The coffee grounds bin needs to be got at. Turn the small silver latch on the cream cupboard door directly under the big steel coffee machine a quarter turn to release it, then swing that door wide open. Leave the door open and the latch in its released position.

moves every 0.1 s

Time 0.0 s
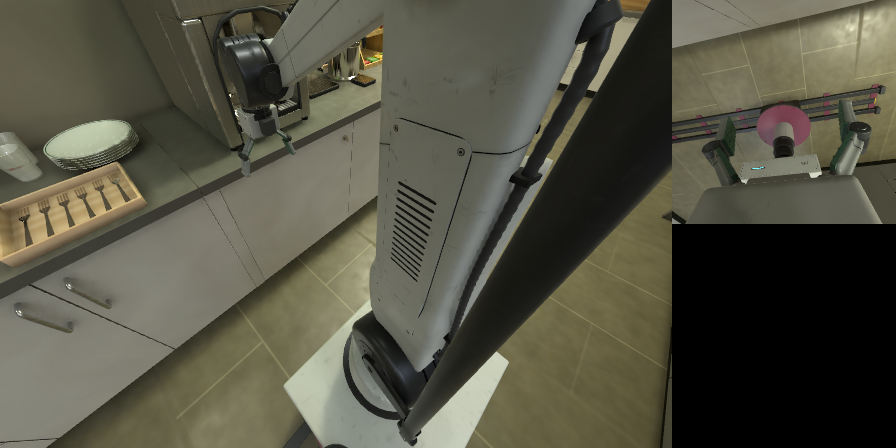C550 R458603388500600500574500567126e519492289

hold
B500499501
B500495504
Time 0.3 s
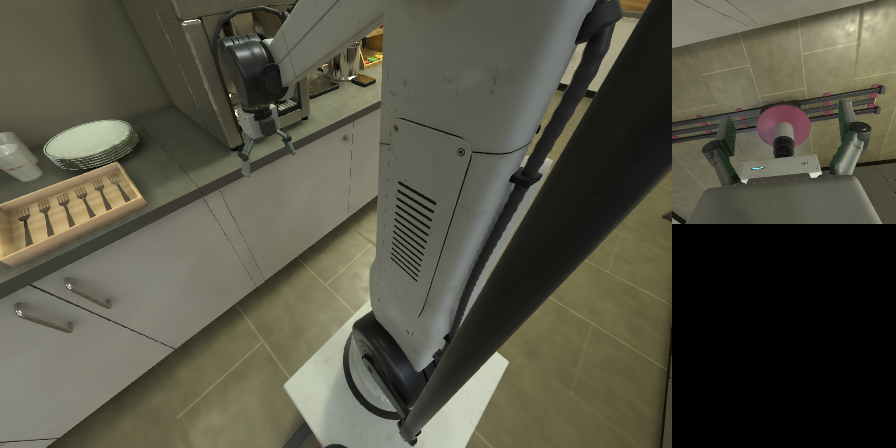C550 R458603388500600500574500567126e519492289

B500490509
B500484514
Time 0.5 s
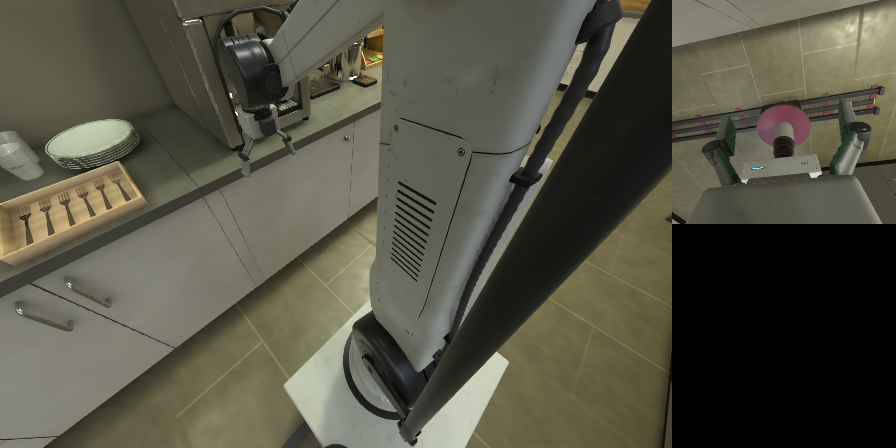C550 R458603388500600500574500567126e519492289

B500479518
B500473522
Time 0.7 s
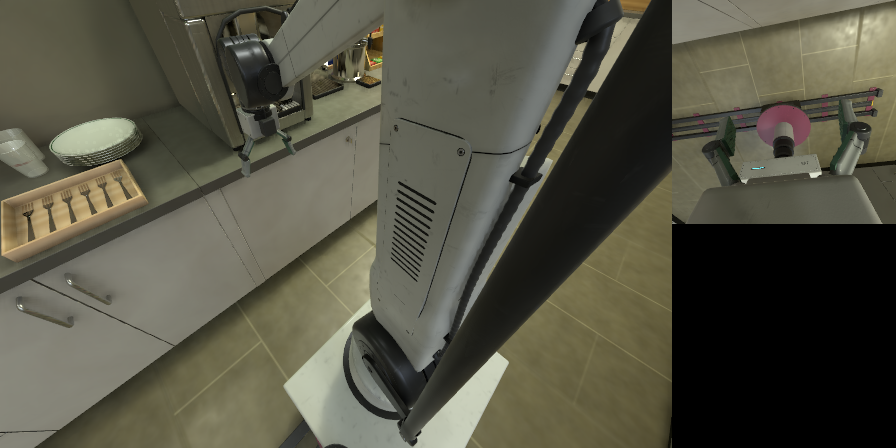C550 R458603388500600500574500567126e520492290

B500468526
B499463530
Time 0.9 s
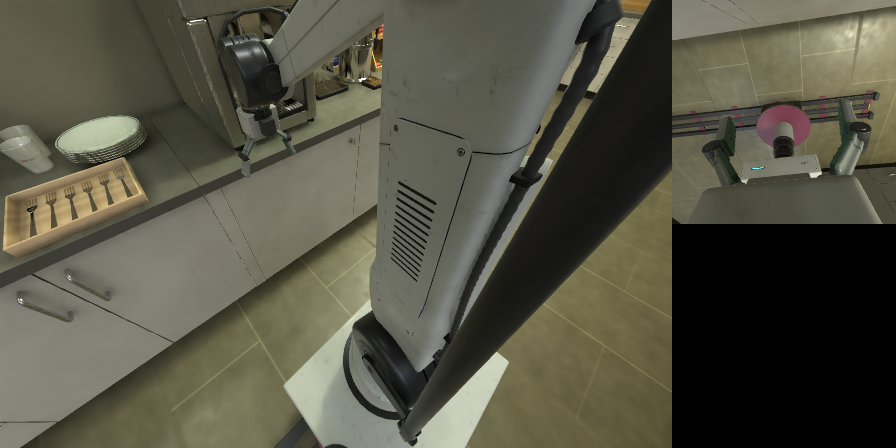C550 R458603388500600500574500567126e519492289

B498458534
B497454537
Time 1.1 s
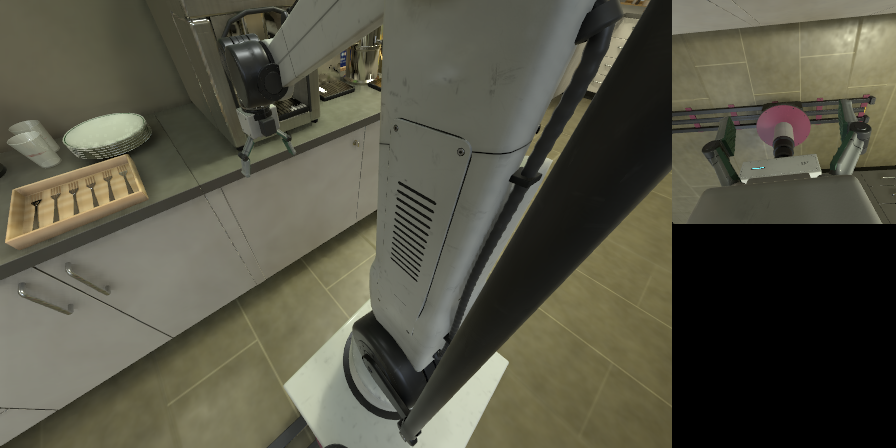C550 R458603388500600500574500567126e519492290

B495449541
B492445544
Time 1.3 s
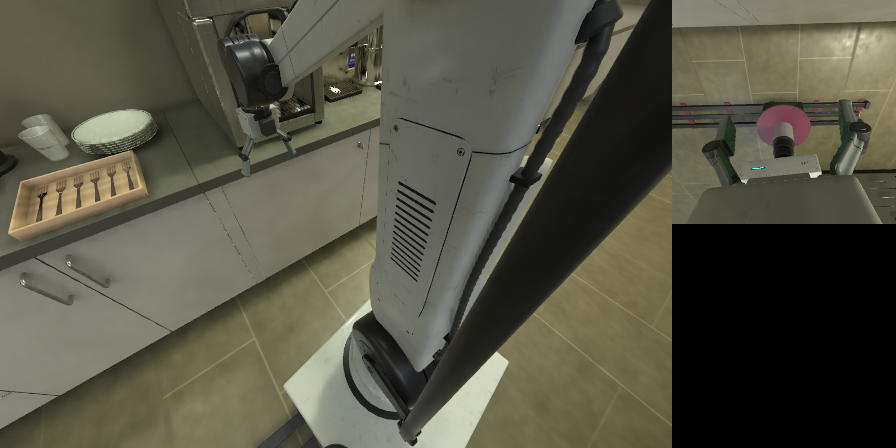C550 R458603388500600500574500567126e520492289

B490441547
B488437549
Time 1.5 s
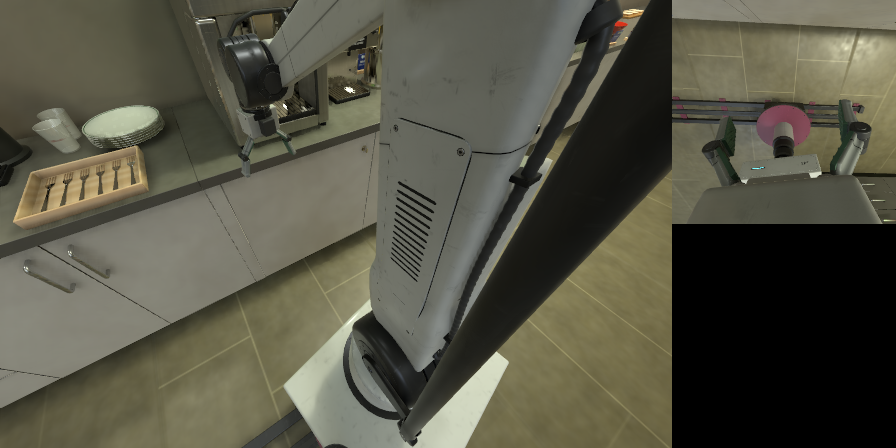C550 R458603388500600500574500567126e519492289

B485434551
B482432553
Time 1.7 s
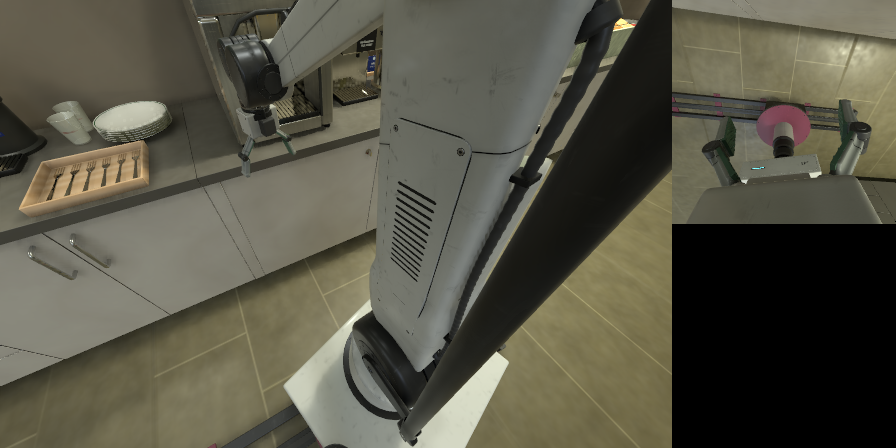C550 R458603388500600500574500567126e522492291

B479431554
B475430555
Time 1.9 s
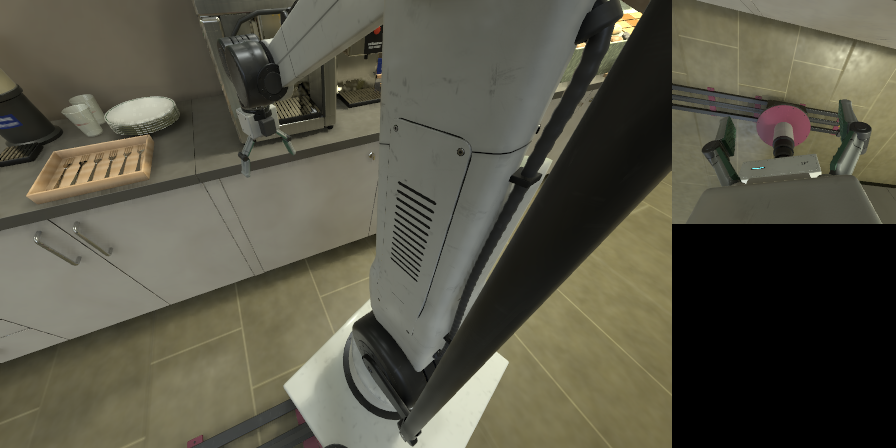C550 R458603388500600500574500567126e523492290

B472430556
B469430557
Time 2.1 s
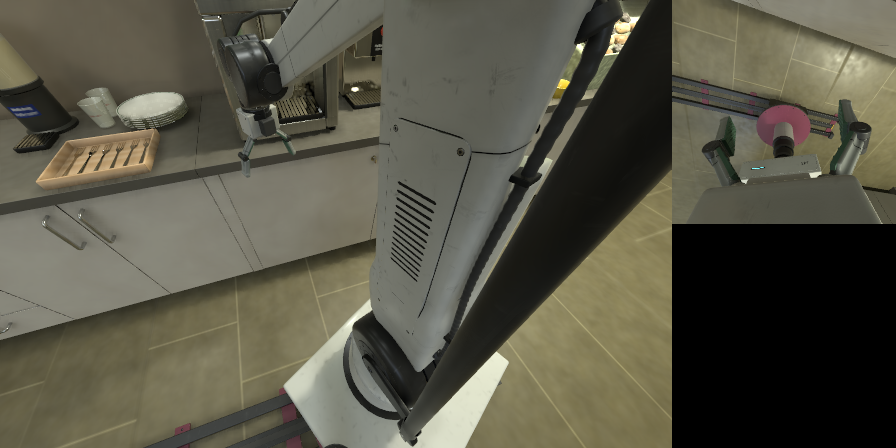C550 R458603388500600500574500567126e519492289

B466431557
B463433557
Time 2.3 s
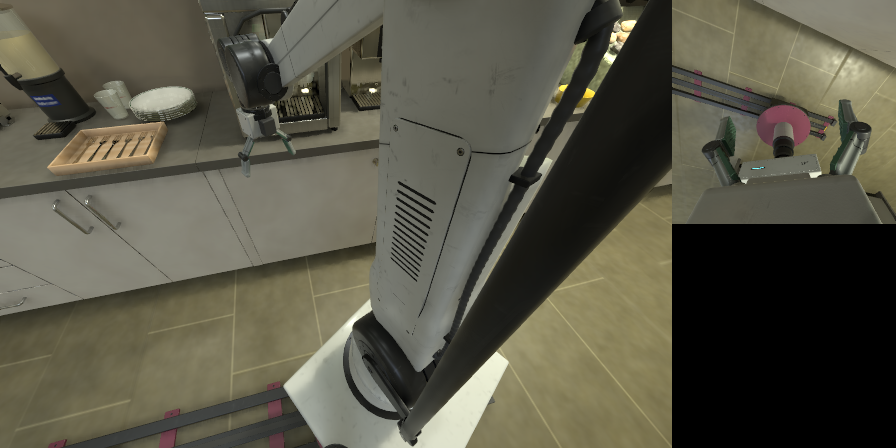C550 R458603388500600500574500567126e519492289

B461436556
B459439555
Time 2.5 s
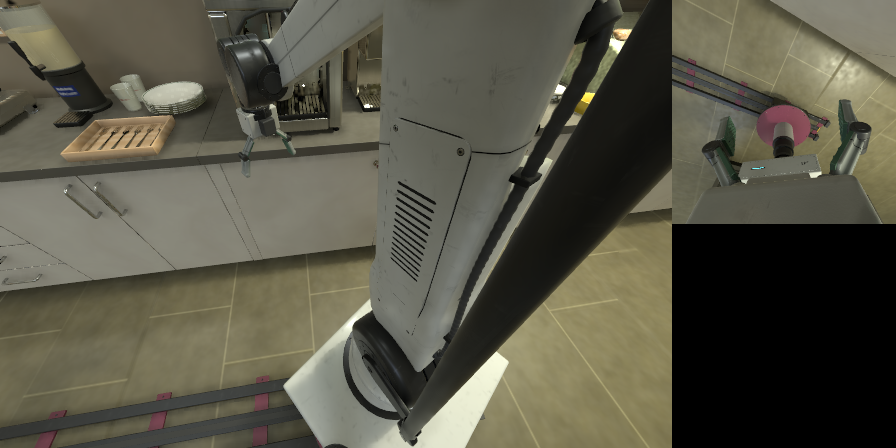C550 R458603388500600500574500567126e519492289

B458442553
B458446552
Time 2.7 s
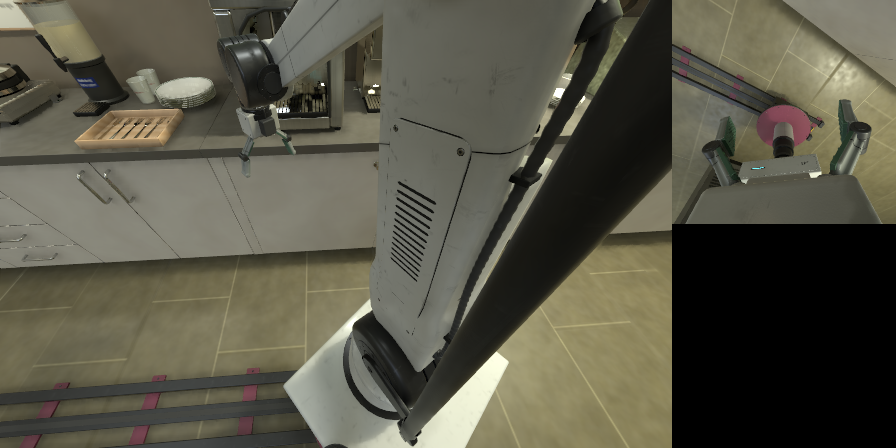C550 R458603388500600500574500567126e519492289

B458451550
B458455548
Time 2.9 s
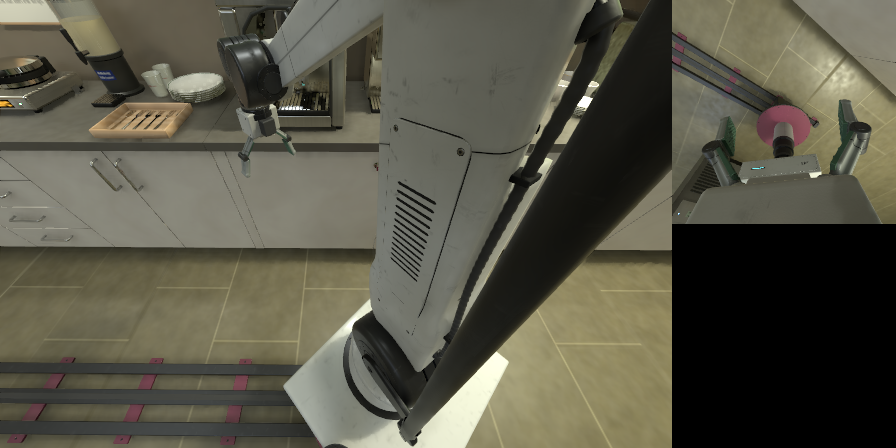C550 R458603388500600500574500567126e519492289

B460459545
B461464541
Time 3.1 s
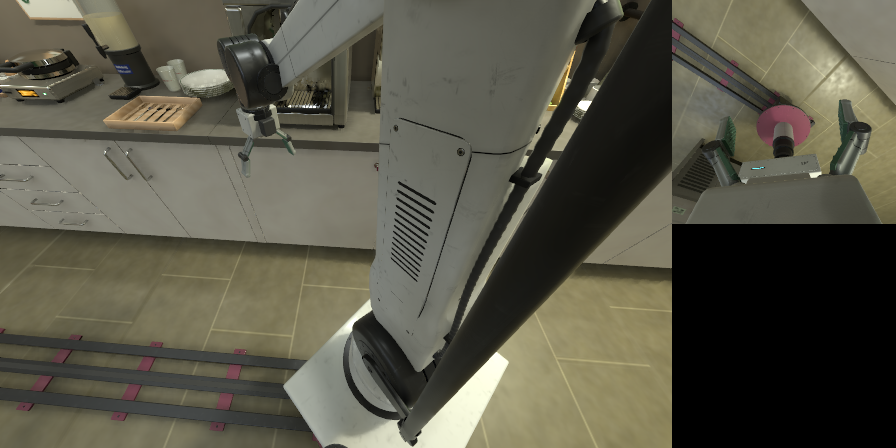C550 R458603388500600500574500567126e519492289

B464469538
B467472535
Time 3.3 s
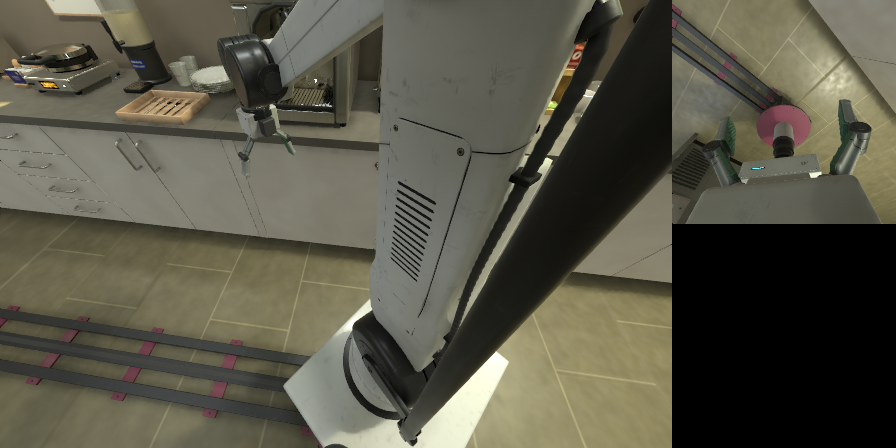C550 R458603388500600500574500567126e519492290

B471477531
B484488527
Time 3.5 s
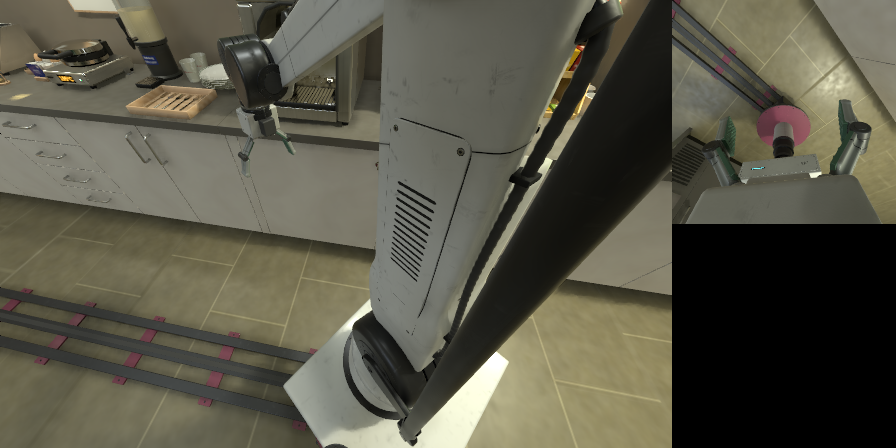C550 R458603388500600500574500567126e519492289

B497497523
B502501519
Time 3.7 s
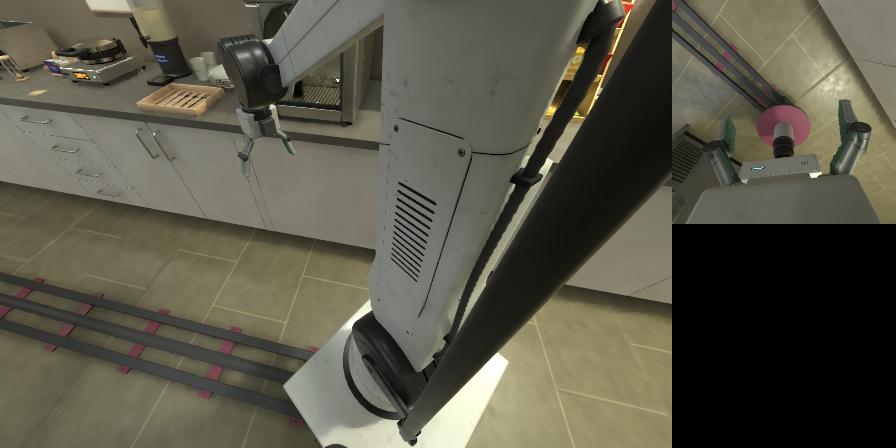C550 R458603388500600500574500567126e520492289

B501501515
B499500511
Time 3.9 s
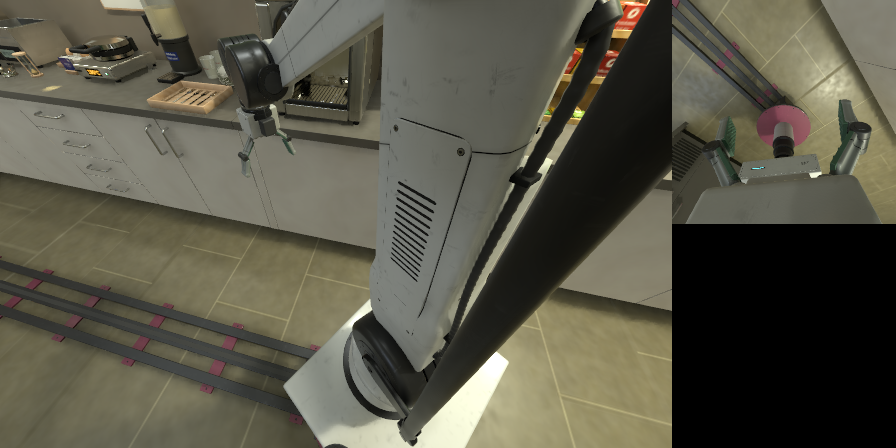C550 R458603388500600500574500567126e519492289

hold
B500500502
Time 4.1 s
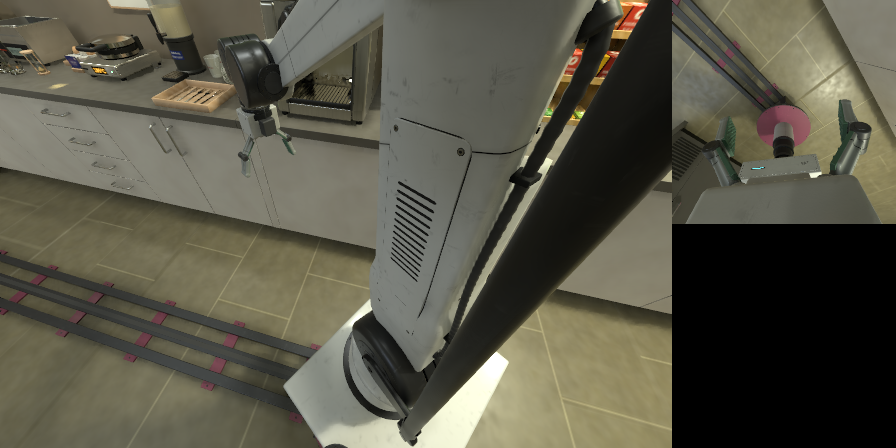C550 R458603388500600500574500567126e519492289

hold
hold
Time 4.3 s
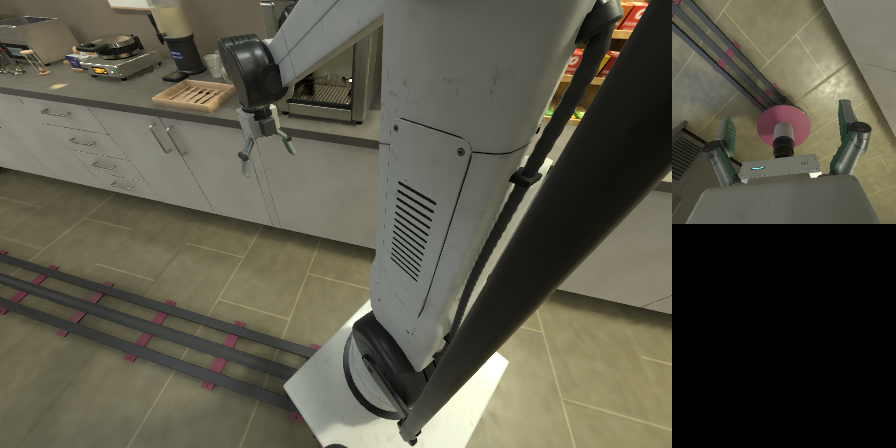C550 R458603388500600500574500567126e519492289

hold
hold
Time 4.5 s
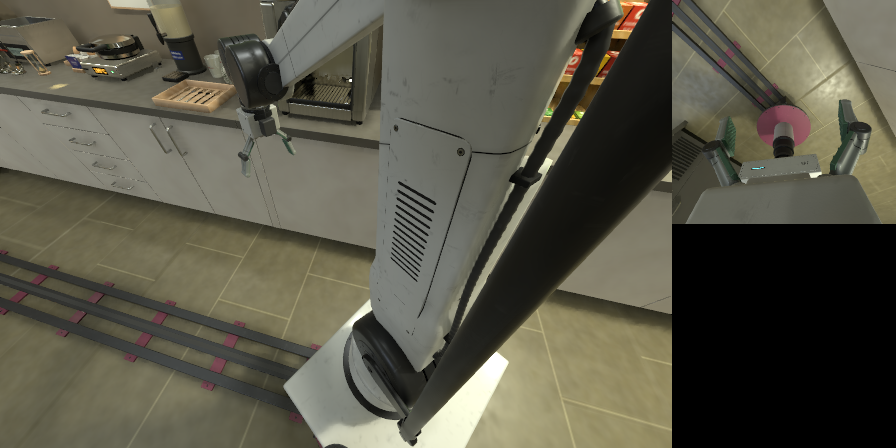C550 R458603388500600500574500567126e519492289

hold
R500501500
R500505500e500505500
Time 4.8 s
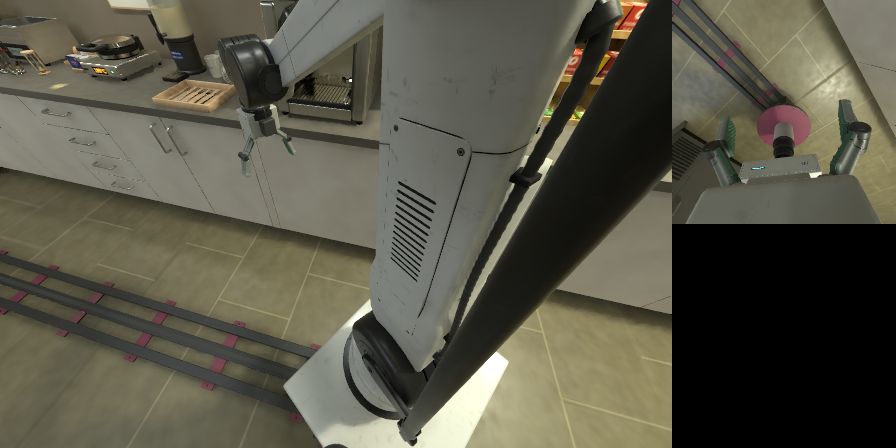C550 R458603388500600500574500567126e519492289

R500511500e500511500
R500519500e500519500
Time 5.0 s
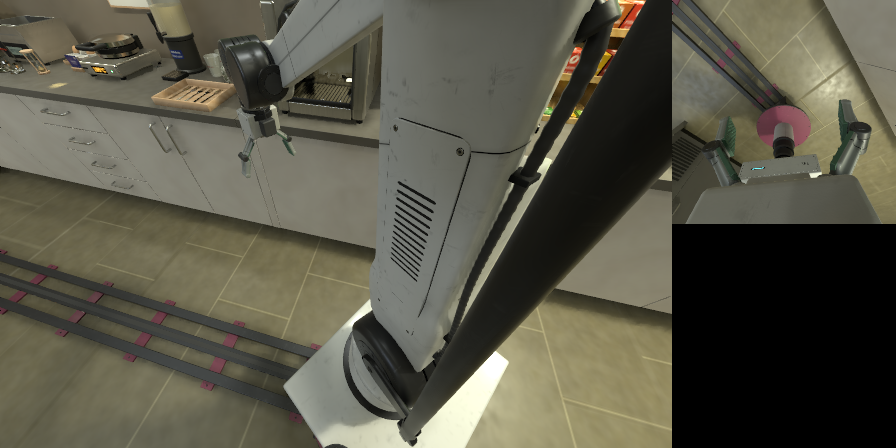C550 R458603388500600500574500567126e519492289

R500525500e500524501
R500532500e499527502
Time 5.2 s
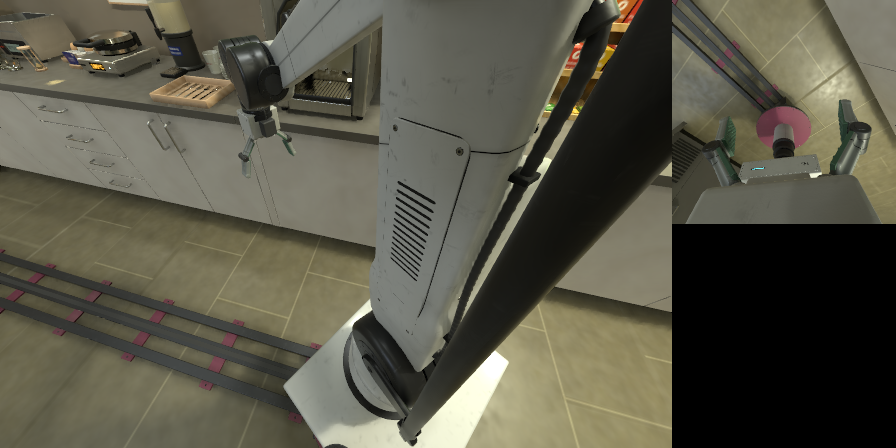C550 R458603388500600500574500567126e519491289

R500532500e499528502
R500531500e499528501
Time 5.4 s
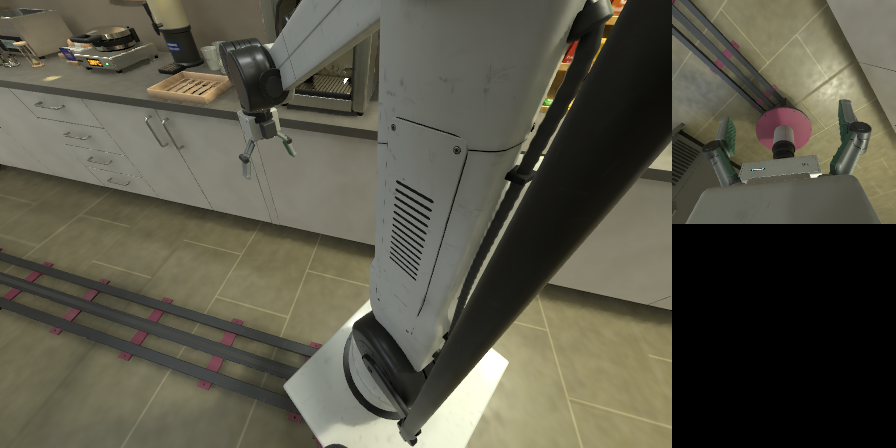C550 R458605388500600500574500567126e519491290

R500528500e500528500
R500527500e500528500
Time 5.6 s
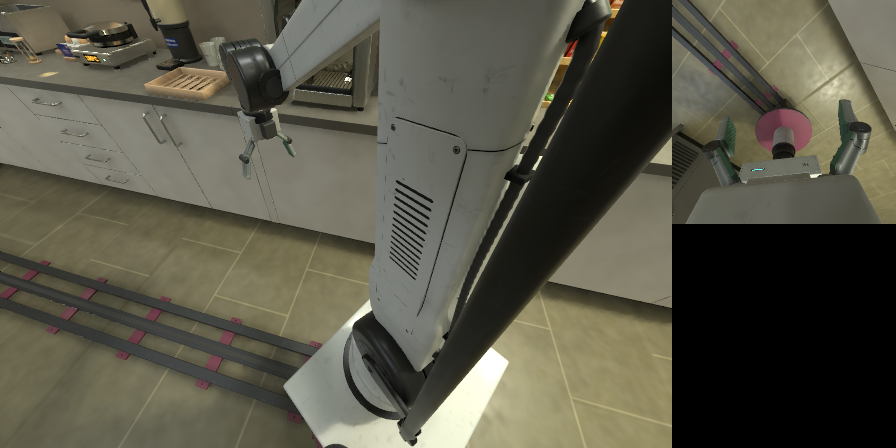C550 R458605388500600500574500567126e519493290

R500527500e500528500
R500527500e500528500
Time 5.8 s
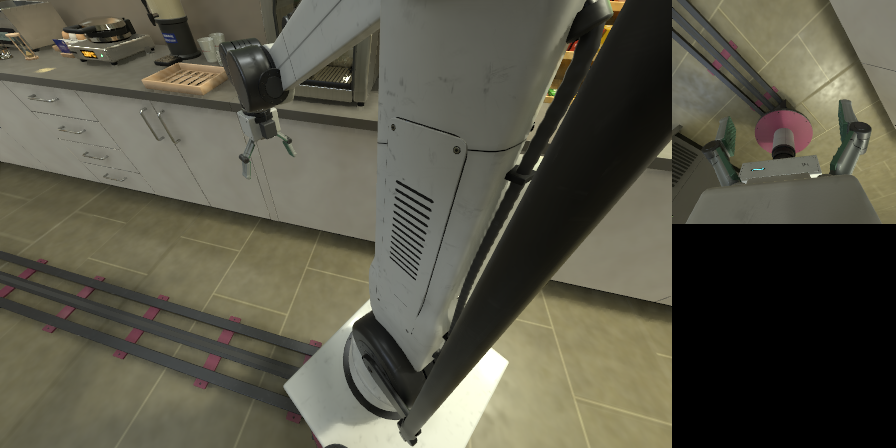C550 R458604388500600500574500567126e519493290

R500528500e500528500
R500527500e500528500
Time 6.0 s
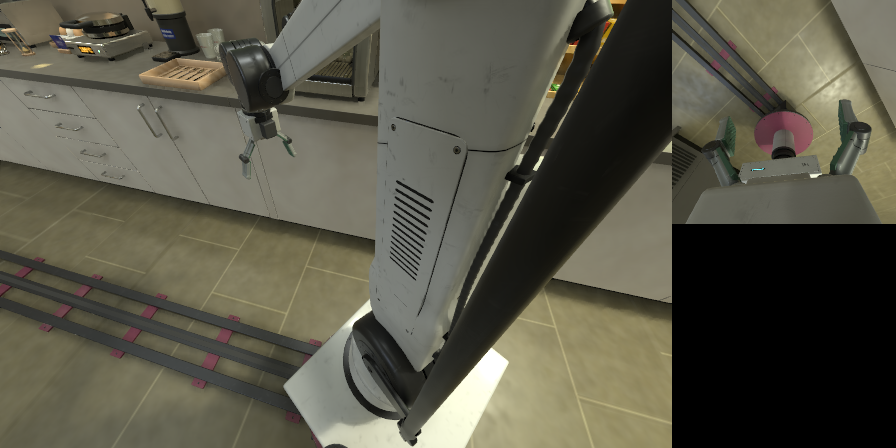C550 R458604388500600500574500567126e519491290

R500528500e500528500
R500528500e500528500
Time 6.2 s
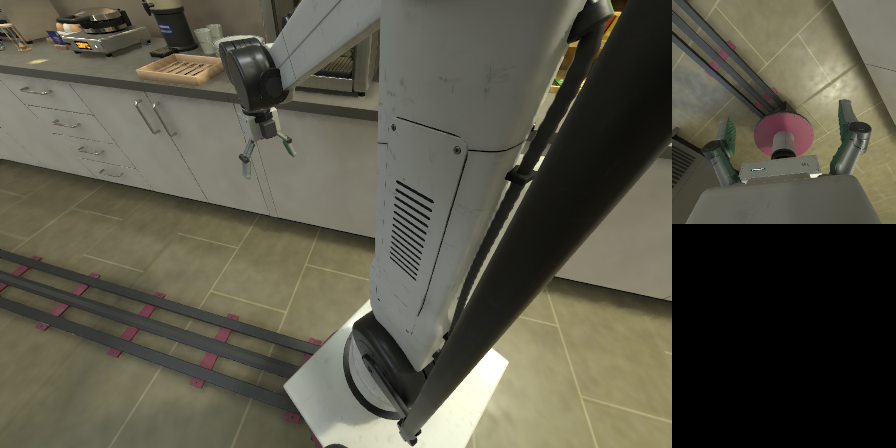C550 R458604388500600500574500567126e519491290

R500528500e500528500
R500528500e500528500
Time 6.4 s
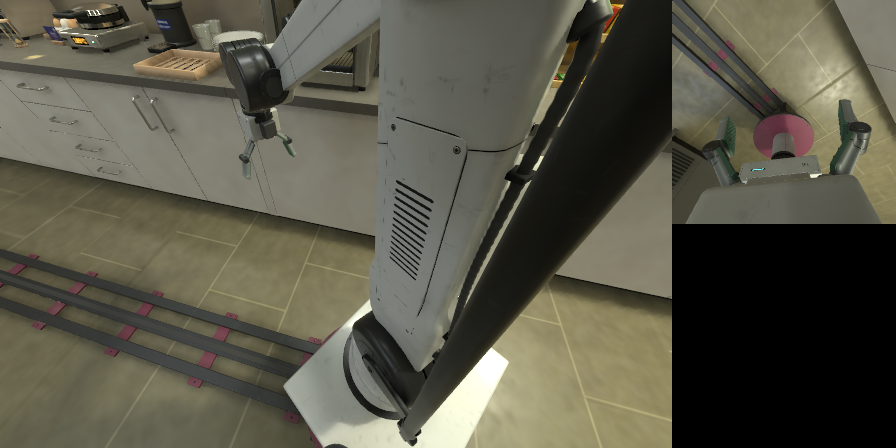C550 R458604388500600500574500567126e519491290

R500527500e500528500
R500524500e501527498
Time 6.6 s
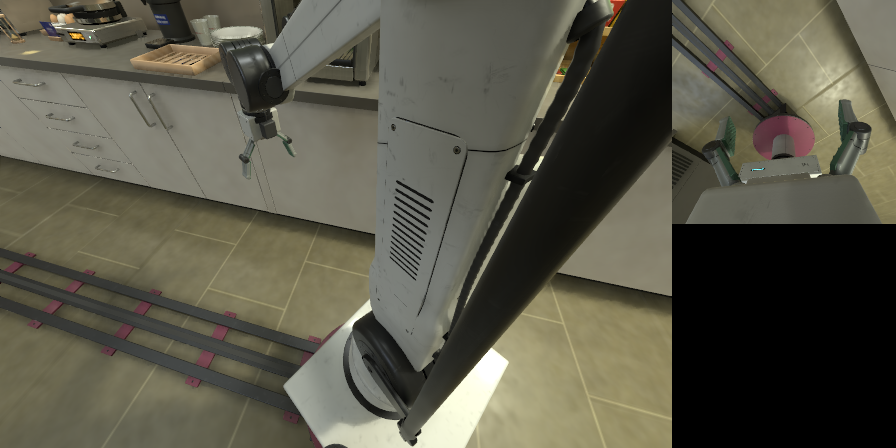C550 R458604388500600500574500567126e519493290

R500518500e502524497
R500511500e501516498
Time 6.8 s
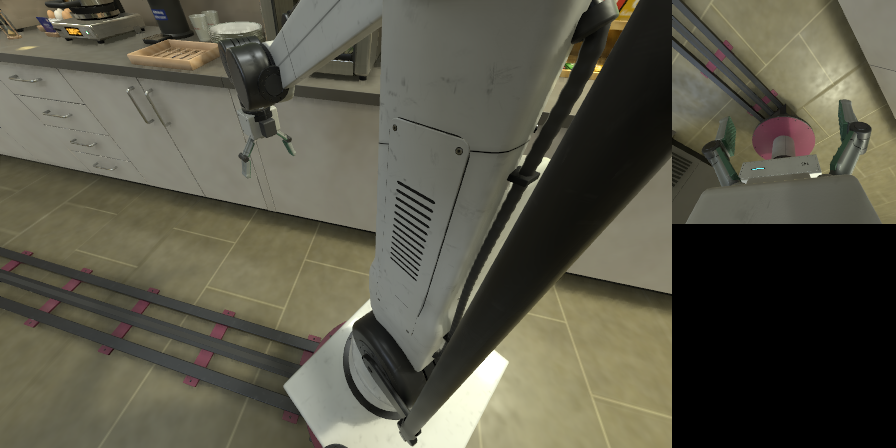C550 R458603388500600500574500567126e519492290

hold
hold
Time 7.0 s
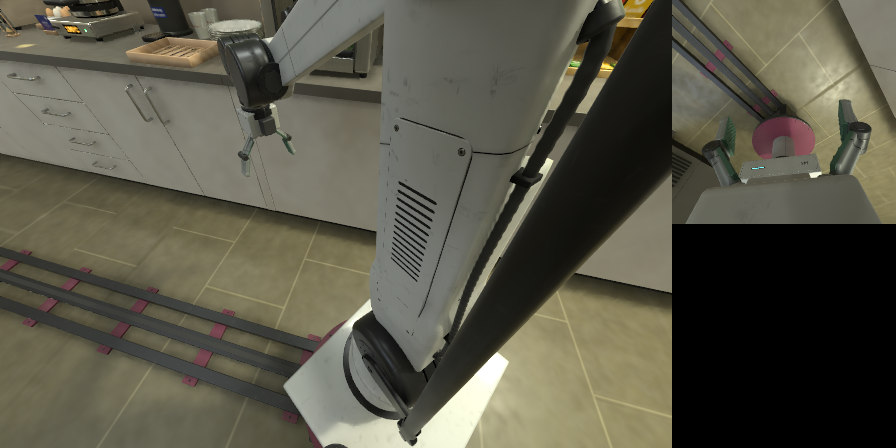C550 R458602388500600500574500567126e519492289

hold
R505504505503502501460
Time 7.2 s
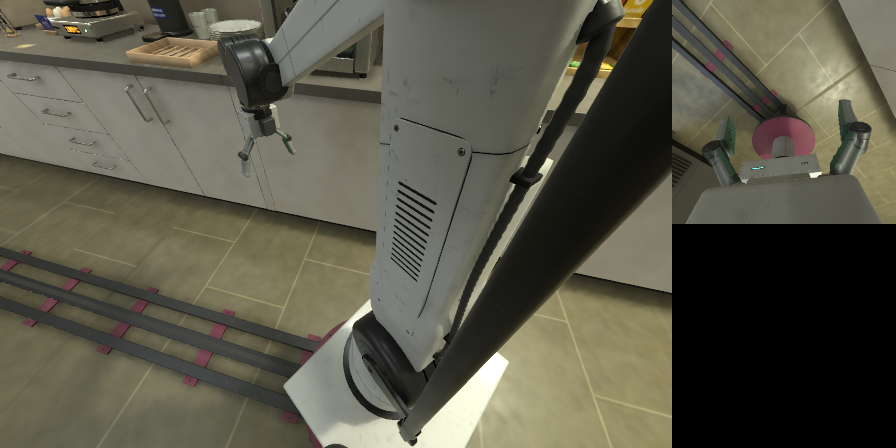C550 R458603388500600500574500567125e519492289

R512508512506504502460
R525515525512508504460
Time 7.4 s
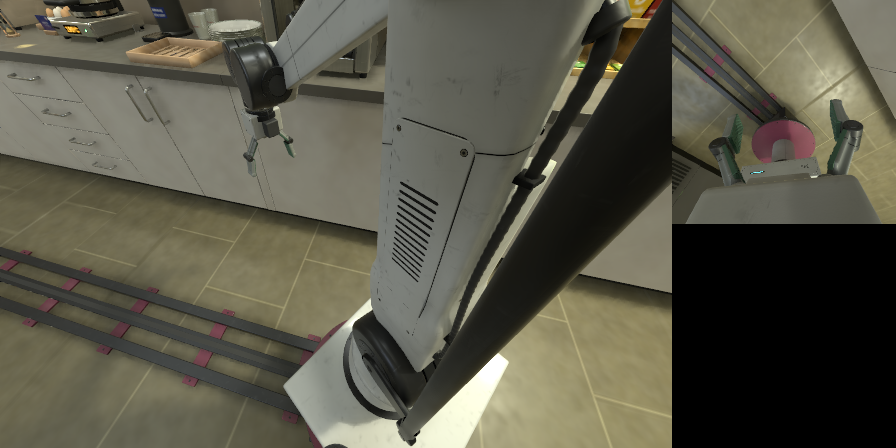C550 R460604390499600504576498565105e520492289

R536519536517511505460
R547521544521514506460
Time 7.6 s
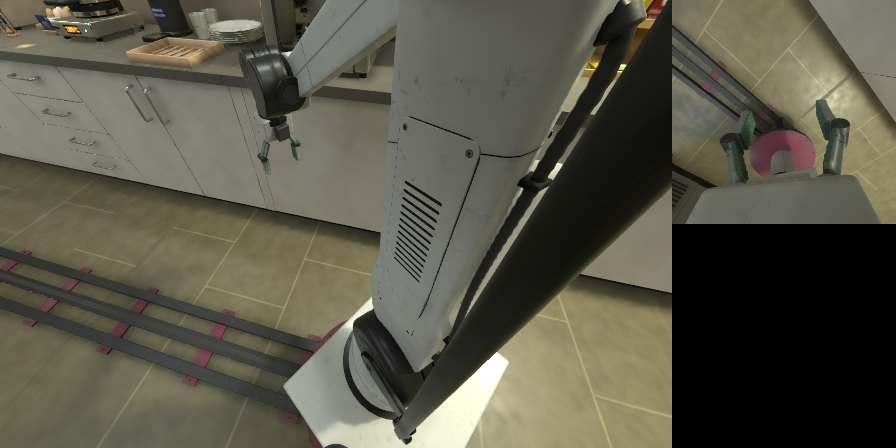C550 R466608396496599514580495559077e521492288

R554520548524515507460
R559517549525516507460
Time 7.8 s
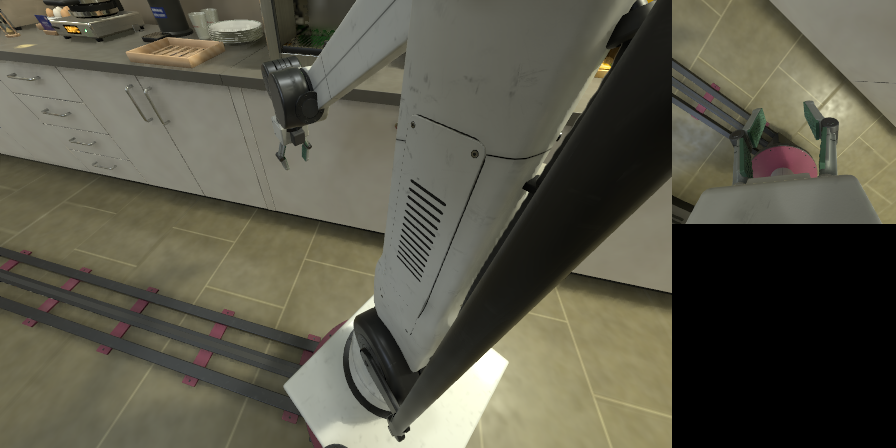C550 R475611404494596527585491551048e523492287

R562514549526517507500
R565510547526517507500
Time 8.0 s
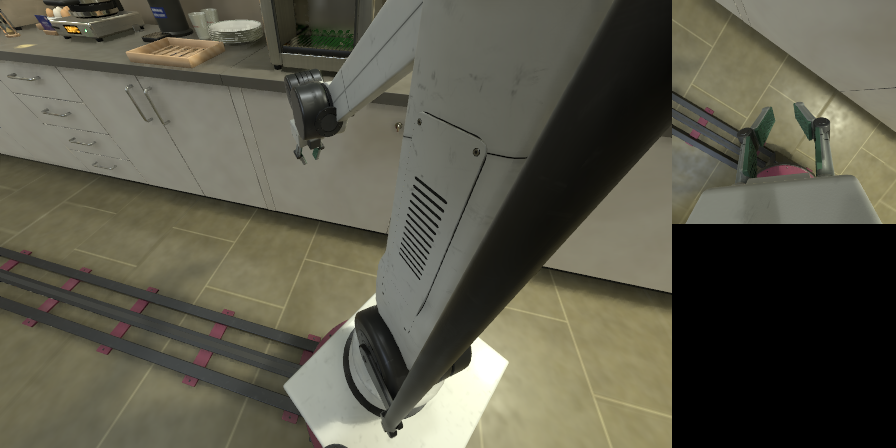C550 R486613412494591541590488541030e524492287

R567506545526517507500
R570503543526516507500
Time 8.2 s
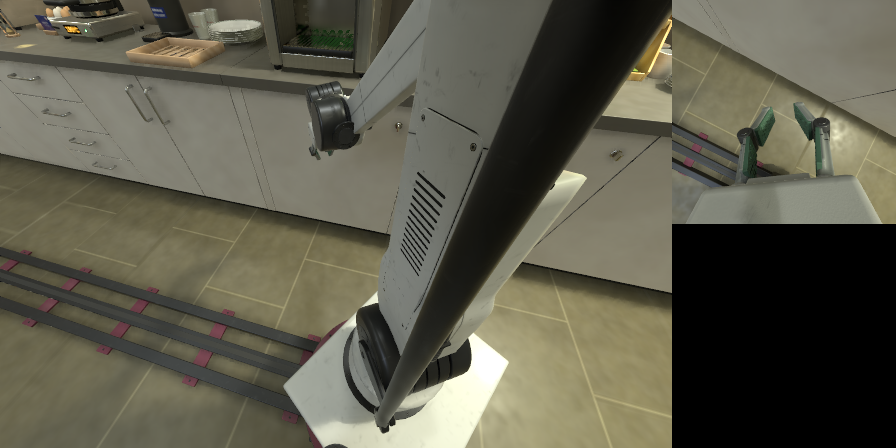C550 R497614419495584554594486531030e525492288

R573500541525517507500
R577497538525517507500
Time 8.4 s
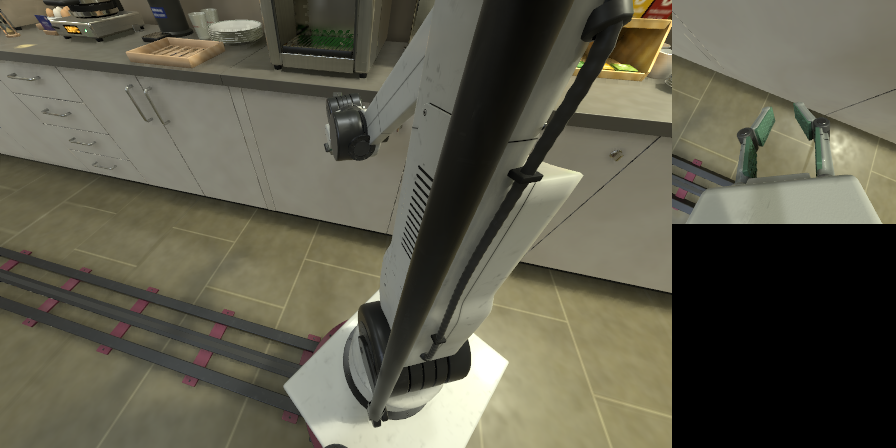C550 R509614426497575566597487520030e526492290

R579495534525517507500
R582492530526517507500
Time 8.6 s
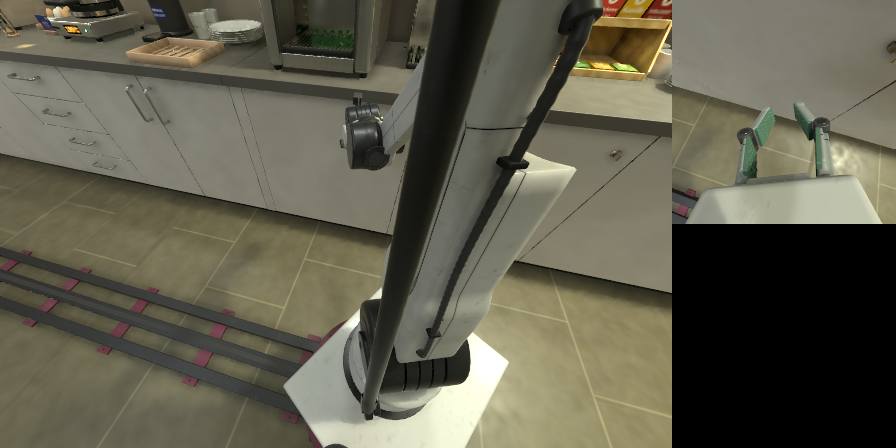C550 R522614431501565576599489509030e527493293

R583491527526517507500
R584489523525517506500
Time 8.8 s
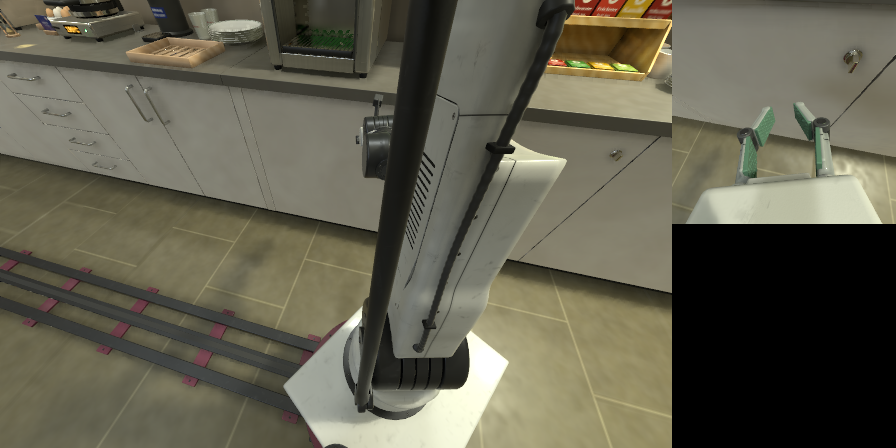C550 R532612435504556582600491501030e529494298

R581489519523516506500
R567491513519513505500
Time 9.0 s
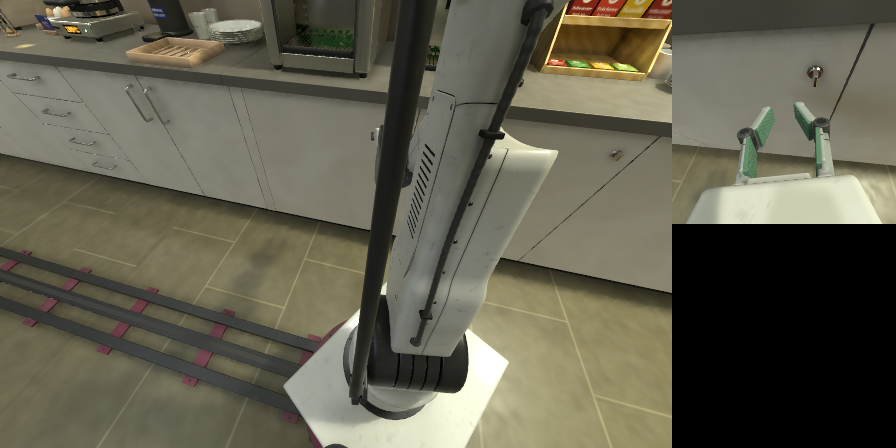C550 R546611438510545589599495491030e532495303

R549493508514510503500
R528496504508506502500
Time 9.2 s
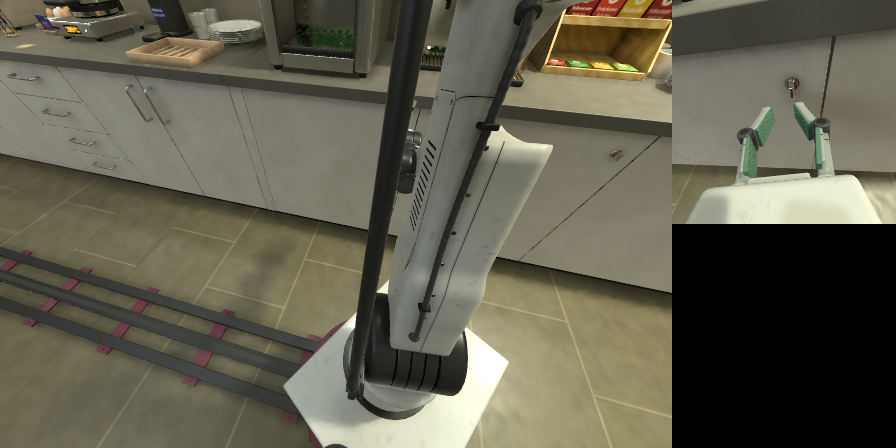C550 R555609439515537592599499485030e535496308

hold
hold
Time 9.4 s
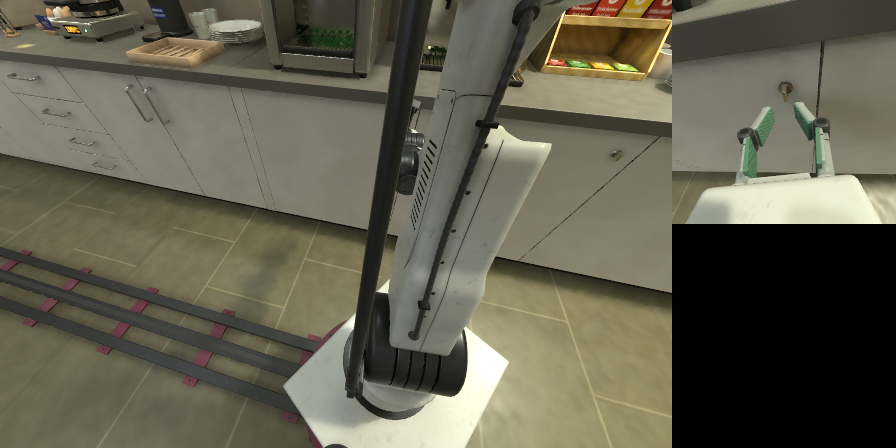C550 R559609440517534592598500482030e535497309

hold
hold
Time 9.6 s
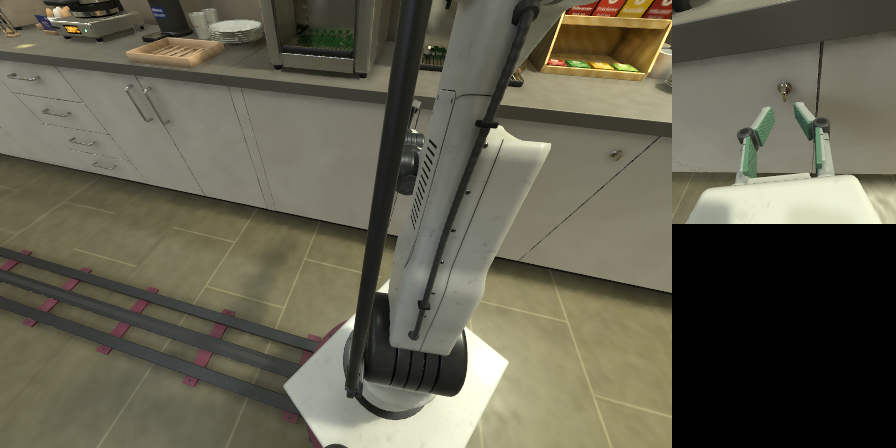C550 R559609440517534592598500482030e535497309

R501500506
R503501512
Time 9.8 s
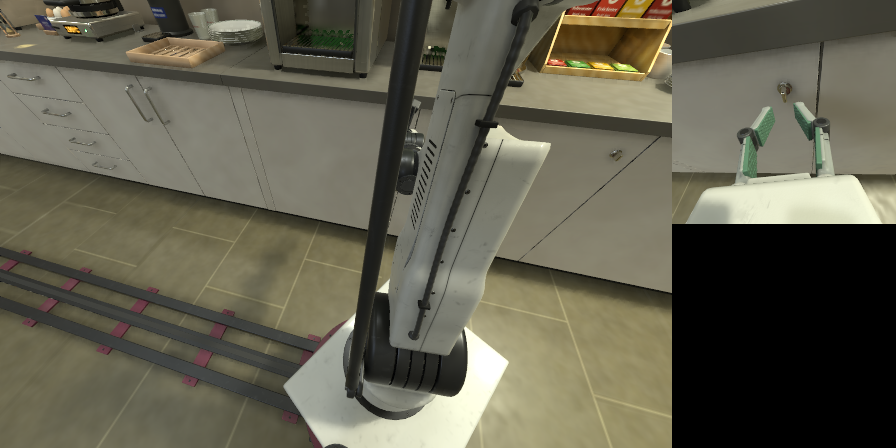C550 R559609440517534592598500482030e535497309

R505502521
R506503526500500499500
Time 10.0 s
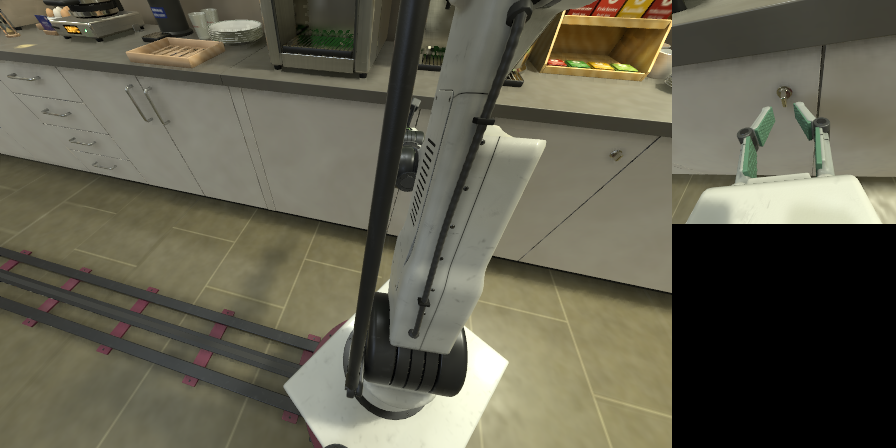C550 R560609443517534592598500482030e536498311

R505505527
R504506524
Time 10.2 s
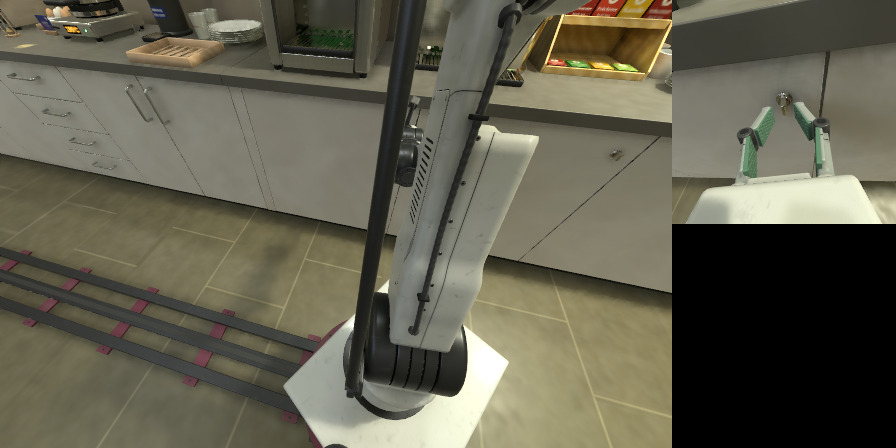C550 R561610449517534592598499482030e537499315

R503506519
R503505514
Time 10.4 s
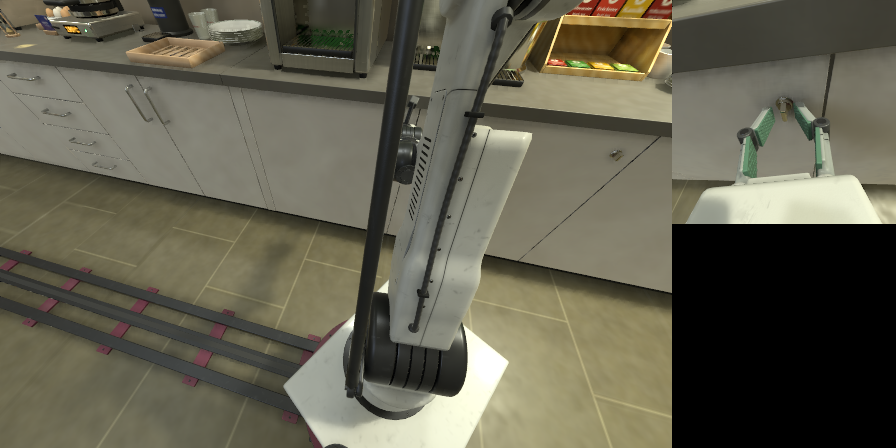C550 R561611452517534592598499482030e537500318

R502503508
R501502504
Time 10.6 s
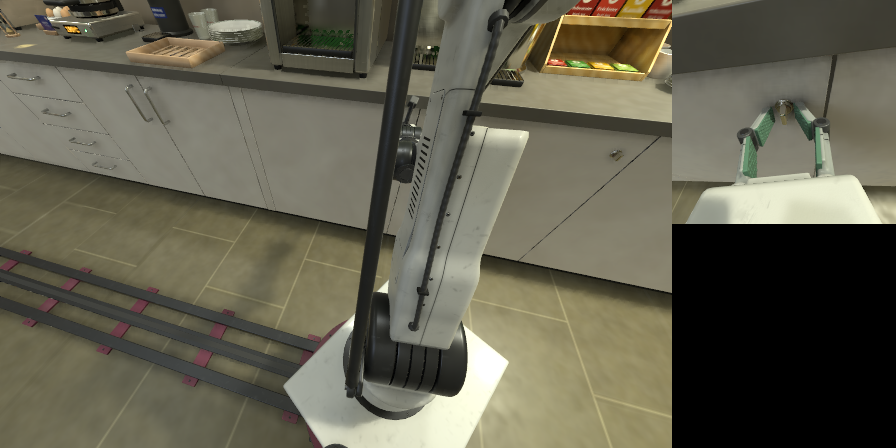C550 R562611453517534592598499482030e537501320

hold
hold
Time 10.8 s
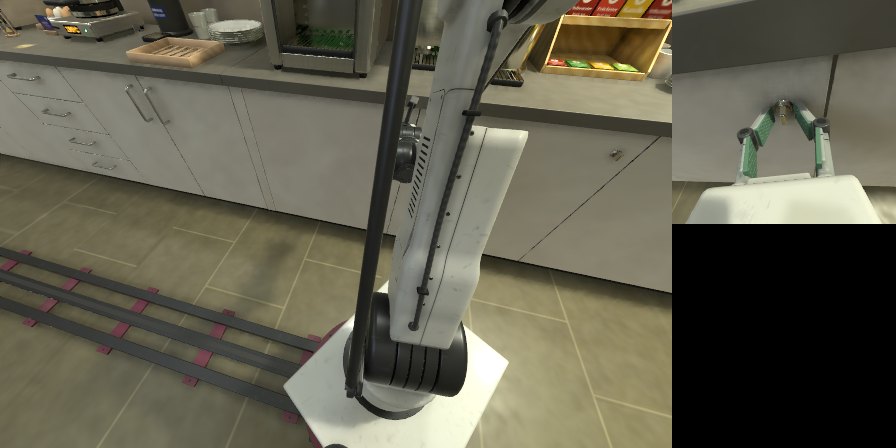C550 R562612453517534592598499482030e538501320

R500500500500500500470
hold
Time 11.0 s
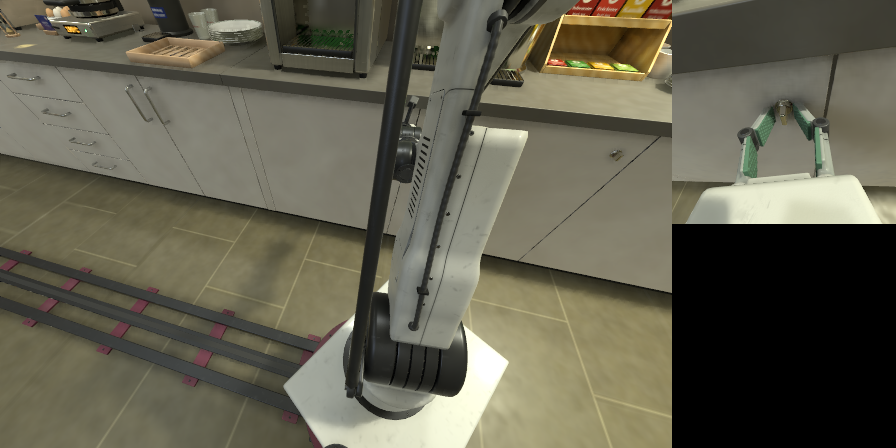C550 R562612453517534592598499482023e538501320

hold
hold
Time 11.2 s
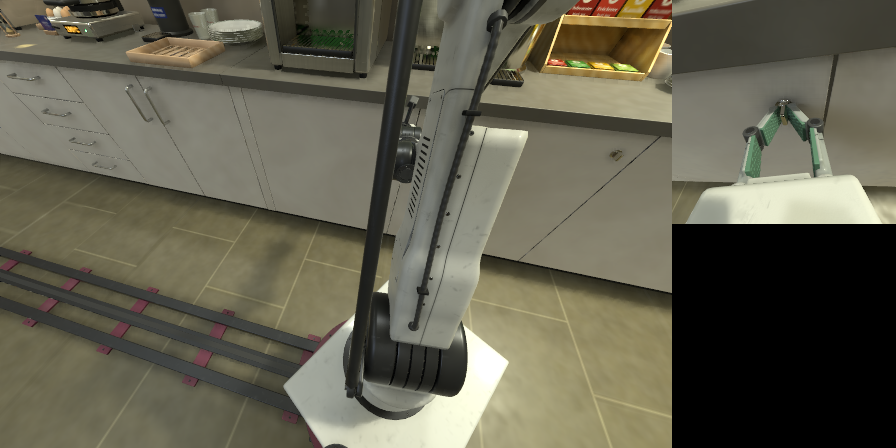C550 R562612453517534592598499482009e538501320

hold
hold
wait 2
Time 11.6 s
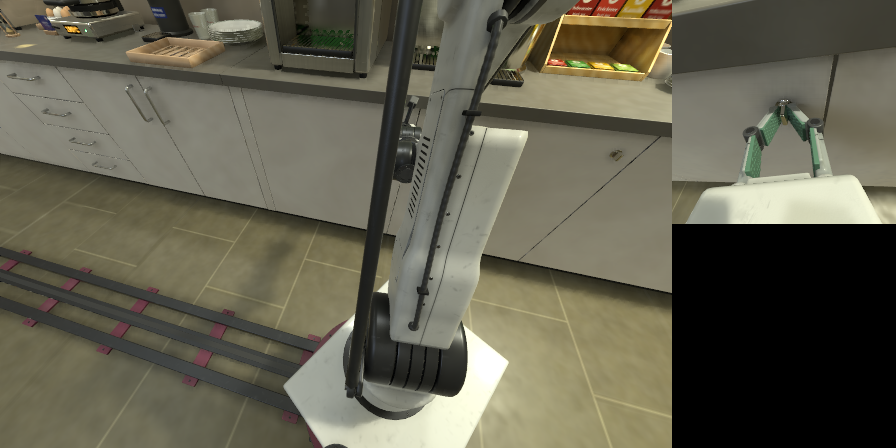C550 R562612453517534592598499482009e538501320

R500499500498500495500
R500499500496500489500
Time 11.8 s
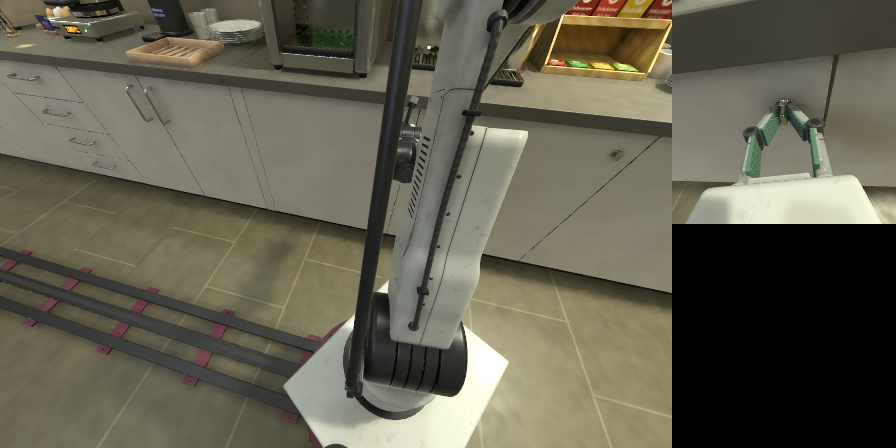C550 R562612453518534592598498482009e537501320

R499499500495500482500
R499499500494499478500
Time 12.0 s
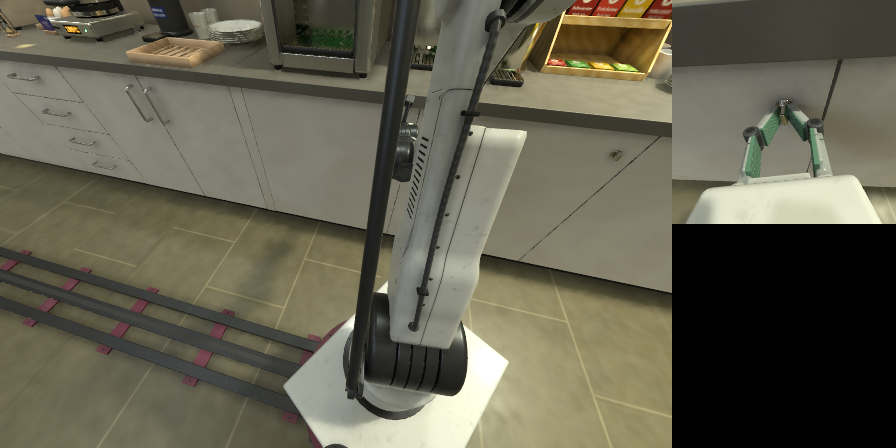C550 R562612453521535591598489482009e537501320

R499499500493499476500
R499499500493499476500
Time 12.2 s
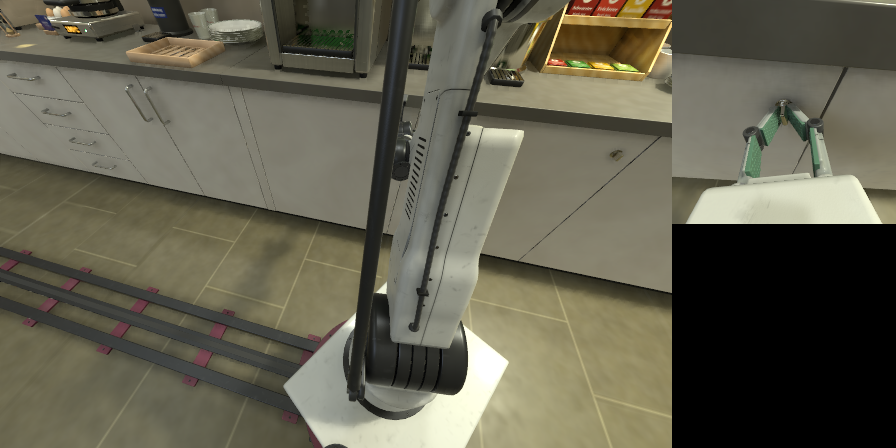C550 R562612453526536590595475483009e535501320

R499499500493499476500
R499499500493499476500
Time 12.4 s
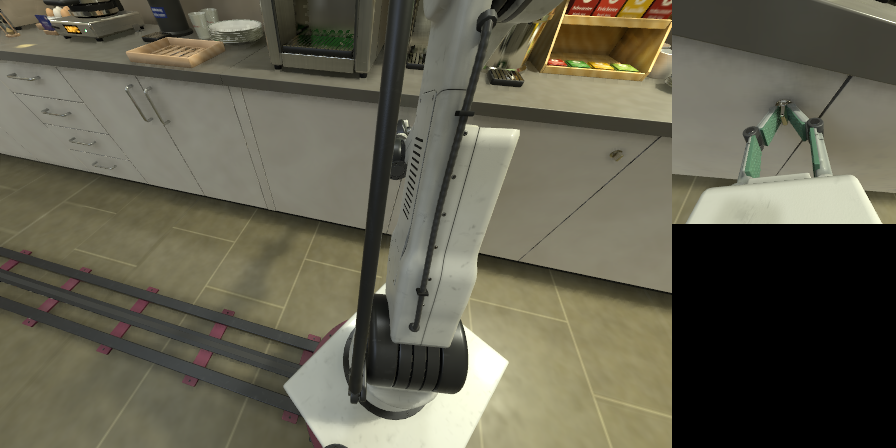C550 R562612453529535589592465484009e534501320

R499499500493500475500
R499499500493500475500
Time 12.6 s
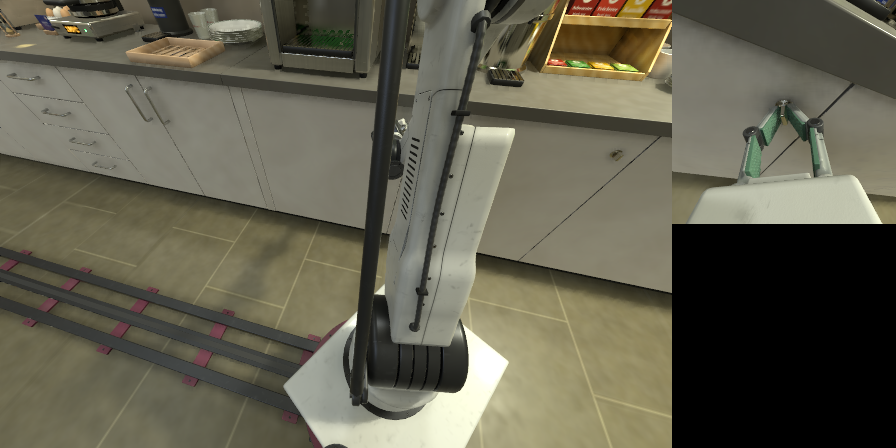C550 R561612453536534587584448486009e533502321

R499499500493500475500
R499499500493499476500
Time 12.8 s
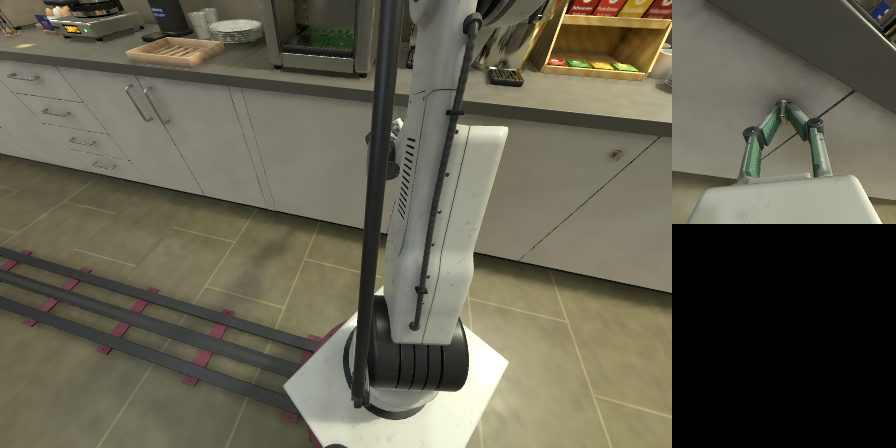C550 R561612453540533586578439487009e532503323

R499499500493499476500
R499500500493499476500
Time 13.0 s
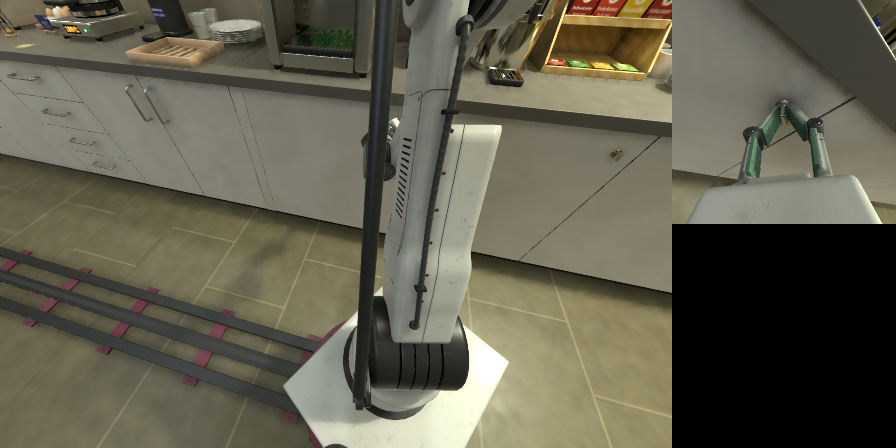C550 R561612453545530584566426491009e531503325

R499500500493499476500
R499500500493500476500
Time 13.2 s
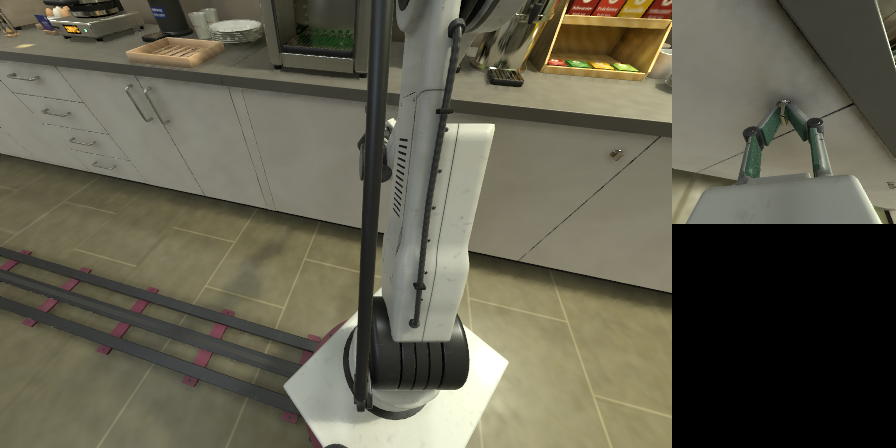C550 R561612453549527583555417494009e530505327

R499500500493500476500
R499500500493500475500
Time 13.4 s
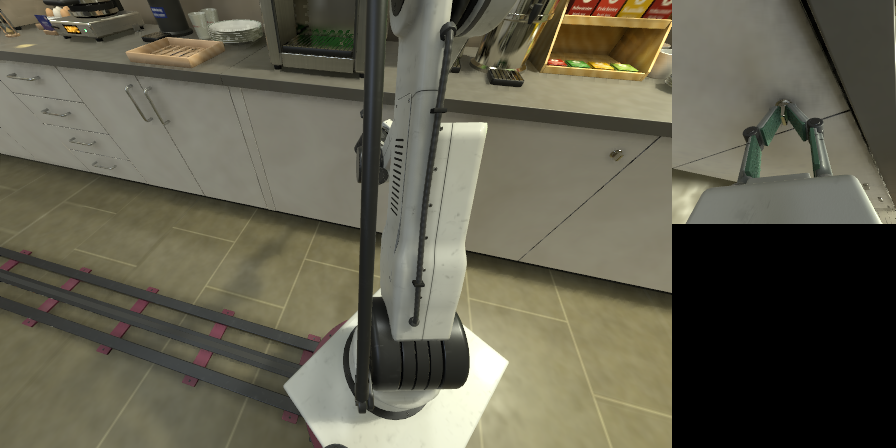C550 R561612453552524582546411497009e529506329

R499500501493500475500
R499500500493500476500
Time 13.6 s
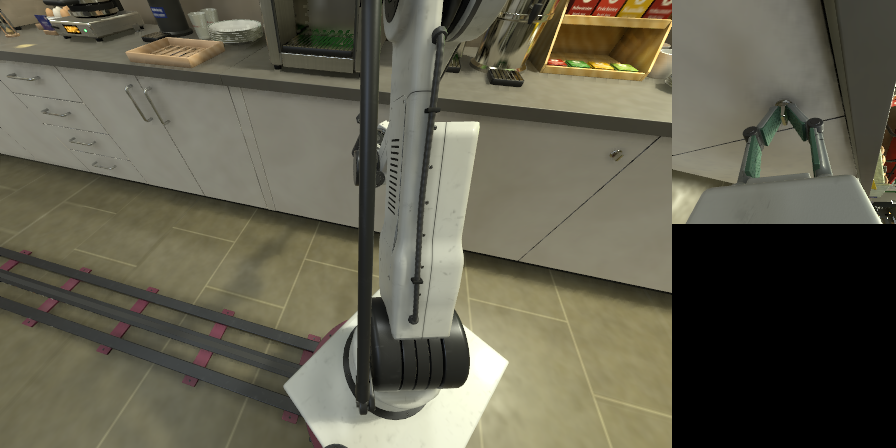C550 R561612453555520581533406501009e528508332

R499500500493500476500
R499500499493500478500
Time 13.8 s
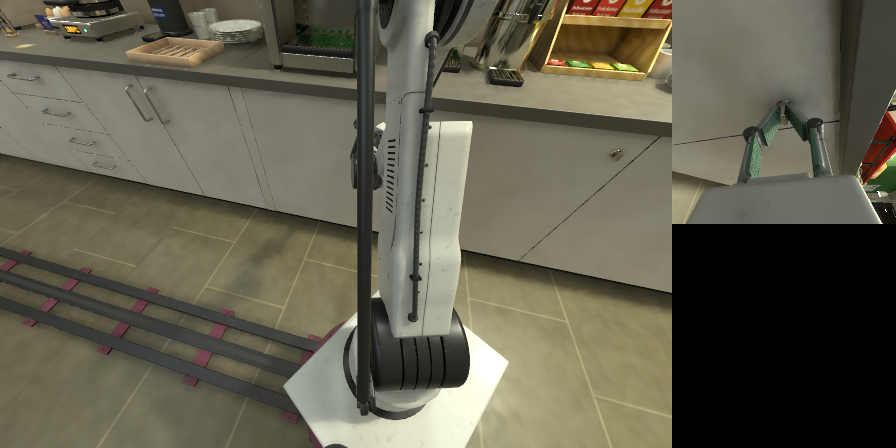C550 R561612453558514580516401506009e527510335

R498500497495500485500
R497500492497501494500
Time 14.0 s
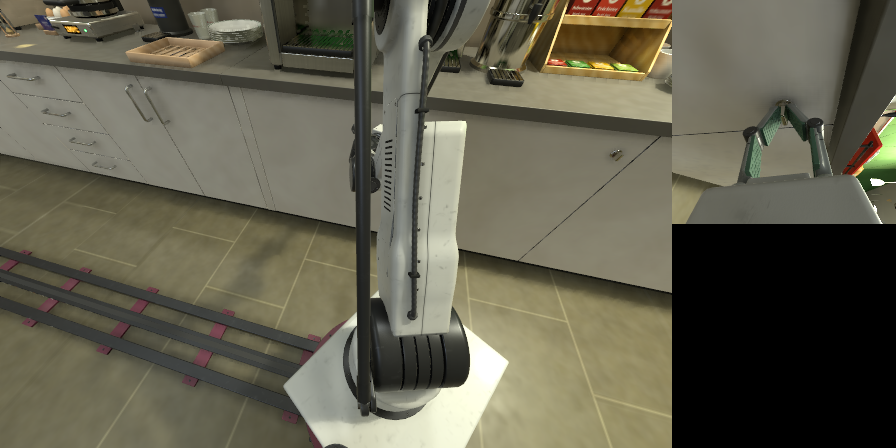C550 R561612453559510580506401509009e527511337

R494499483499503498500
R490499473499505499500
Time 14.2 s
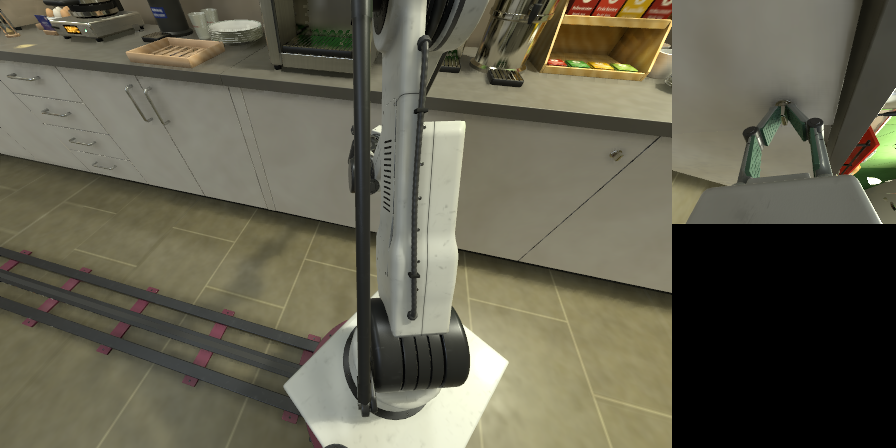C550 R560612451560510579506401509009e526511337

R485499462499507498500
R481499454499509499500
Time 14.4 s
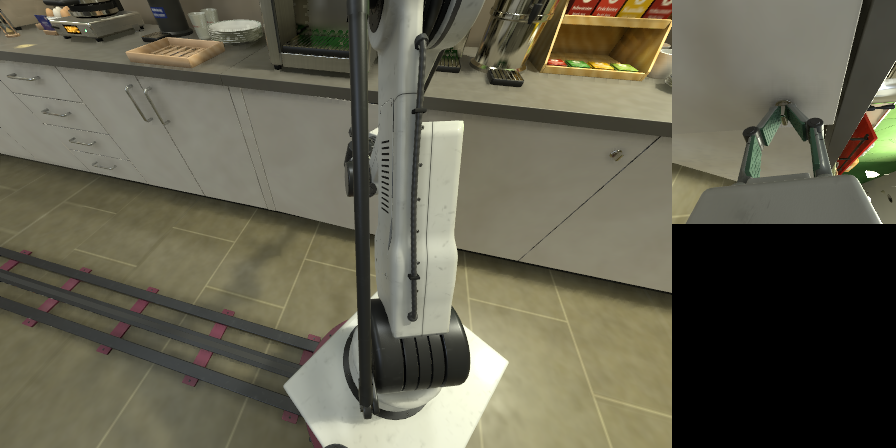C550 R558612446563510577506401508009e524510335

R477499449499510499500
R475499448499510499500
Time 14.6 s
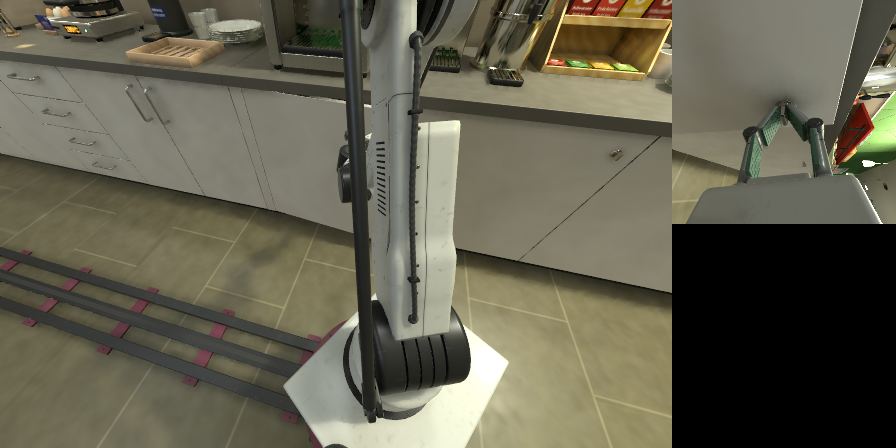C550 R555612437568510573507401508009e521509333

R475499452499509498500
R477499457498508498500
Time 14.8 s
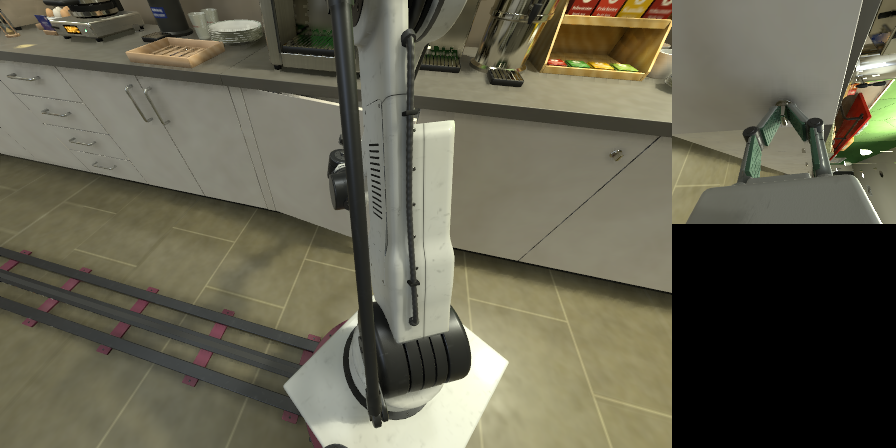C550 R551612431571510569507401508009e517508331

R481499467498506499500
R485499476498504499500
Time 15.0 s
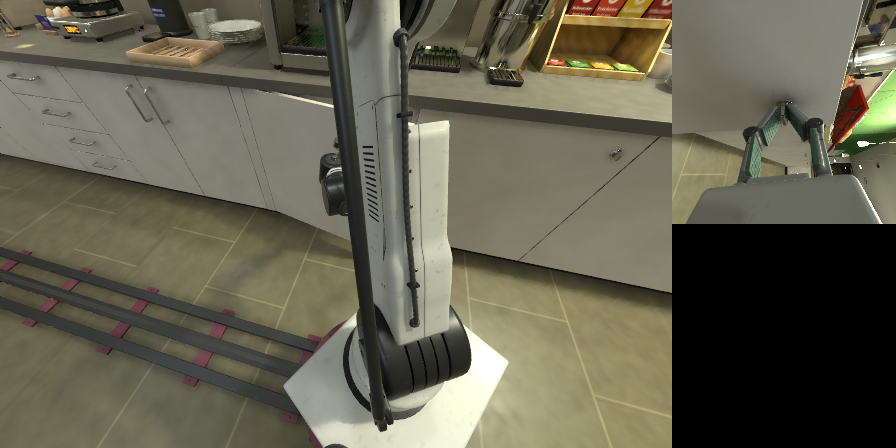C550 R547612423575511565507401508009e514507329

R491499487
R495499494499501498500
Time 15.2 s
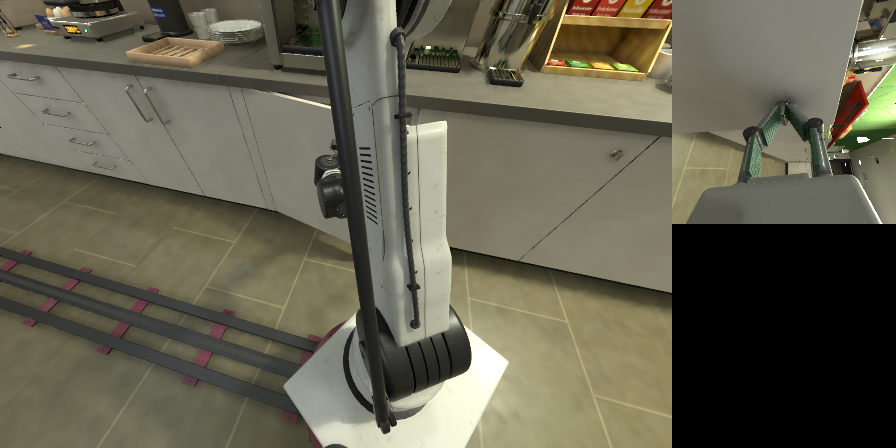C550 R545612419577511563508401508009e513506328

hold
hold
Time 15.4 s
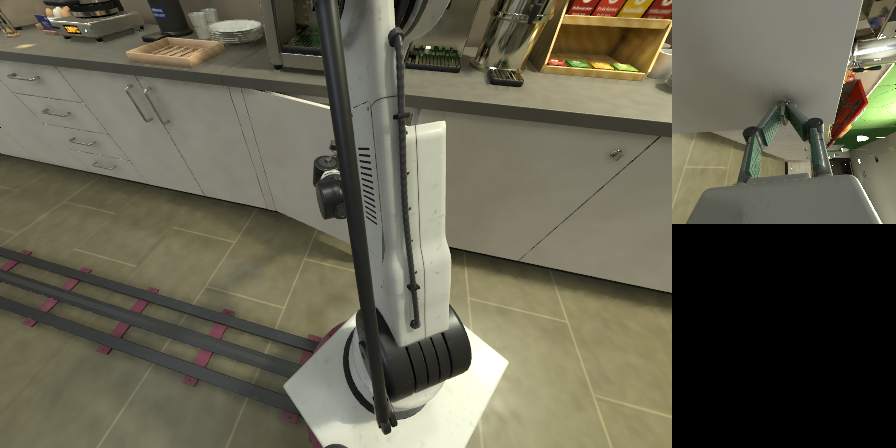C550 R545612419577511563508401507009e513507328

hold
R499499500499499499514
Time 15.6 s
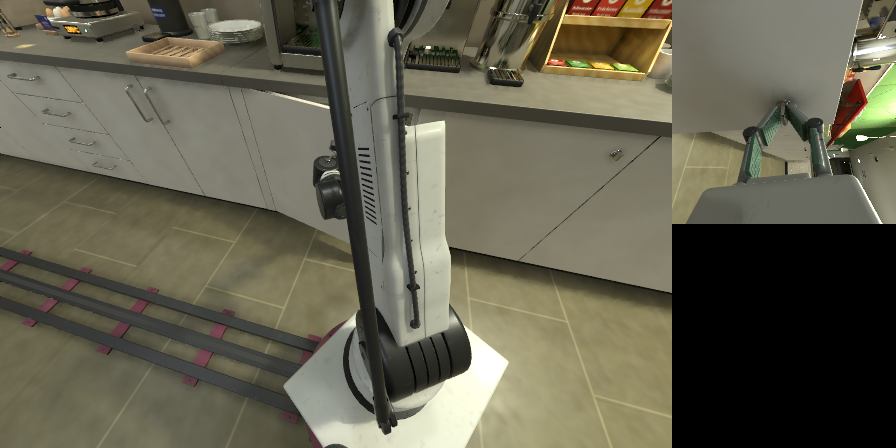C550 R545612419577511563508401507009e513507328

R499499501499499499513
hold
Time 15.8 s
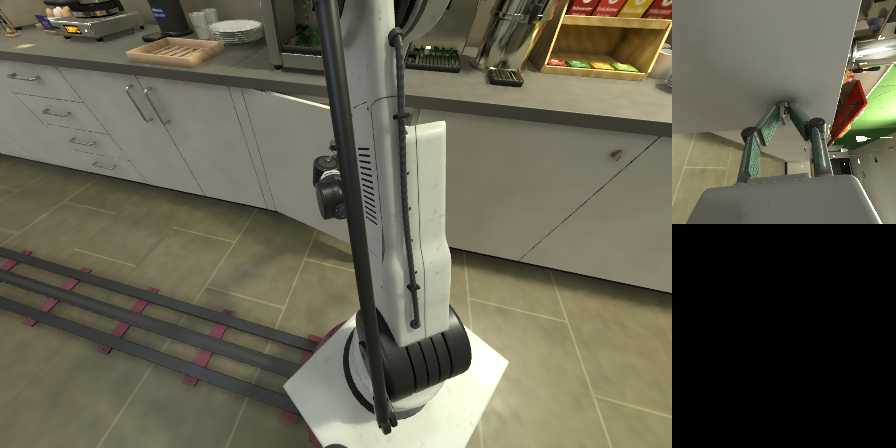C550 R544612419577510563507401508021e513506328

hold
R500500499499500499522
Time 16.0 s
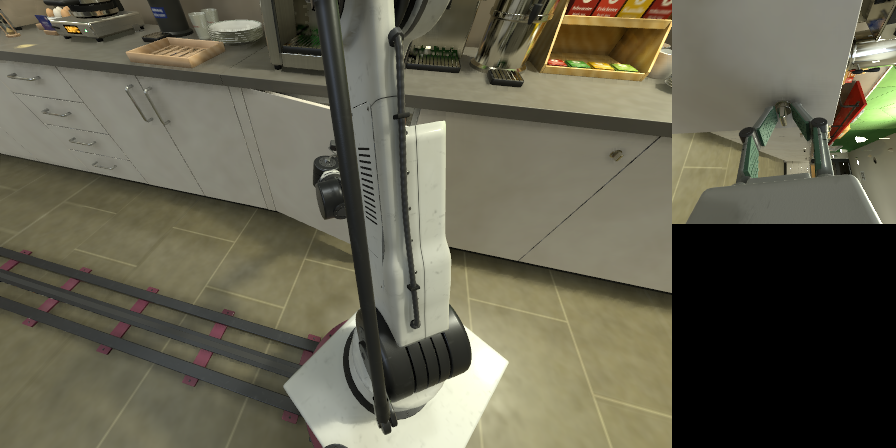C550 R544612419577510563507401508022e513506328

R497499496498500501500
R492498493497500503500
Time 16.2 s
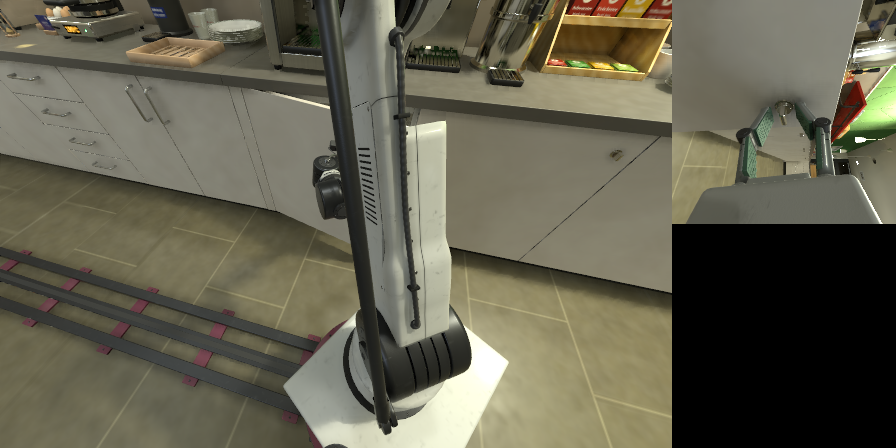C550 R544612419577511563507401509039e513506327

R484493489495500507500
R477489488492499511500
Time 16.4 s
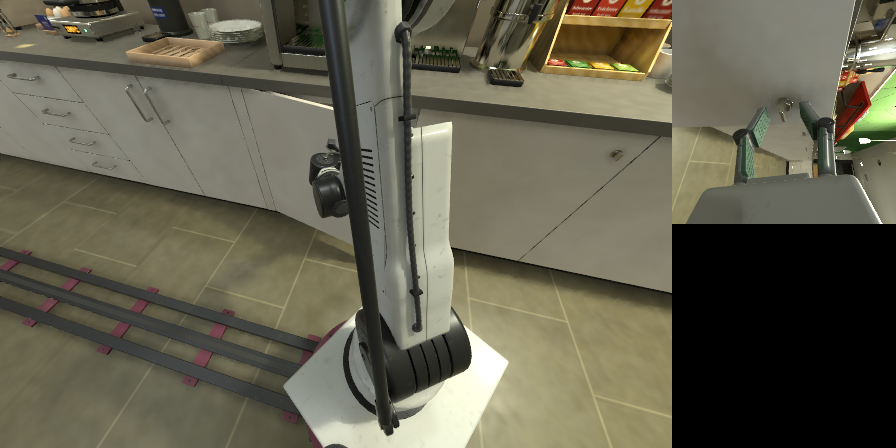C550 R541611417576516563511401512044e513504324

R472482493487498515500
R469477501483498519500
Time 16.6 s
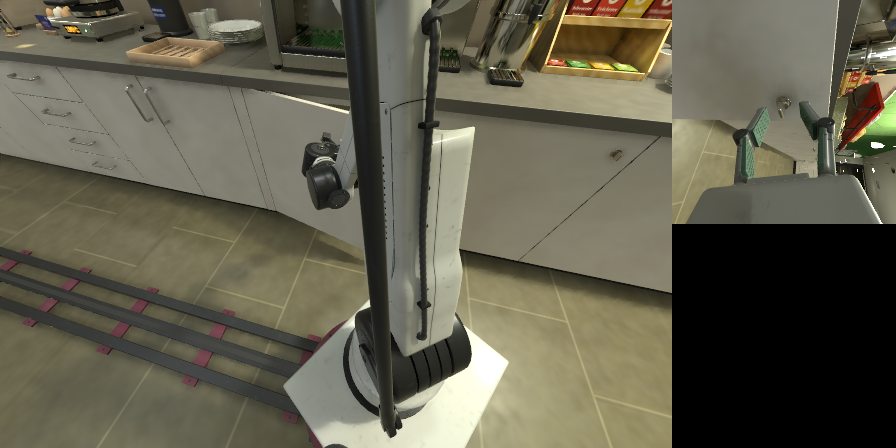C550 R536608416574528562520404519044e514500314

R468473509480497522500
R467470514479497524500
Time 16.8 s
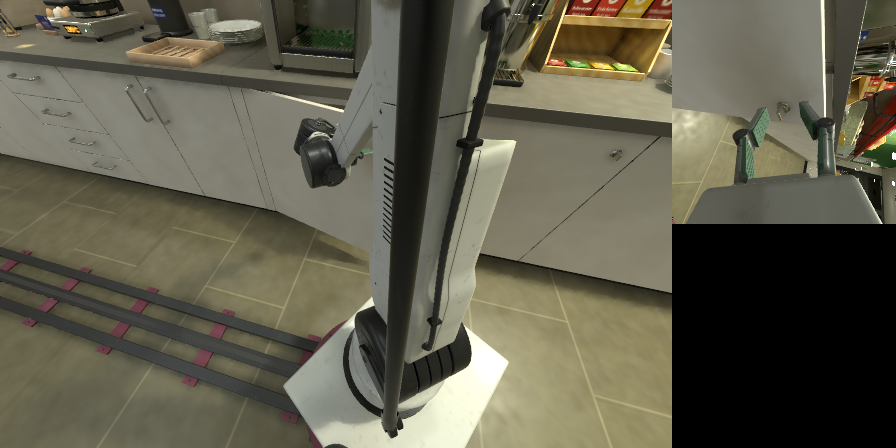C550 R531603418568544559532410530044e518495302

R469469516478496525500
R472469518478495524500
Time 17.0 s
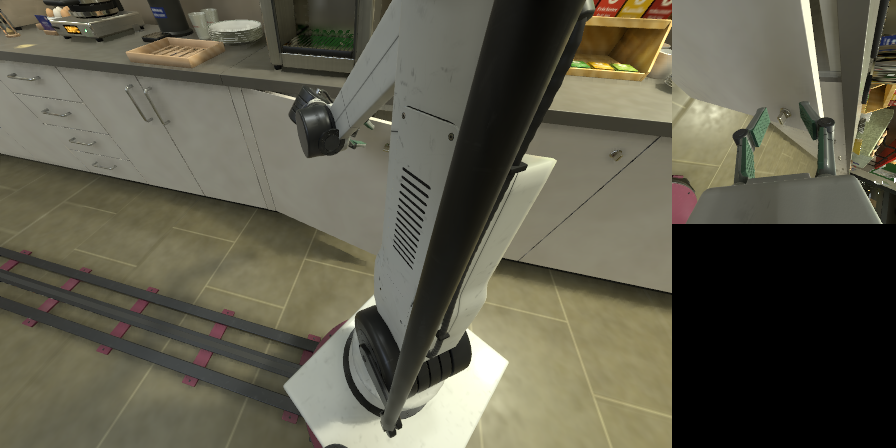C550 R526598420560560553543420542044e522493293

R478472520477493524500
R485476522477492523500
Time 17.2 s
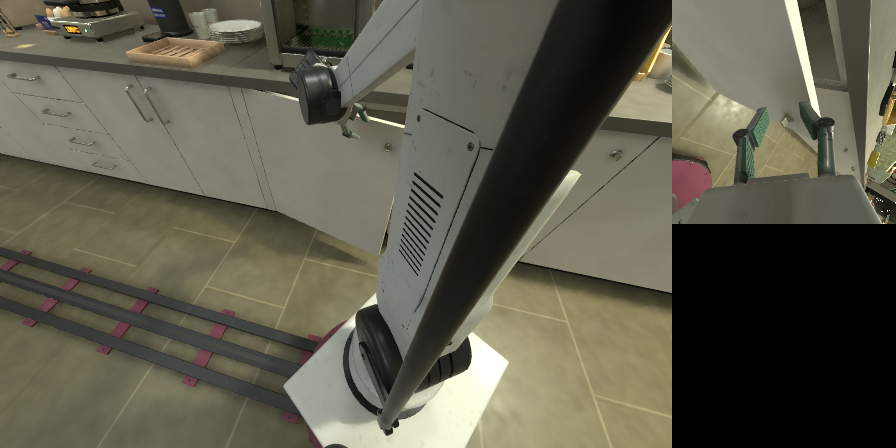C550 R522594424549574546552433553044e524492289

R491480523477490522500
R495482524477489522500
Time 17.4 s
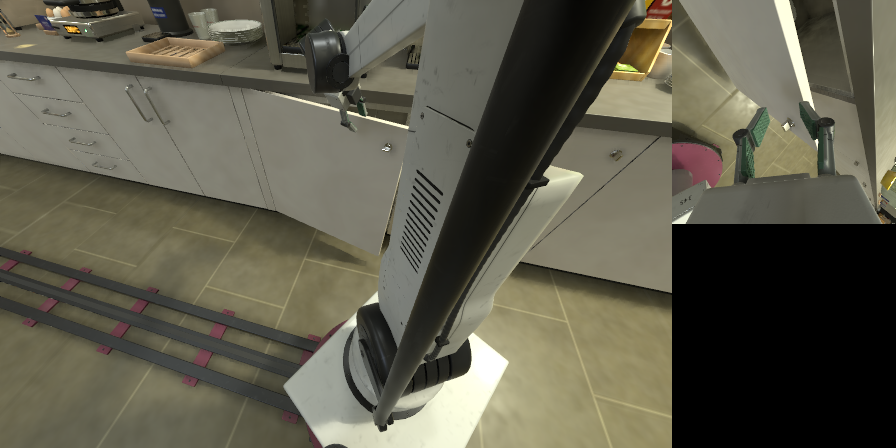C550 R521591427537585538556448564044e525492289

R497485525476489521500
R499489526476488520500
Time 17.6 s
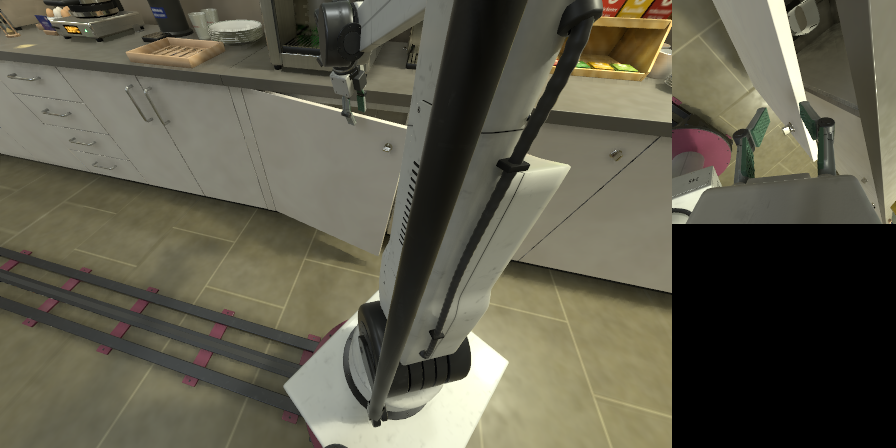C550 R520588431524593527557464574044e526493293

R501494527476488519500
R503498527477488517500
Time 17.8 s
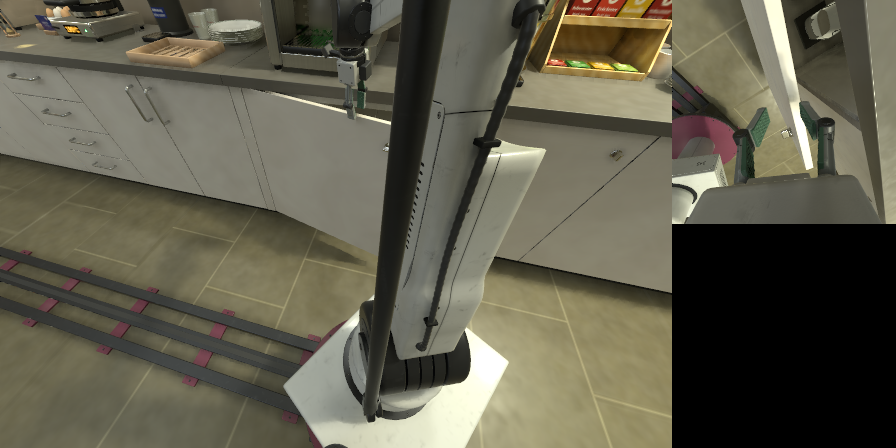C550 R521587436512598515555481581044e526494301

R503500522482490514500
R503501516487493510500
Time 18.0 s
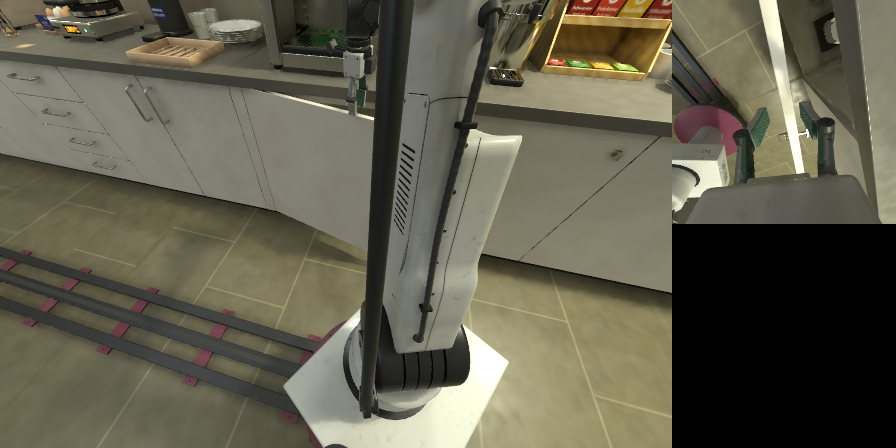C550 R521587440503600505551494586044e527497310

R501500508493496505500
R501501504496498502500
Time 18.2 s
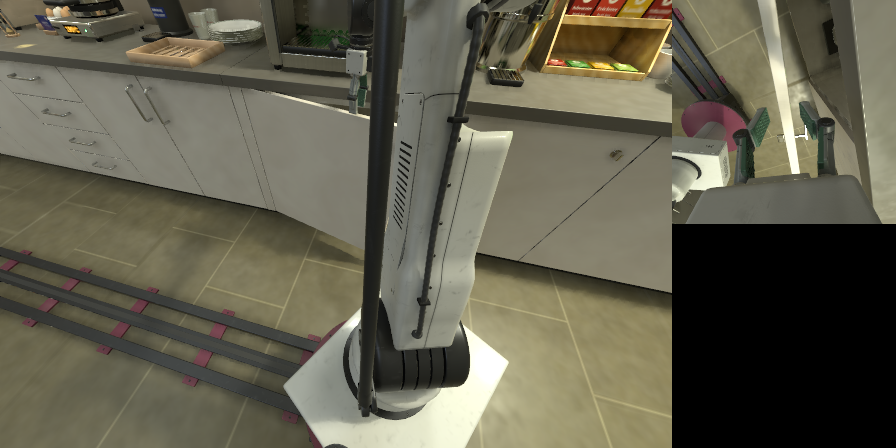C550 R521587441500600501549499587044e527499315

hold
hold
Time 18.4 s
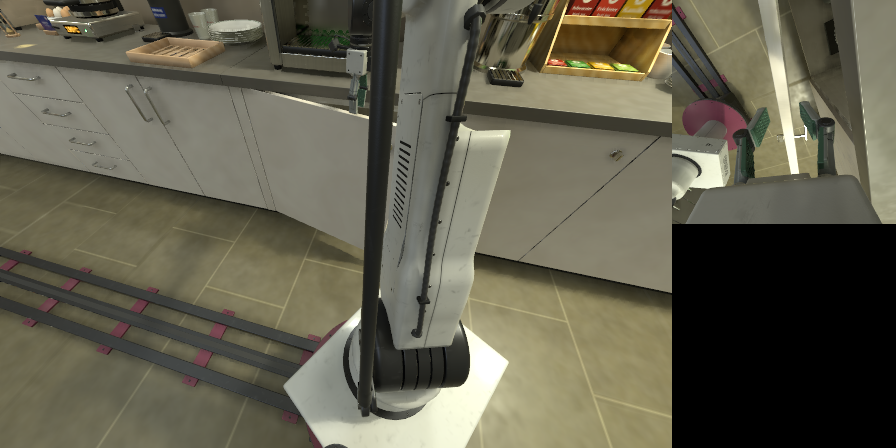C550 R522587441500600500549500587044e527499316

hold
hold
R500511500500501500500
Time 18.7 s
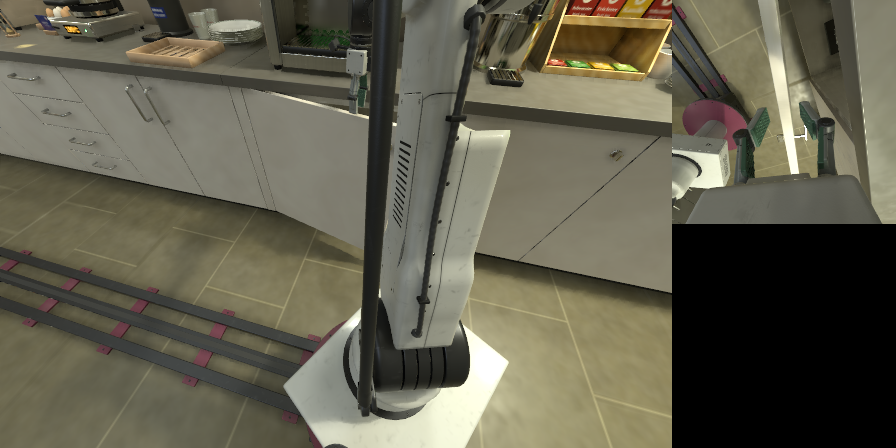C550 R522587441500600500549500587044e527499316

R500521500
R500531500500502500500
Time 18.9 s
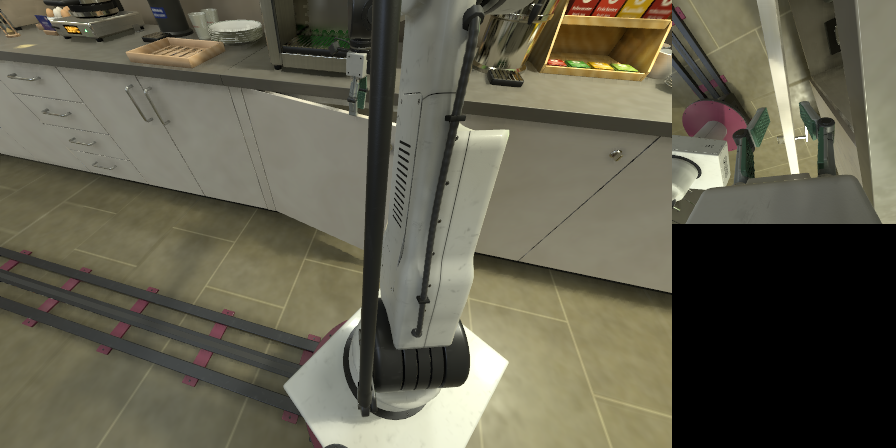C550 R522590441500600500549500587044e527500317

R500531500500502500486
R499522497500502500500
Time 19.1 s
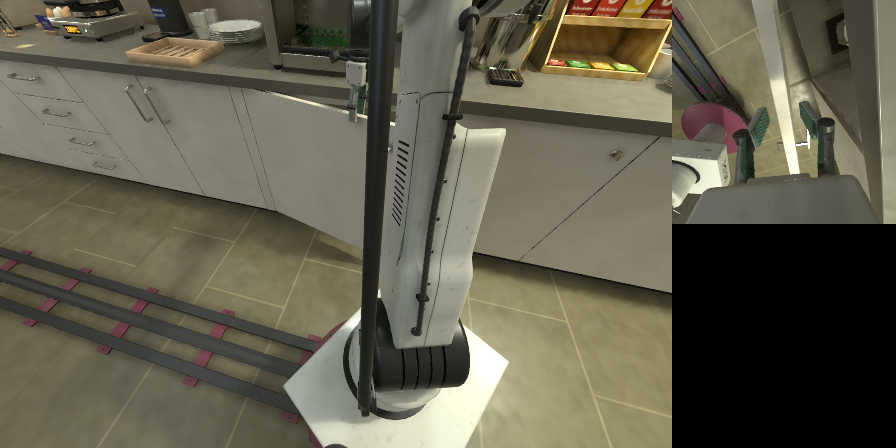C550 R522595441500600500550500586043e527500318

R497512493500502500471
R492503485500504500500
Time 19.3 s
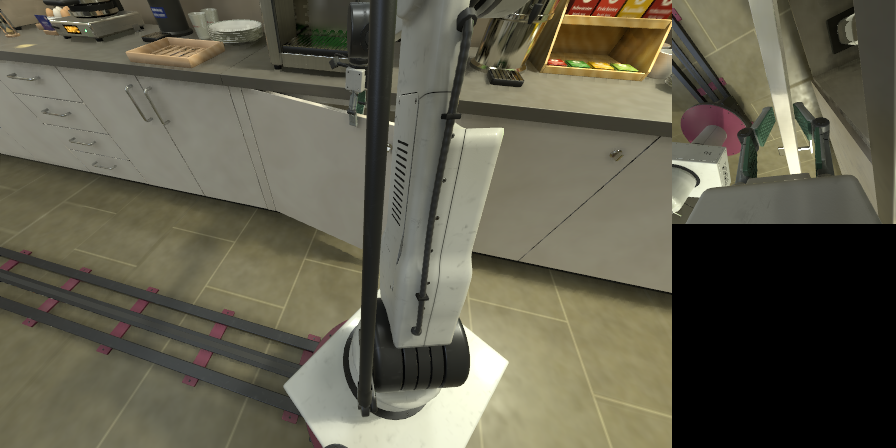C550 R521598440500600500551500586023e527500318

R486501477500506500500
R479501467500509500500
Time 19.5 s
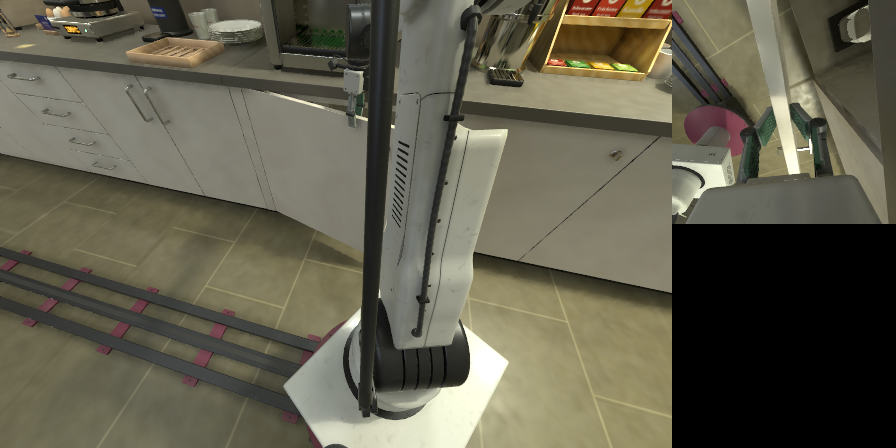C550 R519598437500600500554500584019e527499316

R473501459500511500500
R466501452500513500500
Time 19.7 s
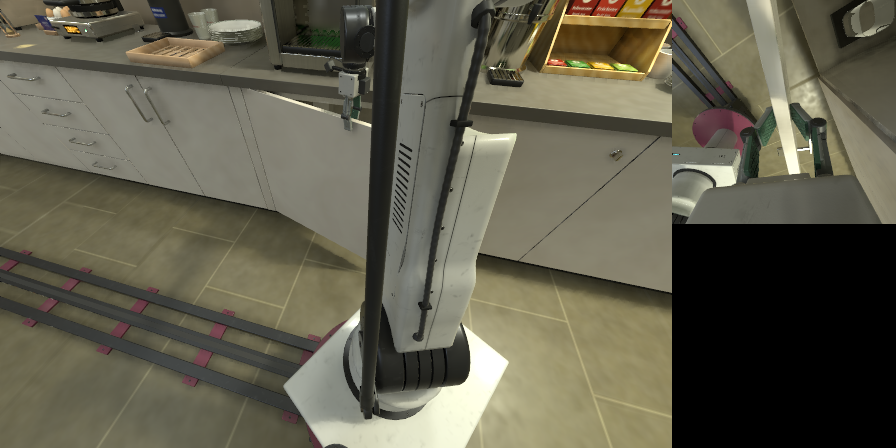C550 R515598431500600500559500581019e526497311

R461501449500515500500
R457501449500515500500
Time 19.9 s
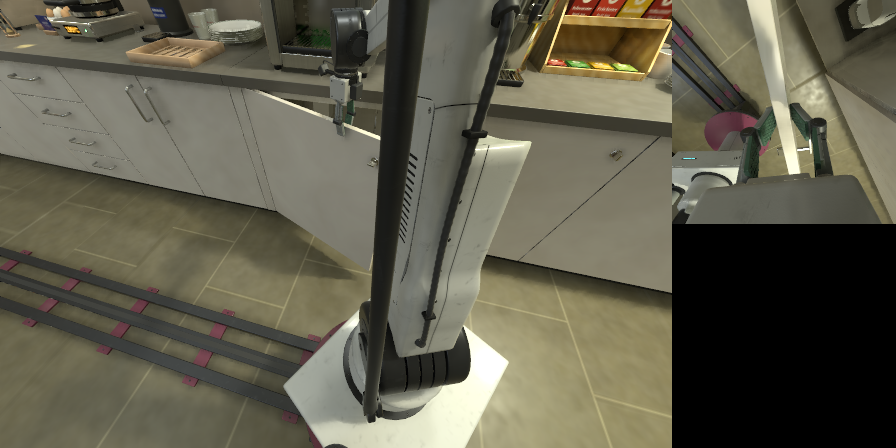C550 R509598423500600501565499576019e525495304

R454501450499515500500
R451500452499516500500
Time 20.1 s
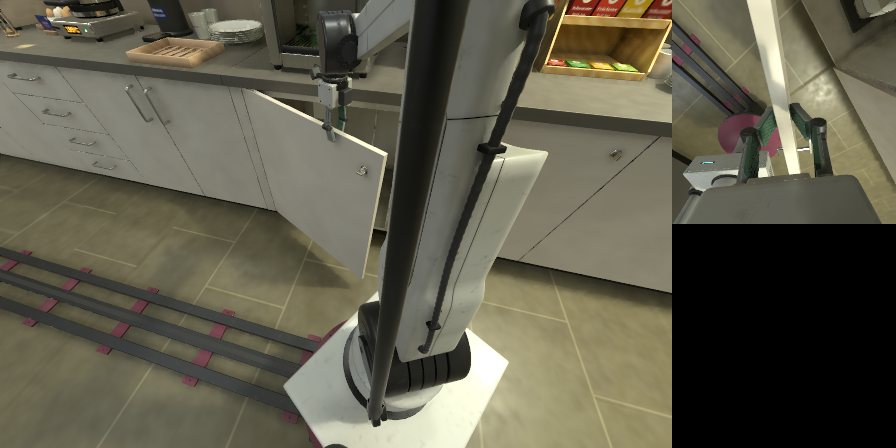C550 R502598415500600501572499570019e524494298

R449500454500516500500
R447500456500516500500
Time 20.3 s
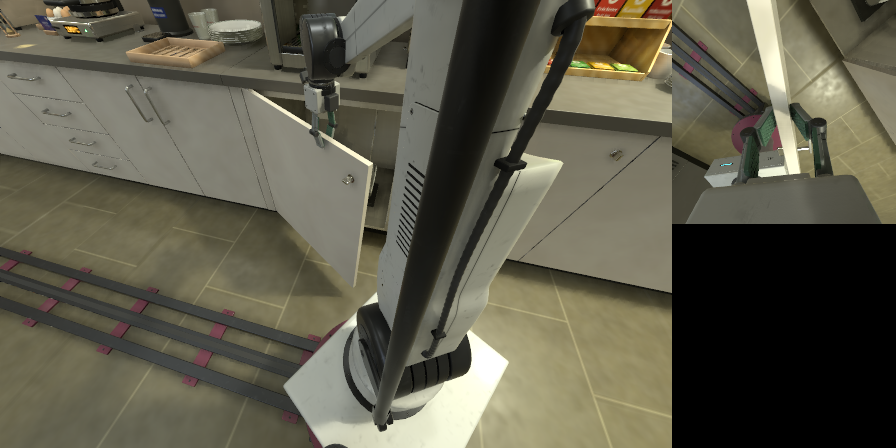C550 R495598409501600500576499565019e524493292

R445500459500516501500
R443500461500516501500
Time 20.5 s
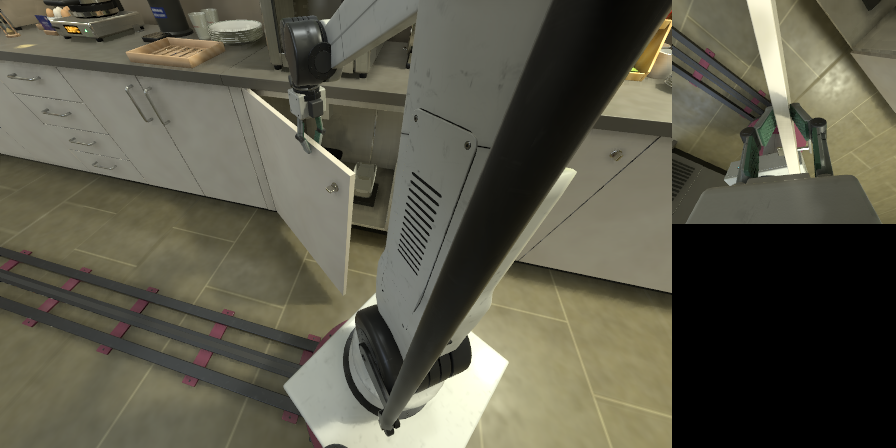C550 R484598400501600500583499555019e524492288

R442500464500515501500
R440500467500515500500
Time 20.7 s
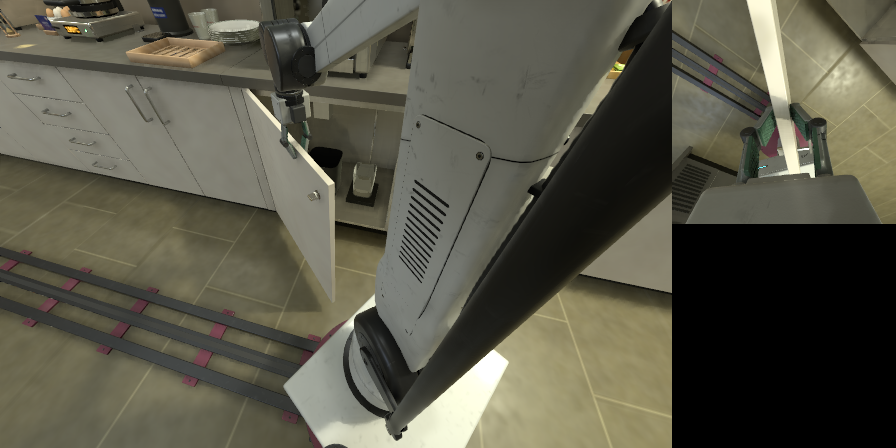C550 R475598394501600501588499548019e523492286

R439500469500516500500
R437500472500516500500
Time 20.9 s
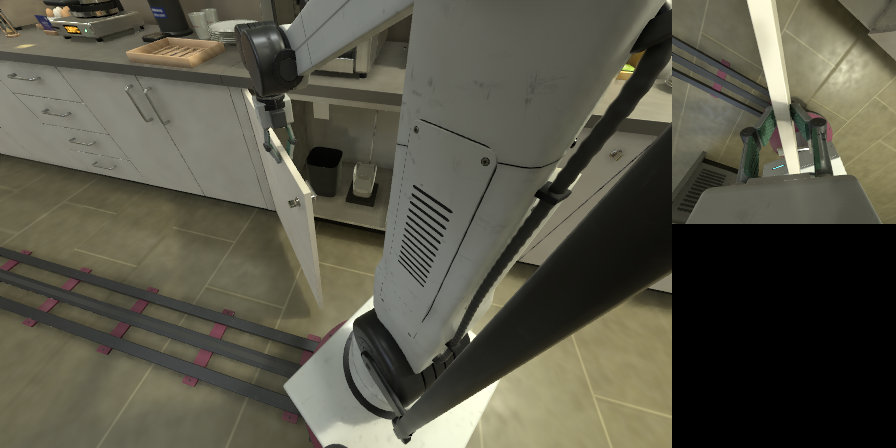C550 R465598389501600501592499540019e522492286

R436500475500516501500
R435500478499516501500
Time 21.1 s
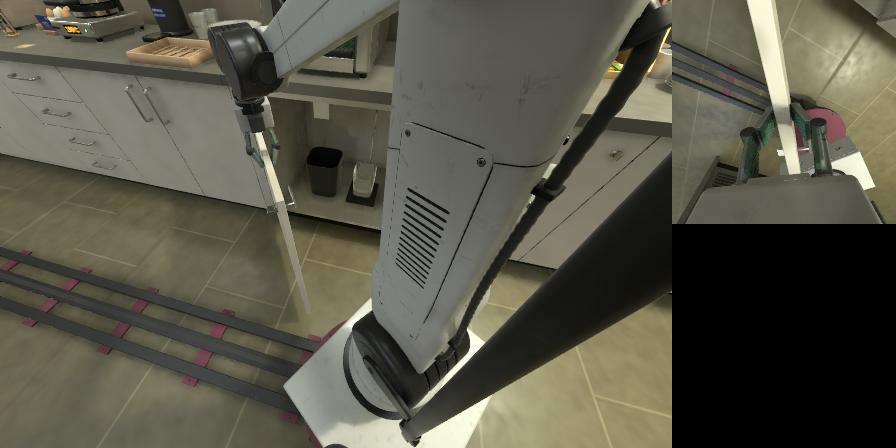C550 R457598385501600501594499533019e520492286

R434500481499516501500
R433500484500515500500
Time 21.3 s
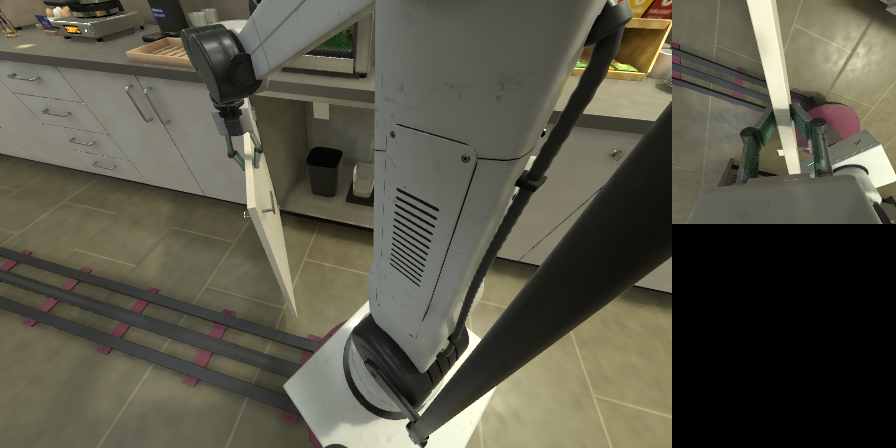C550 R443598381501600500597499522019e517493289

R432500486500516500500
R432500490500516500500
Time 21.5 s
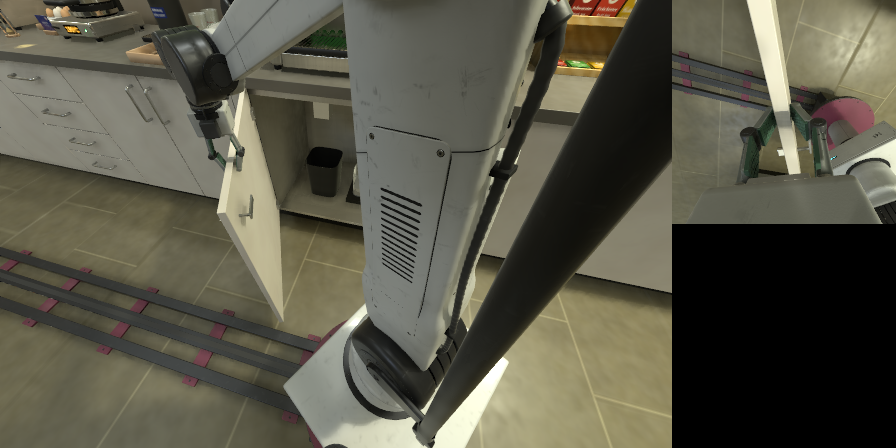C550 R435598379501600500599499516019e513494291

R431500492500516501500
R431500496500515501500
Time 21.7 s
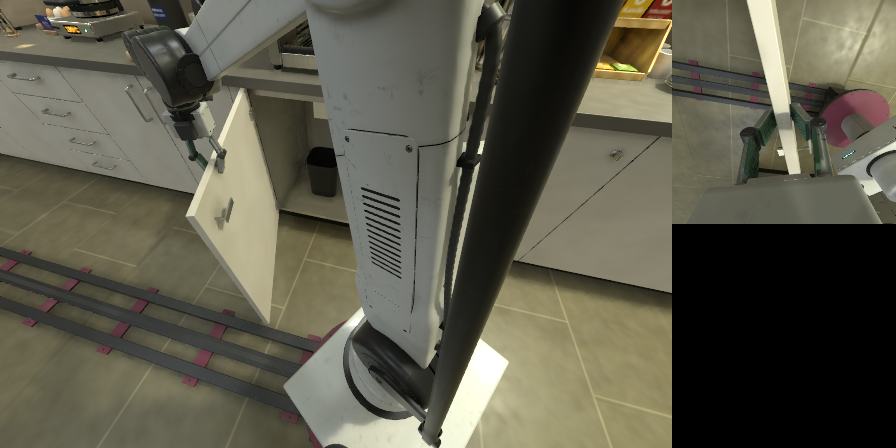C550 R421598378501600500600499505019e507495295

R431500499500516501500
R431501502500516500500
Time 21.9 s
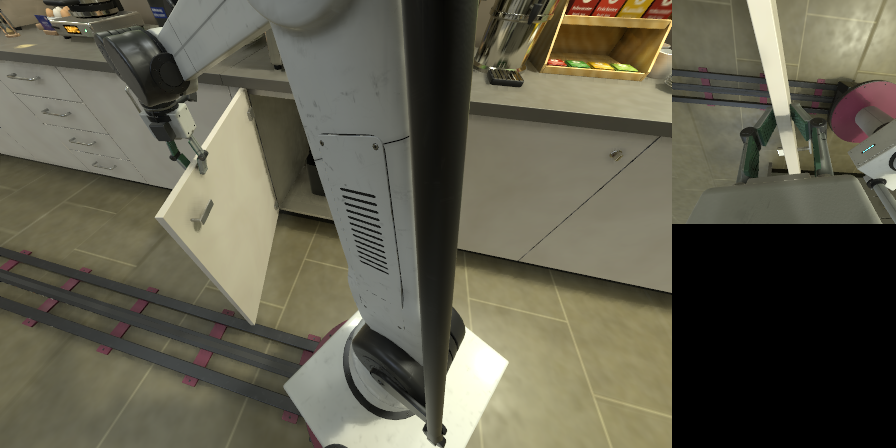C550 R410598377501600500600499495019e501498298

R432501505500515500500
R432501508500515500500
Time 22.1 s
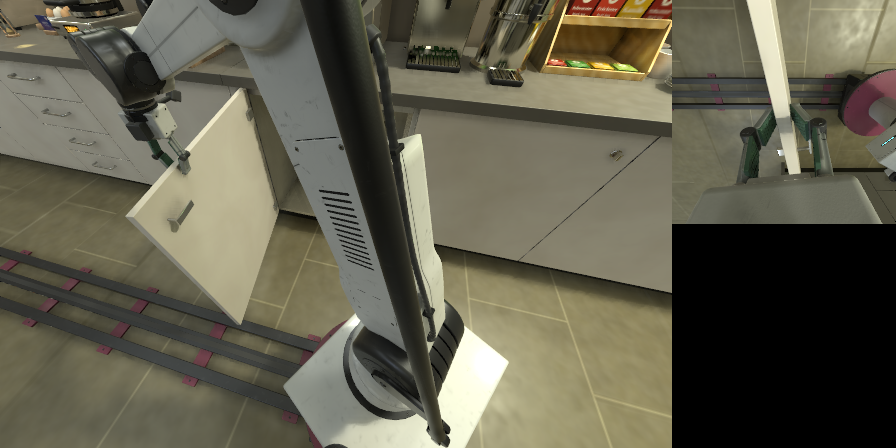C550 R399598378501600500599499486019e493501302

R433501511500515501500
R437501513500514501500
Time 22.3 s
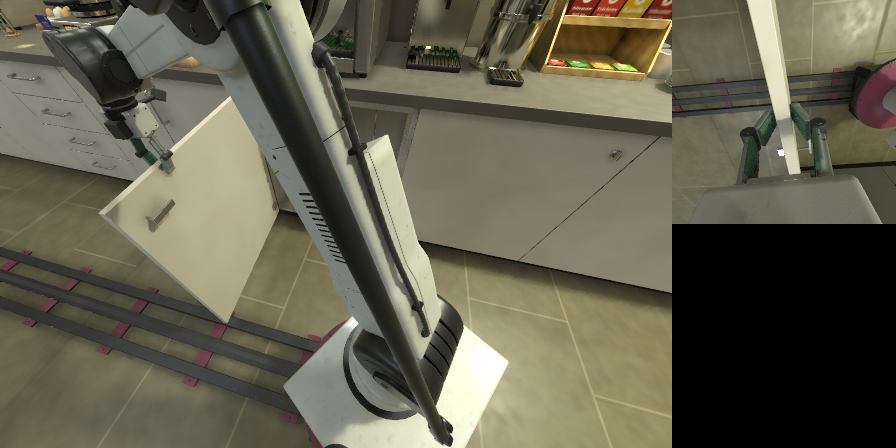C550 R390598379501600500598499480019e486505306

R444501513500513501500
R455501512500510501500
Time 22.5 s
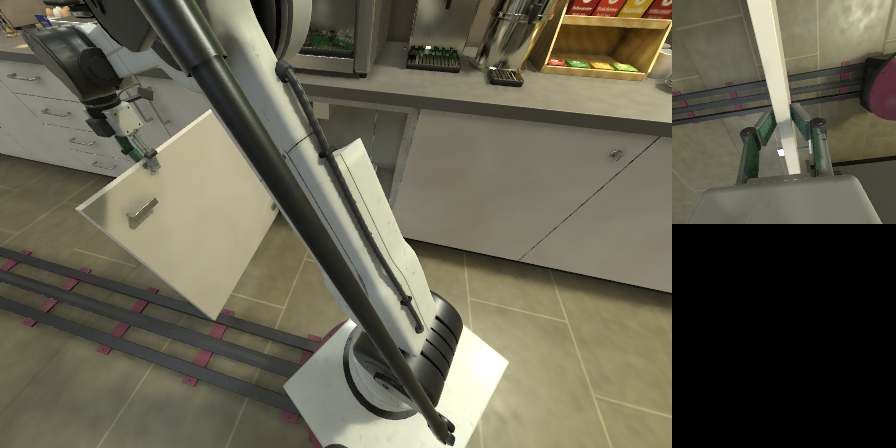C550 R378598382501600500595499470019e479510310

R466501510500508500500
R476501507500505500500
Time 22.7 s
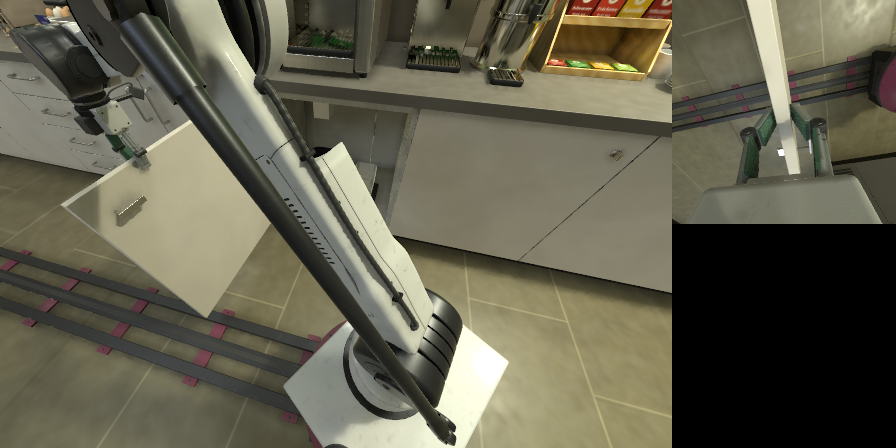C550 R371598384501600500594499465019e474514312

R484501505500503500500
hold
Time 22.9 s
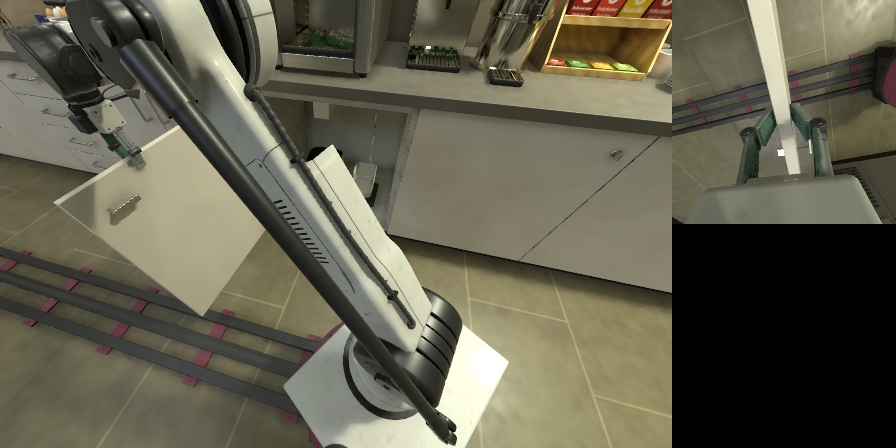C550 R368598385501600500593499462019e471516314

hold
hold
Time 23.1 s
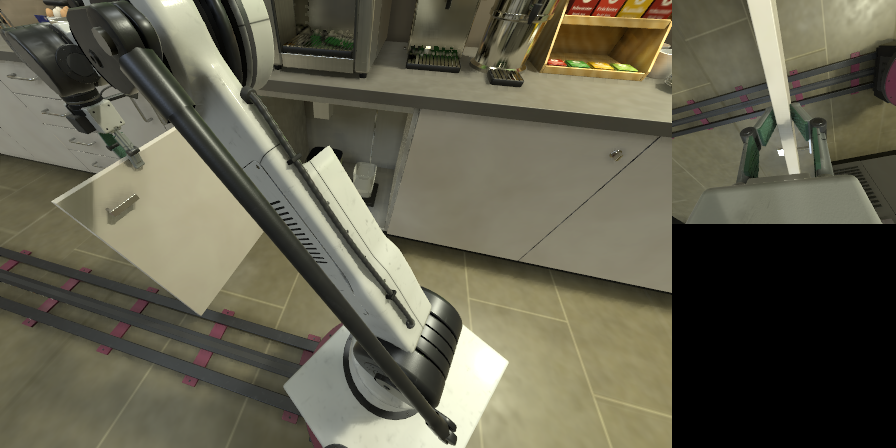C550 R367598386501600500592499462019e471517314

R499501500500500501500
hold
hold
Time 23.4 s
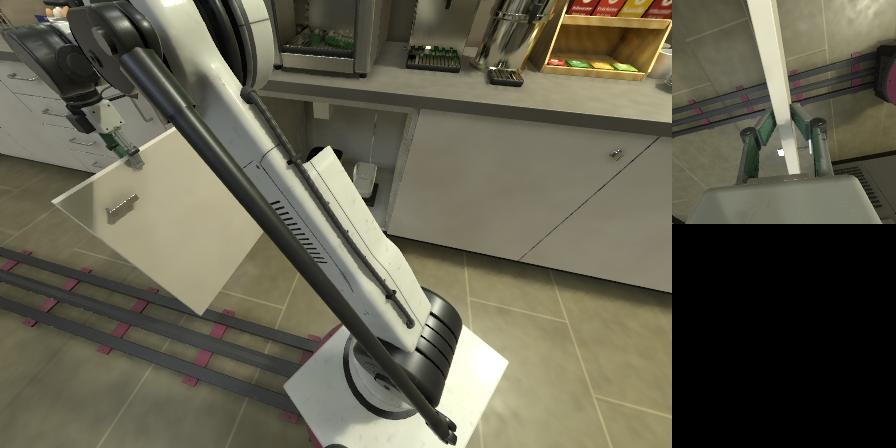C550 R367598386500600500592500462019e471516314

hold
R500495499500500500540
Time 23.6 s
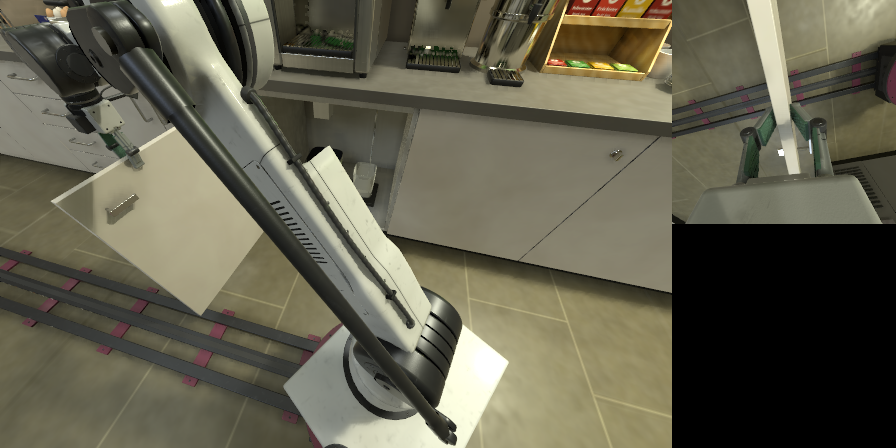C550 R367598386500600500592500462019e471516314

R500489499500500500540
R501477500500500500540
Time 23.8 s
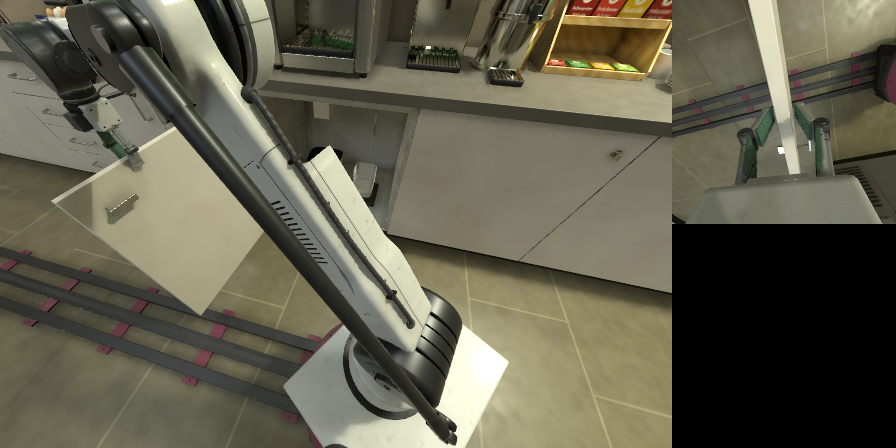C550 R367596386500600500592500461036e471516314

R502467501500500500540
R508461500500500500540
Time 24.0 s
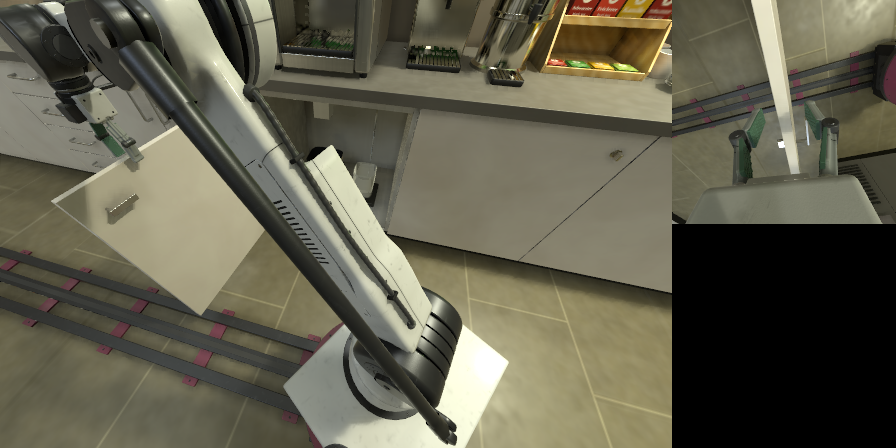C550 R367591386500600500592500461064e472516313

R517460498500500500540
R533464496500500500540
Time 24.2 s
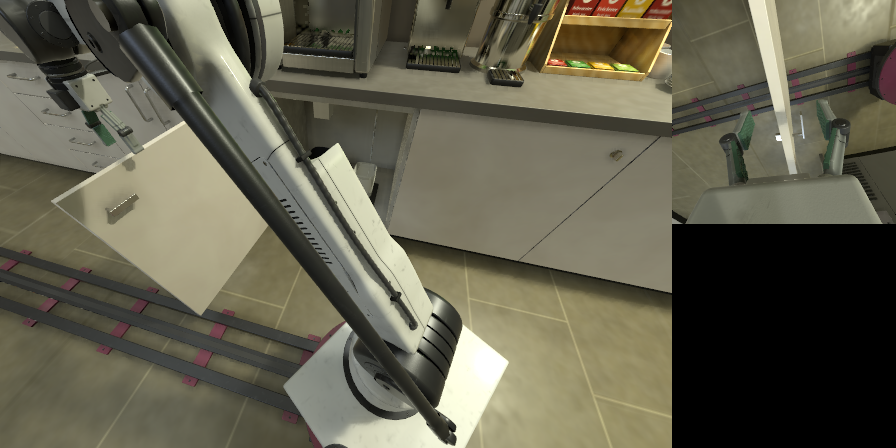C550 R370584385500600500592500461093e474514312

R547468495500500500540
R557472494
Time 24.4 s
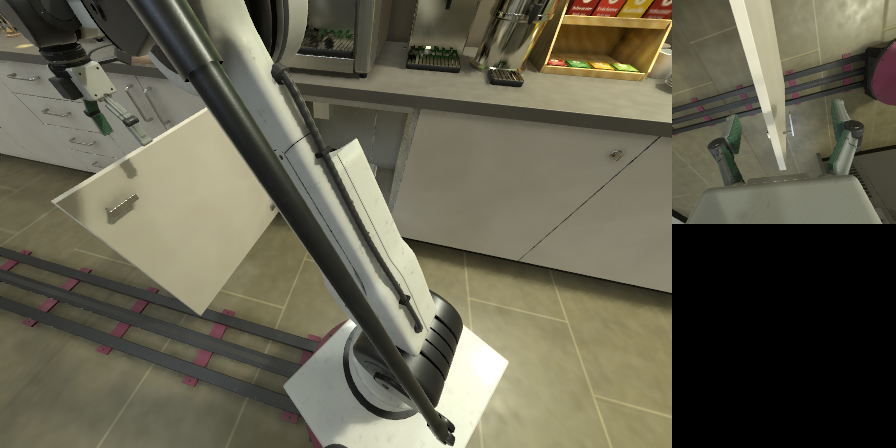C550 R378579384500600500592500461121e479509310

R558476494
R548481495
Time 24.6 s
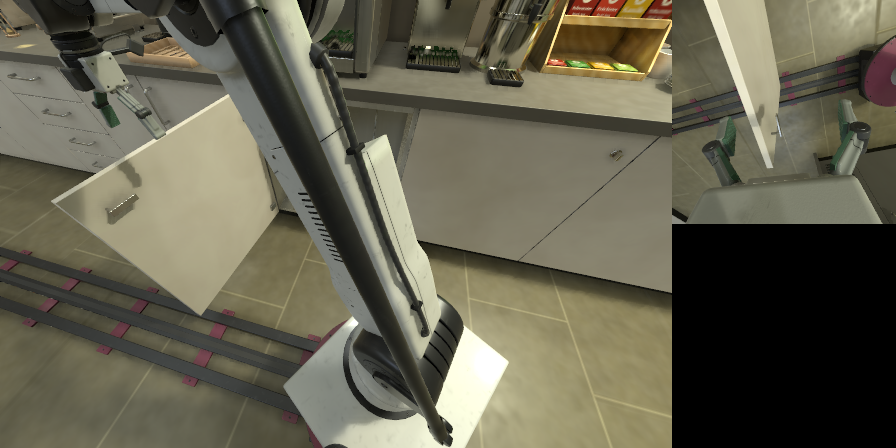C550 R386576384500600500592500461125e487504306

R535487496
R520493497
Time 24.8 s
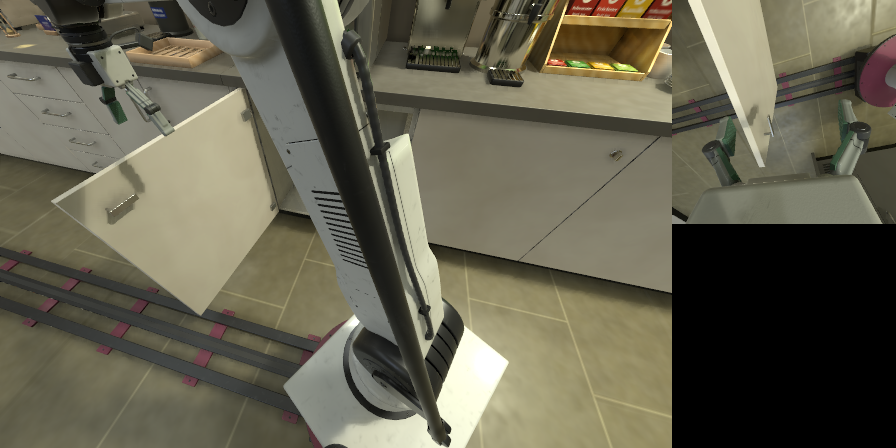C550 R394573382500600500592500461125e492501303

hold
hold
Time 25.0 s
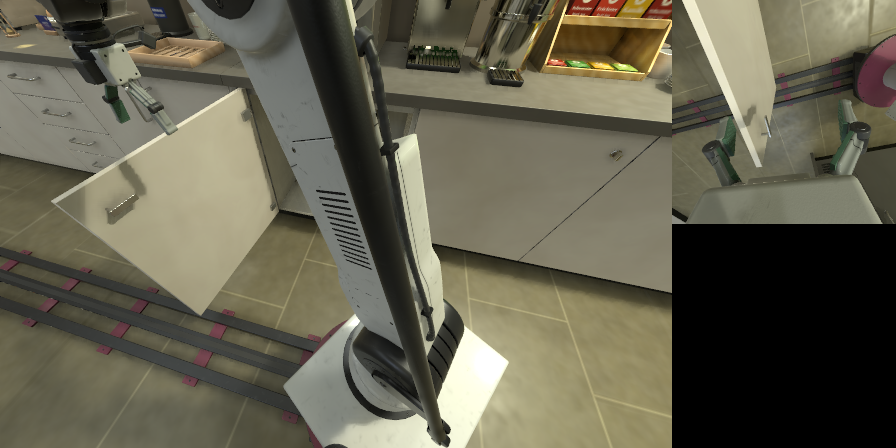C550 R395572382500600500592500461125e494500302

R500500500
hold
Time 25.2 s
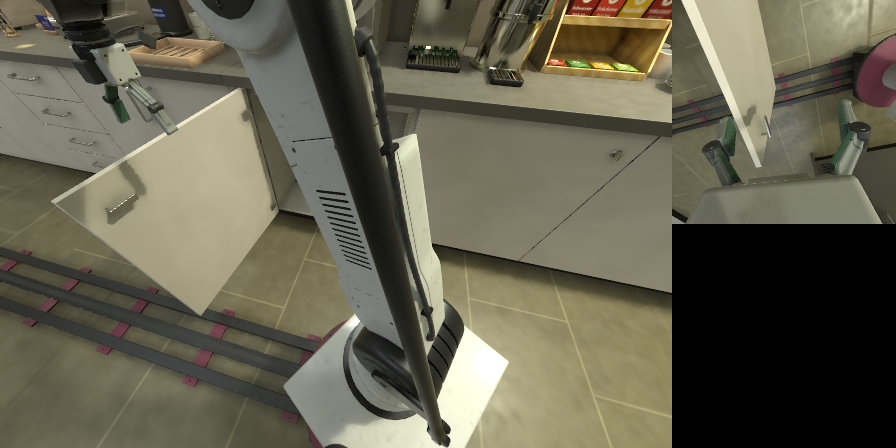C550 R395572382500600500592500461125e494500302

hold
hold
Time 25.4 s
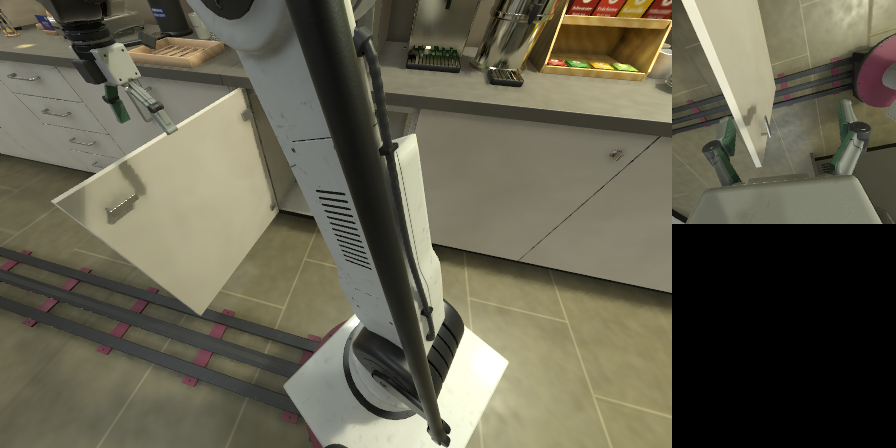C550 R395572382500600500592500461125e494500302

hold
hold
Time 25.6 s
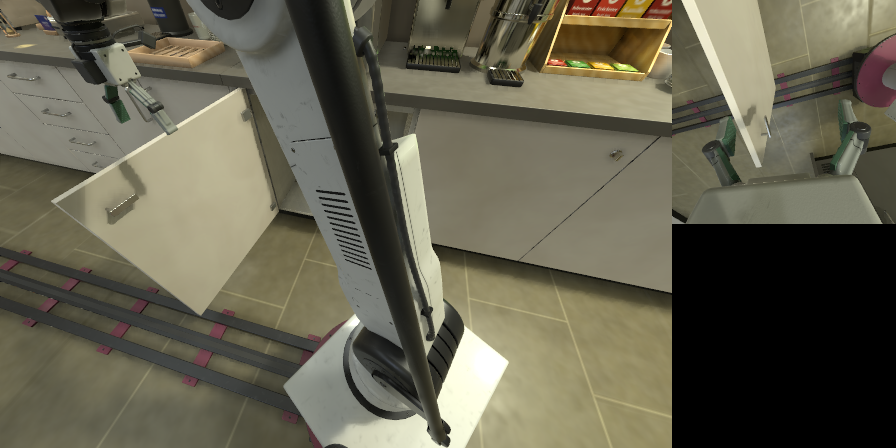C550 R395572382500600500592500461125e494500302

done
